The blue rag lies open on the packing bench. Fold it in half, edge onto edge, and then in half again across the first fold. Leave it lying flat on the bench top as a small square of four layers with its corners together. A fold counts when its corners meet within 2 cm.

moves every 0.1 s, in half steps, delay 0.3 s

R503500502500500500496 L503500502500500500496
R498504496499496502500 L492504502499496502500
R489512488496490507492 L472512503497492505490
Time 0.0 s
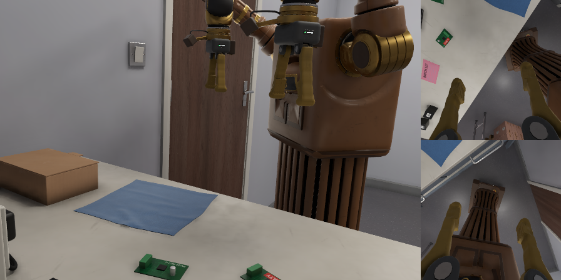C513 R502518496500600500477500597100e506442569 L534515411500600501477499597100e574411458

R474524478491482511500 L443526503494486508500
R461534469488474514491 L418536503489478512491
R451544465484470516500 L400546506488474514500
R447548460483466518491 L389550508486470517491
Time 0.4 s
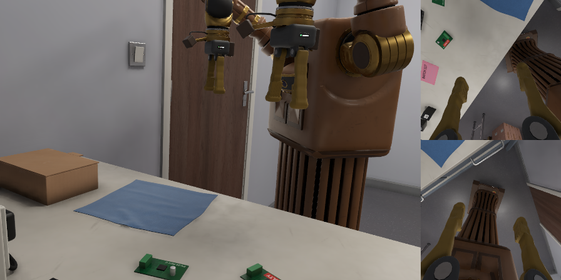C513 R500520495498600499474500597089e505442569 L531517411498600500474500597088e573411458

R446548459482464519500 L386552508488470518500
R447548457482464519491 L386552508488468518491
R447548457482464519500 L386552508488468518500
R447548457481464521490 L384552509487470520491
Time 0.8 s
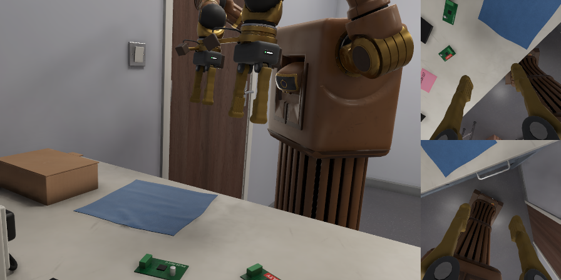C513 R491527488490599489456505590071e502447567 L513525412491599491459504591071e561417459

R446548459481464521500 L384552509487470520500e401594523
R447548460481464521500 L385552507487470520500e408598516
R460536466486472517500 L411540508490476515500e427580497
R479520481 L449522505493486510500e456550476
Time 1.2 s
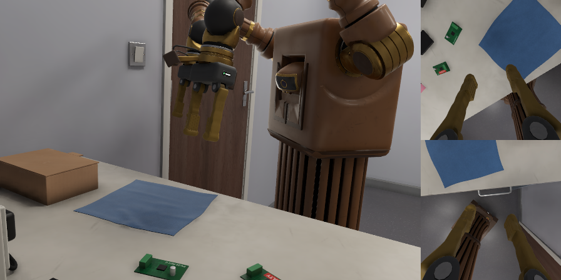C513 R480537480482595474434508575053e497457565 L489536414483597480440506580054e543430464

Le480524458
Le490512450
Le491512448
Le488514449
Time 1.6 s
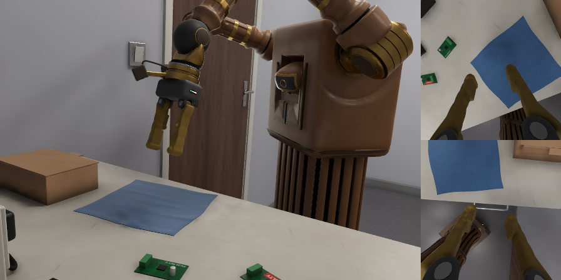C513 R474542475479592466425507566053e496462564 L477542415480594474432505573054e537436463

Le488516449
Le489518447
R501502498499496502492 L494502501499498502492e482528455
R484518484493486507500 L460518502496488507500e454558482
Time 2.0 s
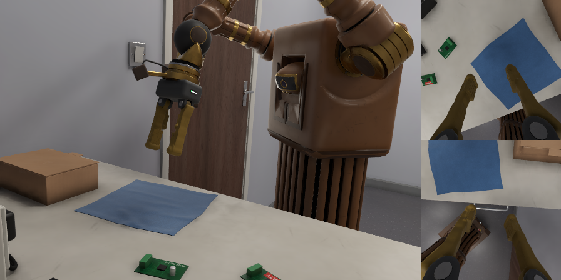C513 R474542475479592466425507566053e496462564 L477541414479594474432505573054e539433455

R464534471488474514483 L420536505492478512483e426594513
R451546462484468516500 L394548508487472516500e409622536
R449548461483466518492 L387552511486470517492e410640541
R458548462482466519500 L394552511488472518500e419650535
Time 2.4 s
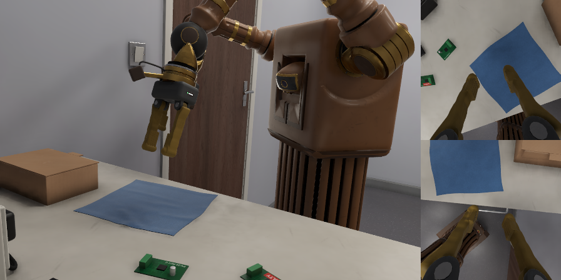C513 R472544474478590463422506562042e495463564 L473543414478593472429505570042e539434452

R466548465485468519500 L408554508489474517500e432654522
R472552467488478514500 L426556506492482512500
R478554468 L446558502496490507500
R487560470 L463560497
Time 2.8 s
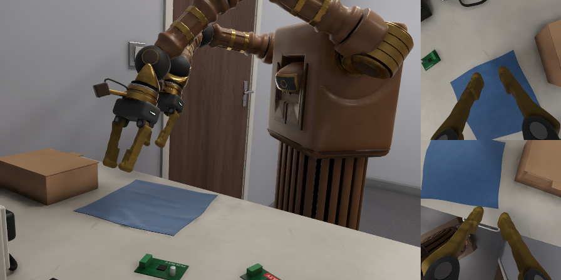C513 R463553467478584450410503544029e493474563 L453552415476589461417502555029e526451460

R493560471 L476560493499500502503
R498554474499500502500 L486556493499500502503
R499542483 L494548494500500500503
R504524491 L502530497500500500496
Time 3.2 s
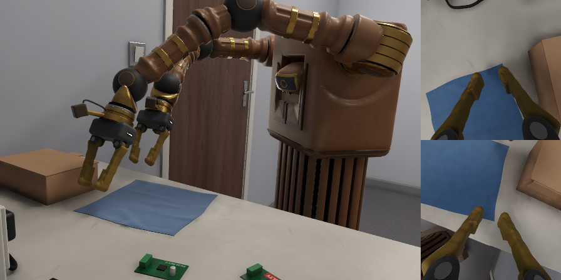C513 R458563461479581446407501537029e492485559 L443563415476587457413501550029e520469461

hold
hold
hold
hold
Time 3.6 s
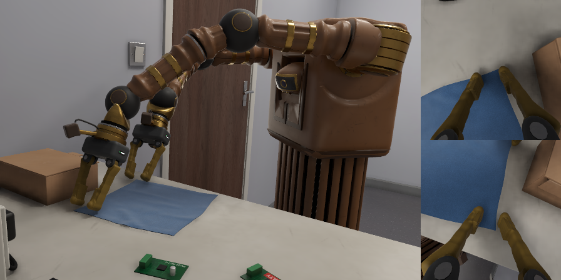C513 R456571457479581445407501537029e494493553 L440571413476587456413501549028e518481458

hold
hold
hold
hold
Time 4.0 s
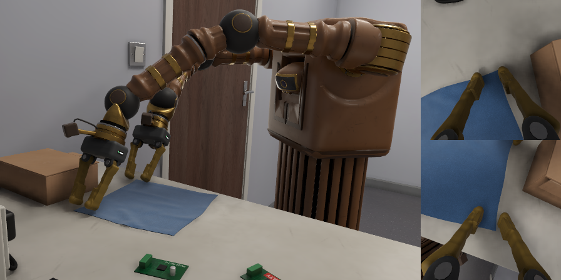C513 R456571457479581445407501537029e494493553 L439571414476587456413501550028e518481458

L518502502
R511494502 L519500503
hold
hold
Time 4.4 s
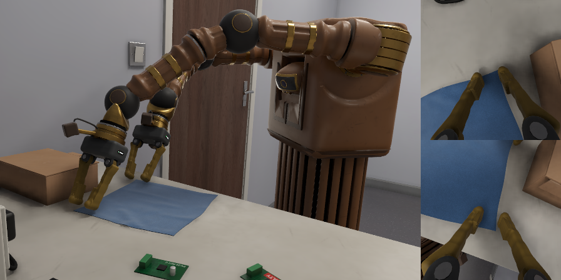C513 R456571457479581445407501537029e494493553 L439571414476587457413500550028e518481458

hold
R508496503
hold
L516504501500500500500
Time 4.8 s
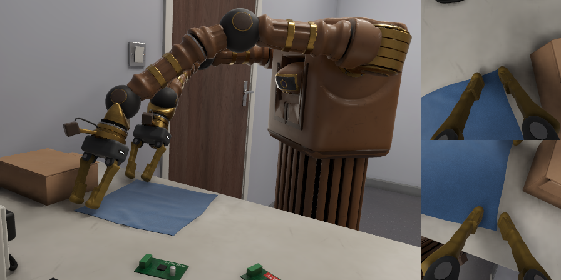C513 R457570457479581445407501537029e494493553 L440570414476587457413500550028e518480458

R508498503 L516508501
L516510501
L515512503
R508498503 L515512503
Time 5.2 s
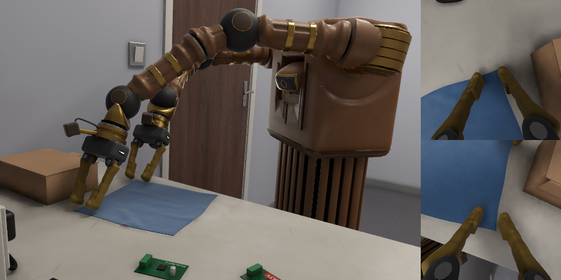C513 R457570457479581445407501537029e494493553 L440571414475587456413500550028e518480458

L515512503
L516514501
R508498503
L518512502
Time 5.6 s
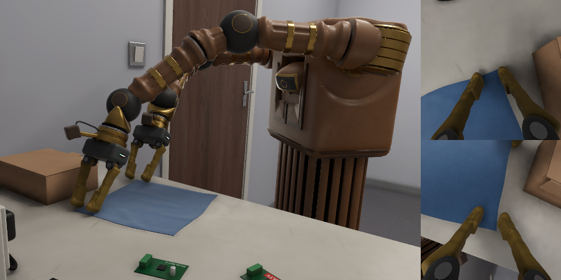C513 R457571457479581445407501537029e494493553 L440572414475586456413500550028e518481458

R508500503
R508498503502500501494 L519512501502500497490
R511498502
R513498499502500501491 L522510500
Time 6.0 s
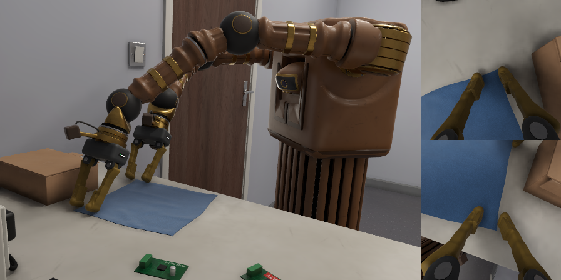C513 R457571457479581445407501537029e494493553 L440572414475586456413500550028e518482458

R516498498 L522510500502500501497
R514496500499500502494 L523510498500500500491
R514496500 L522510500
R514496500500500500496 L519508501501500498497
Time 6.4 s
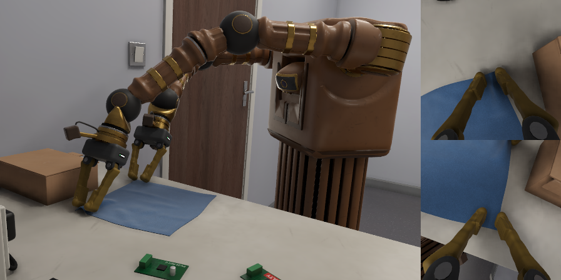C513 R457571457479581446407500537018e494493553 L440572413475587456413501550016e518482458

R514498500 L519508501
R517498499500500500495 L519508501
R516498498 L522508500
R514496500
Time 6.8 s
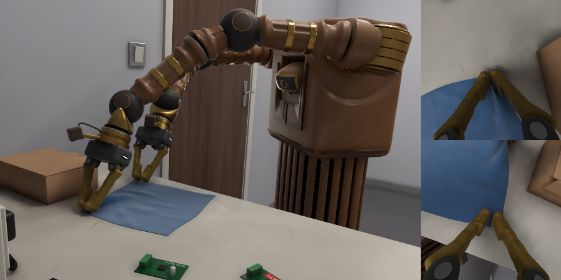C513 R459571456479581445407501537005e494493552 L441573413475586456414500550003e518480458

hold
hold
hold
L513508502
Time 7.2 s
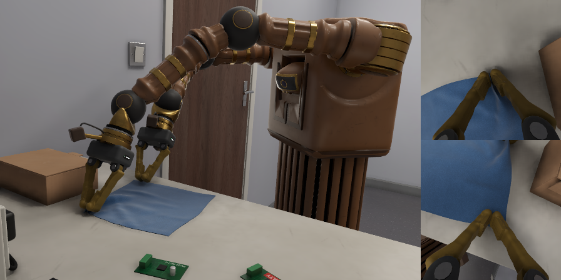C513 R460571456479581445407501536000e494492552 L442573412475586456414500550003e518479458

hold
hold
hold
hold
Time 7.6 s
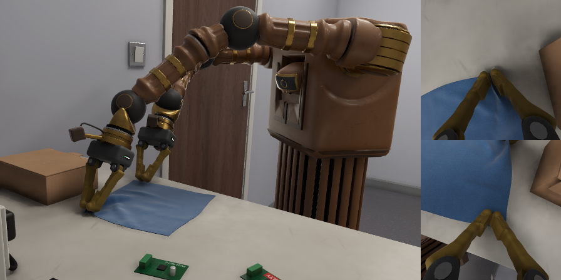C513 R460571456479581445407501536000e494492552 L442573412475586456414500550002e518479458

hold
hold
hold
hold
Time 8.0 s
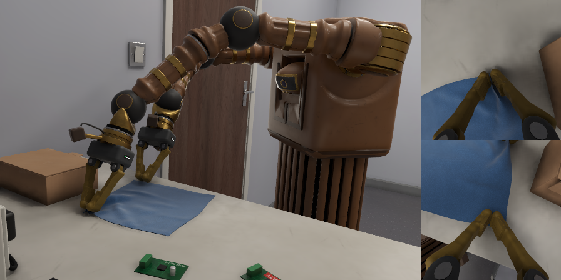C513 R460571456479581445407501536000e494492552 L442573412475586456414500550002e518479458

hold
hold
hold
hold
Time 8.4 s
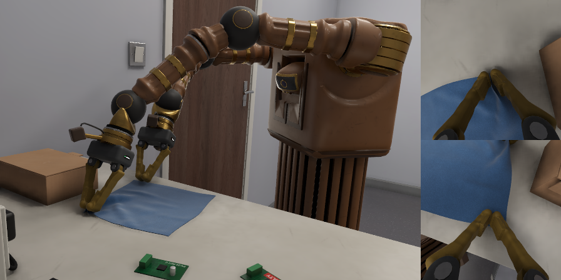C513 R460571456479581445407501536000e494492552 L442573412475586456414500550002e518479458

hold
hold
hold
hold
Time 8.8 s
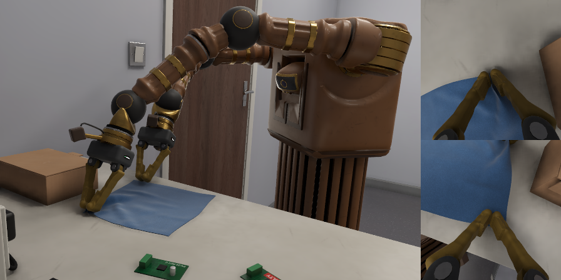C513 R460571456479581445407501536000e494492552 L442573412475586456414500550002e518479458

hold
hold
hold
hold
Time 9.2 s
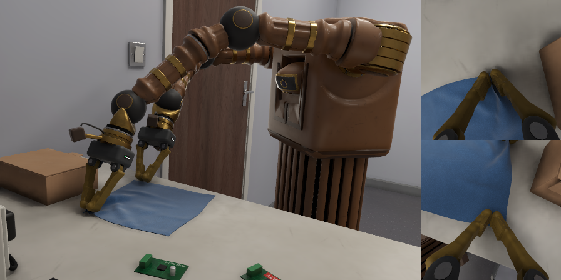C513 R460571456479581445407501536000e494492552 L442573412475586456414500550002e518479458

hold
hold
hold
hold
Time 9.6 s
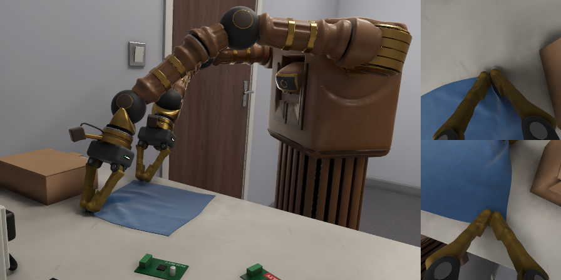C513 R460571456479581445407501536000e494492552 L442573412475586456414500550002e518479458

hold
hold
hold
hold
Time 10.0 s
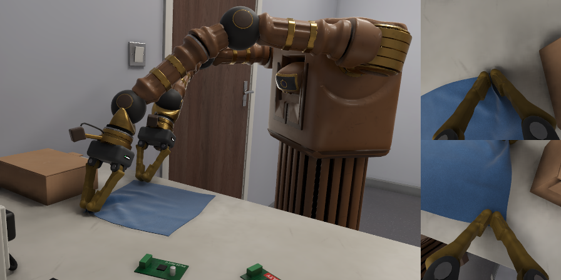C513 R460571456479581445407501536000e494492552 L442573412475586456414500550002e518479458

hold
hold
hold
hold
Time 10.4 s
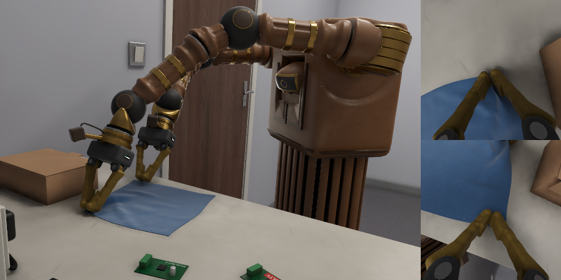C513 R460571456479581445407501536000e494492552 L442573412475586456414500550002e518479458

hold
hold
hold
hold
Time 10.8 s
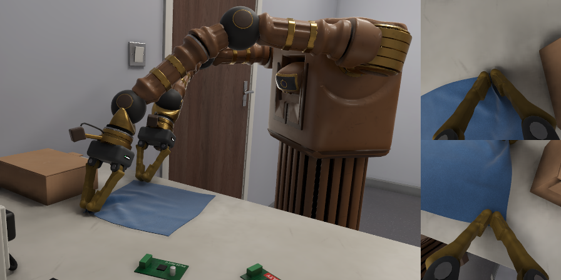C513 R460571456479581445407501536000e494492552 L442573412475586456414500550002e518479458

hold
hold
hold
hold
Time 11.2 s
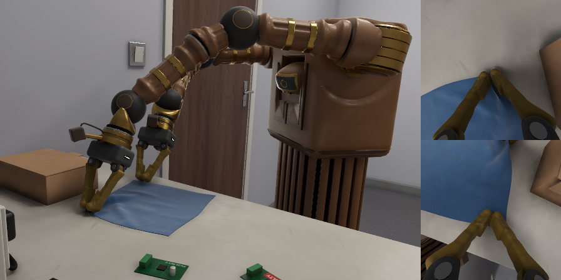C513 R460571456479581445407501536000e494492552 L442573412475586456414500550002e518479458

hold
hold
hold
hold
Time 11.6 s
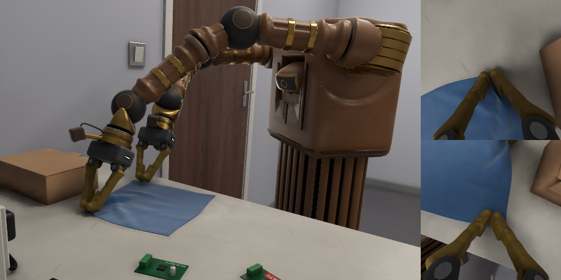C513 R460571456479581445407501536000e494492552 L442573412475586456414500550002e518479458

hold
hold
hold
hold
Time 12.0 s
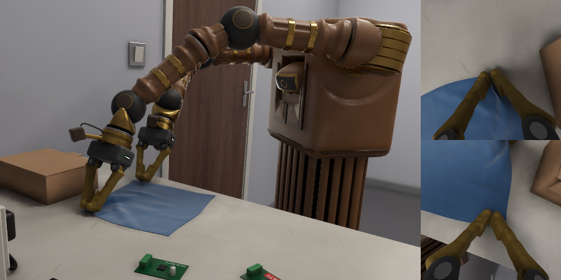C513 R460571456479581445407501536000e494492552 L442573412475586456414500550002e518479458

hold
hold
hold
hold
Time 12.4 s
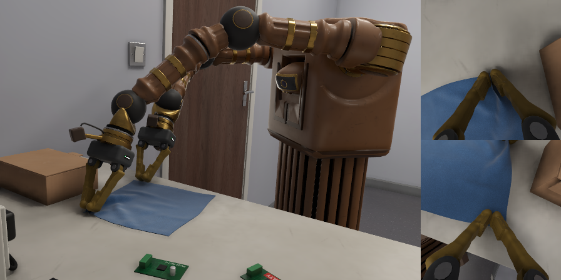C513 R460571456479581445407501536000e494492552 L442573412475586456414500550002e518479458

hold
hold
hold
R508496503501502503514
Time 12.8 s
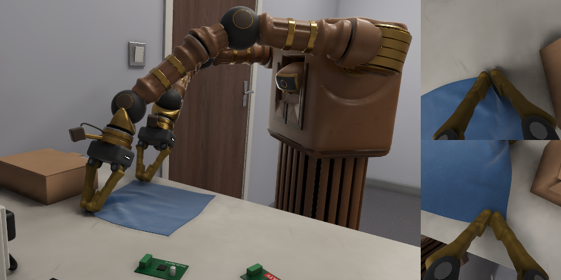C513 R460571456479581445407501536000e494492552 L442573412475586456414500550002e518479458

R506494502501504503528
R499492502
R490494501
R484496499
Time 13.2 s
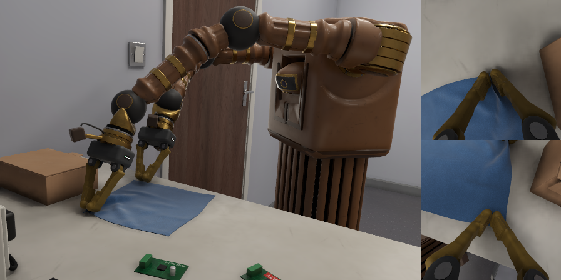C513 R460571456479581445407500537006e494492552 L442573412475586456414500550002e518479458

R484496499
R491496499
hold
hold
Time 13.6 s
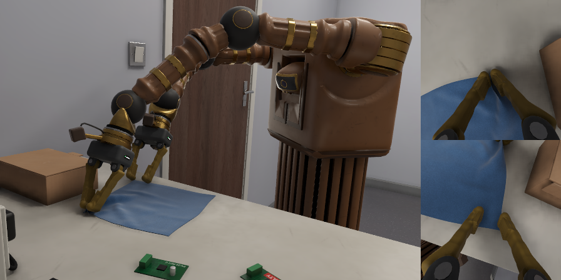C513 R457571455478581446407500538028e495493551 L442573412475586456414500550002e518479458

hold
hold
R508498503
R508500503
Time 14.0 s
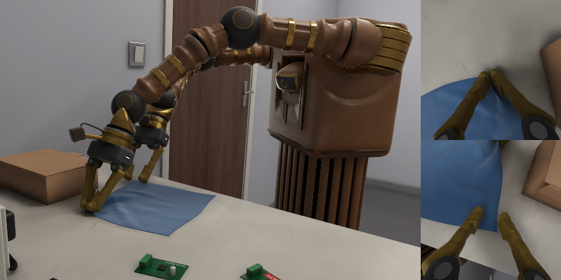C513 R455571455478581446407500538028e495494551 L443573412475586456414500550002e518479458

R508502503
hold
R508500503
R508500503
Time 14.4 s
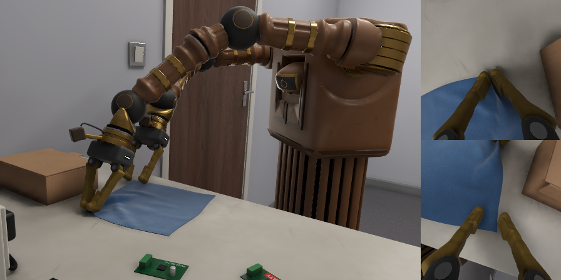C513 R455571455478581446407500538028e495494551 L443573412475586456414500550002e518479458

R508502503
hold
R508502503502500501495
R512502501502500501492
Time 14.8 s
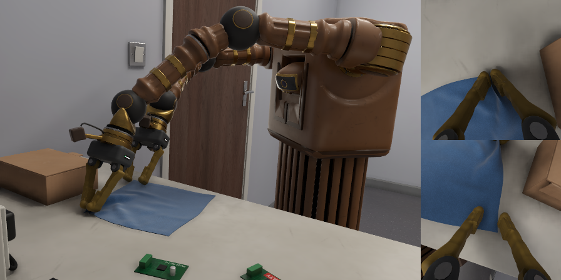C513 R455572455478581446407500538028e495494551 L443573412475586456414500550002e518479458

R514504500502500501490
R514502500501500503495
R513502502501500503491
R513502502501500503495
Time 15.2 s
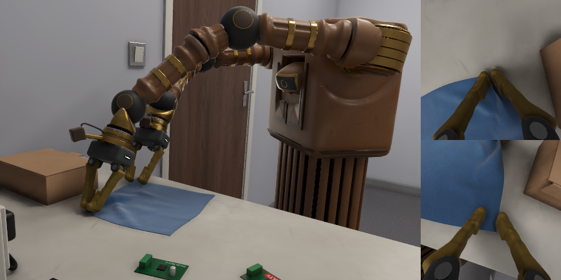C513 R456572455478581446407500538018e495495550 L443573412475586456414500550002e518479458

R513502502502500501497
R516504501500500500497
R517504499
R516502501500500500495 L512508503
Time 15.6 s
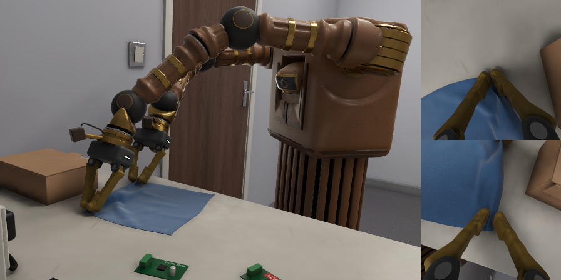C513 R457572455478581445407500538009e495494550 L443573412475586456414500550002e518479458

R514502500
R514502500502500501500
hold
R511502502
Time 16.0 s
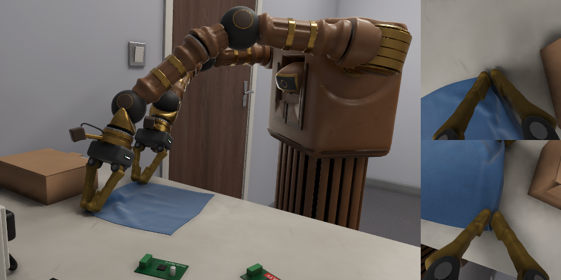C513 R458572454478581445407500537002e495494550 L443573412475586456414500550002e518479458

hold
hold
hold
hold
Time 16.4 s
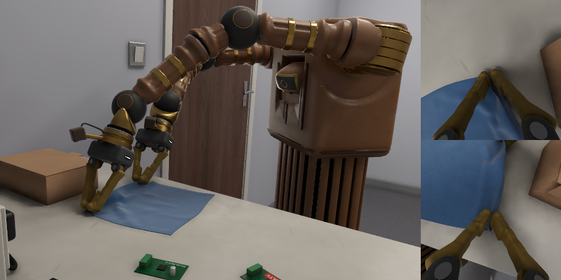C513 R458572454478581445407500538002e495494550 L443573412475586456414500550002e518479459

hold
hold
hold
hold
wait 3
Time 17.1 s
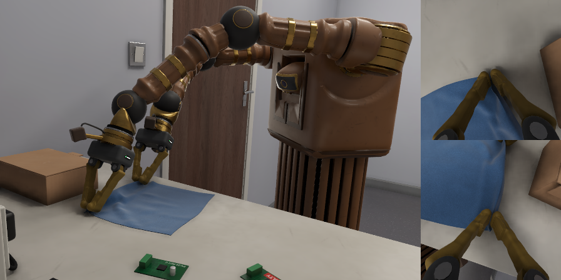C513 R458572454478581445407500538002e495494550 L443573412475586456414500550002e518479459

hold
hold
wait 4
R511480502 L512486503
R512456503 L513462502
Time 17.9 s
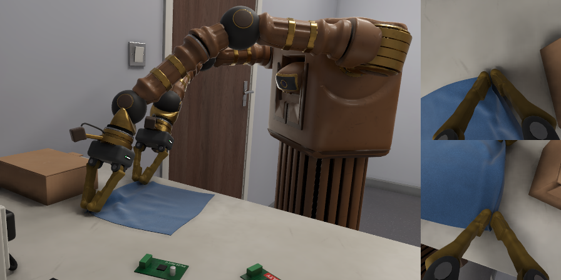C513 R459572454478581445407500538002e495494550 L443573412475586456414500550002e518479459

R512420503 L512424503
R511394505 L510396507
R506382509 L505382511
R499378509 L498380511
R489380512 L489380512
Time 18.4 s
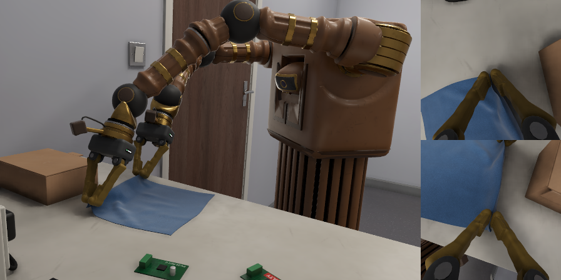C513 R459566454478581446407500538002e495489551 L444567412476587457413501550002e519473459

R487380513 L486380514
R484382516 L486382514
R486388514 L487390516
R487406513 L491408513
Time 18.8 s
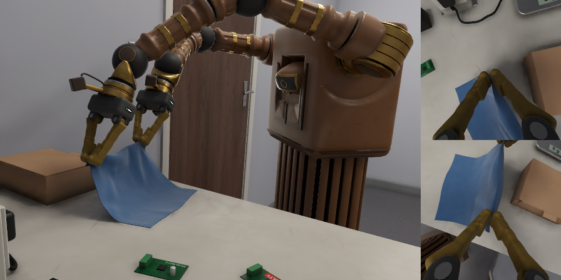C513 R458546455478581446407500538002e494477555 L443547414475587457414501550002e523460461

R492430509 L495432511
R497460508 L501460506
hold
hold
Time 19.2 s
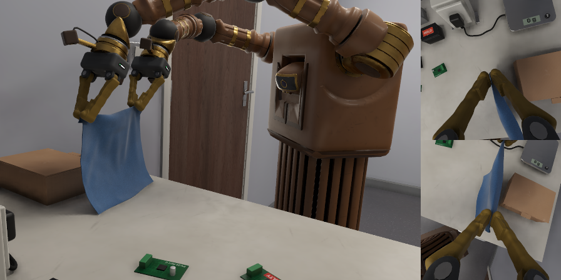C513 R454525458478581446407500537002e495468560 L439526416476587457414501550002e526452461

R504498501
hold
hold
L508500503
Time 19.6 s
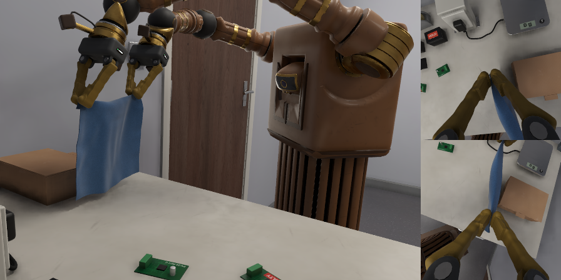C513 R454521458478581446407500537002e495467560 L438522416476587457413501550002e527451461

R506500502
R506500502
hold
hold
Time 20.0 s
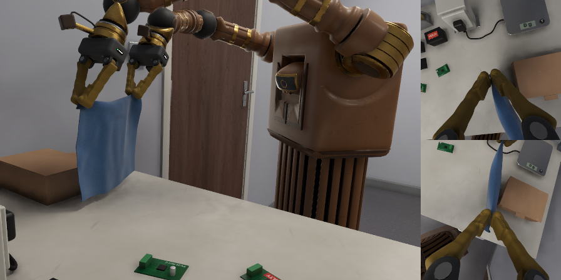C513 R453521458478581446407500538002e495467560 L438522416476587457413501550002e527451461

hold
hold
hold
hold
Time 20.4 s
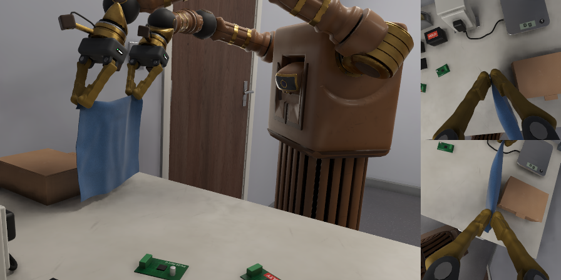C513 R454521458478581446407500538002e495468560 L438522416476587457413501550002e527451461

hold
hold
hold
hold
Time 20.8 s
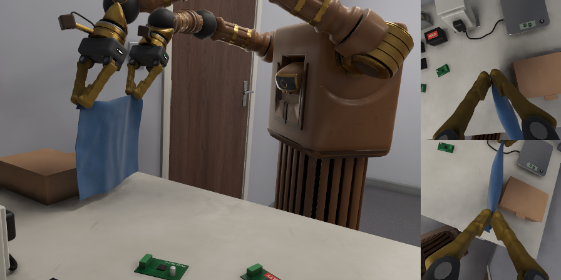C513 R454521458478581446407500538002e495468560 L438522417476587457413501550002e526451461

hold
hold
hold
hold
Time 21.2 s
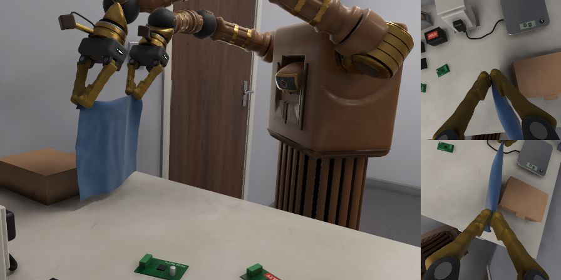C513 R454521458478581446407500538002e495468560 L438522417476587457413501550002e526451461

hold
hold
hold
hold
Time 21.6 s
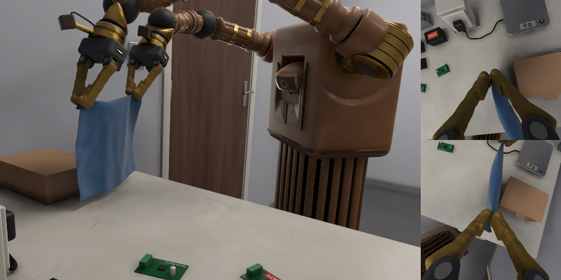C513 R454521458478581446407500537002e495468560 L438522417476587457413501550002e526451461

hold
hold
hold
hold
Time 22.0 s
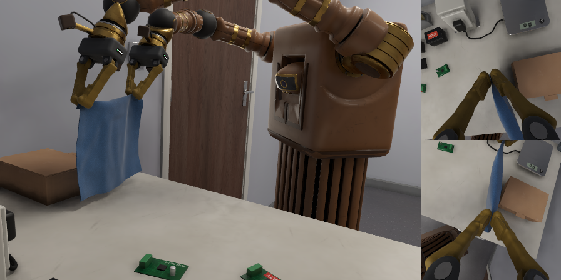C513 R454521458478581446407500537002e495468560 L438522417476587457413501550002e526451461

hold
hold
hold
hold
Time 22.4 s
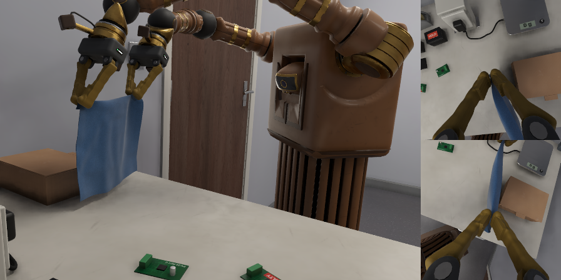C513 R454521458478581446407500537002e495468560 L438522416476587457413501550002e526451461

hold
hold
hold
hold
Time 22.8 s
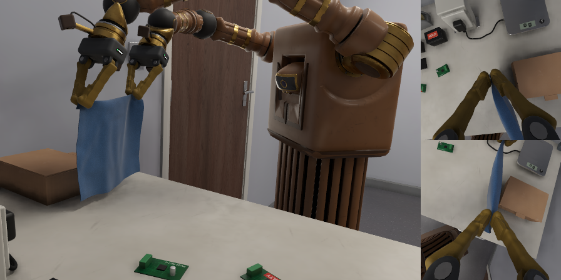C513 R454521458478581446407500538002e495468560 L438522416476587457413501550002e527451461

hold
R522510496 L522508496
R539522488 L539518488501500503500
R560536478 L557530480
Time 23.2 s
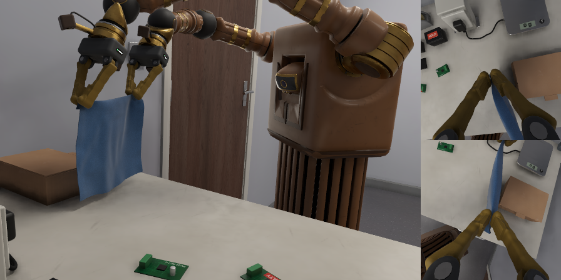C513 R454521458478581446407500538002e495468560 L438522416476587457413501550002e526451461

R572542475 L566536477
R578552473498500496500 L572548475
R577560474496500492500 L573556474
R574568475494500487500 L573564474
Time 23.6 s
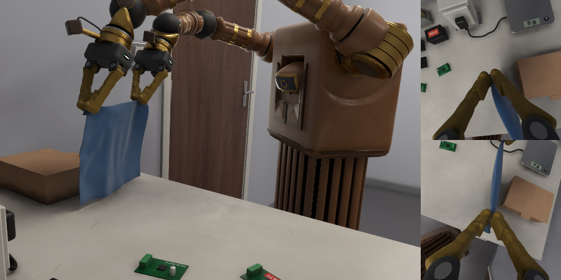C513 R458525456478581446407500538002e495467559 L443525414475587457413500550002e528448462

R574572475492500483500 L570570474
R572574475492500480500 L570574474
R569572479492500480500 L566572477
R557560483494500484500 L558562481
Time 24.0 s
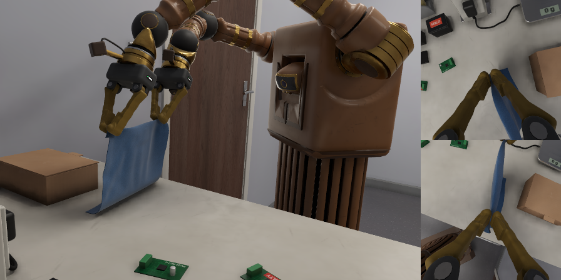C513 R471535451481581444407504538002e496470555 L455535410474586457414499550002e531444462

R547546488496500488500 L545546487
R531526494497500493500 L526526493
L514510497
hold
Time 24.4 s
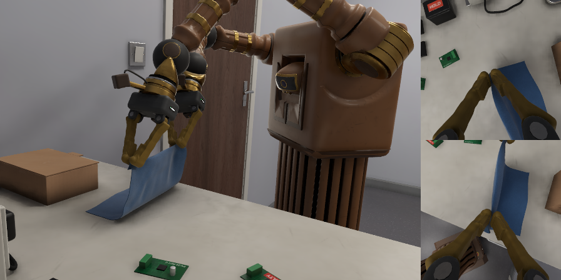C513 R482548447490580440409517537002e495478551 L466548405474587457414499550002e529446461

hold
hold
hold
hold
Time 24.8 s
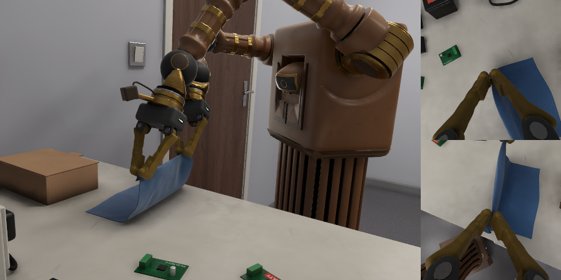C513 R485552445493579439409520537002e495480550 L469551404475587457413500550002e529447460

L502498504
R505498503 L501496503
hold
hold
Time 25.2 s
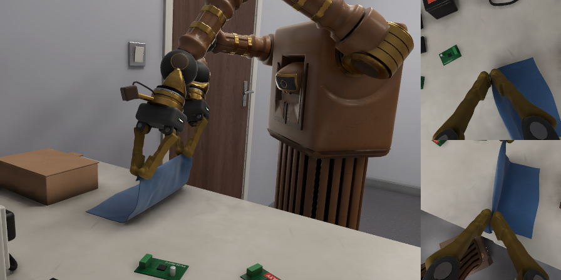C513 R485552445493579439409520537002e495480550 L469551404475587457413500550002e529447460

hold
L503498502499500502500
hold
hold
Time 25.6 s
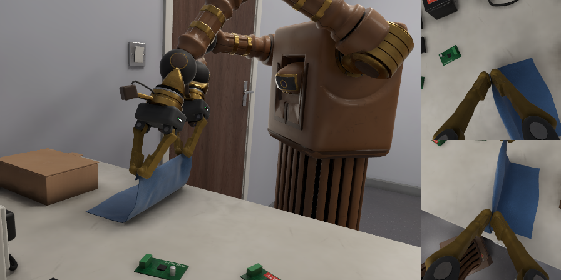C513 R485552446493579439409520537002e495480550 L468551404475587457413500550002e529447460

hold
L504500501
hold
hold
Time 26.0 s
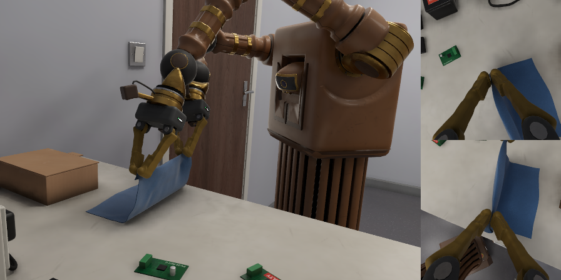C513 R485552446493579439409520537002e495480550 L468551404474586456413499550002e529447461

hold
hold
hold
hold
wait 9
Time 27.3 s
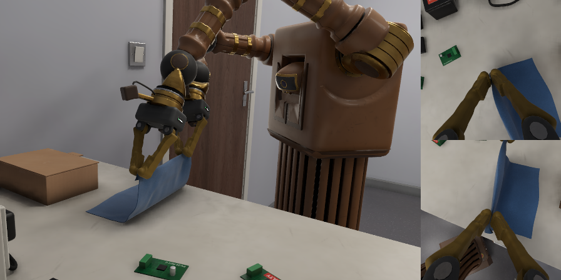C513 R485552446493579439409520537002e495480550 L468551404474586456413499550002e529447461

hold
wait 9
R499500504504500505500 L497500505502500504500
R490502508509502511500 L487502508506498506500
R479506513515502517500 L478506512509496511500
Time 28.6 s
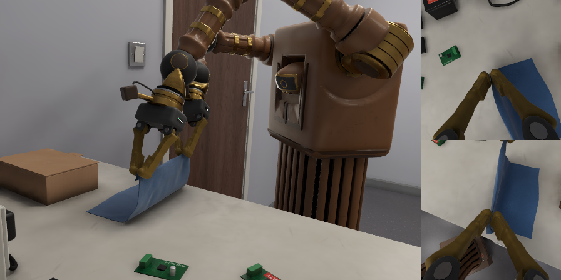C513 R485552446493579439409520537002e495480550 L468551404474586456413499550002e529447461

R473508516521502523500 L471510514512494515500
R471510519524502525500 L466510518511494519500
R469510518526502527500 L463510519513494521500
R468512519526502527500 L465512520513494521500
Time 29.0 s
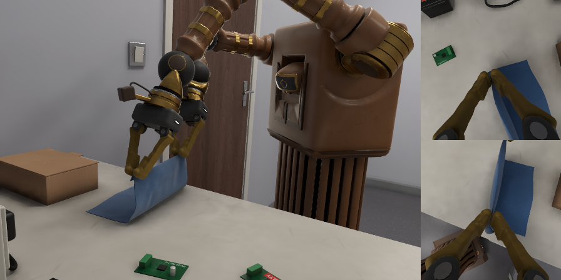C513 R482553447487582444408512538002e496479549 L465552405471587459413494548002e528448460

R467514517526502527500 L465514517514494519500
R469518518524502525500 L467518517512494518500
R470520516521502523500 L467522517512494518500
R472526517519502522500 L471528514511494517500
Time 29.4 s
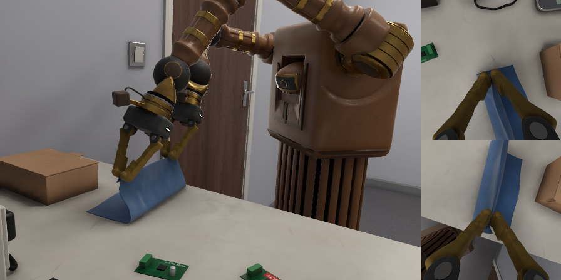C513 R475555450474587457408492539002e499475543 L458555408463586464412480544002e527450457

R473530516517502521500 L471530514511496517500
R476532515518500519500 L474532514510496514500
R476532515518500519500 L474530514510496514500
R479528513517502518500 L478526512508496513500
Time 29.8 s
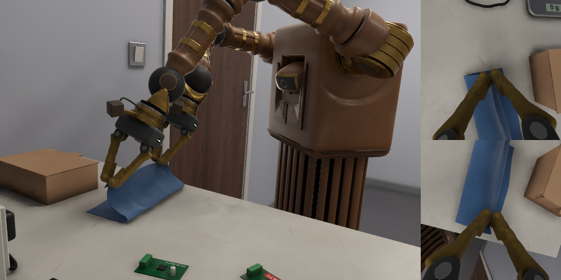C513 R469559452461587469411474538002e502475537 L452559411455584469413468539002e526454454

R486522510512502515540 L483522511507498512540
R492512509508502510540 L490512508504498508540
R496502507504500505540 L496504507502500504538
L498496503
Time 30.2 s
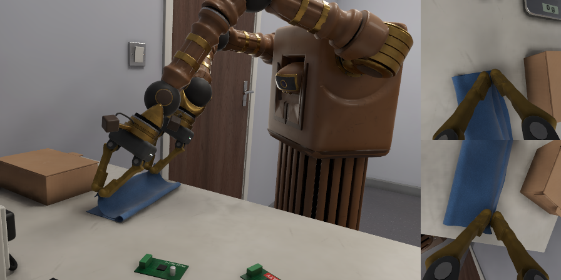C513 R464565454452585478415461535002e504479532 L447565413450582472415460534003e523460451

R501490506 L502492504500500500500
R505474511 L506472506
R509456518498500499500 L508452513500502500500
R516440534498504496500 L512444522499510497500
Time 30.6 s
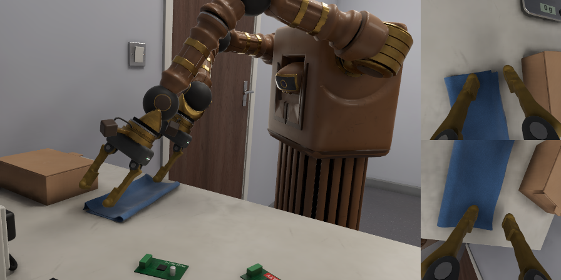C513 R462566455449584481416457534046e505480530 L445566414448581473416457534045e523462450

R518436548497510491500 L517450528497518493500
R520442564492518483500 L520466528496528488503
R521454574489524476500 L518480527494536484503
R522462582489528473500 L519490525494540484497
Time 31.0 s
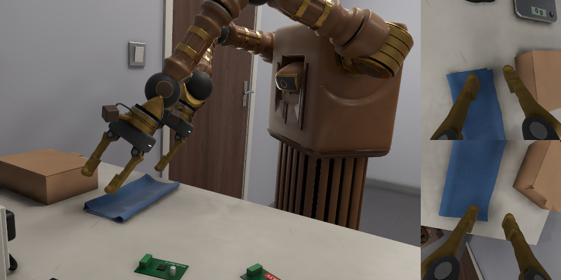C513 R463559459450584480416459536046e504474534 L446559416448581475417458536045e525456451

R523466585490530472500 L519494525494542484494
R524466583490530472500 L521496526494542484500
R524466583488530471500 L520494528495542482500
R524466583489530469500 L519496529495542482500
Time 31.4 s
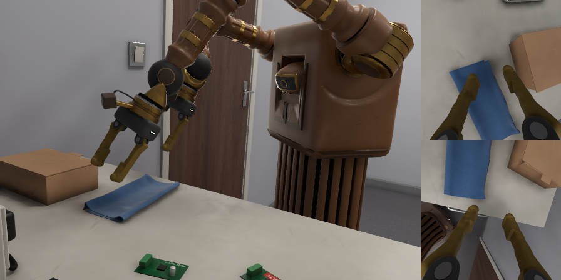C513 R466551471459589481418472549046e500465546 L449555421451585482423467555042e528450447

R521466584489530469500 L520496528494542484500
R522466582491530470500 L520496528494542484500e496534456
R522466582490530472500 L523496527494542484503
R523468578489528473500 L520496528494542484500
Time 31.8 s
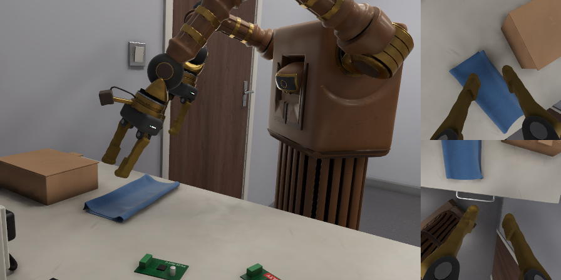C513 R470544487473594481426493567046e497458567 L452555426458590492439478576042e531448439

R520472571491526474500 L523496527494542484496
R517478557493520478500 L522496529495542482500
R514482540496516485500 L523496527495542482495
R509490523 L521496526494542484500
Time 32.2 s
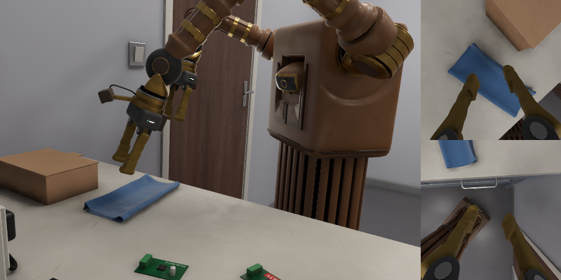C513 R474539501485596478439508578046e497457584 L455554430466594498459487590044e533448434

L521496526494542484500
L523498527494542484500
L523498527494540484500
L522498524492540483500
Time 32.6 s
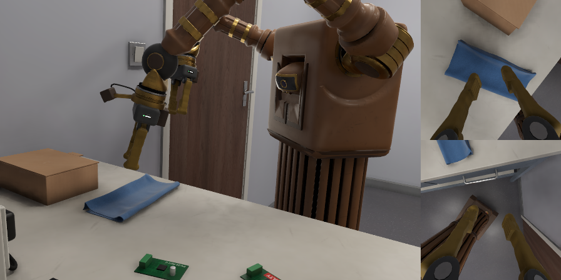C513 R475536506489597476445514582046e498457590 L458554434474597502479492598039e534449432

L521498523492542483503
L521502523495542482500
L519504522494542484495
L518506519494540484500
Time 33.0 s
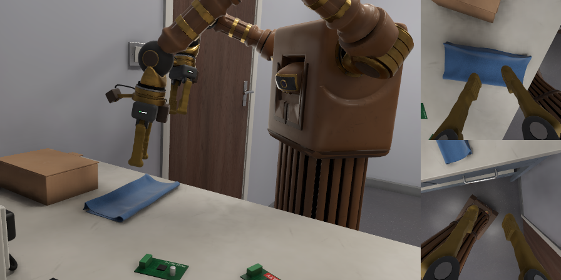C513 R475536506490597477445514582046e498457590 L461554438485599503504498600039e533450431

L517506521493536486500
R504498501 L520520528495526489500
L523534534
L523552537
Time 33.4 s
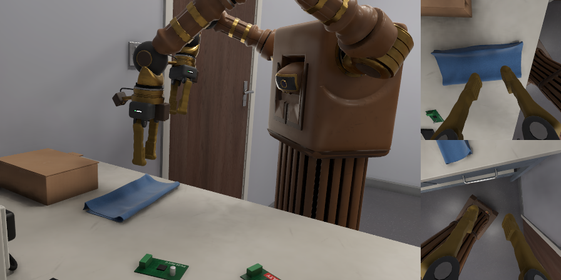C513 R475536506490597477445514582046e498457590 L464555443497600501532499595036e531454433

L520560535
L517560528500500500500
L512548522
L510530514
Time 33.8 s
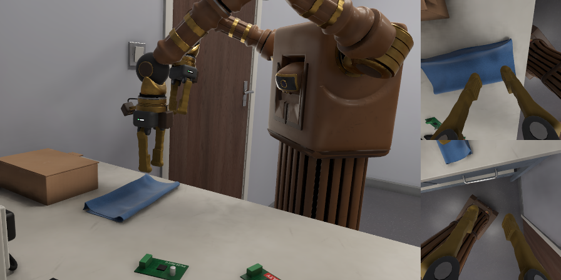C513 R475536506490597477445514582046e498457590 L467562448500600500537500593036e529456435

hold
hold
hold
hold
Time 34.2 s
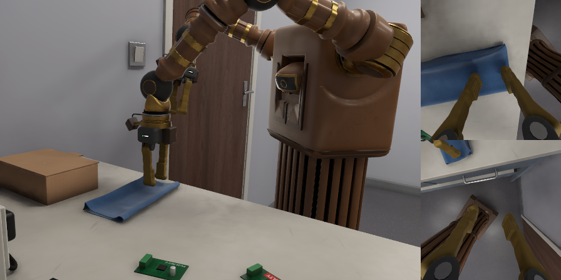C513 R475536506490597477445514582046e498457590 L469570451500600501537499593036e526460439

hold
hold
R506500502
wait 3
L503498502
L501502503
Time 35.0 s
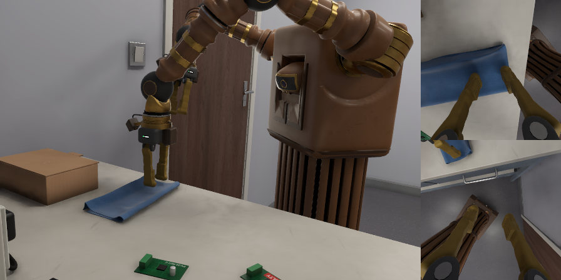C513 R475537506490597477445514582046e498457590 L469570451500600501537499593036e526460439

L498504506
L498506506
L502506504
L505506503
L506506502
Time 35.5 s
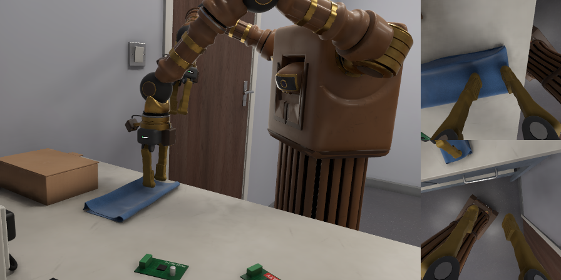C513 R475537506490597477445514582046e498457590 L468571452500600501537500593036e525461439

L504506501
L504506501
L504506501
L504506501
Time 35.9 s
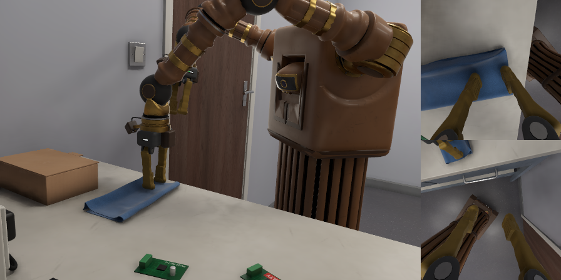C513 R475537506490597477445514582046e498457590 L468572452500600501537499593036e525462439

hold
L504504501500500500490
L502504497500500500490
L502504494500500500490
R503498499 L501502491499502502492
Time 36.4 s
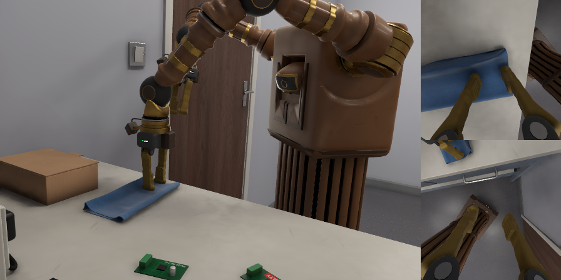C513 R475537506490597477445514582046e498457590 L468573452500600501537499593034e525463439

L501502491499502502490
L499502490
L499502490498500499493
L501502491498500499493
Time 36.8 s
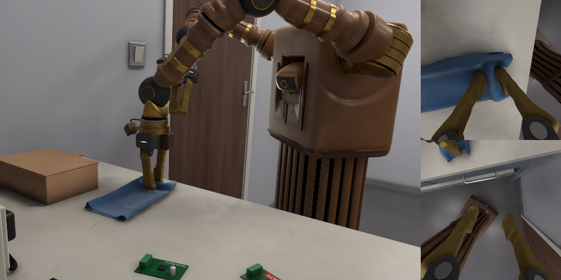C513 R475537506490597477445514582046e498457590 L467573451500600501538499593014e525464438

L501502491
L501502491499500502495
L501504491
hold
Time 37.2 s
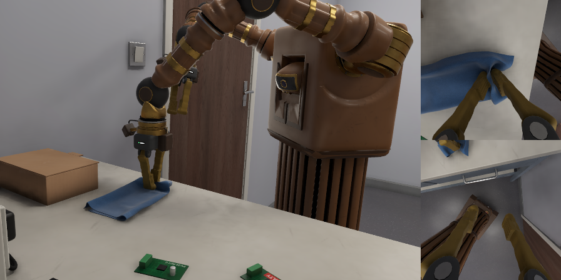C513 R475537506490597477445514582046e498457590 L467573449500600501538499593004e524464438

L503502495500500500500
L504502498
hold
hold
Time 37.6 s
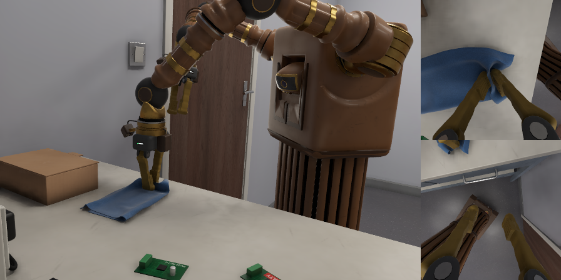C513 R475536506490597477445514582046e498457590 L466573448500600501537499593002e524465437

L504500501
L504488498
L504470498
L502448497
L502436497497500501500
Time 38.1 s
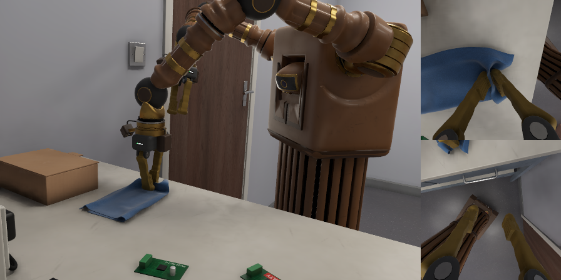C513 R475537506490597477445514582046e498457590 L466573448500600501537499593002e525465437

L502438497
L502452497
L503470499
hold
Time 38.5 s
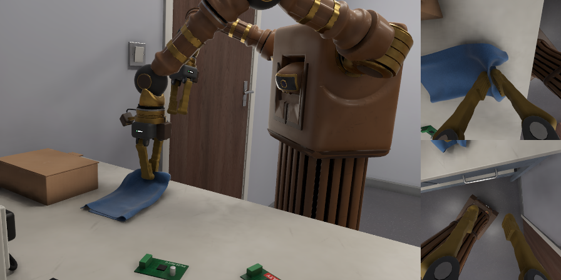C513 R475536506490597477445514582046e498457590 L466565447500600500537500593002e526460436

hold
hold
L504498501
hold
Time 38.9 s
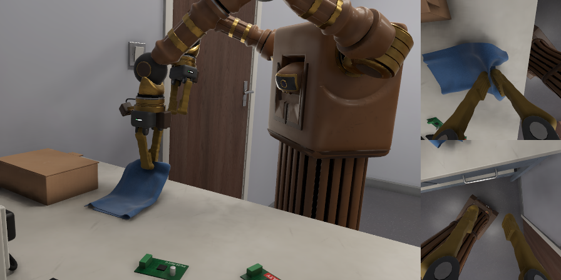C513 R475537506490597477445514582046e498457590 L466560447500600500537500593002e528456436

hold
hold
L506498499
hold
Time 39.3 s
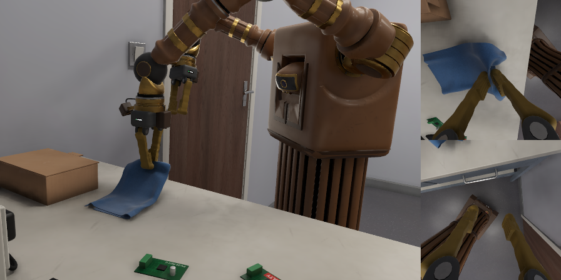C513 R475537506490597477445514582046e498457590 L466560447500600500537500593002e528456436

hold
hold
hold
hold
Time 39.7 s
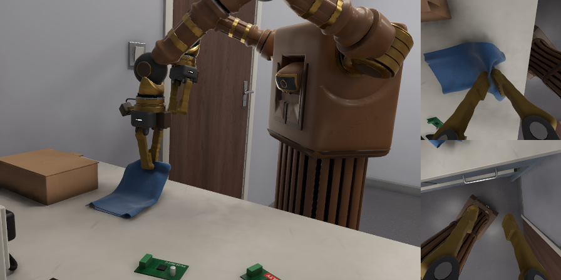C513 R475537506490597477445514582046e498457590 L466560446500600500537500593002e528456436

hold
hold
hold
hold
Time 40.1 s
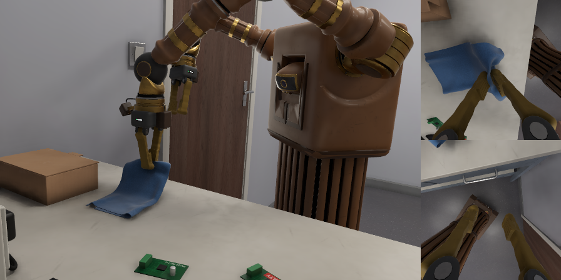C513 R475537506490597477445514582046e498457590 L466560446500600500537500593002e528456436

hold
hold
hold
hold
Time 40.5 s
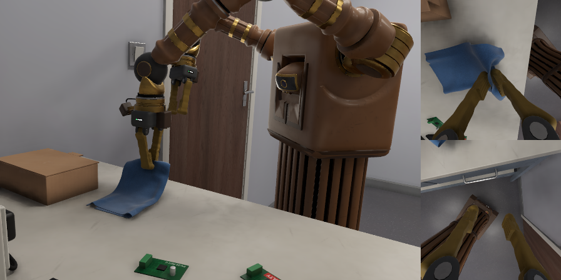C513 R475537506490597477445514582046e498457590 L466560446500600500537500593003e528456436

L507480504
L507460507
L508434513
L511416517
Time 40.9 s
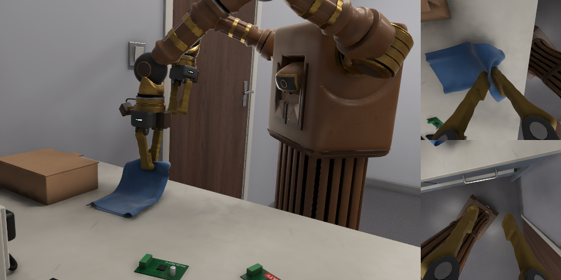C513 R475537506490597477445514582046e498457590 L466560446500600500537500593003e528456436

L509404518
L511398517
L511402517
L511406517e505492503
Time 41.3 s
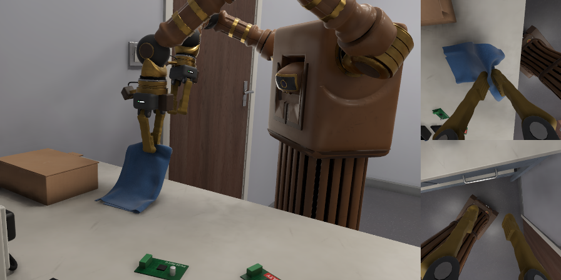C513 R475537506490597477445514582046e498457590 L467549448500600500537500593003e531450437

L510424514
L509442508
L507468504
hold
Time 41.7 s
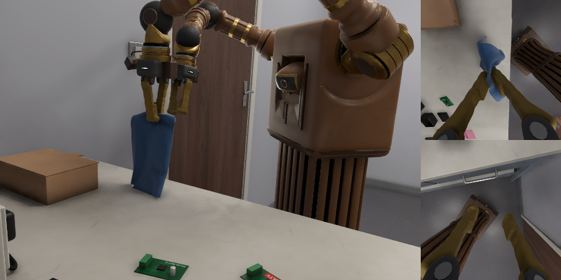C513 R475537506490597477445514582046e498457590 L468532451500600500537500593003e537440438

L504496501
hold
hold
hold
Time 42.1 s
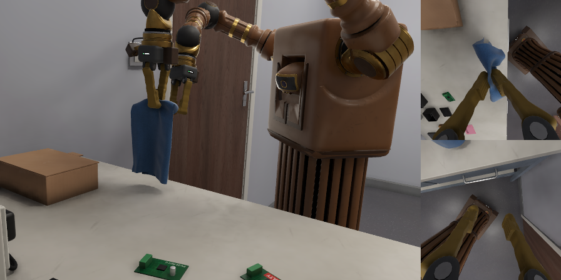C513 R475537506490597477445514582046e498457590 L468526452500600500537500593003e540437438

hold
hold
hold
hold
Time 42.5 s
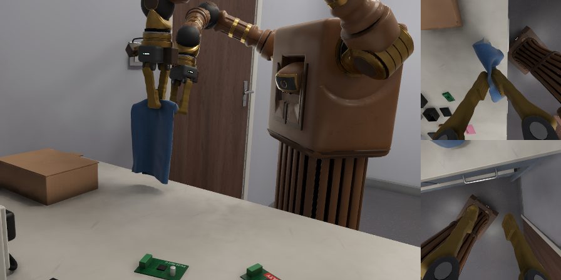C513 R475537506490597477445514582046e498457590 L468526452500600500537500593003e540437438

hold
hold
hold
hold
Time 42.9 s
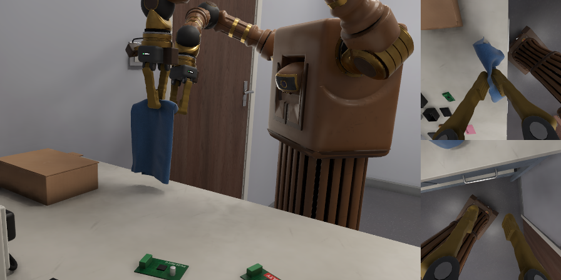C513 R475537506490597477445514582046e498457590 L468526452500600500537500593003e540437438

hold
hold
hold
hold
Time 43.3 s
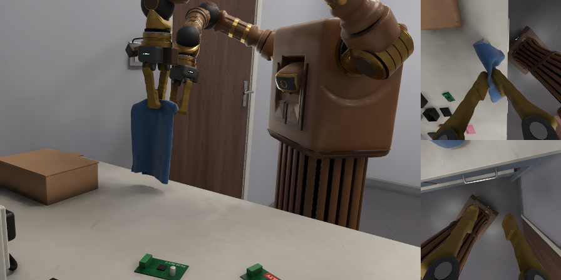C513 R475537506490597477445514582046e498457590 L468526452500600500537500593003e540437438

hold
hold
hold
hold
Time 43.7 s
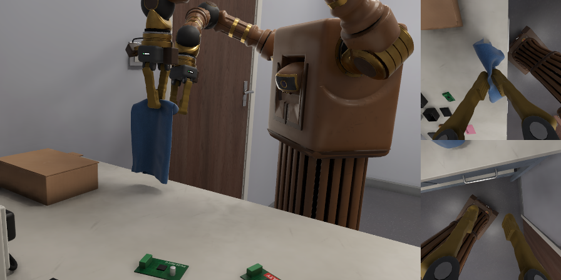C513 R475537506490597477445514582046e498457590 L468526452500600500537500593003e540437438

hold
hold
hold
hold
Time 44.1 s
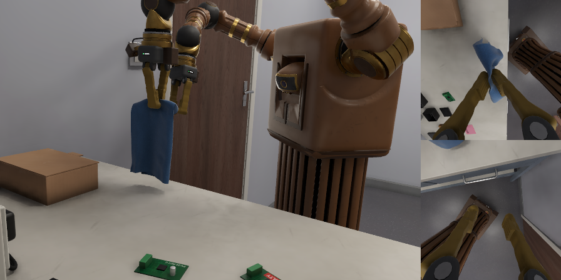C513 R475537506490597477445514582046e498457590 L468526452500600500537500593003e540437438

hold
hold
hold
hold
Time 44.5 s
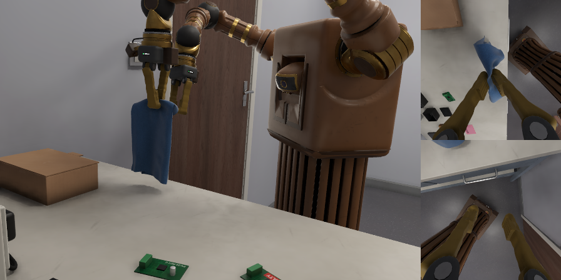C513 R475537506490597477445514582046e498457590 L468526452500600500537500593003e540437438

hold
hold
hold
hold
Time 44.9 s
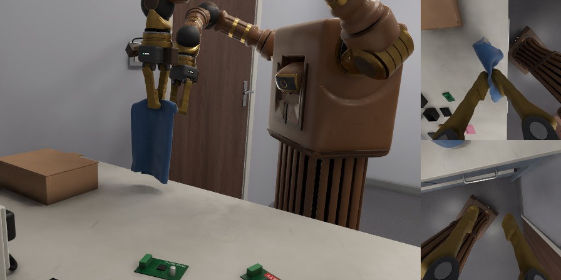C513 R475537506490597477445514582046e498457590 L468526452500600500537500593003e540437438

hold
hold
hold
hold
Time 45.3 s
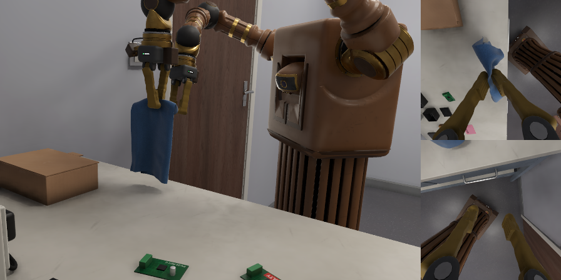C513 R475537506490597477445514582046e498457590 L468526452500600500537500593003e540437438

hold
hold
hold
hold
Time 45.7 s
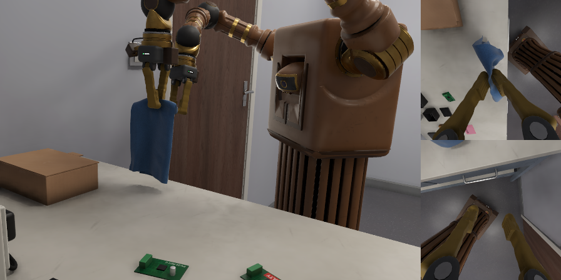C513 R475537506490597477445514582046e498457590 L468526452500600500537500593003e540437438

hold
hold
hold
hold
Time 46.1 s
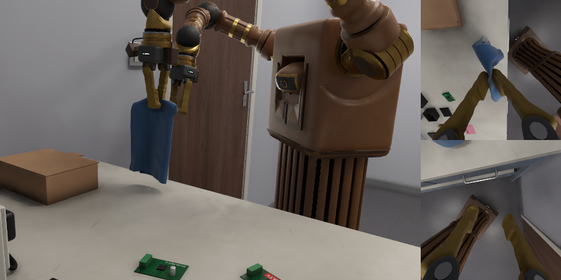C513 R475537506490597477445514582046e498457590 L468526452500600500537500593003e540437438

hold
hold
hold
hold
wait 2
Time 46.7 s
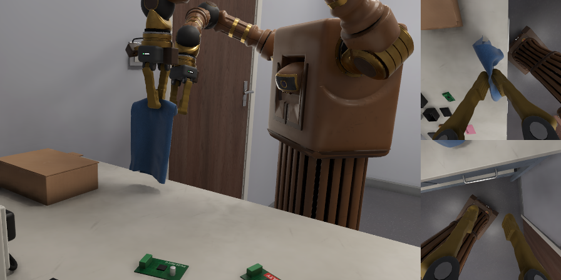C513 R475537506490597477445514582046e498457590 L468526452500600500537500593003e540437438

hold
hold
hold
hold
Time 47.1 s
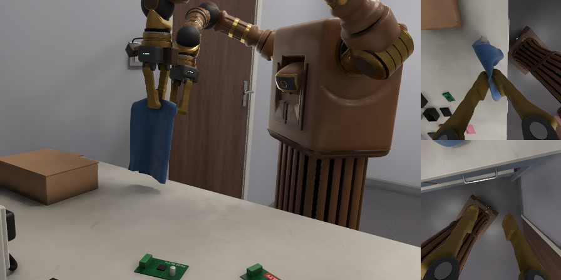C513 R475537506490597477445514582046e498457590 L468526452500600500537500593003e540437438

hold
hold
hold
hold
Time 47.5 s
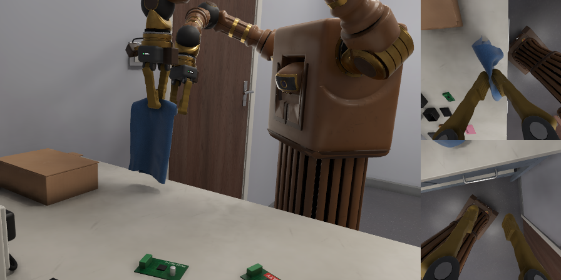C513 R475537506490597477445514582046e498457590 L468526452500600500537500593003e540437438

hold
hold
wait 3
L499510487
L492520473
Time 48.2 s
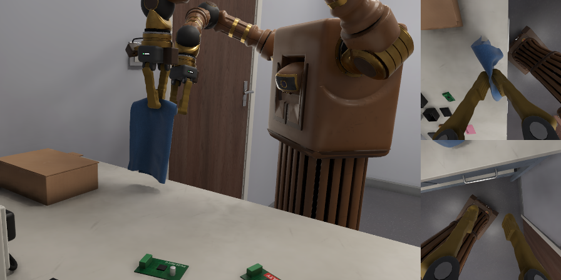C513 R475537506490597477445514582046e498457590 L468526452500600500537500593003e540437438

L487530458
L484530448
L483528443495500504500
L480522436491500506500
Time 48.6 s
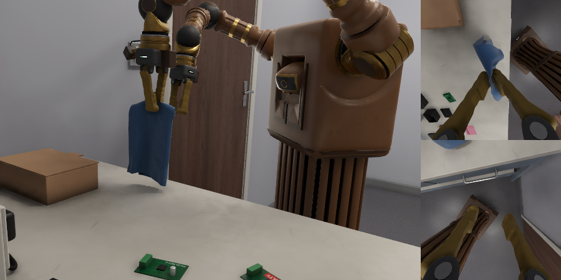C513 R475537506490597477445514582046e498457590 L466529448500600500537500593003e538440436

L479520433487500506500
L479520433487500506500
L479530433485500504500
L479540433484500506500
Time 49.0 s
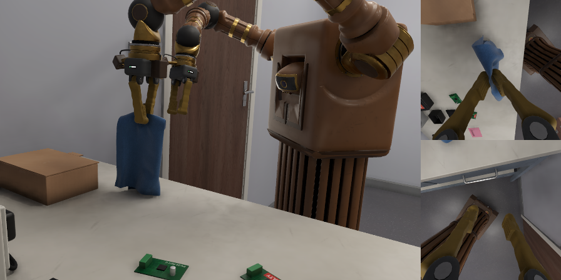C513 R475537506490597477445514582046e498457590 L462534437498600496537504593003e536445433

L479554433483502508500
L478562435483500508500
L480564436483500508500
L481562442484500509500
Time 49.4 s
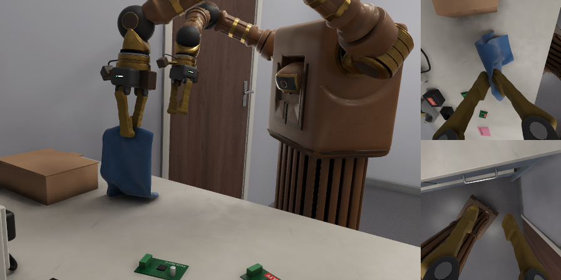C513 R475537506490597477445514582046e498457590 L458540427496599489537512592003e533449433

L486550452486502507500
L492538466489502505500
L497520479
L503508492496500502500
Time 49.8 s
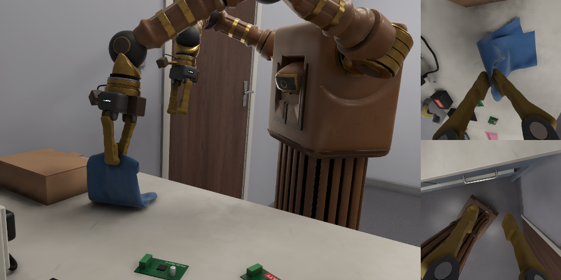C513 R475537506490597477445514582046e498457590 L453551416492598480537522590003e529458432

hold
hold
hold
hold
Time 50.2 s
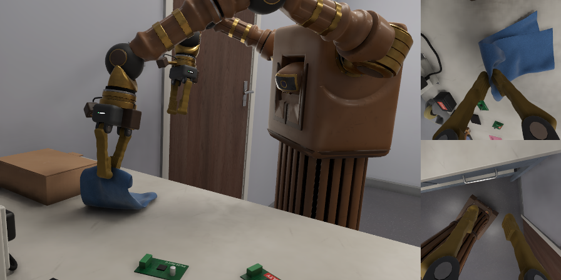C513 R475537506490597477445514582046e498457590 L452555412491597476537526589003e527463432

hold
hold
hold
hold
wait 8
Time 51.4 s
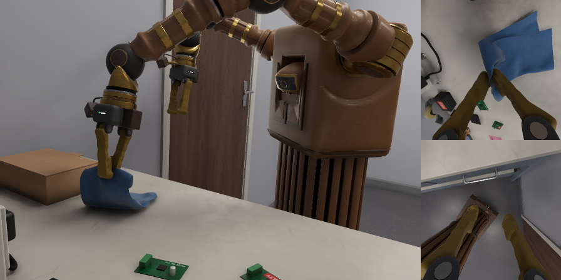C513 R475537506490597477445514582046e498457590 L452555412490597476537526589003e527462432

hold
hold
hold
hold
hold
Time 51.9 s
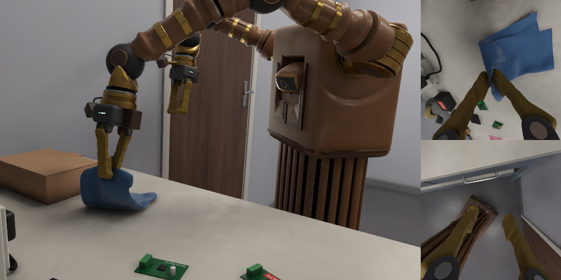C513 R475537506490597477445514582046e498457590 L452555412490597476536526589003e527462432

hold
hold
hold
hold
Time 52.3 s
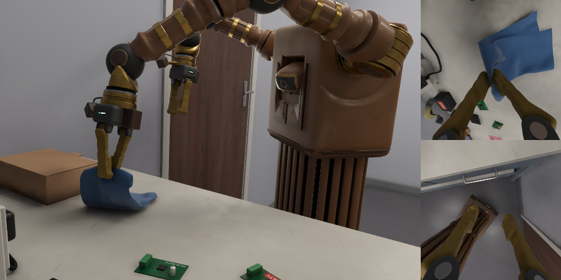C513 R475537506490597477445514582046e498457590 L452555412490597476537526589003e527462432

hold
hold
hold
hold
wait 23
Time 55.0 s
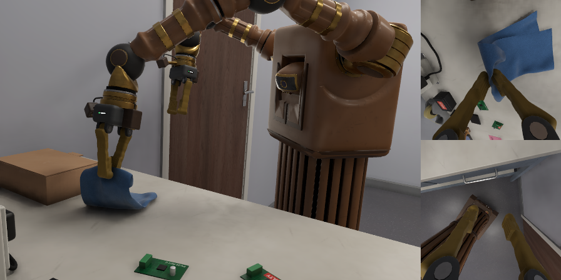C513 R475537506490597477445514582046e498457590 L452555412490597476537526589003e527462432

hold
hold
hold
hold
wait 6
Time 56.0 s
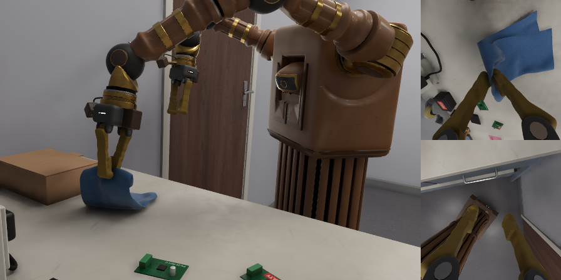C513 R475537506490597477445514582046e498457590 L452555412490597476537526589003e527462432

hold
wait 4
L506476499
L503454495
L501426491
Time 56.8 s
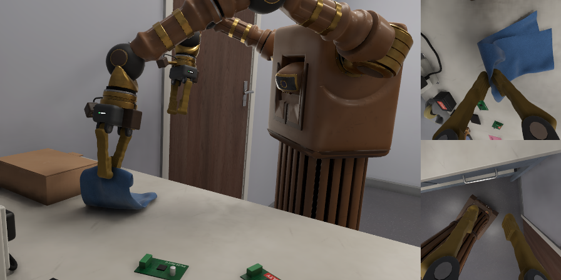C513 R475537506490597477445514582046e498457590 L452555412490597476537526589003e527462432

L502412489
L501412488
L502420487
L502432487
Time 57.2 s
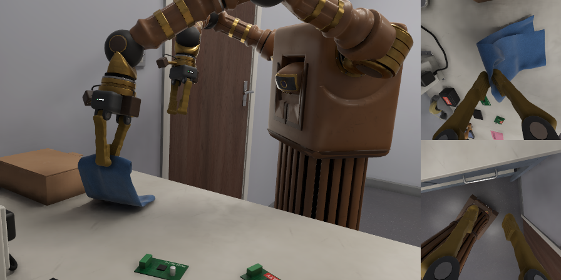C513 R475537506490597477445514582046e498457590 L451547411490597476537526589003e528459432

L503438488
L505444489
L507454490501500498500
L509472494
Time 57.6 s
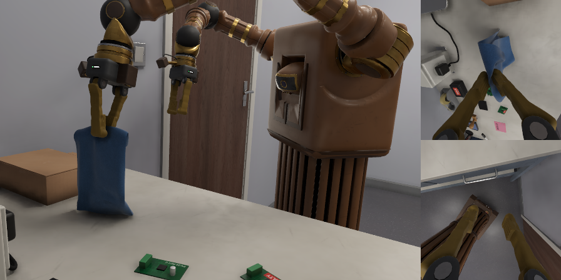C513 R475537506490597477445514582046e498457590 L450532408490597476537526589003e531453431

hold
L511500502498500499500
hold
hold
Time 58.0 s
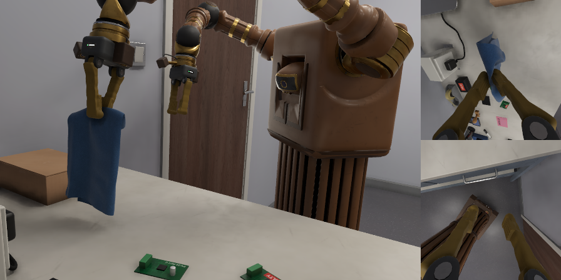C513 R475537506490597477445514582046e498457590 L449526406491597477537525590003e532452431

hold
hold
hold
hold
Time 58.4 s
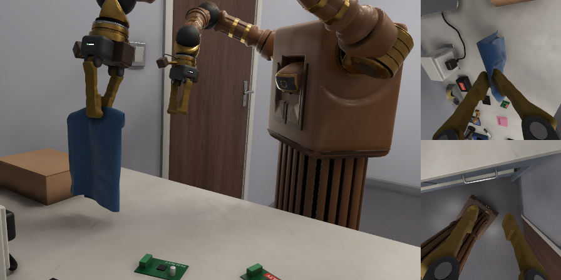C513 R475537506490597477445514582046e498457590 L449526406491597476536526590003e532452431

hold
hold
hold
hold
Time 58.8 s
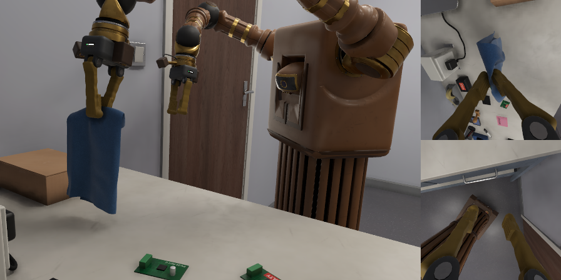C513 R475537506490597477445514582046e498457590 L449526406491597476536526590003e532452431

hold
hold
hold
hold
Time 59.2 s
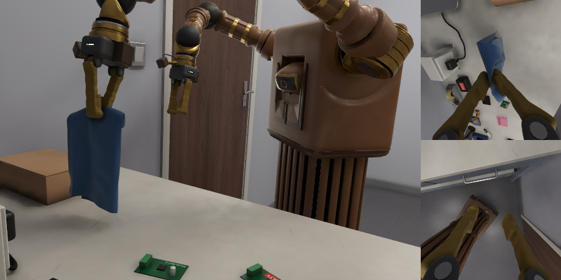C513 R475537506490597477445514582046e498457590 L449526406491597476536526590003e532452431

hold
hold
hold
hold
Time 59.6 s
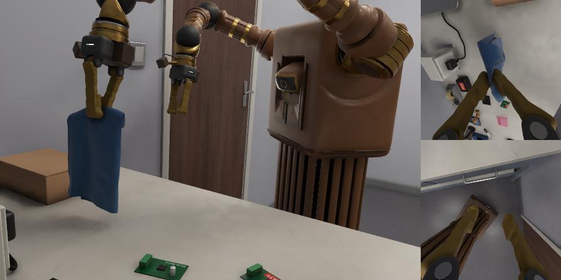C513 R475537506490597477445514582046e498457590 L449526406491597476536526590003e532452431

hold
hold
hold
hold
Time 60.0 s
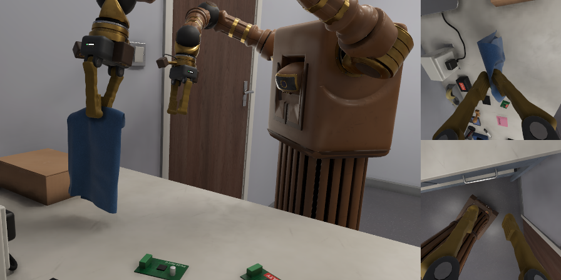C513 R475537506490597477445514582046e498457590 L449526406491597476536526590003e532452431

hold
hold
hold
hold
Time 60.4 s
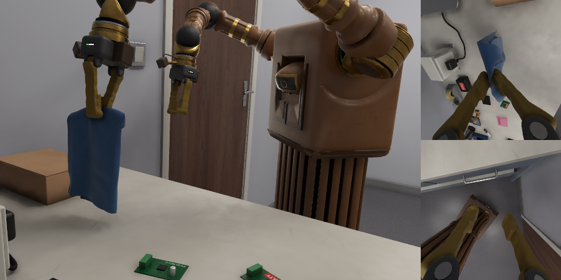C513 R475537506490597477445514582046e498457590 L449526406491597476536526590003e532452431

hold
hold
hold
hold
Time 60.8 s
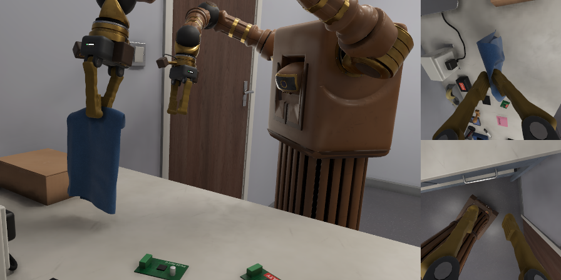C513 R475537506490597477445514582046e498457590 L449526406491597476536526590003e532452431

hold
hold
hold
hold
L518512519504500498500
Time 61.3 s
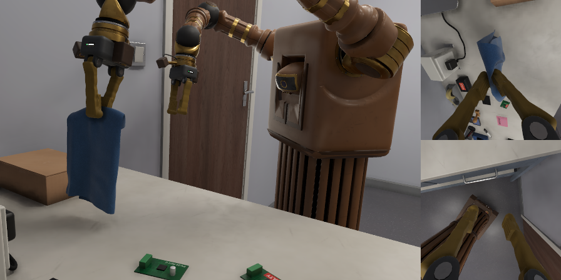C513 R475537506490597477445514582046e498457590 L449526406491597476536526590003e532452431

L523524534511500495500e474554499
L530538549516500494500
L534550557523500491500
L537558563526500491500
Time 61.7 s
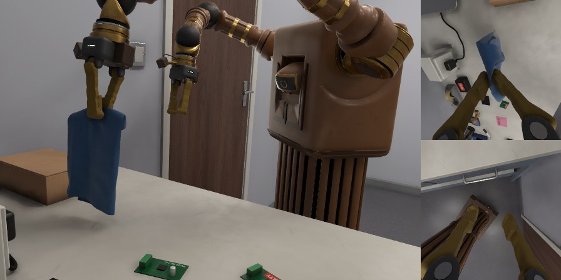C513 R475537506490597477445514582046e498457590 L450528408491597478536524590003e532452431

L538560569528500490500
L539564572529500488500
L541566573530500487500
L539568574532500488500
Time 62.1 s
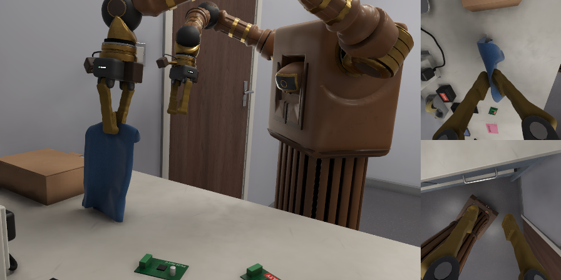C513 R475537506490597477445514582046e498457590 L454536417496599490537510592003e533453429

L539566574532500488500
L536560569529500488500
L533554563527500489500
L530548556523500491500
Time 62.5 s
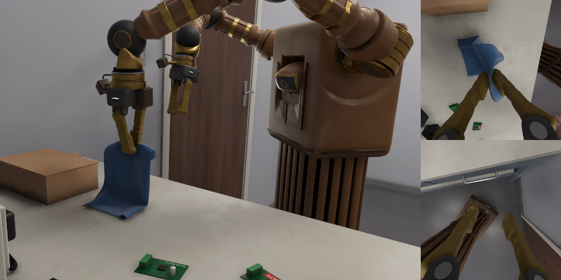C513 R475537506490597477445514582046e498457590 L460548430504600509537490592003e531458426

L528544552522500493500
L526540551522500493500
L527538549522500493500
L525536545519500493500
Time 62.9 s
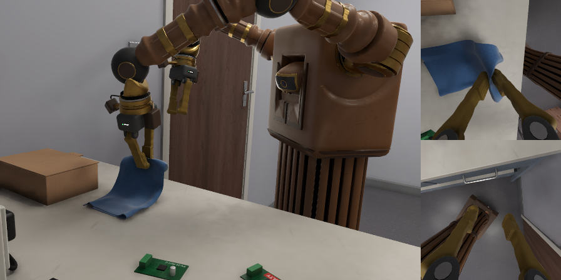C513 R475537506490597477445514582046e498457590 L465558441510596525536473589003e530465424

L522530539516500494540
L517518525509500497540
L512508515504500498538
L509498508
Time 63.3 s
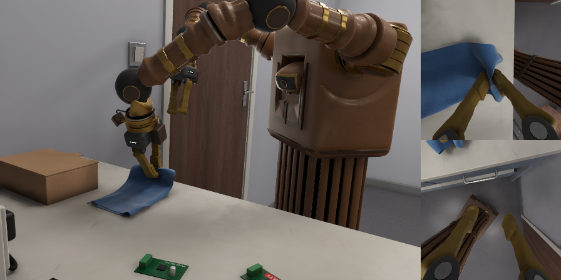C513 R475537506490597477445514582046e498457590 L469566450515592537535460585007e528473423

L508490506
L504472501
L502456497496500502500
L496454492486500507500
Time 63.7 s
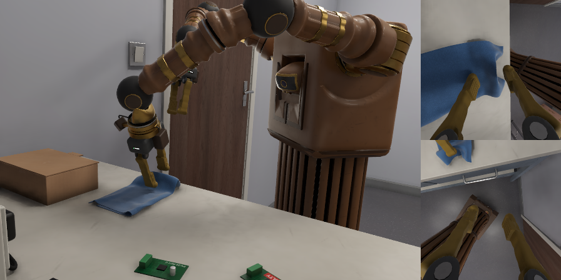C513 R475537506490597477445514582046e498457590 L470567452516591539534458584045e528474423

L491466489473500511495
L487478484464500514500e481486547
L483482482458500516496e478488555
L483484479460500517500
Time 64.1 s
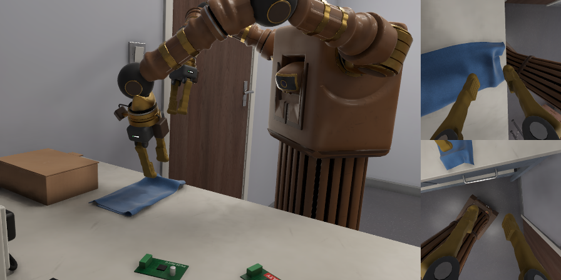C513 R475537506490597477445514582046e498457590 L469561451514593535535462586045e529469423

L483484482463500516500
L487486487471500512500
L492488490477500509500
hold
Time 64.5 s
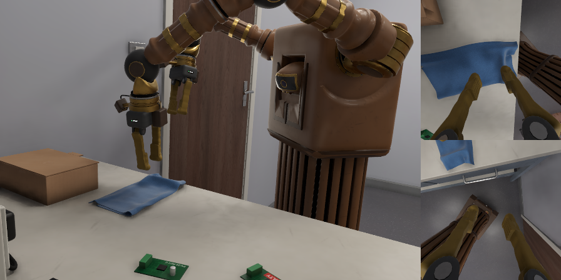C513 R475537506490597477445514582046e498457590 L465558448505599513537486592037e529460430

L502496497
L503498499
hold
hold
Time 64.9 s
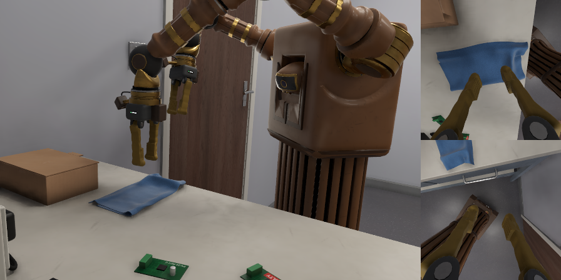C513 R475537506490597477445514582046e498457590 L463556446500600500538500593037e528456437

L501498498498494503500
L499500494497484505503
L495500489497474508503
L493500486496466509497
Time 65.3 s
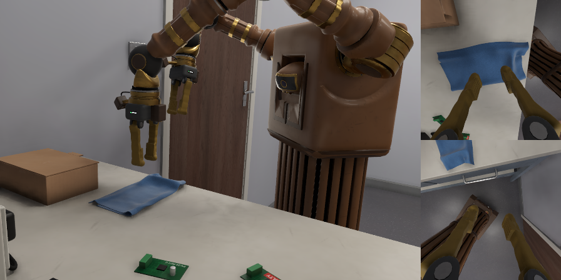C513 R475537506490597477445514582046e498457590 L463557446500600500538500593037e528456437

L489500483495460511500
L489500483495458511494
L489502483495458511500
L491500482495458511500
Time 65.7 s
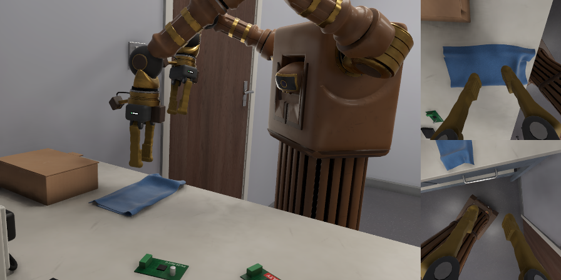C513 R475537506490597477445514582046e498457590 L461557444496600498522503598035e528455438

L489500481494458513500
L489500481496458514500
L489500483496458514500
L489500483495458511503
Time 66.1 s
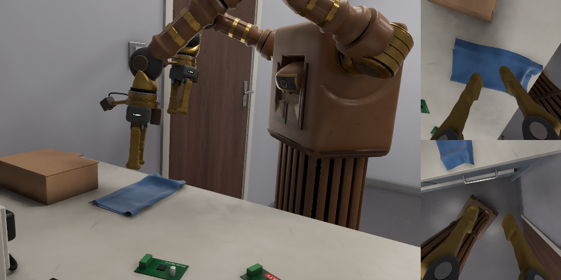C513 R475537506490597477445514582046e498457590 L458557440490599492492507599033e527454443

L488500482495458511500
L489502481495456511494
L491502482494456513500
L491500482494458513494
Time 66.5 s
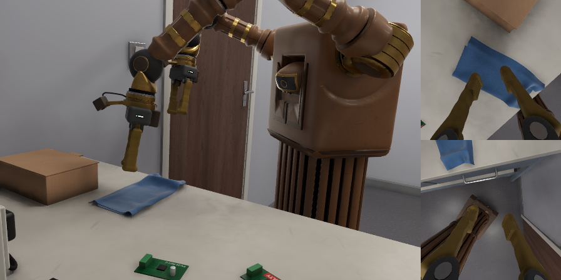C513 R475537506490597477445514582046e498457590 L455558437485598486466508594036e526454447

L489500483494458513500
L489500483497458512500
L489502483497458512500
L492502483495458511500
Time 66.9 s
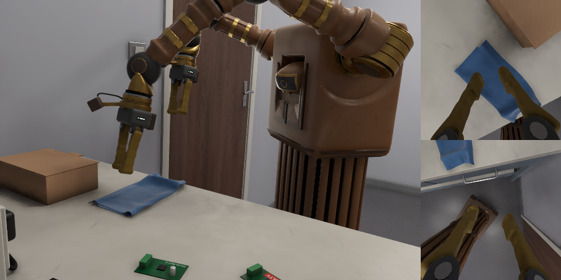C513 R475537506490597477445514582046e498457590 L453558433483596479442507581029e525456453

L493504486494458513503
L494504487495458511497
L492506487495462511500
L491510484496466509500
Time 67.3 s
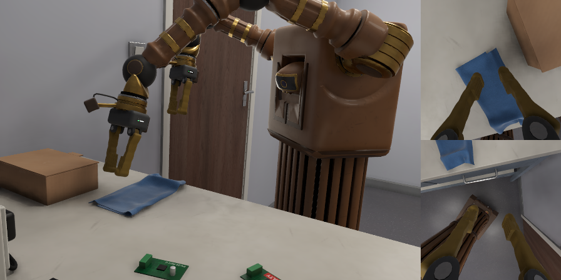C513 R475537506490597477445514582046e498457590 L450559430483595473424505565029e523458456

L486528481
L481542478498490503500
L483550479
L491548484500500500500
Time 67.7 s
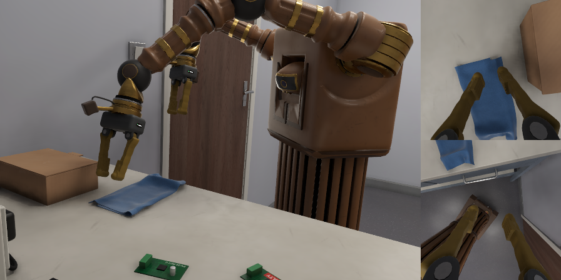C513 R475536506490597477445514582046e498457590 L447562427484593467411501545026e521465460

L500530493
hold
L509500501
L511498502500500500500
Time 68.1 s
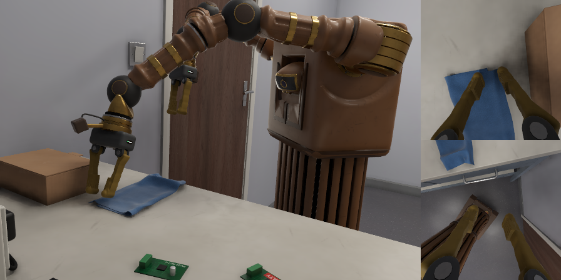C513 R475537506490597477445514582046e498457590 L444570424485593466410501544026e519475457

hold
L512500503
hold
hold
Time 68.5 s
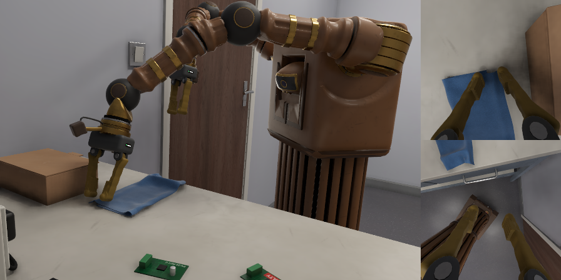C513 R475537506490597477445514582046e498457590 L443571424484593466410501544026e519477456

L517504504
L516506506
L517510504
L517510504
L517510504
L515510503
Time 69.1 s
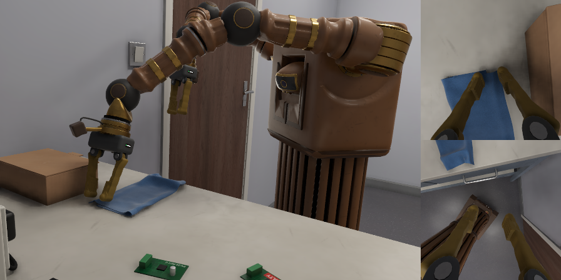C513 R475537506490597477445514582046e498457590 L443571424484593466410501544026e518477456

L515510503
L515512503
hold
hold
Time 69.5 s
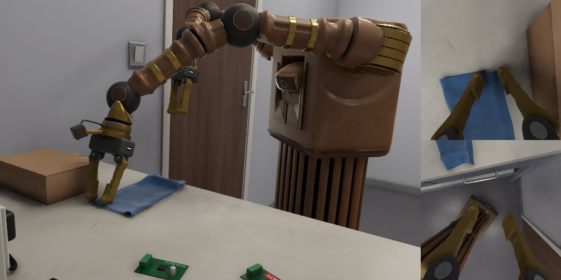C513 R475537506490597477445514582046e498457590 L443572424484593466410501544026e518478457

hold
L517510504501500498492
L518510502
L519508501501500498490
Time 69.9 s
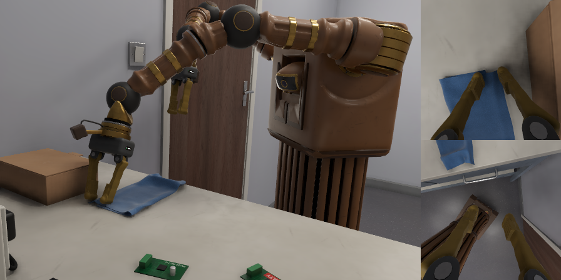C513 R475536506490597477445514582046e498457590 L443572424484593466410501544026e518478457

hold
L517506499502500501494
L518506498
L517506499502500501497
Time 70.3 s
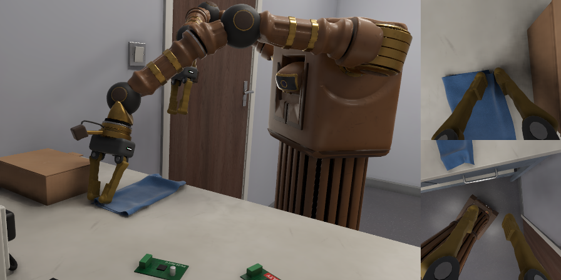C513 R475537506490597477445514582046e498457590 L444572424485593466410501544015e518478457

L517506499500500500500
L517506499
L518506498
L518506498
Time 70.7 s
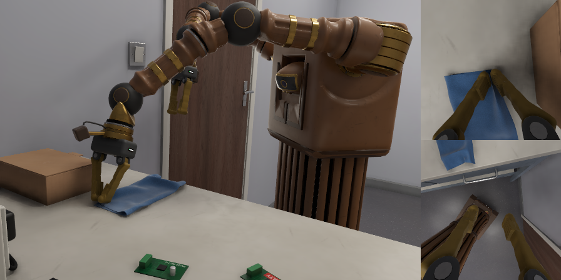C513 R475536506490597477445514582046e498457590 L445573423484593466410500544003e518477456

hold
L514506500
hold
hold
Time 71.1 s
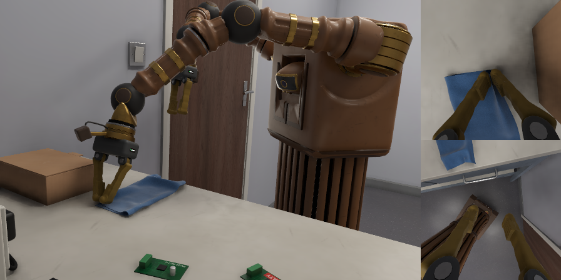C513 R475536506490597477445514582046e498457590 L446573423483593466410500544003e519476457

hold
hold
L517492499
L524478497
L532464492
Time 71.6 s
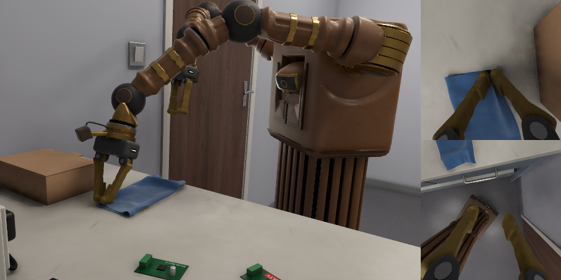C513 R475536506490597477445514582046e498457590 L446573423484593466410500544003e519475457

L537456488
L546460485
L548466482
L545474482
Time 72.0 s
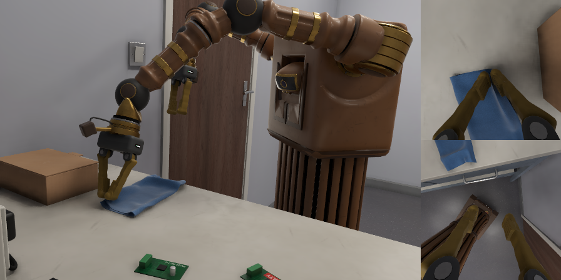C513 R475537506490597477445514582046e498457590 L449569421484593466410500544003e520471457

L539480485
L526486491
hold
hold
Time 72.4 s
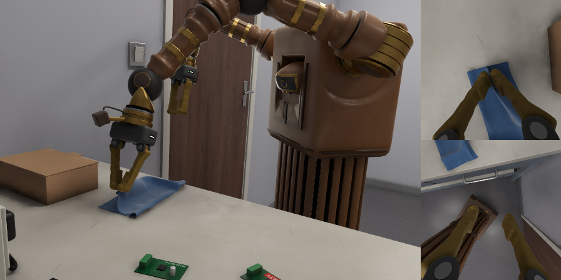C513 R475537506490597477445514582046e498457590 L456564418484593466410500544003e522461457

hold
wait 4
L505498503
hold
hold
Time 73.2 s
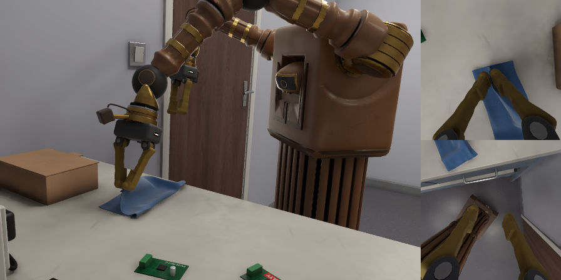C513 R475537506490597477445514582046e498457590 L458563417484593466410501544003e523458456

hold
hold
hold
hold
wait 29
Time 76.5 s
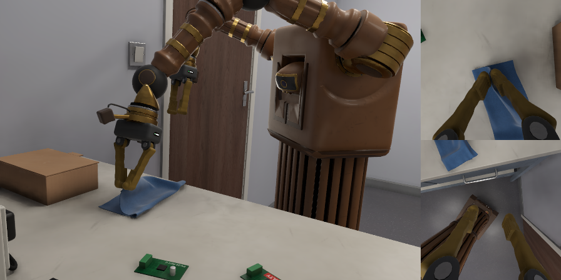C513 R475537506490597477445514582046e498457590 L458563417484593466410501544003e524458456

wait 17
R497506486499494502503
R491516467499486504494
R483530443499478509500
R477538427498470513487
R473546415497466515500
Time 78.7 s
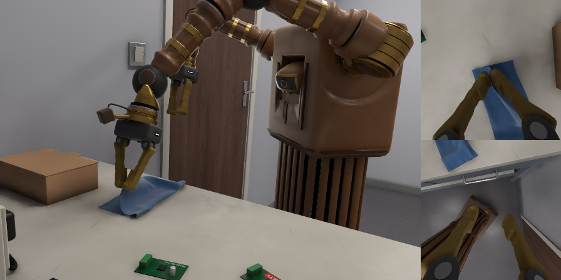C513 R474537505490597476443514581048e498457590 L458563417484593466410501544003e524458456

R472548409496462517496
R469548405496462517500
R469548405496462517497
R472548409496462517500
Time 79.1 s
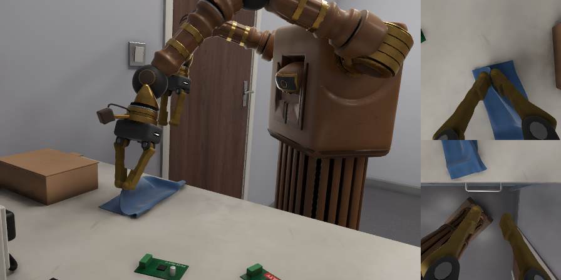C513 R469544492488596474429510569033e495463579 L458563417484593466410500544003e523458456

R474550416496464517500
R482550430497472515500
R488550442498482511500
R497552455
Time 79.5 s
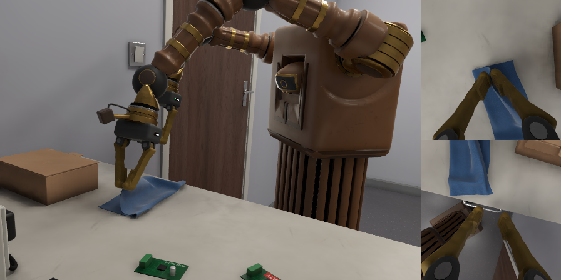C513 R463553475486594469414504551029e493473564 L458563417484593466410500544003e524458456

R501554462498498503503
R504550472
R504542479
R505524489499500502496
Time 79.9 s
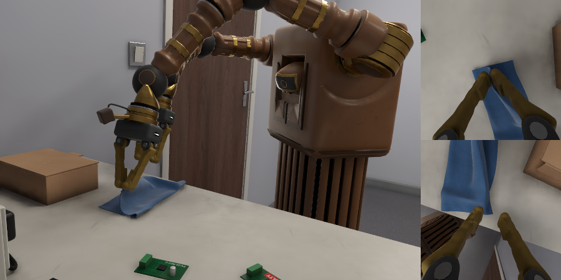C513 R460563465485593467409500541029e494483552 L458563417484593466410500544003e524458456

hold
hold
hold
hold
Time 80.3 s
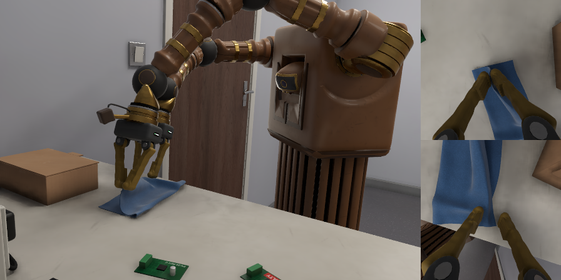C513 R460570461485593466409500541028e496490547 L458563417484593466410501544003e523458456

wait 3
R505498503
R505502503
hold
R505502503
hold
R505500503
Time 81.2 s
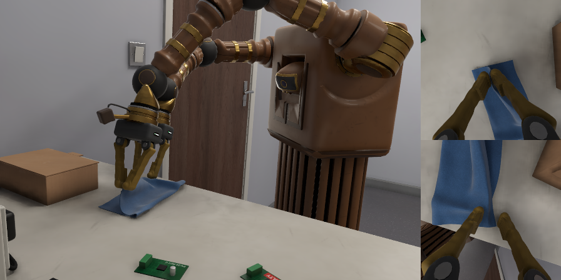C513 R460570461485593466409500541028e496490547 L458563417484593466410501544003e524458456

R505500503
R506502502
hold
R508500503
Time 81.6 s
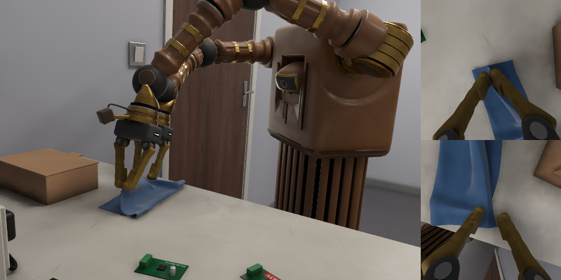C513 R460571461485593466409500541028e496491547 L458563417484593466410501544003e524458456

R507500504
hold
R505502503
R505502503502500501494
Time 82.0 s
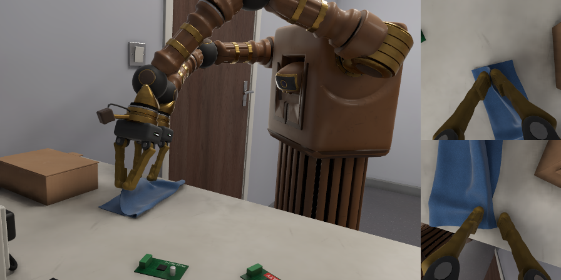C513 R460572461485593466409500541028e496491546 L458563417484593466410501544003e524458456

R508502503
R509504501501500503489
R512502501
R512502501499500502493
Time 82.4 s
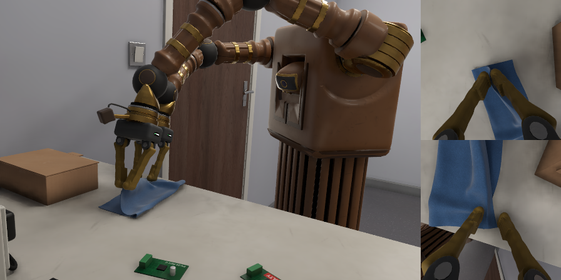C513 R460572461485593466409500541023e496491546 L459563417484593466410500544003e524458456

R513502499500500500500
R513500499500500500497
R513502499
R513502499
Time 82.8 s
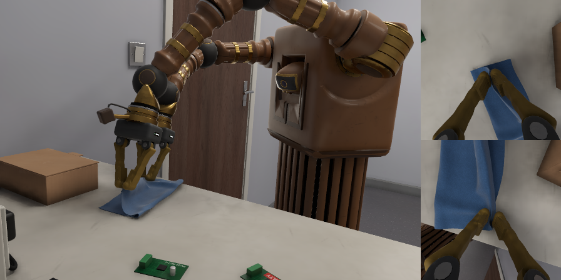C513 R461572461484593466409500541008e496491546 L458563417484593466410501544003e523458456

R514502500
R516502498
R514502500
hold
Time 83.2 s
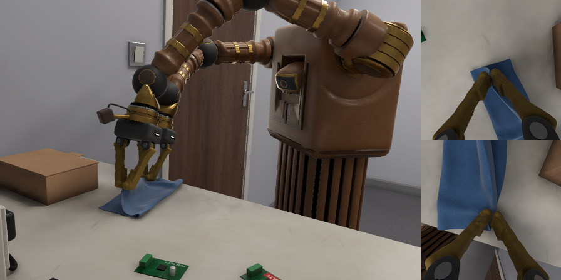C513 R462573460485593466409500541002e496491546 L458563417484593466410501544003e523458456

hold
hold
hold
hold
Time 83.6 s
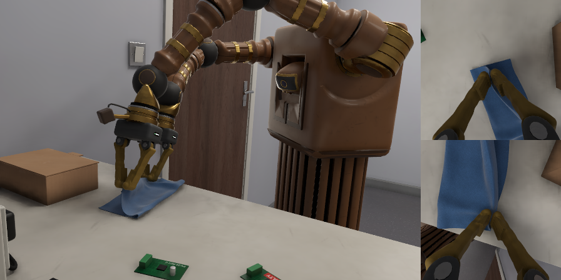C513 R463573460485593466409500541002e497491546 L458563417484593466410501544003e523458456

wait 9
R514488500 L507498500
R522474496 L512498501
R532460492 L516496498
R539454488 L518496498
R549458484 L519496496
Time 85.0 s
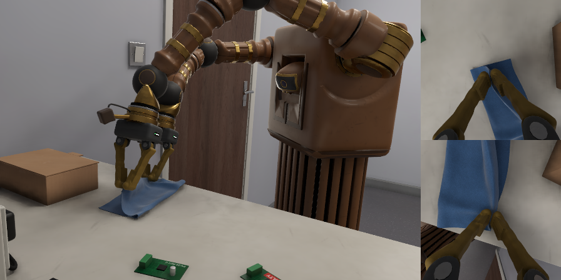C513 R464571459485593466409500541002e496490546 L459563417484593466410501544003e524458456

R551464481 L521498497
R550470483 L519498496
R542476487 L516496498
R529484493
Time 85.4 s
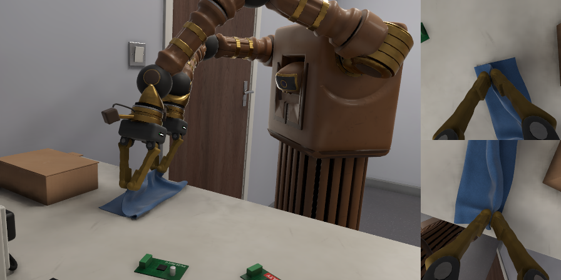C513 R471565456484593466409500541002e497484545 L462562416484593466410501544003e524456456

L507498500
hold
hold
hold
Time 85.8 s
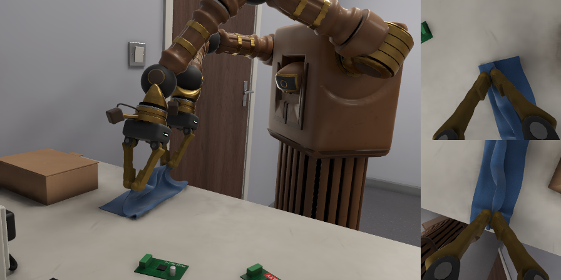C513 R476562454484593466409500541002e498481543 L463562416484593466410500544003e525455456

hold
hold
hold
hold
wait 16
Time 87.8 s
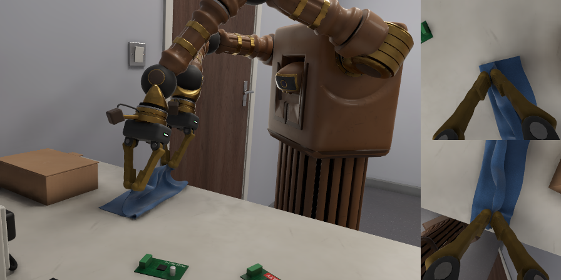C513 R476562454485593466409500541002e498481543 L463562416484593466410501544003e525455456

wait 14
R506494502 L504494501
R514478500 L508478496
R526460498 L512460486
R542446494 L521446476
R555446489 L533446469
R567470482 L548472467
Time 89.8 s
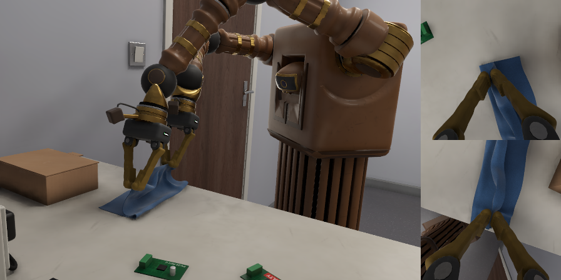C513 R477560454485593466409500541002e498479543 L463561415484593466410501544003e526453456

R572500478 L562500469
R568522478 L563522474
R557524480 L554524481
R537516488 L534516489
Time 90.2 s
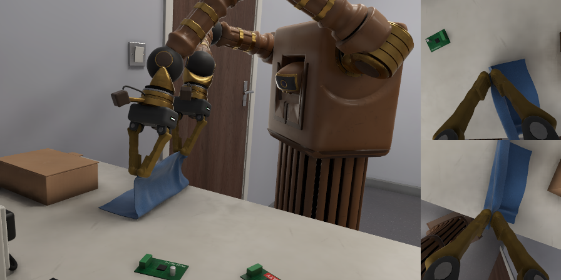C513 R484553452484593466409500541002e499473542 L468553410484593466410500544003e529447453

L518506495
hold
hold
hold
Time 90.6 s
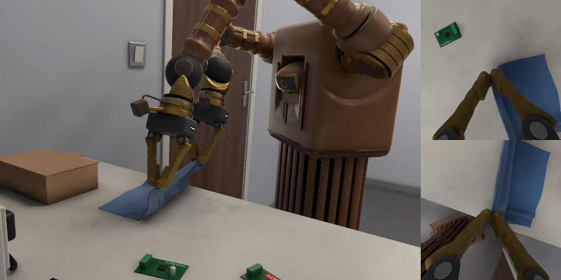C513 R494556448484593466409500541002e502474537 L477557406484593466410500544003e530445451

hold
L503498502
hold
hold
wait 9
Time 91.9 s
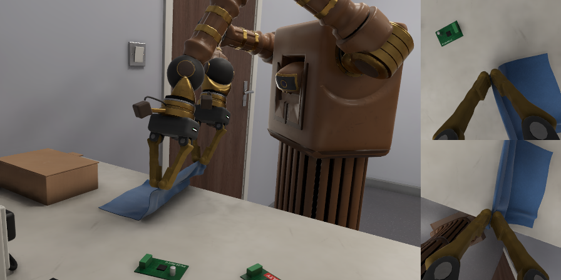C513 R494557448485593466409500541002e502474537 L477557406484593466410500544003e530445451

hold
hold
hold
hold
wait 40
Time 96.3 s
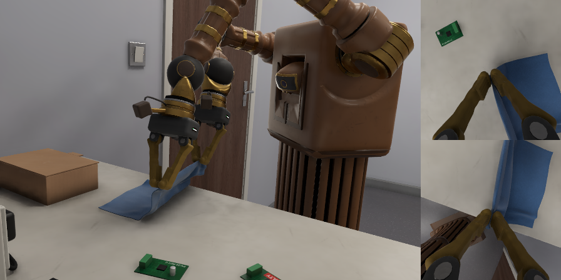C513 R494557448485593466409500541002e502474537 L477557406484593466410500544003e530445451

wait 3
R503496502 L502496501
R491482506 L491484506
R479466510500502500500 L477468509
R463448516499504502500 L461448515
R452434518497506501500 L452434518
R443426520497506501500 L446426519
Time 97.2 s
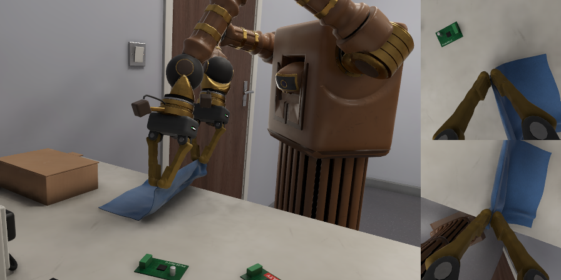C513 R493555449484593466409500541002e502474537 L476556406484593466410500544003e531445451

R443424520497506501500 L443424520
R443430520499506502500 L442430522
R446436519499506502500 L445436521
R447444518 L449444519
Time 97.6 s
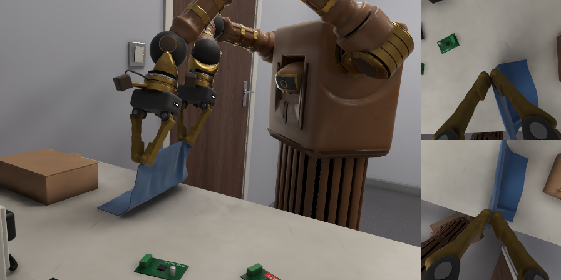C513 R483543452483592465410500544002e500469544 L466543410484593466410501544003e533442453

R450450517499504502500 L452450518
R452454518499504502500 L452456518
R452456518499504502500 L453458517
R452456518500504500500 L453458517
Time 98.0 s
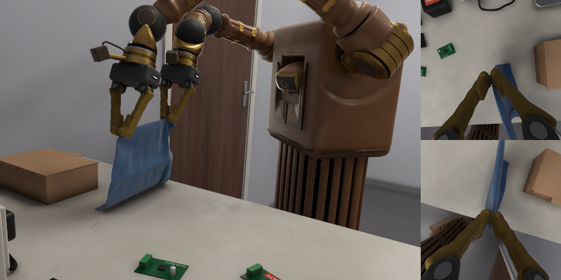C513 R474533455482592465411500546002e499466547 L457534412484593466410501544003e532442454

R452460518500504500500 L456458516
R456464516499504502500 L466466516501500498500
R467468514 L477478513
R481478511 L491490511501500498500
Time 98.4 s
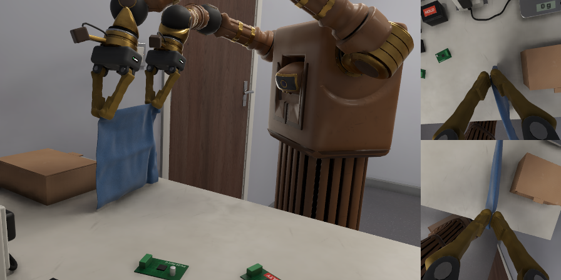C513 R464526458481592465413500549002e498465550 L447526415484593466410501544003e530446454

hold
hold
hold
hold
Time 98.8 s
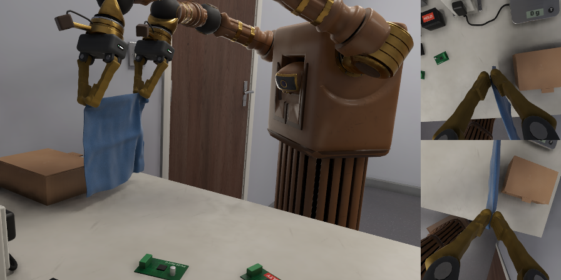C513 R458521460480592465413500550002e498464551 L441522417485593467410501544003e527452453

L518506502
hold
hold
hold
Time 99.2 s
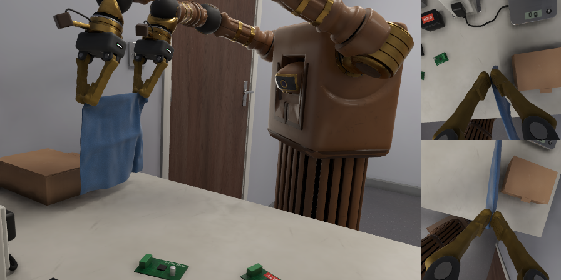C513 R458521460480591465413500550002e498464551 L440521417484593467410501544003e526452453

hold
hold
L521510502
hold
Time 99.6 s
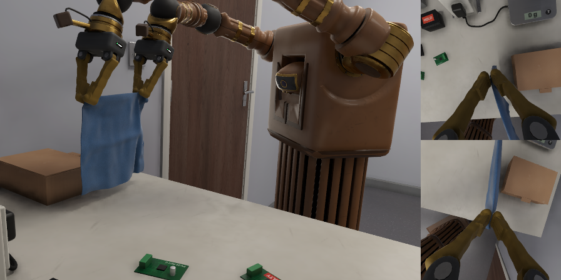C513 R458521460480591465413500550002e498464551 L440521417484593467410500544003e526452453

hold
hold
hold
hold
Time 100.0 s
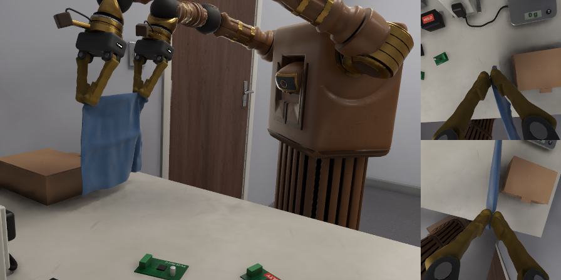C513 R458521460480591465413500550002e498464551 L441521417484593467410500544003e526452453

hold
hold
hold
hold
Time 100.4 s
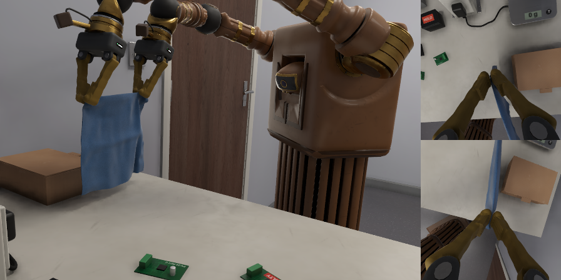C513 R458521460480591465413500550002e498464551 L441521417484593467410500544003e526452453

hold
hold
hold
hold
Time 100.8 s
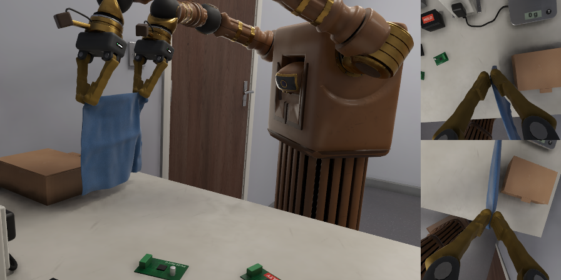C513 R458521460480591465413500550002e498464551 L441521417484593467410500544003e526452453

hold
hold
hold
hold
hold
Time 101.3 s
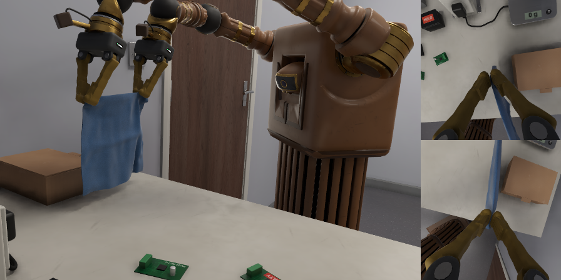C513 R458521460480591465413500550002e498464551 L441521417484593467410500544003e526452453

hold
hold
hold
hold
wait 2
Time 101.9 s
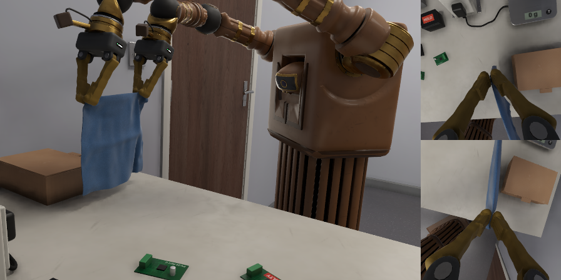C513 R458521460480591465413500550002e498464551 L441521417484593467410500544003e526452453

hold
R521510494 L529516496
R537522488 L541522489500500500500
R557536480 L559536479
R568542478 L572546475e506500477
R574552475e506526466 L575552473
R574558475e507528461 L573558474
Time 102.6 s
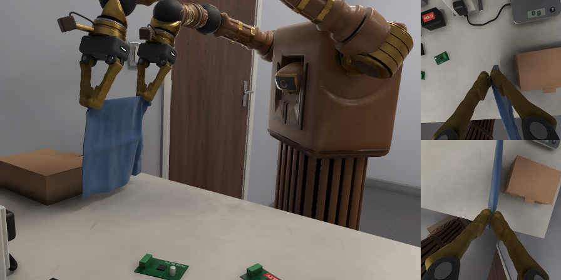C513 R461524458480591465413500550002e498465550 L444524416484593467410500544003e527450453

R573566474 L570564474
R569570476 L569570476
R569574476 L566574477
R568574478 L566576477
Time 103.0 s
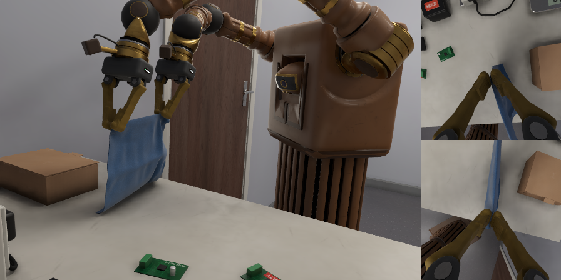C513 R473533453479591465413499550002e500465547 L456534411484593467410500544003e532443451

R566574477 L565574478
R562570479 L563570477
R554560483 L553560482
R544544488 L540546486
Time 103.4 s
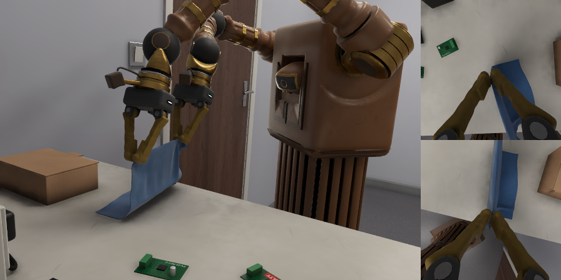C513 R484546449479591465413499550002e501469540 L467547406484593467410500544003e532443450

R528524494 L526526493
hold
R506500502
hold
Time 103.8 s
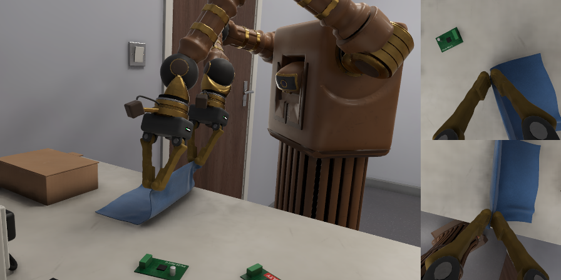C513 R493557445479591465413500550002e504474533 L476558403484593467410500544003e530447448

hold
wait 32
R490500508503500507500 L492500504502500508500
R475504512507498512500 L478502507504498515500
R458506516511496519500 L467506509507498522500
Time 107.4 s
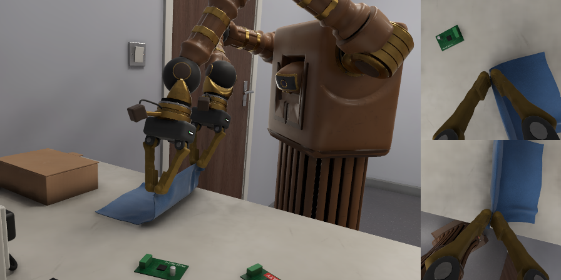C513 R493558445480591465413500550002e504474533 L476558403484593467410501544003e530447448

R453508517512496522500 L461508512508498524500
R449508519512496525500 L458510513508498527500
R448508521514496526500 L457510514508498527500
R453512519515496524500e503536488 L460514514508498524500
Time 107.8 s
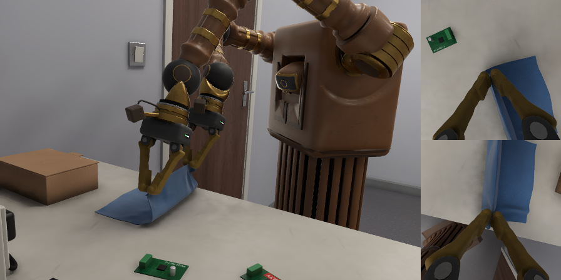C513 R486559447472591469413489548002e505474532 L471559404475592470410489543003e530448446

R457516517513496523500e498548492 L463518516508498524500
R463524519512496522500e497552493 L467524514506498523500
R466526518510496521500e495558497 L468526515507498522500
R473526516509496518500e497558493 L471526514507498519500
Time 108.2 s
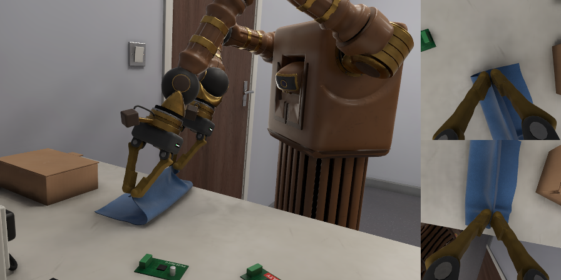C513 R478561450461589475414474544002e506474531 L463561406463589473412476541003e529450444

R479524513509496516500e498556496 L477522513505498518500
R488514511e500540493 L486514510504498512500
hold
R502498504501500503500
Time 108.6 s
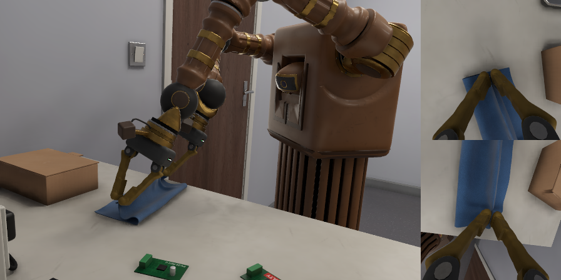C513 R471566452450584480417460539002e505482530 L457567408452584476416462538003e526456442

hold
hold
hold
hold
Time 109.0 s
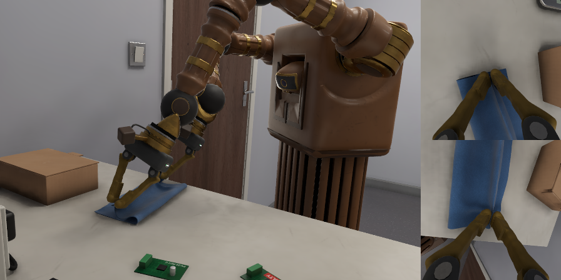C513 R470567453448583481418458538002e505482530 L456568409449583477416459537003e526457442

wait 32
R493502507 L497502505
R483506511500500500540 L490506508500502500540
R482506512500500500540 L489506509500502500540
R492500509500500500540 L494502506500500500538
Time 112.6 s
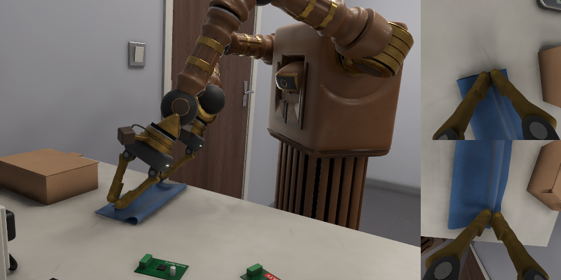C513 R470567453448583481418458538002e506482529 L456568409449583477416459537003e526457442

R498494506 L498496503
R501490506 L501490503
R505476511 L503474507
R509460518498500499503 L506456513500502500500
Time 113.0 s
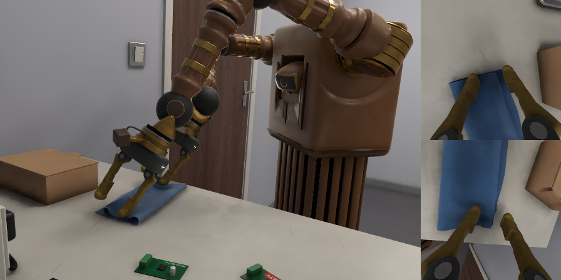C513 R467568454448583481418458538044e505483531 L454569410449583477416459537045e525459442

R515442532495500497500 L512444522498510499500
R518434548491498492505 L516448530497518493500
R520440564484496484500 L516462530495528489503
R524450576478494476506 L514478529494534487503
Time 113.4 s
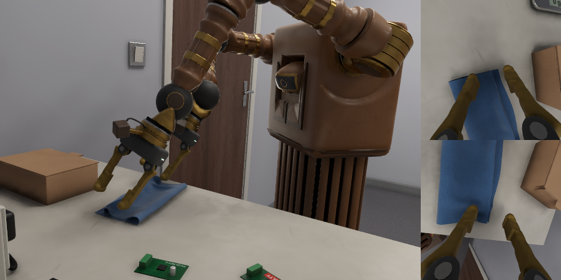C513 R467564456448583480418458538048e504480532 L454564411449583477417459537045e526456443

R524460583474492473500 L514490529494538484496
R526462587474490471506e462498643 L514492529494540484494
R528462588471490471500e471510644 L516494530494542484500
R526462587471492471504e482516646 L516494530494540484500
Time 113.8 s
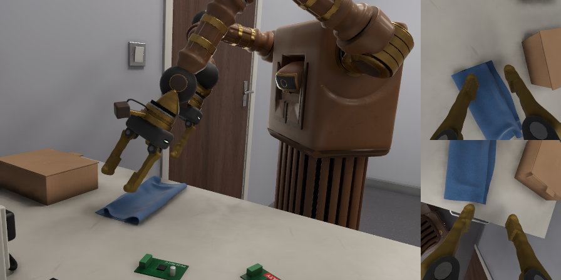C513 R470554467457585470413470540059e498470547 L456558416451586483422466552048e530449442

R525464582474492473500e492520631 L518494531494540484500
R523470573478492476500 L515494532494540484500
R522476558482494481500 L518496531496540485500
R517484543486496486500 L516496530496540485503
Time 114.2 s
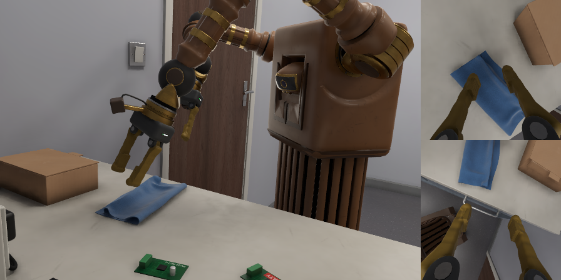C513 R474547482473584454408492539068e493467573 L458557421457590491434476571042e533447436

R512492525 L519496529494540484500
R508496510498498496505 L517494528494542484495
L516496530494542484500e489544469
L517496528494540484500
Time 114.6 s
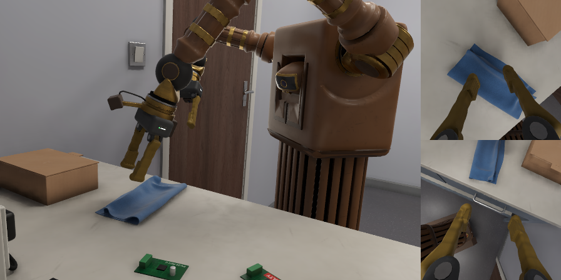C513 R476543492484581443407507535068e495468592 L460557426465593497452484586045e535447431

R507502500500500500497 L519496529494540484500
L519494529494540484500
L518494531494540484500
L517496528494540484500
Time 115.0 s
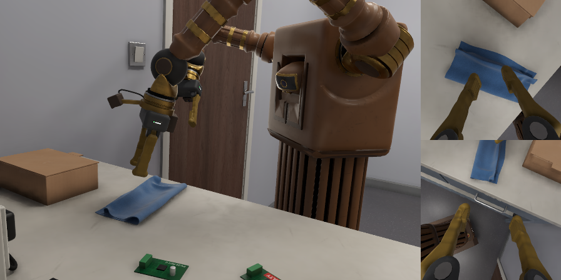C513 R476542492486581443407508535073e495468594 L463556431474597501474492596039e536448427

L517498528494540484503
L517498525494540484500
L517500525494540484496
L516502523494540484500
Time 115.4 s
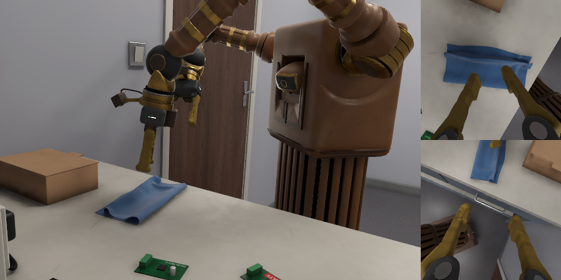C513 R477543492486581443407508535070e495469594 L465556436484599503498497600039e535450426

L514504522494538484500
L516508520494534487500
L517520528496524492500
L520536535498512496500
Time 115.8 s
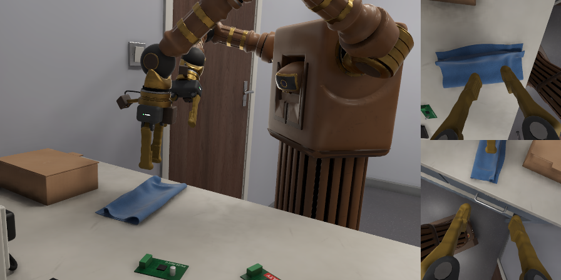C513 R477543492486581443407508535070e495469594 L468556440495600502522499598037e534452427

L518550538
L517560535
L514556529
L512546522e473562511
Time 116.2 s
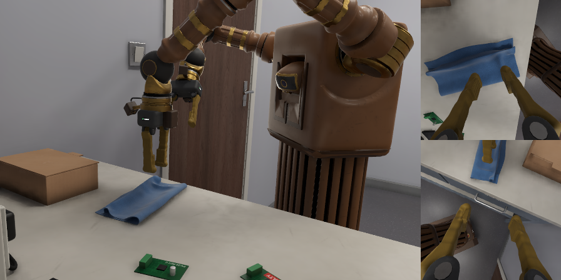C513 R477543492486581443407508535070e495469594 L470560445500600500535500594037e531455430

L509528516
hold
hold
hold
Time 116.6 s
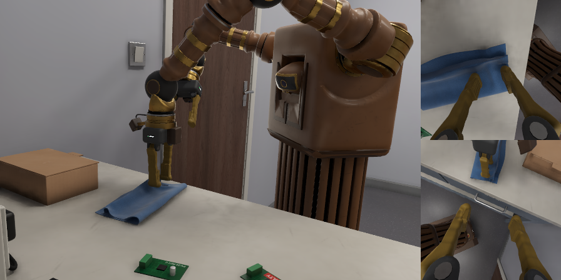C513 R477543492486581443407508535070e495469594 L472570449501600500535500594037e527460434

hold
R506500502 L508500498
L513502494
L518504495
L518506495
L514506497
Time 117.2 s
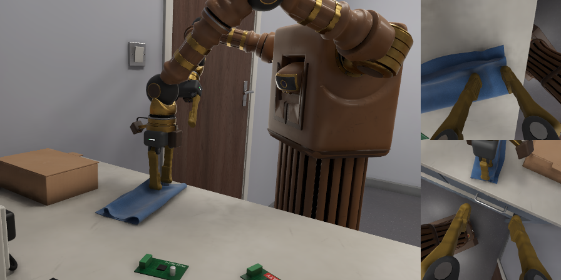C513 R476543492486581443407508535070e495469594 L472572450500600500535500594037e527461434

L508506498
L506506499
hold
hold
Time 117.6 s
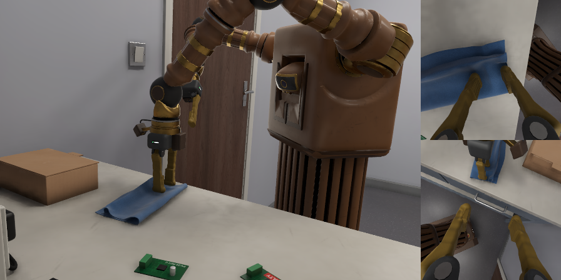C513 R477543492486581443407508535070e495469594 L474573449500600500535500594037e527461433

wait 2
L506504499498502499490
L504504498498502499490
L503504495497500501490
L501504491499500502492
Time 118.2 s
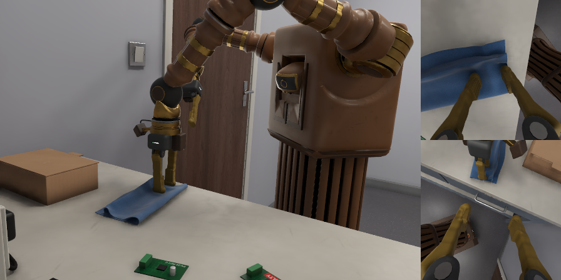C513 R477543492486581443407508535070e495469594 L474573449500600500535500594037e527461433

L502504489499500502490
L501504488500500500493
L499504490498500499493
L499504490
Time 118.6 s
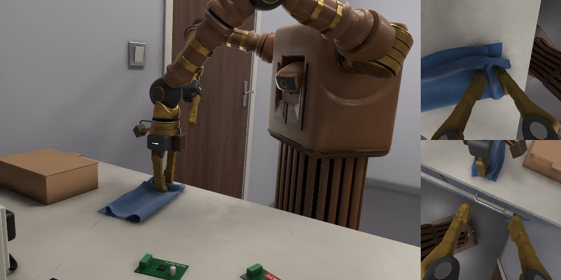C513 R477543492486581443407508535070e495469594 L474573448500600500535500594016e527461433

L501502491499500502495
L501504491499500502500
L501504491
hold
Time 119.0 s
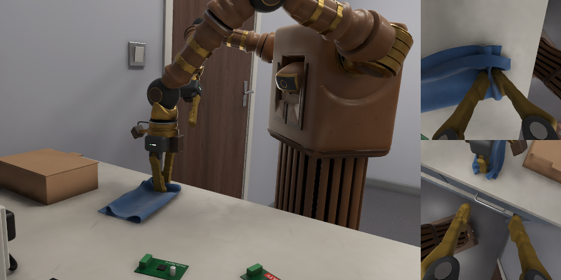C513 R477543492486581443407508535070e495469594 L473573446501600500535500594004e527462432

hold
hold
hold
L504488498
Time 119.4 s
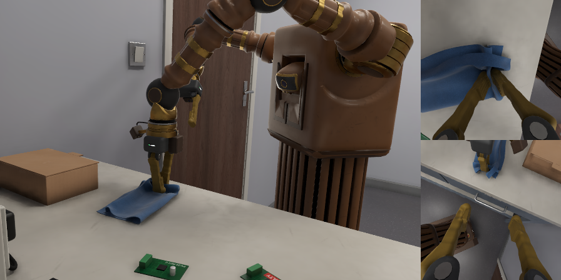C513 R477543492486581443407508535070e495469594 L473573445500600500535500594003e527462431

L505470496
L503450495
L502436497
L502440497
L501452496
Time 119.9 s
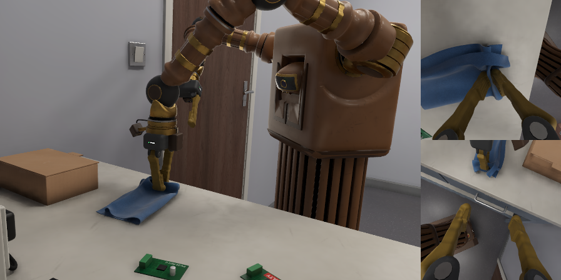C513 R476543492486581443407508535070e495469594 L473571444500600500535500594003e528461431

L502470497
hold
L503494502500502500500
hold
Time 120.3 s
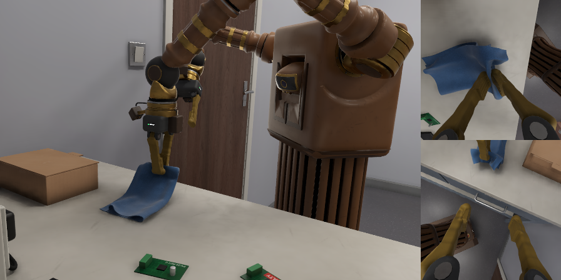C513 R477543492486581443407508535070e495469594 L472561443500600500535500594003e532454429

hold
L504498501
hold
hold
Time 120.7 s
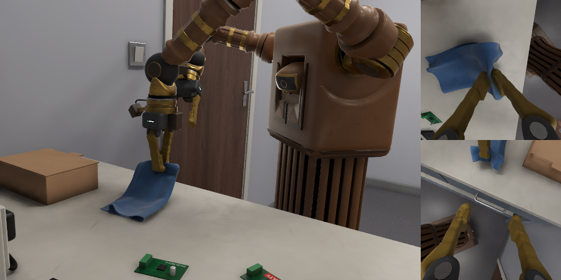C513 R477543492486581443407508535070e495469594 L472560443500600500536500593003e532454429

hold
hold
hold
hold
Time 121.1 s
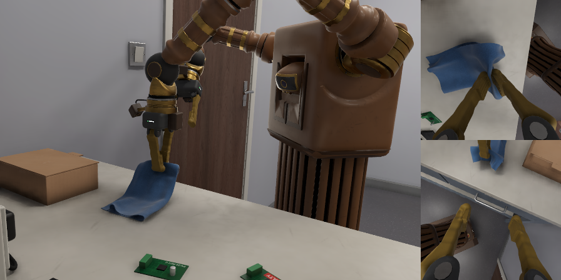C513 R477543492486581443407508535070e495469594 L472560443500600500536500593003e532454429

hold
hold
L505482503
L507462507
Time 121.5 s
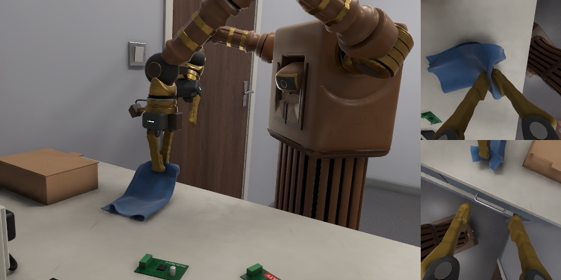C513 R477543492486581443407508535070e495469594 L472560443500600500536500593003e532454429

L508436513
L511420517
L511408517
L511404517e509482504
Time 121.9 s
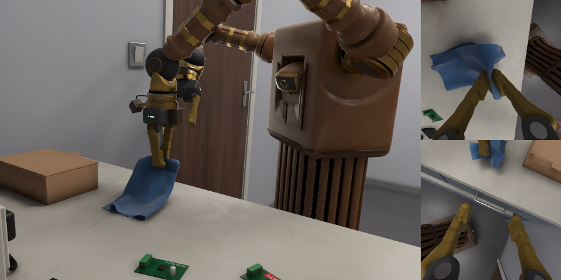C513 R476543492486581443407508535070e495469594 L473557444500600500536500593003e533452429

L509406518e508488503
L509412516
L508430513
L508448510
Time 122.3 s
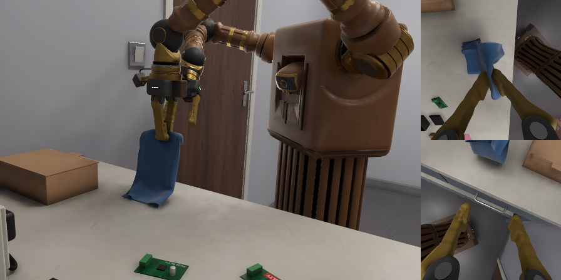C513 R477543492486581443407508535070e495469594 L474541447500600500536500593003e538443430

L506470506
hold
hold
hold
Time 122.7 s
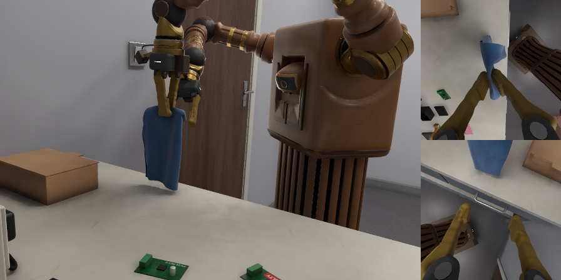C513 R477543492486581443407508535070e495469594 L475529449500600500536500593003e543437430

hold
L504498501
hold
hold
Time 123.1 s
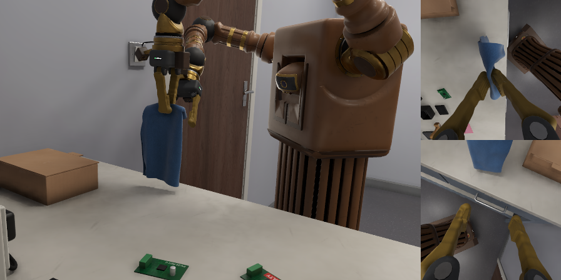C513 R477543492486581443407508535070e495469594 L475528449500600500536500593003e544437431

hold
hold
hold
hold
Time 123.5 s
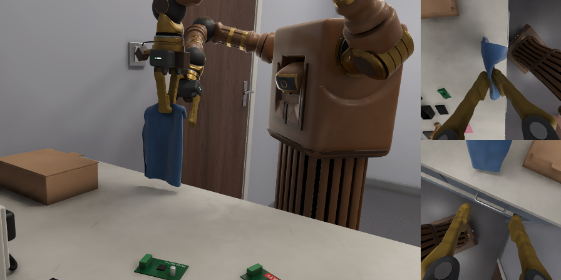C513 R477543492486581443407508535070e495469594 L475528449500600500536500593003e544437431

hold
hold
hold
hold
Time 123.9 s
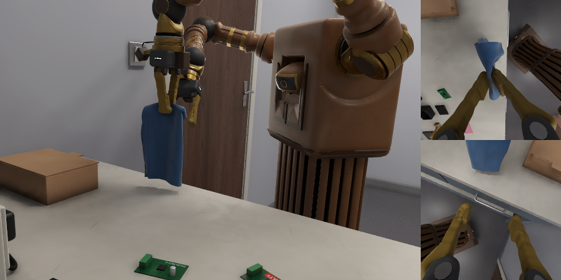C513 R477543492486581443407508535070e495469594 L475528449500600500536500593003e544437431

hold
hold
hold
hold
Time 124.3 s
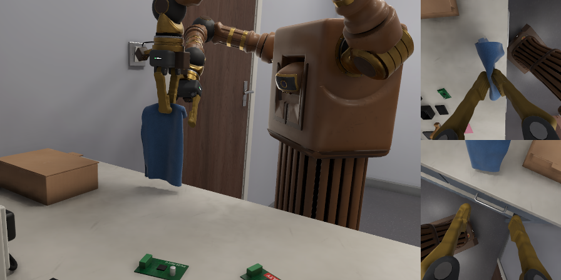C513 R477543492486581443407508535070e495469594 L475528449500600500536500593003e544437431

hold
hold
hold
hold
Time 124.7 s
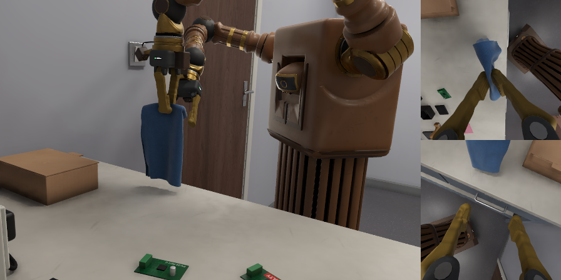C513 R477543492486581443407508535070e495469594 L475528449500600500536500593003e544437431

hold
hold
hold
hold
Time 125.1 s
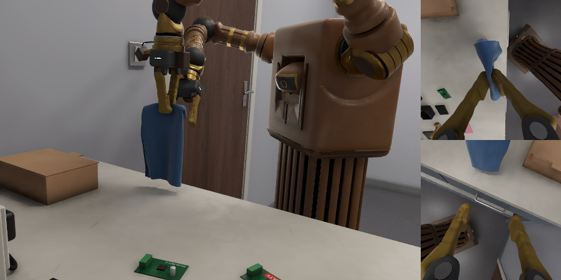C513 R477543492486581443407508535070e495469594 L475528449500600500536500593003e544437431

hold
hold
hold
hold
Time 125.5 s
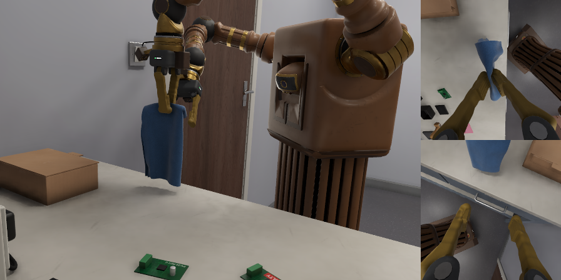C513 R477543492486581443407508535070e495469594 L475528449500600500536500593003e544437431

hold
hold
hold
hold
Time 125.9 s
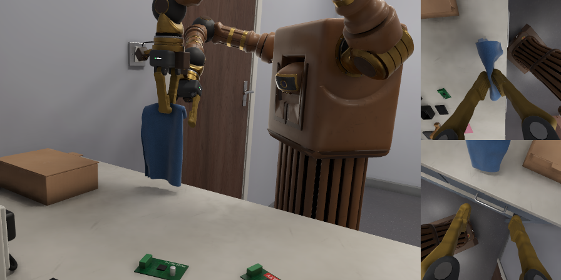C513 R477543492486581443407508535070e495469594 L475528449500600500536500593003e544437431

hold
hold
hold
hold
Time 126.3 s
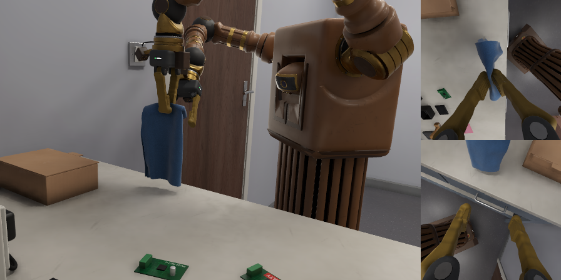C513 R477543492486581443407508535070e495469594 L475528449500600500536500593003e544437431

hold
hold
hold
hold
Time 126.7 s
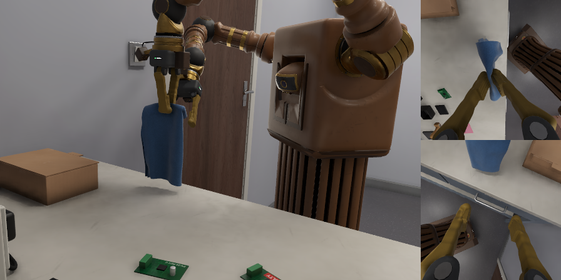C513 R477543492486581443407508535070e495469594 L475528449500600500536500593003e544437431

hold
hold
hold
hold
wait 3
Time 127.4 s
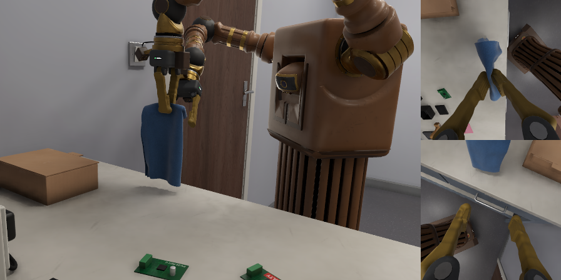C513 R477543492486581443407508535070e495469594 L475528449500600500536500593003e544437431

hold
hold
hold
hold
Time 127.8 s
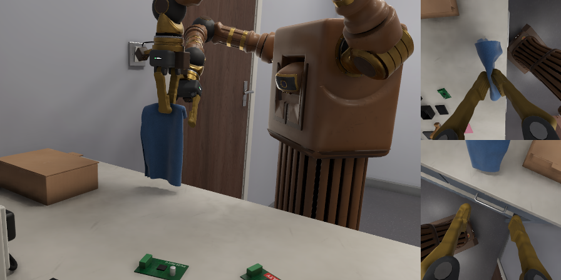C513 R477543492486581443407508535070e495469594 L475528449500600500536500593003e544437431

hold
hold
hold
hold
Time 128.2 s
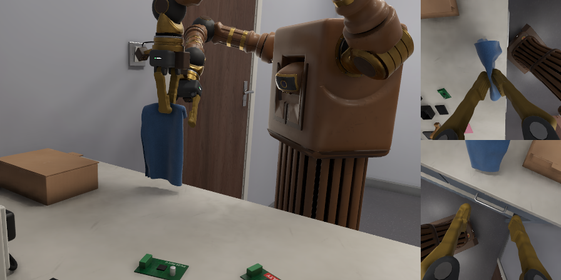C513 R477543492486581443407508535070e495469594 L475528449500600500536500593003e544437431

hold
hold
hold
hold
hold
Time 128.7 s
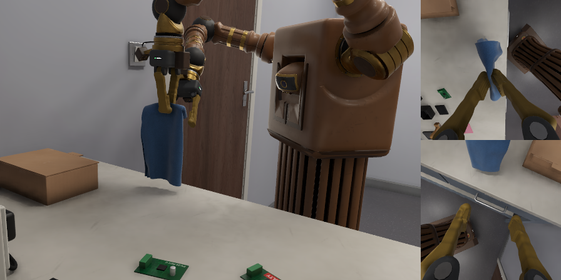C513 R477543492486581443407508535070e495469594 L475528449500600500536500593003e544437431

hold
hold
L498510484
L492522466
L484532448
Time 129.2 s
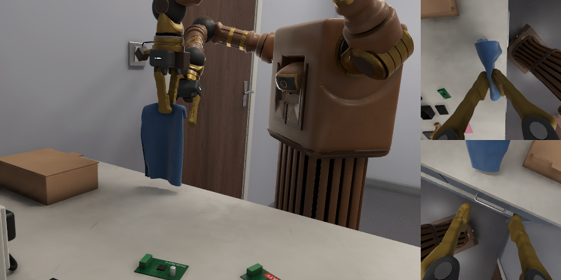C513 R477543492486581443407508535070e495469594 L475528449500600500536500593003e544437431

L481534439497498501500
L479534433493498503500
L479532431487500506500
L478536428483500508500
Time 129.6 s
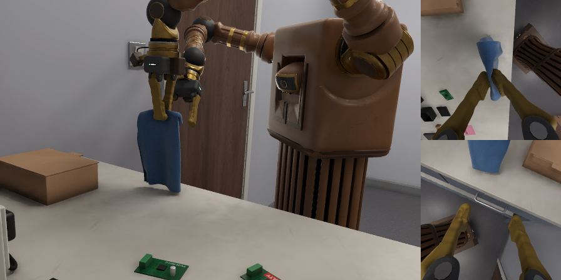C513 R476543492486581443407508535070e495469594 L472532443501600500536500593003e542439429

L478542428480500508500
L478550428480500508500
L480558429481500507500
L480560429483500508500
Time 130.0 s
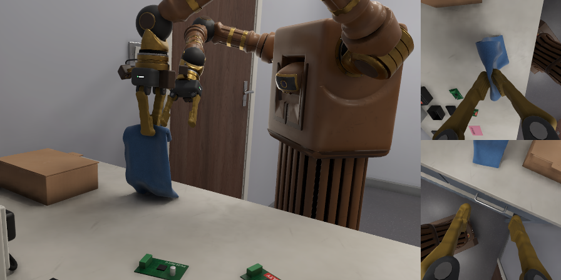C513 R477543492486581443407508535070e495469594 L467540429497600491535509593003e538446427

L479560431483500508500e455588499
L483552443484502506500e458584501
L488542456487502506500e463578502
L495524475
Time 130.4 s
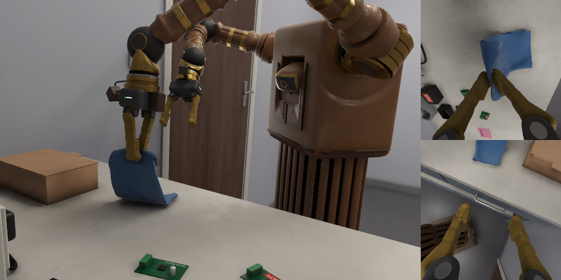C513 R476543492486581443407508535070e495469594 L463549418494598483535518592003e535451427

L501508488
hold
hold
hold
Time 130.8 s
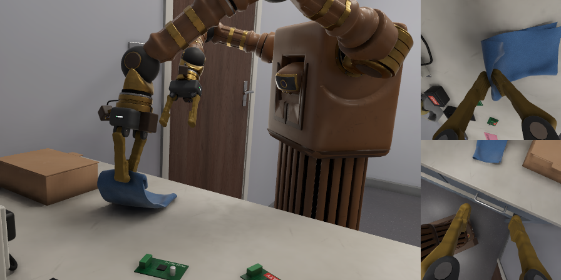C513 R476543492486581443407508535070e495469594 L460557410491597476535525590003e532458426

hold
hold
hold
hold
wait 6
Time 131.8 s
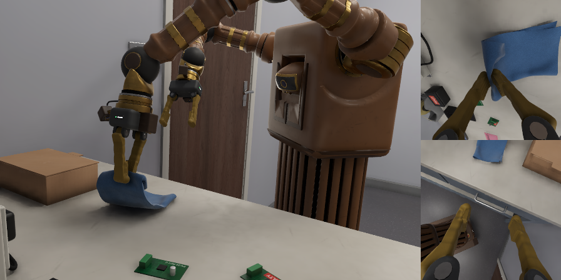C513 R477543492486581443407508535070e495469594 L460556410491597476535526590003e532458426

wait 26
L507498507504498498500
L511498512512498496500
L514498519522498493500
L517498521528498490500
L518500524532496488500
L518500527533496486500
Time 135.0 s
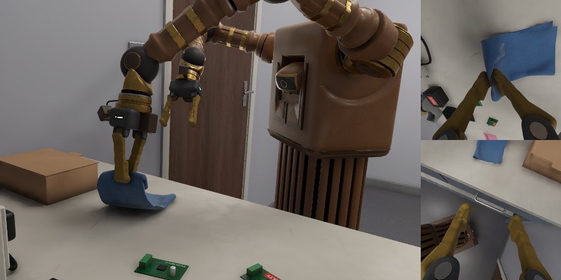C513 R477543492486581443407508535070e495469594 L460557411493597478534523591003e532459425

L520502528535496487500
L520504528535496487500
L521508526532496488500
L522514529529496488500
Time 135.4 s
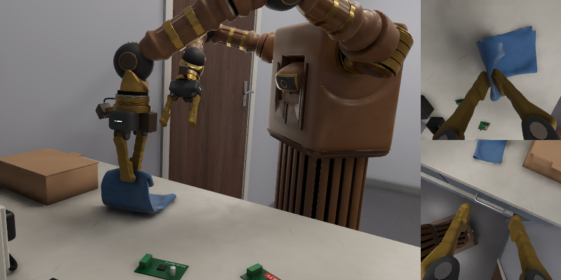C513 R477543492486581443407508535070e495469594 L462557415500600496533503594003e533463419

L522518532527496489500
L524522533526498491500
L526526534524498489500
L526528534524498489500
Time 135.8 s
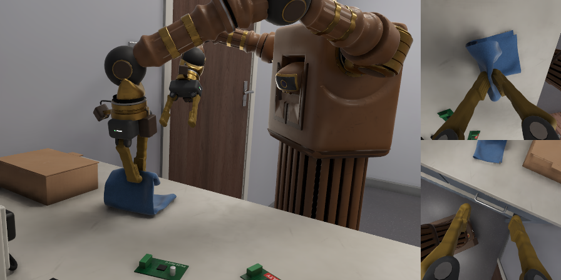C513 R477543492486581443407508535070e495469594 L465558419507598517531482593003e533470416

L525526531521498490500
L523520527517500492540
L519512518511500495540
L517504514506500499538
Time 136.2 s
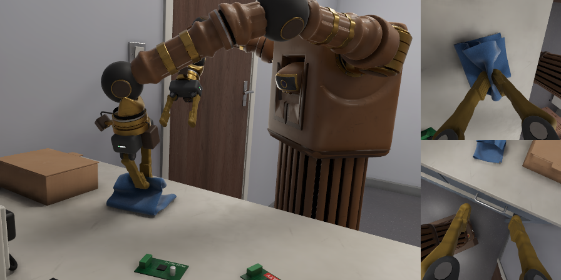C513 R477543492486581443407508535070e495469594 L468564426514593533527464589003e532479415

L515498510
L513492509
L510476507498500499500
L506462506494500501488
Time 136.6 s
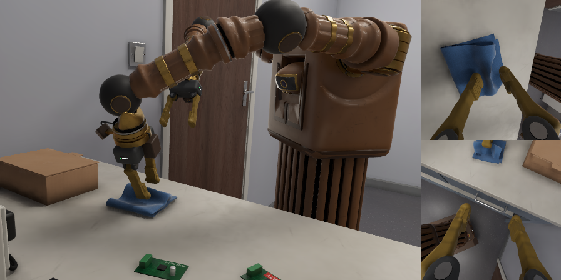C513 R476543492486581443407508535070e495469594 L469566428516591539526458587042e532481414

L499462504484502506500
L497474505472506510480
L489486505464508514500
L485492504460506517487
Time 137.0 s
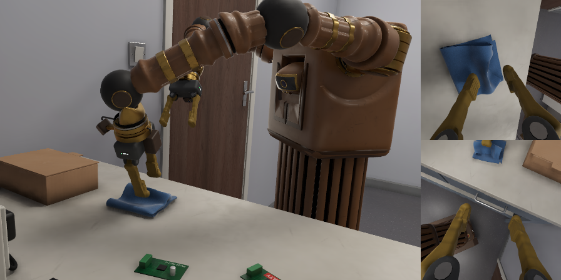C513 R476543492486581443407508535070e495469594 L468563428515591539526458587040e533479414

L485494504460506517500
L486494503464506514497
L489494502471506512500
L493496503479504510500e475520534
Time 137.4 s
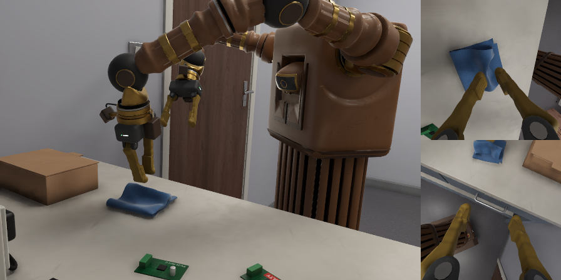C513 R476543492486581443407508535070e495469594 L466560429509597521531477592011e532469418

L499496502487502506500
hold
hold
hold
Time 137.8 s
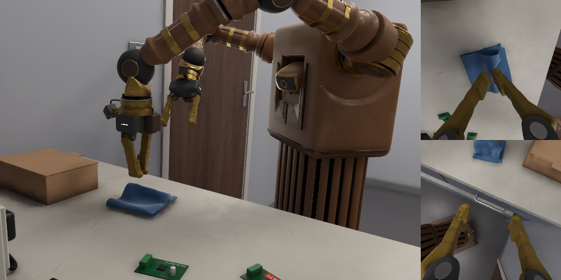C513 R476543492486581443407508535070e495469594 L463559430501600502535497593005e531463424

L516510506
L524522511
L526530508
L516528501
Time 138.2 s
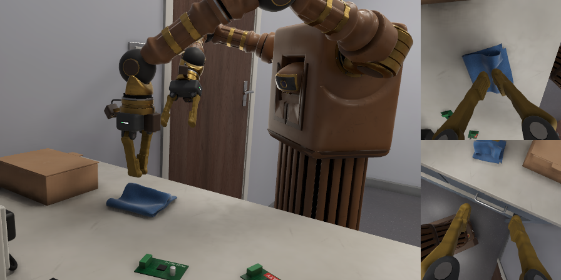C513 R477543492486581443407508535070e495469594 L463560430501600500536500593005e531462425

L507522490
L501518481
L497514476
L497516476
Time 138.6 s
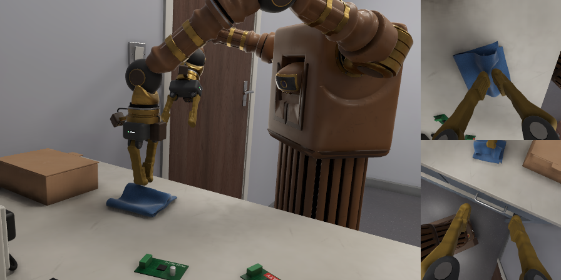C513 R477543492486581443407508535070e495469594 L465564431501600500536500593005e530463425

L500516486
L503516495
L507514507
L510514514
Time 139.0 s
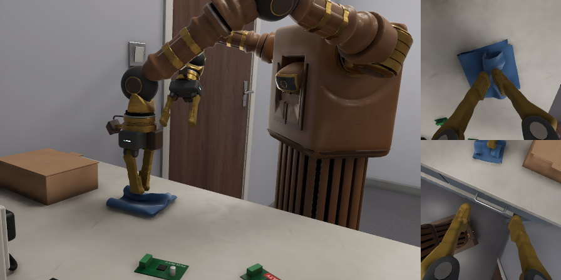C513 R477543492486581443407508535070e495469594 L464568426501600500536500593005e530467423

L513512521
L513510521
L513506521
L512506518
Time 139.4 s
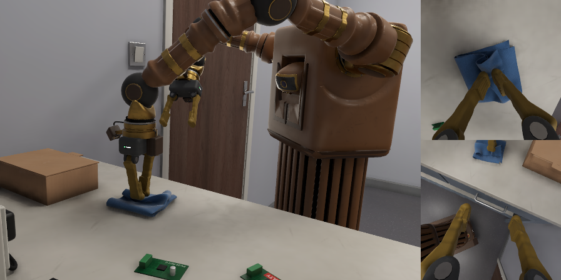C513 R477543492486581443407508535070e495469594 L465571428501600500536500593005e529469424

L509502516
L508498510
L507484507
L505466503
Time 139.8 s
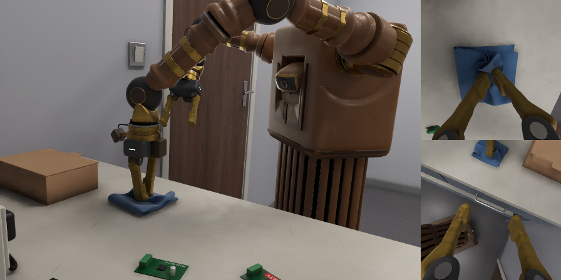C513 R477543492486581443407508535070e495469594 L466572431501600500536500593005e528468425

L490446501
L473434501
L455440499
L447454501
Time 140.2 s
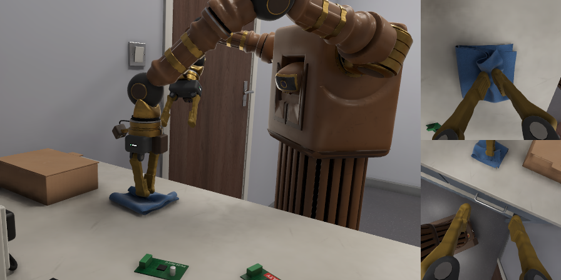C513 R476543492486581443407508535070e495469594 L466569432501600500536500593005e529466426

L452468500
L467478499
hold
L499494502
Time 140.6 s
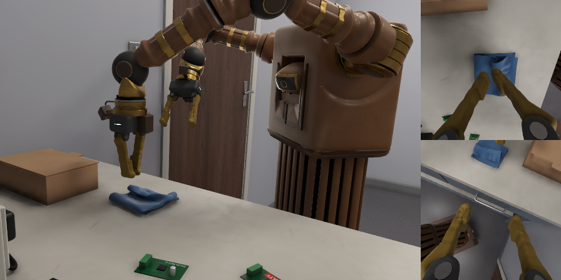C513 R477543492486581443407508535070e495469594 L457560431501600500536500593005e528465428

hold
hold
hold
hold
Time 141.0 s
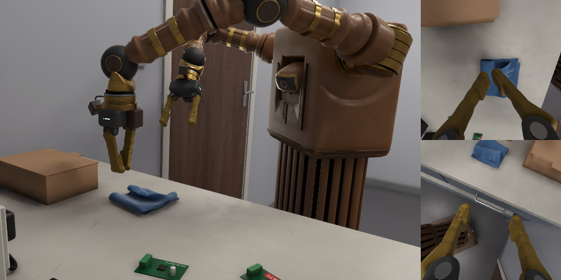C513 R477543492486581443407508535070e495469594 L453558431501600500536500593005e526469430

hold
L511504498500506500500
L514512493500512500500
L518524488500520500500
L518530483500524500500
L517536485499522502500
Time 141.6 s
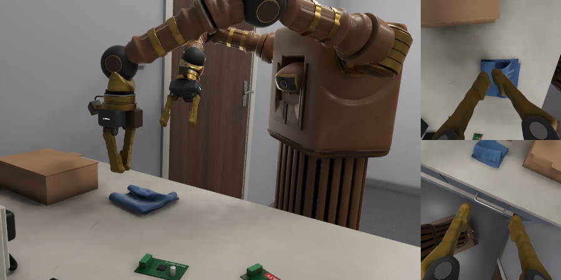C513 R477543492486581443407508535070e495469594 L453558431501600500536500593005e526469430

L515536488499518502500
L515536496
L513532499
L514522507
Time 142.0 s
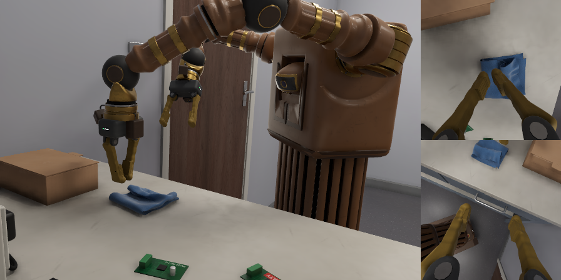C513 R477543492486581443407508535070e495469594 L455563429501600500548499588005e526472428

L518512517
L521504523
L522500524
L522500524e488532511
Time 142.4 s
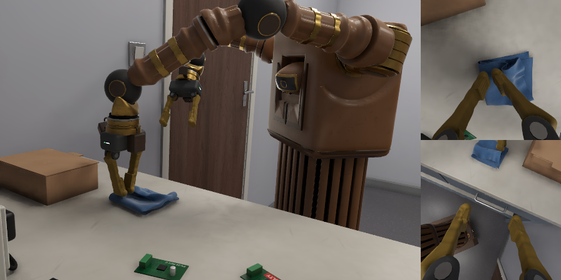C513 R476543492486581443407508535070e495469594 L456570428501600500552499586005e526475428

L522500522
L518502519
L516506516
L512506511
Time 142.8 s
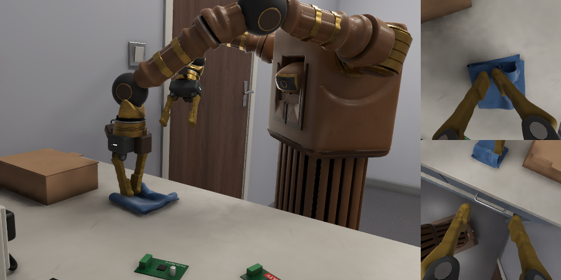C513 R477543492486581443407508535070e495469594 L459571432500600500552500586005e526473428

L510506507
L508504503
L506498502
L506476502
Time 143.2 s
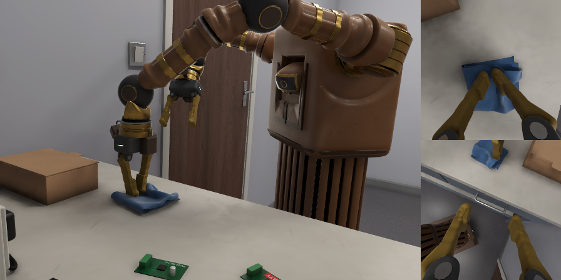C513 R477543492486581443407508535070e495469594 L461572435500600500552500586005e526472428

L502452501
L488428499
L476416501
L468424501
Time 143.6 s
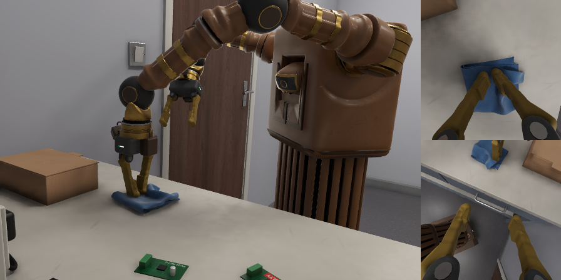C513 R477543492486581443407508535070e495469594 L461572435500600500552500586005e526471428

L473444501
L486468500
hold
hold
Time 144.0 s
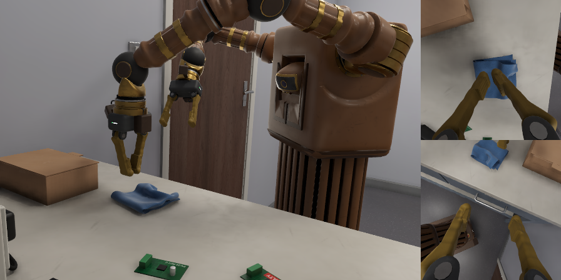C513 R477543492486581443407508535070e495469594 L456558435500600500552500586005e527466430

hold
hold
hold
L526506493498502499508
L548516486498506499523
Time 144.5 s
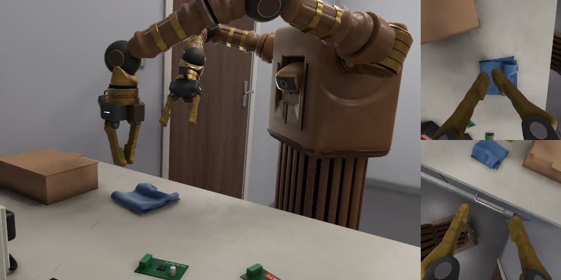C513 R477543492486581443407508535070e495469594 L454555435500600500552500586005e526466430

L576528476499508502500
L588536472499510502509
L579546475500508500500
L556552484500506500500e496544478
L532552492500504500500
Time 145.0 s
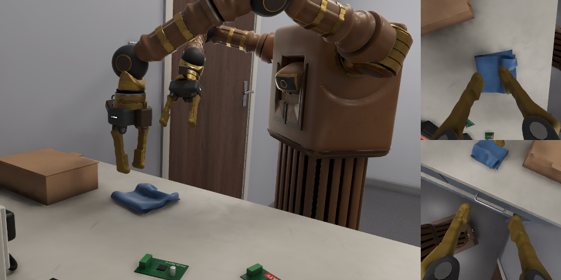C513 R476543492486581443407508535070e495469594 L462559432500600500555500584031e531461424

L517548497
L507530500
hold
hold
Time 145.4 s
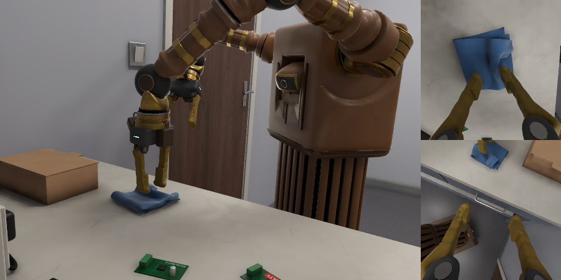C513 R476543492486581443407508535070e495469594 L470567429500600500557500582033e532463421

hold
hold
L504498501
L504500501
L504502501
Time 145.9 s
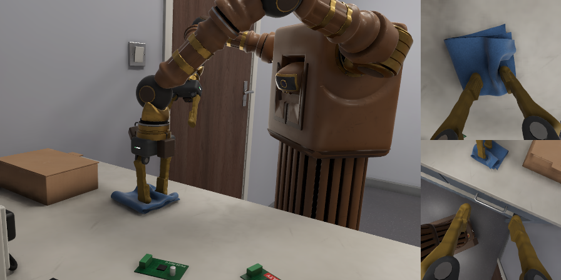C513 R477543492486581443407508535070e495469594 L471571429500600500558500582033e531465421

L504502501
L504502501
L504502501
L504504501
hold
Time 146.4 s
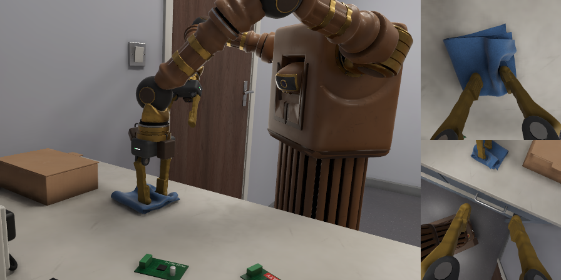C513 R477543492486581443407508535070e495469594 L471572429500600500558500582033e531466421

hold
L506502502500500500504
hold
L508502506500500500506
L510502507
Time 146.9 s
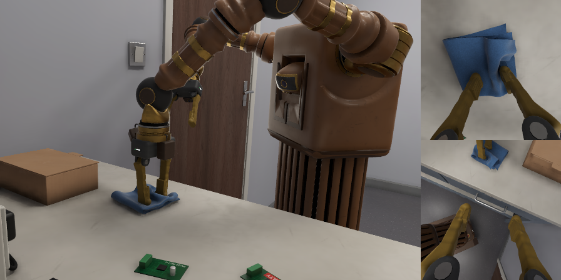C513 R477543492486581443407508535070e495469594 L471572429500600500558500582034e531466421

L509502508497500501505
L510502507
L510502507
hold
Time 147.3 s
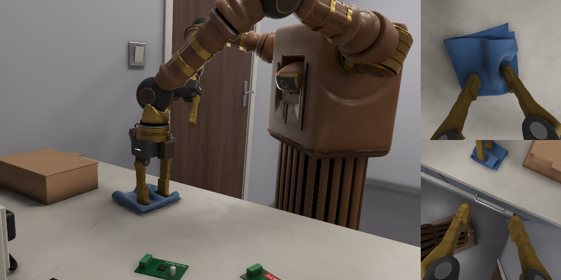C513 R477543492486581443407508535070e495469594 L471572430500600500558500582045e531466421

L507504504
L507504504500500500500
hold
hold
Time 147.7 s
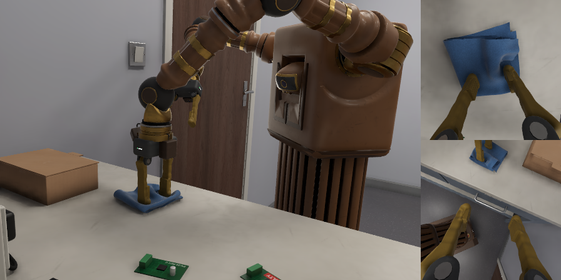C513 R477543492486581443407508535070e495469594 L472572430500600500558500582046e531465422

L506502502
hold
L506500502
L506484502
L503464502
L489438512
L473424526
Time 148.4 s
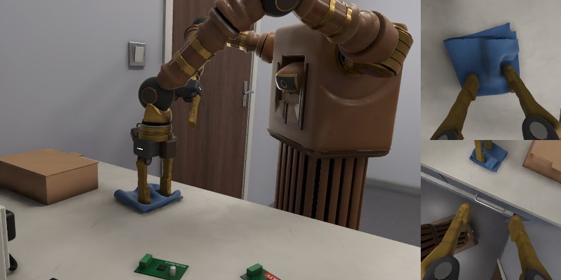C513 R477543492486581443407508535070e495469594 L472572431500600500558500582046e531465421

L456430541
L447446547
L453462541
L466474533
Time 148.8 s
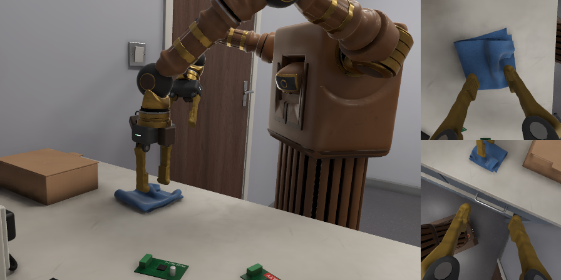C513 R477543492486581443407508535070e495469594 L470564432500600500558500582047e532460423

L483484518
hold
hold
hold
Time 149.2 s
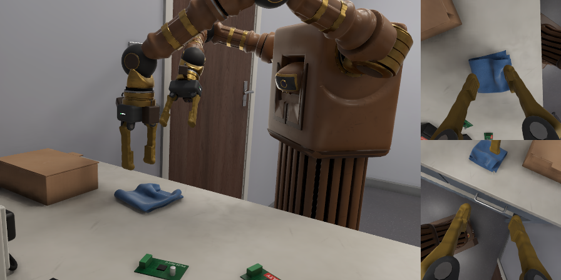C513 R476543492486581443407508535070e495469594 L460556440500600500558500582047e529461430

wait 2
L507500500499494502503
L509500501499484504497
L512502501498474506500
L514502500500466507493
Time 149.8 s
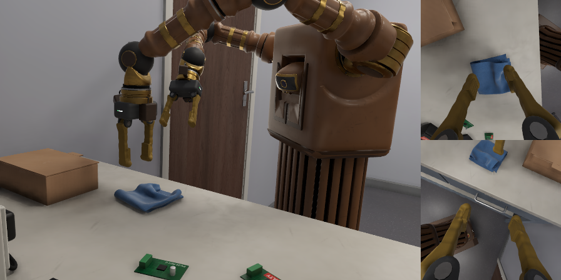C513 R477543492486581443407508535070e495469594 L459555441500600500558500582047e528461430

L517506499499462509500
L516506501501460510500
L516506498501458510500
L516504498501458510496e490516508
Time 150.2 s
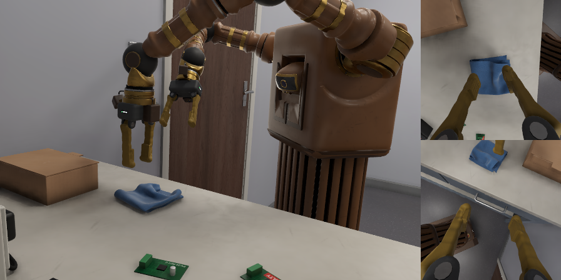C513 R477543492486581443407508535070e495469594 L461556440497600500544502590041e530458430

L514504500501458510500e489516509
L516504501499458512500e488512514
L516504501499458512500
L517504499499458509496
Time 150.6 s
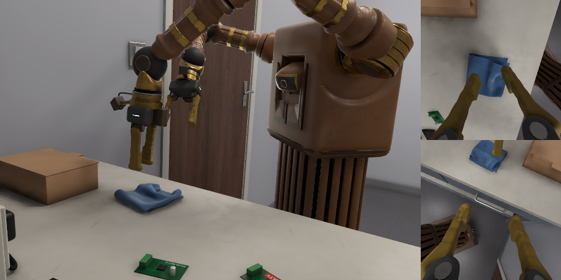C513 R477543492486581443407508535070e495469594 L463558440491600499519503598037e531454432

L516504498499460509500
L516506498501460510500
L516506501501458510500
L516504501501458510496
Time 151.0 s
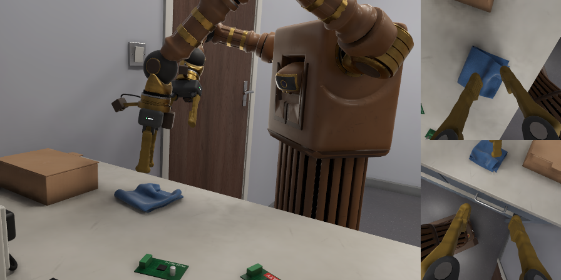C513 R477543492486581443407508535070e495469594 L465559440486599495493504600033e531450436

L516504501499458509500
L517506499498458511500
L517506499499458512500
L514506500501458510496
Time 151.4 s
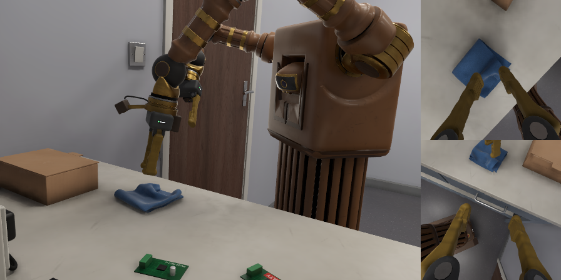C513 R477543492486581443407508535070e495469594 L467560439482598492470502595029e531448441

L514506500501458510500
L514506500501460510500
L514506500501460510500
L513506502499462509497
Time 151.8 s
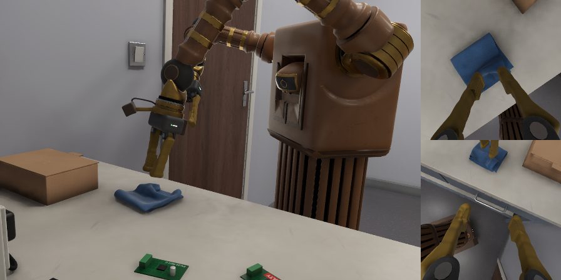C513 R477543492486581443407508535070e495469594 L469561439479597487446500584025e530446450

L513514502500468507500
L512524501499478504500
L512534501501488503500
L507536500
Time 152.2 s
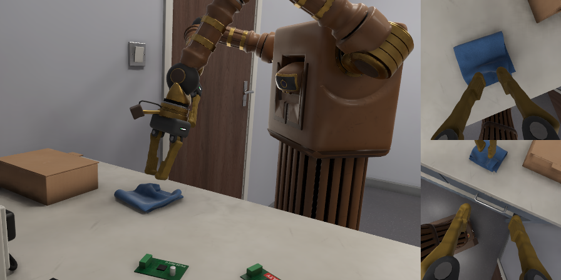C513 R477543492486581443407508535070e495469594 L471563439477596482427496568022e530446458

L506526502
L503512502
L503502502
hold
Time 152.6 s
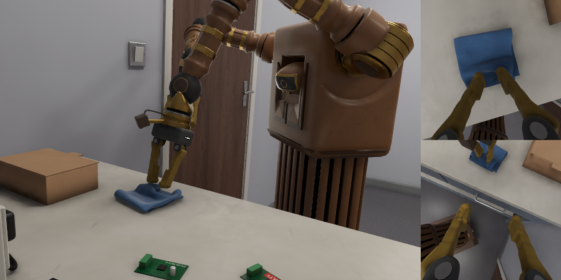C513 R477543492486581443407508535070e495469594 L472568438477595479421494560022e527450462

hold
L503500502
L503502502
L503504502
L503504502
L503504502
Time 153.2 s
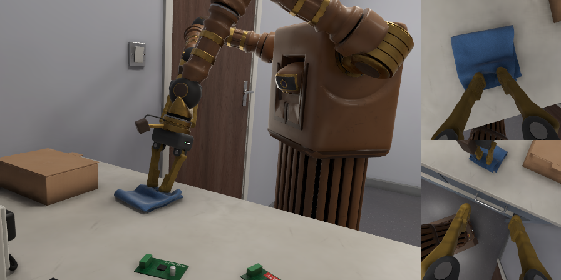C513 R477543492486581443407508535070e495469594 L472570438477595479421494561022e527451463

L503504502
L504504501
L506504502
L505504503
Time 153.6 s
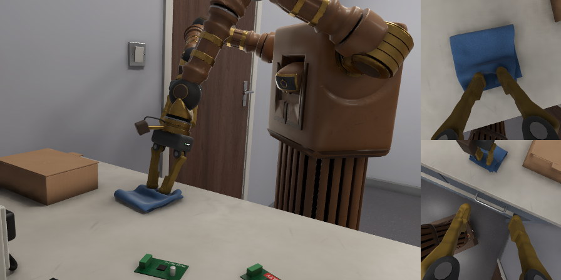C513 R476543492486581443407508535070e495469594 L472571439477595479421494561022e526452463

L505504503
L502504504500500500505
L501504503
L499504504500500500509
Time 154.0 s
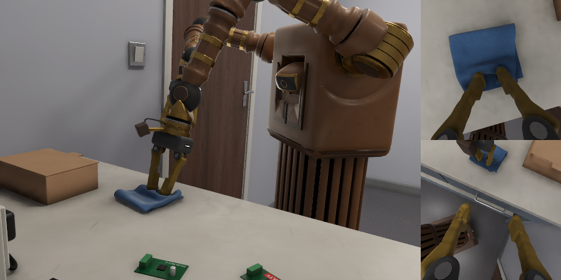C513 R477543492486581443407508535070e495469594 L472572438477595479421494561022e526453463

L499504504
L501504506500500500506
L498504506
L498504506500500500505
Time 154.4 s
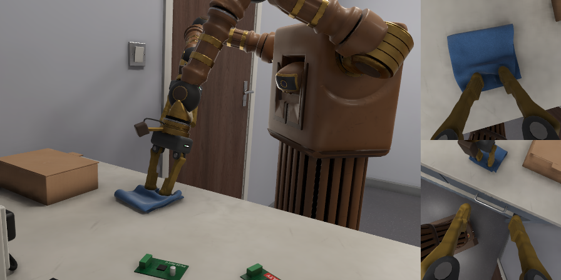C513 R477543492486581443407508535070e495469594 L471571439477595479421494560031e526453463

L498502506
L501504506
hold
L501502506
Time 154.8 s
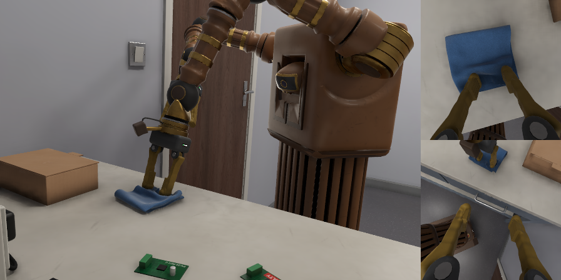C513 R477543492486581443407508535070e495469594 L470571440477595478421495560040e526453464

hold
hold
hold
L502480501
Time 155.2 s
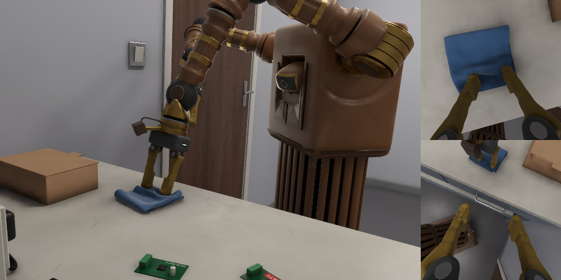C513 R477543492486581443407508535070e495469594 L470571440478595478420495560041e526454464

L499456497
L489432483
L481424471
L476434465
L478450468
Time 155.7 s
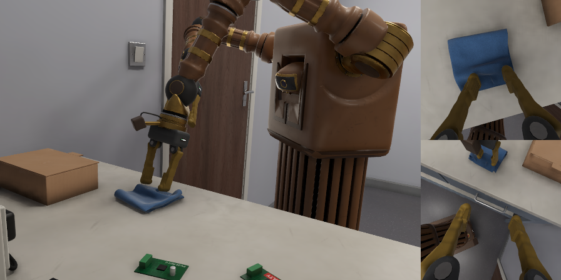C513 R476543492486581443407508535070e495469594 L470567439478595478420495560041e527451464

L486472481
L497486493
hold
hold
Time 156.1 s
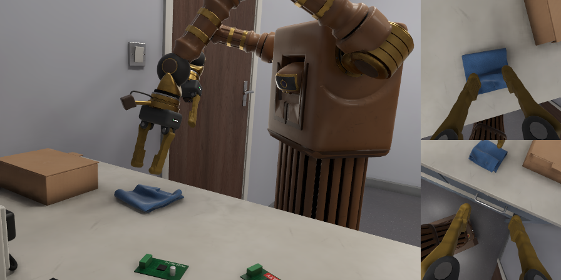C513 R476543492486581443407508535070e495469594 L465557434478595479420495560041e530445457

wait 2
L516514513502494501492
L527532525501488503482
L537550534501484503500
L538558537499484502500
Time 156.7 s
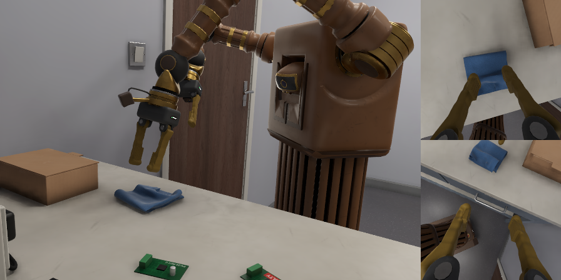C513 R477543492486581443407508535070e495469594 L465556433477595479420495560041e530445456

L528558526
L517550514
L507530504500498500500
L505514503
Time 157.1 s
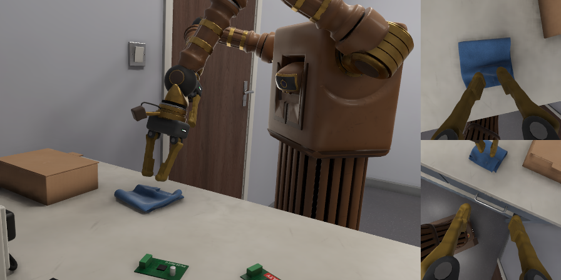C513 R477543492486581443407508535070e495469594 L470565438478595477415494553023e529448463

hold
hold
hold
hold
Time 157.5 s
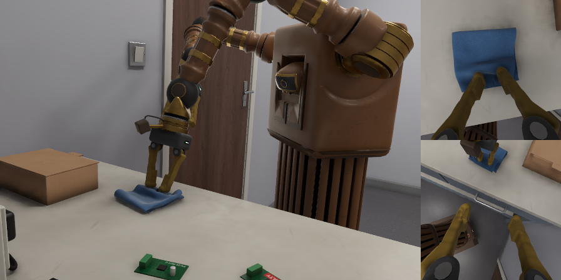C513 R477543492486581443407508535070e495469594 L471570439479595476414494551023e526453466

L503500502
L503502502
L503504502
L503504502
L503504502
L503504502
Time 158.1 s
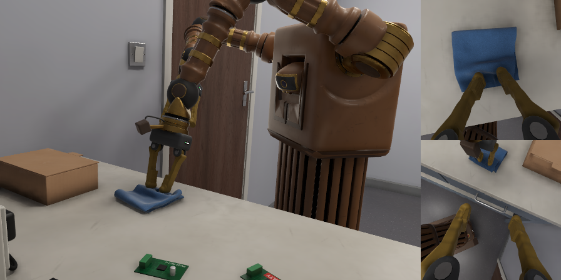C513 R477543492486581443407508535070e495469594 L471571439479595476414494551023e526453466

L503504502
L503504502500500500506
L501504503
L501506503500500500507
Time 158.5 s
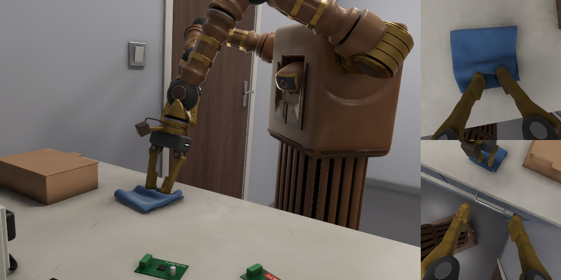C513 R477543492486581443407508535070e495469594 L471571439479595476414494551023e526454467

L499504504
L499504504502500501506
L498504506
L499506504500500500506
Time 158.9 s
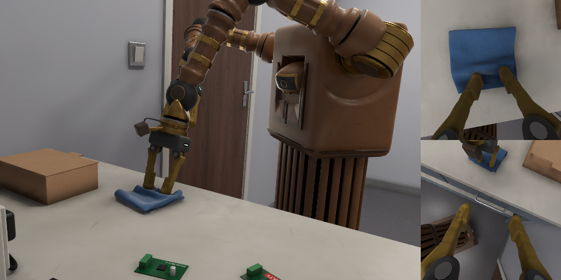C513 R477543492486581443407508535070e495469594 L471571440479595476414494551033e525454467

L498504506
L499504504
L499504504
hold
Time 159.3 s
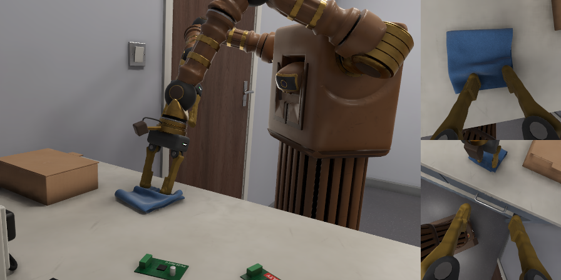C513 R477543492486581443407508535070e495469594 L470571440479595476414494551043e525454467

hold
hold
L502482504
L501456503502500501510
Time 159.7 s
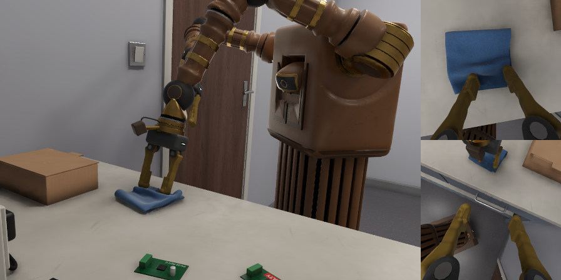C513 R477543492486581443407508535070e495469594 L469571440479595476414495551044e525455467

L492428497
L486412493502500501515
L482418491
L484436492
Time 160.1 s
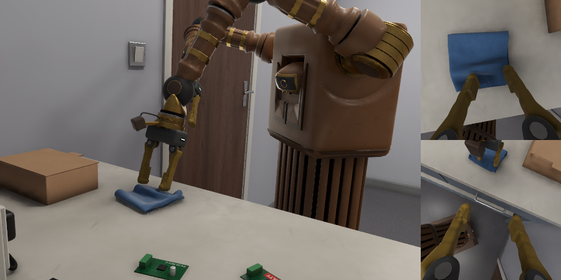C513 R476543492486581443407508535070e495469594 L469565441479595476414494551054e527450467

L491464496
hold
hold
hold
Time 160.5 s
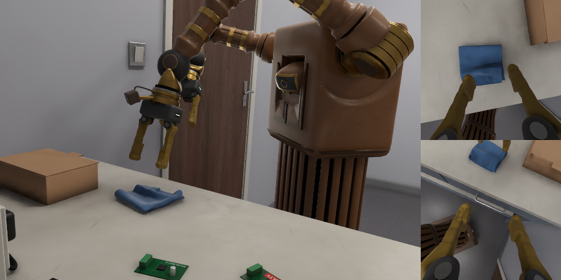C513 R476543492486581443407508535070e495469594 L465554439479595477414494551060e531444464

L504500501500508500500
L503502502499516497503
L503502502499528494503
L502504501499534494496
L502506501497540493500
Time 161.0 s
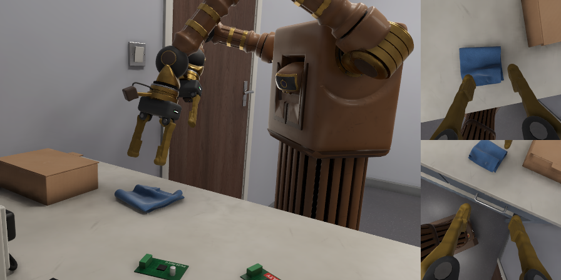C513 R476543492486581443407508535070e495469594 L465553439479595477415494552060e531444463

L503506499498542492500
L503506502498544492500
L503504502500542493500
L504506501500542493500
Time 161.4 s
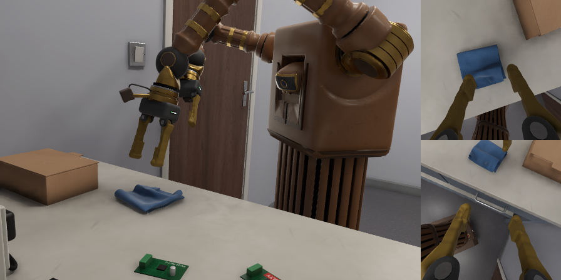C513 R477543492486581443407508535070e495469594 L465555439478596481428498570058e531444457

L504506501498542492500
L503506499497544493503
L502506501497544493497
L502506501497544493500
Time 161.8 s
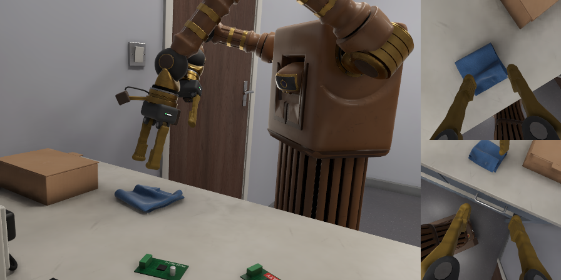C513 R477543492486581443407508535070e495469594 L465556439478597485446501584058e531444452

L503506502498544492500
L504506501498542492500
L504506501498542492500
L503504502500542493500e486554450
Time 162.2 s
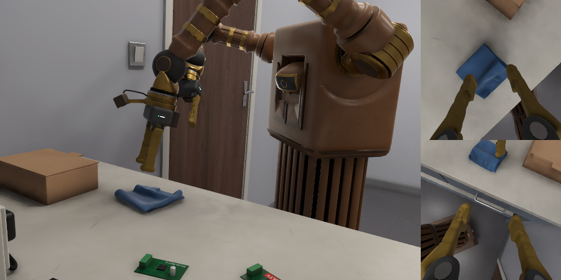C513 R477543492486581443407508535070e495469594 L464557439480597489471504596055e531446445

L503504502500544493503
L504506501498544492503
L503506499497544493495
L504506501497542493500
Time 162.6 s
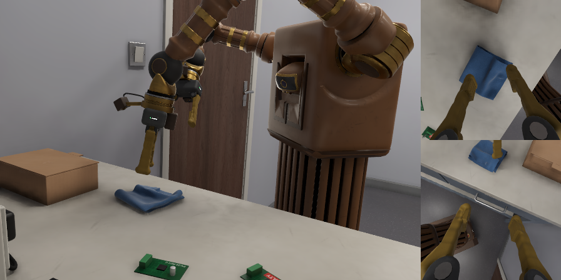C513 R477543492486581443407508535070e495469594 L464558439483598494500506600055e532449436

L504506501497542493500
L504504501498542492500
L504506501498544492500
L504506501498544492500
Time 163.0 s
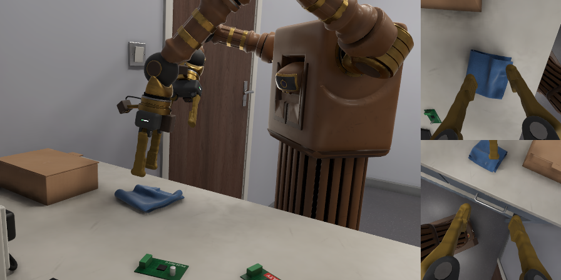C513 R476543492486581443407508535070e495469594 L464560438486599497524506597052e532452432

L504506501498542492500
L504504501497542493503
L504504501499542494500
L504506501497542493495
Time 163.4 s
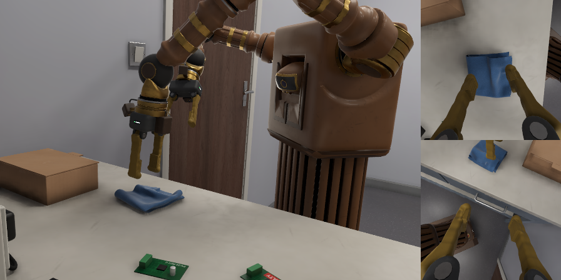C513 R476543492486581443407508535070e495469594 L464561438491600499549505587052e531456428

L504506501498542492494
L504506501498542492500
L506506499500540493500
L506514499499532494500
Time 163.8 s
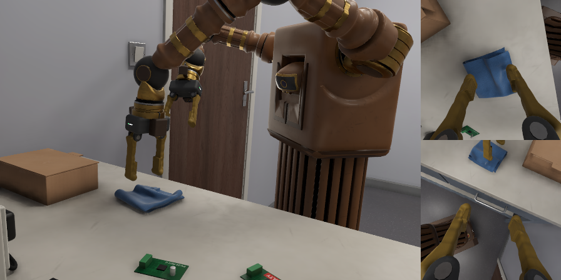C513 R477543492486581443407508535070e495469594 L465562438495600500570503571052e531460426

L506526499498522496500
L504536501
L504538501
L504526501
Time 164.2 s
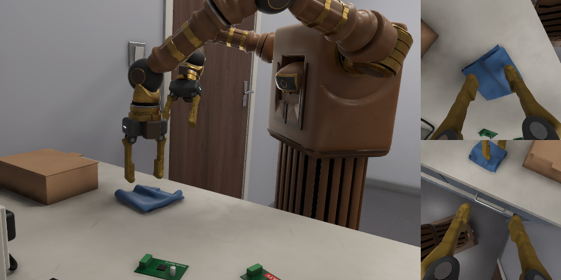C513 R477543492486581443407508535070e495469594 L465564438500600500585500552049e529464425

hold
hold
hold
L504498501
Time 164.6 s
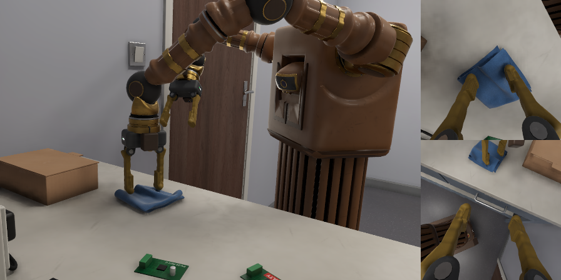C513 R476543492486581443407508535070e495469594 L464571437501600500588499548049e528468426

hold
L504500501
hold
L504500501
L504500501
L506502502
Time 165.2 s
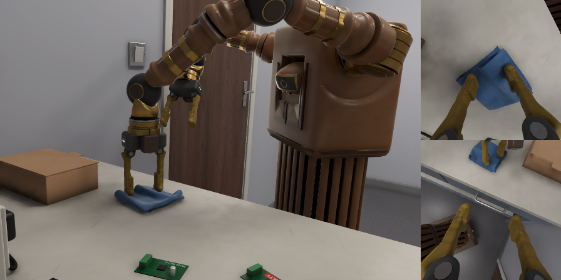C513 R477543492486581443407508535070e495469594 L464571438501600499588499548049e527469426

L506504502
hold
L504504501
hold
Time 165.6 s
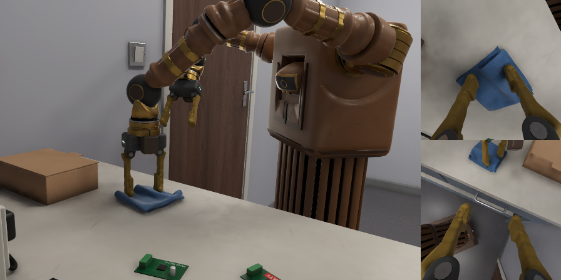C513 R477543492486581443407508535070e495469594 L464572438501600500588500548049e527469427

L504502501500500500505
L503502499
L501502498500500500506
L499502497
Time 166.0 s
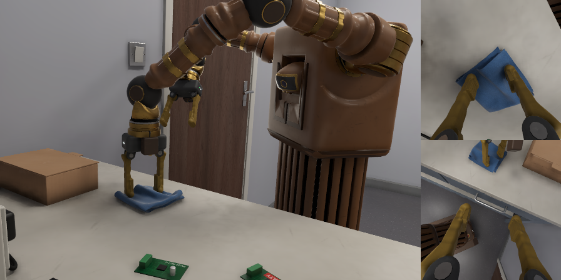C513 R477543492486581443407508535070e495469594 L464572438501600499588500548050e527469427

L499502497500500500506
L498502496
hold
L501502496
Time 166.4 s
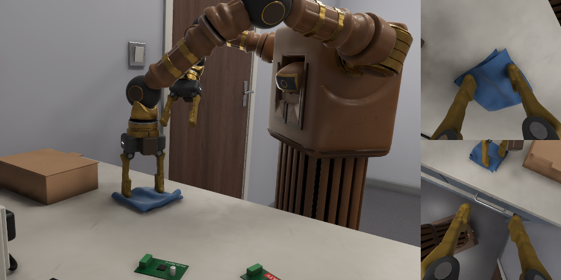C513 R477543492486581443407508535070e495469594 L464572437501600500587500548064e527470427

hold
hold
hold
L506484499
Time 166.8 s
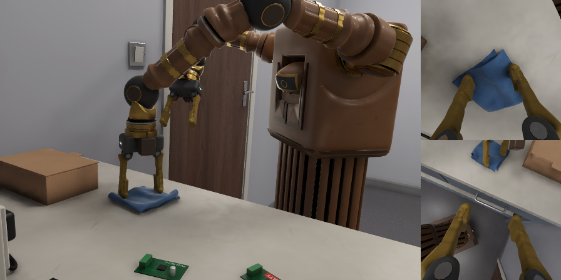C513 R477543492486581443407508535070e495469594 L463572437500600500588500548064e527471427

L504464501498500499505
L504440508
L504422522499500502518
L506416542
L505418558500500500516
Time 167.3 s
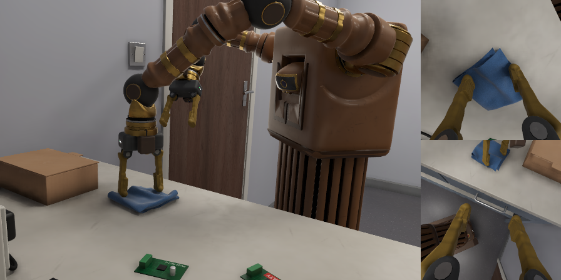C513 R476543492486581443407508535070e495469594 L463570437501600500588499548066e527469426

L505426565
L504436563498500499506
L503450550
L506464535
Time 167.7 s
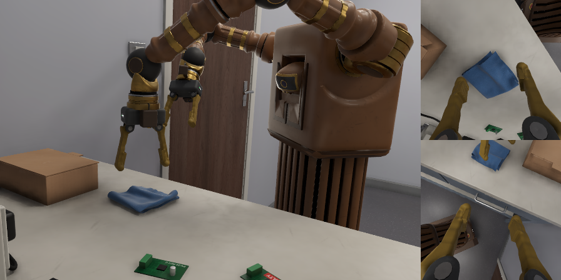C513 R477543492486581443407508535070e495469594 L463557443500600500588500548094e529459429

L505480518
L504490508
hold
hold
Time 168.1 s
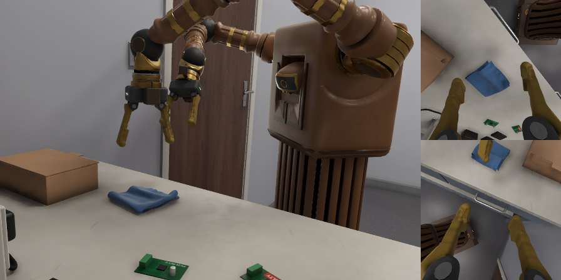C513 R477543492486581443407508535070e495469594 L463547452500600499587500548100e530453434

hold
L504508491500494500489
L503520481500488500469
L502534465500478500500
L500542457499472502464
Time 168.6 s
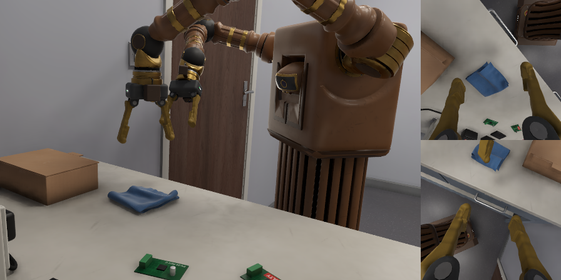C513 R477543492486581443407508535070e495469594 L463546453501600499587500548100e530453435

L500550450499466502500
L500554445499464502470
L502552451499466502500
L500548460499470502500e477578492
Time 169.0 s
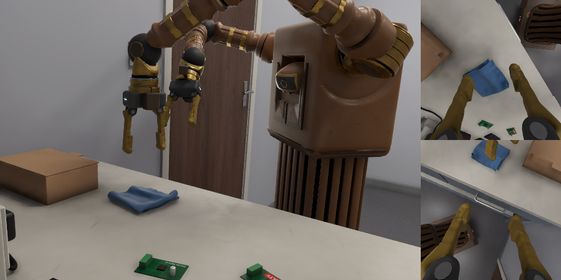C513 R476543492486581443407508535070e495469594 L462553447501600499580500560050e529457433

L502548475
L504550483
L506546492499498502500
L504538498
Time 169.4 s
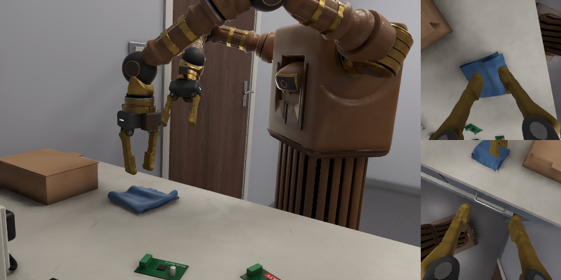C513 R476543492486581443407508535070e495469594 L461561439501600499568500573028e528462430

L504524501
hold
hold
hold
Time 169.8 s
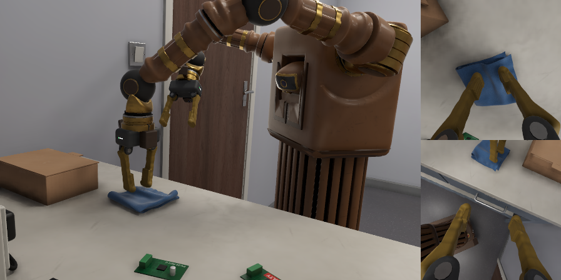C513 R476543492486581443407508535070e495469594 L461570437501600499565500576028e526470430

L506496502500500500490
hold
hold
hold
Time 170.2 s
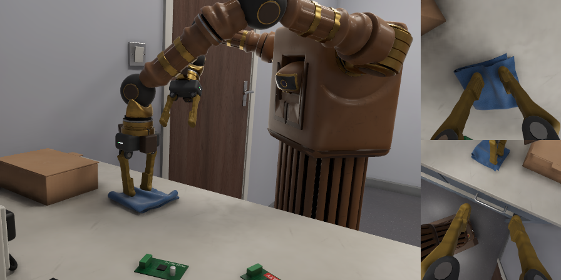C513 R477543492486581443407508535070e495469594 L461571437500600499565500576028e526470430

L506498502499500502491
L506498502499500502491
L504498501
hold
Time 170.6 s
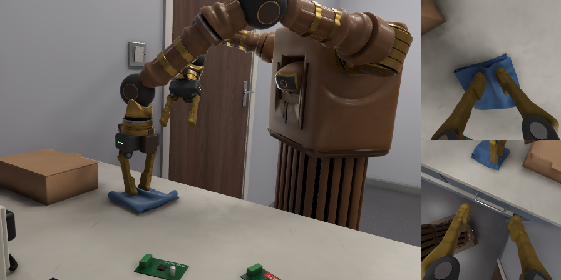C513 R477543492486581443407508535070e495469594 L461571437501600500565500576015e526470430

hold
hold
hold
hold
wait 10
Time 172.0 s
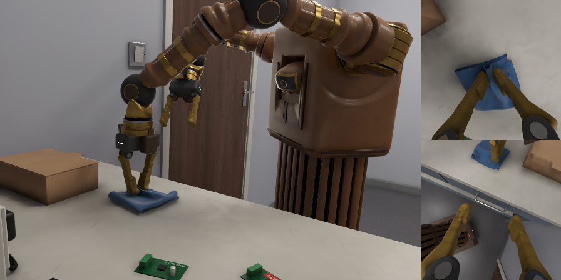C513 R477543492486581443407508535070e495469594 L461571437500600499565500576009e526470430

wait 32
L506498502500500500497
hold
hold
hold
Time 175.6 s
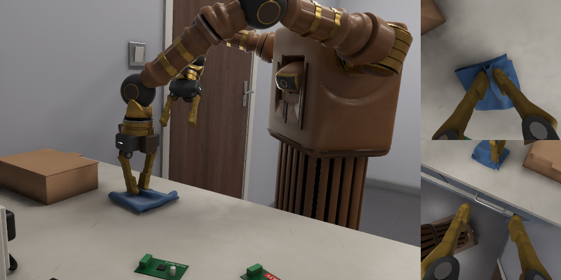C513 R477543492486581443407508535070e495469594 L461571437500600499565500576006e526470430

hold
hold
hold
hold
L504498501
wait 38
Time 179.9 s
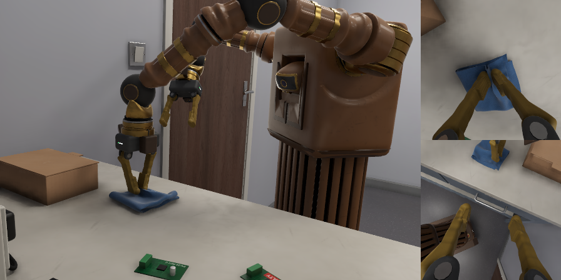C513 R477543492486581443407508535070e495469594 L461572437500600500565500576004e526470430

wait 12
L507492500
L506486502
L503480502500496500500
L498482506500492500500
L494488508500490500500
L495496511499490502500
L499498509
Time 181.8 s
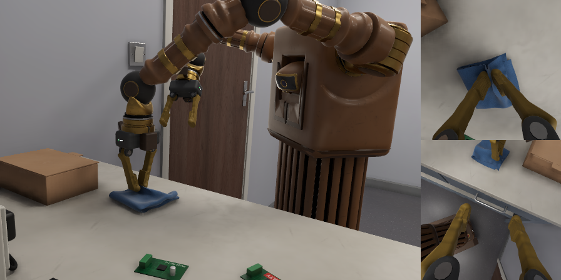C513 R477543492486581443407508535070e495469594 L461570437500600500564500577004e526469429

hold
hold
hold
hold
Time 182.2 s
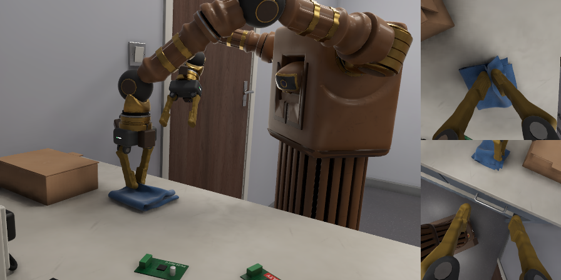C513 R477543492486581443407508535070e495469594 L459569439500600500560500580004e525469431

L508498498500506500500
L511498498498514499500
L514500497498518499500
L513504499500518500500
L512508501500512500500
L511512502500506500507
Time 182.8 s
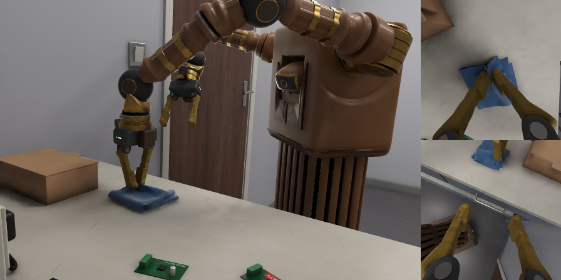C513 R477543492486581443407508535070e495469594 L460569438500600500562500578004e525469431

hold
L507504504499502502514
hold
L508498503499500502511
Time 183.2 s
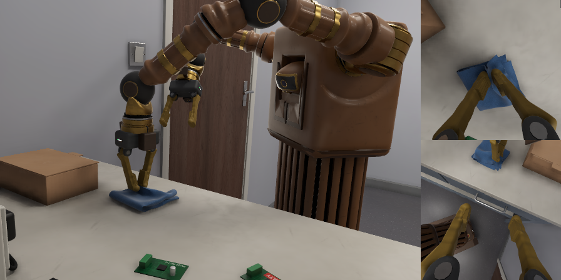C513 R477543492486581443407508535070e495469594 L461571438501600500568500573008e526470430

L508496503
hold
L507494504
L507490504
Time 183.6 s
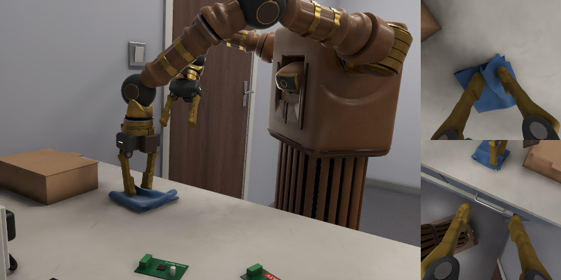C513 R477543492486581443407508535070e495469594 L461571439500600500569500572031e525470430

L507472504
L505450503500500500517
L498428513
L492418526500500500525
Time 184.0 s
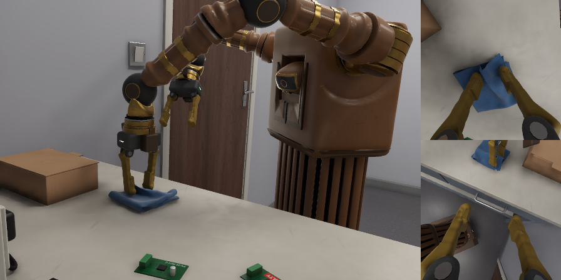C513 R476543492486581443407508535070e495469594 L461571439500600500569500573031e526469430

L488428536
L490446534
L496472521
L499486509
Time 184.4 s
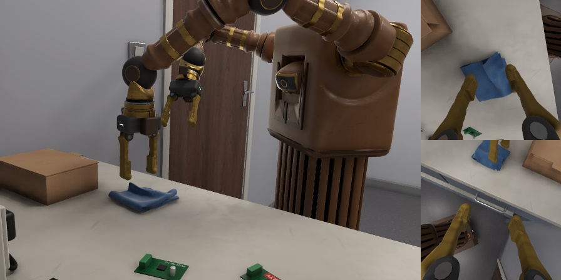C513 R477543492486581443407508535070e495469594 L461561441500600500569500573059e527462431

hold
hold
hold
L507512490500506500490
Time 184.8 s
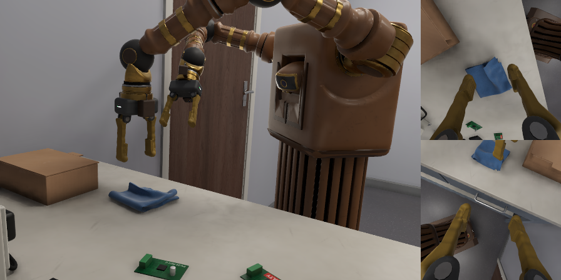C513 R477543492486581443407508535070e495469594 L458554445500600500569500573060e527459434

L508526481500510500474
L508544469501516498500
L509552465501518498486
L508556469500514500500
L508552481
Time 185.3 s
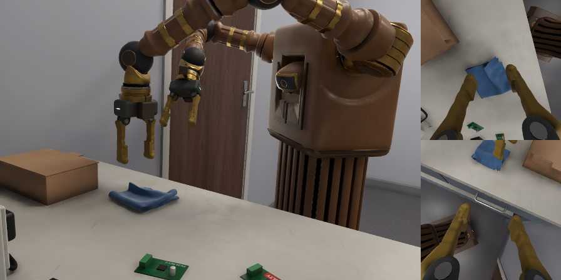C513 R477543492486581443407508535070e495469594 L459556444500600500571500571046e527461433

L506544492499504502500
L506536499
L507522500
hold
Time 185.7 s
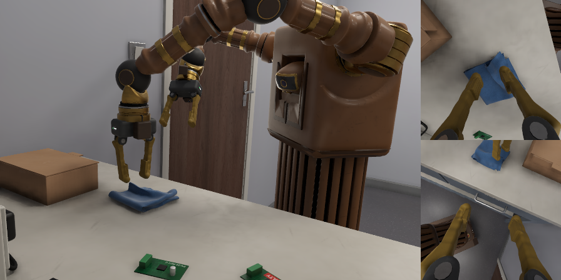C513 R477543492486581443407508535070e495469594 L459566439501600501576498565032e526468430

L506500502
hold
hold
hold
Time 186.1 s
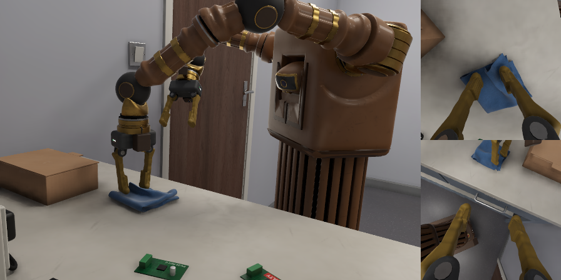C513 R476543492486581443407508535070e495469594 L459571438501600501577499564032e525472431

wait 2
L507500500
L507502500
L507504500
L504504501
L504502501
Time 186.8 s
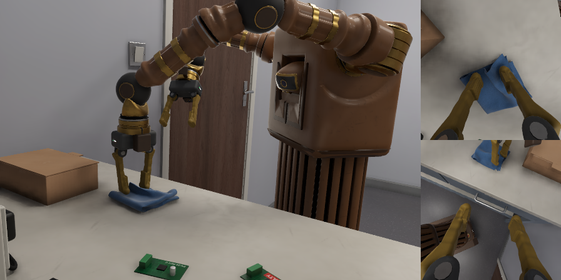C513 R477543492486581443407508535070e495469594 L459571438501600501577499564032e525472431

L506502502
L506502502
hold
hold
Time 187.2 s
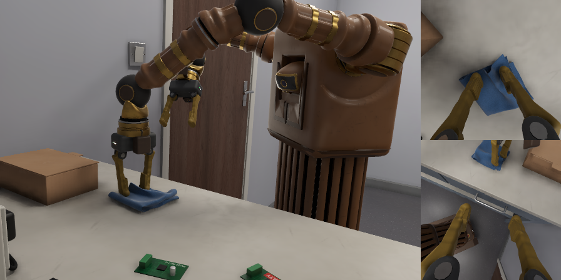C513 R477543492486581443407508535070e495469594 L459572438501600501577499564032e525473431

L506502502498500499504
L508502503
L509502504500500500506
L509502504500500500500
L511502502500500500504
L509502504
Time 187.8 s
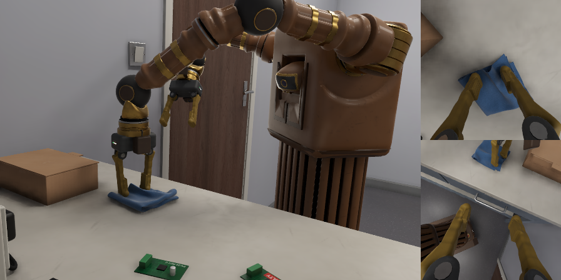C513 R477543492486581443407508535070e495469594 L459572439501600500577499564035e524473431

L509502504
hold
hold
hold
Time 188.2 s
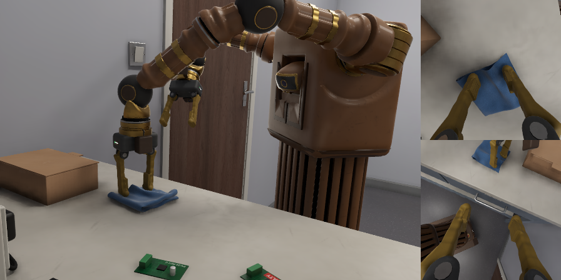C513 R477543492486581443407508535070e495469594 L460572439501600500577499564043e525472431

L509480501
L508456503500500500518
L508426513
L508406527500500500540
L512400544500500500530
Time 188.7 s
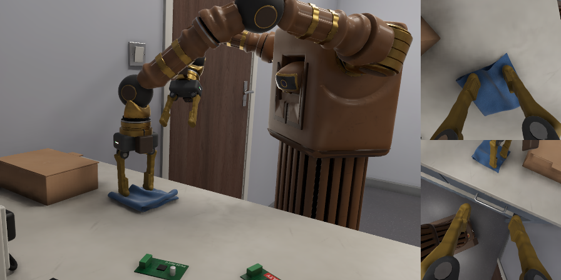C513 R476543492486581443407508535070e495469594 L460571439501600500577499564043e525469431

L512406551498500499523
L512426544
L509446533
L508470517
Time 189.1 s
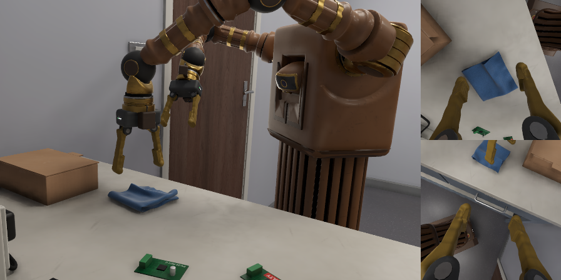C513 R477543492486581443407508535070e495469594 L461557443501600501577499564088e528460432

L506486509
hold
hold
hold
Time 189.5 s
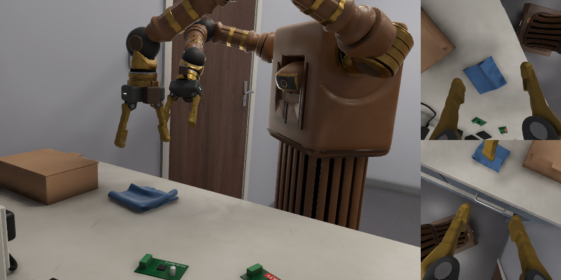C513 R477543492486581443407508535070e495469594 L462547450501600500577499564100e530453435

hold
hold
hold
hold
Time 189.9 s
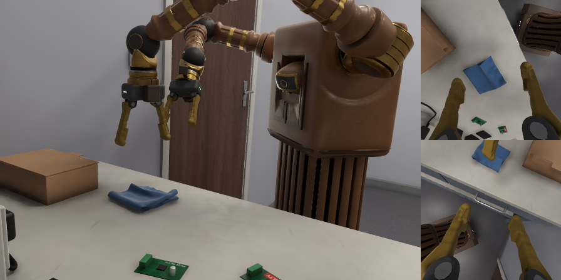C513 R477543492486581443407508535070e495469594 L462546450501600500577499564100e530453435

hold
hold
hold
hold
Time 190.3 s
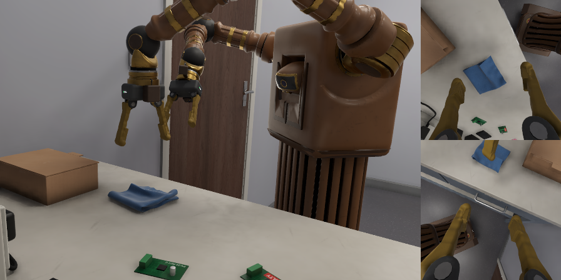C513 R477543492486581443407508535070e495469594 L462546450502600500577499564100e530453435

done
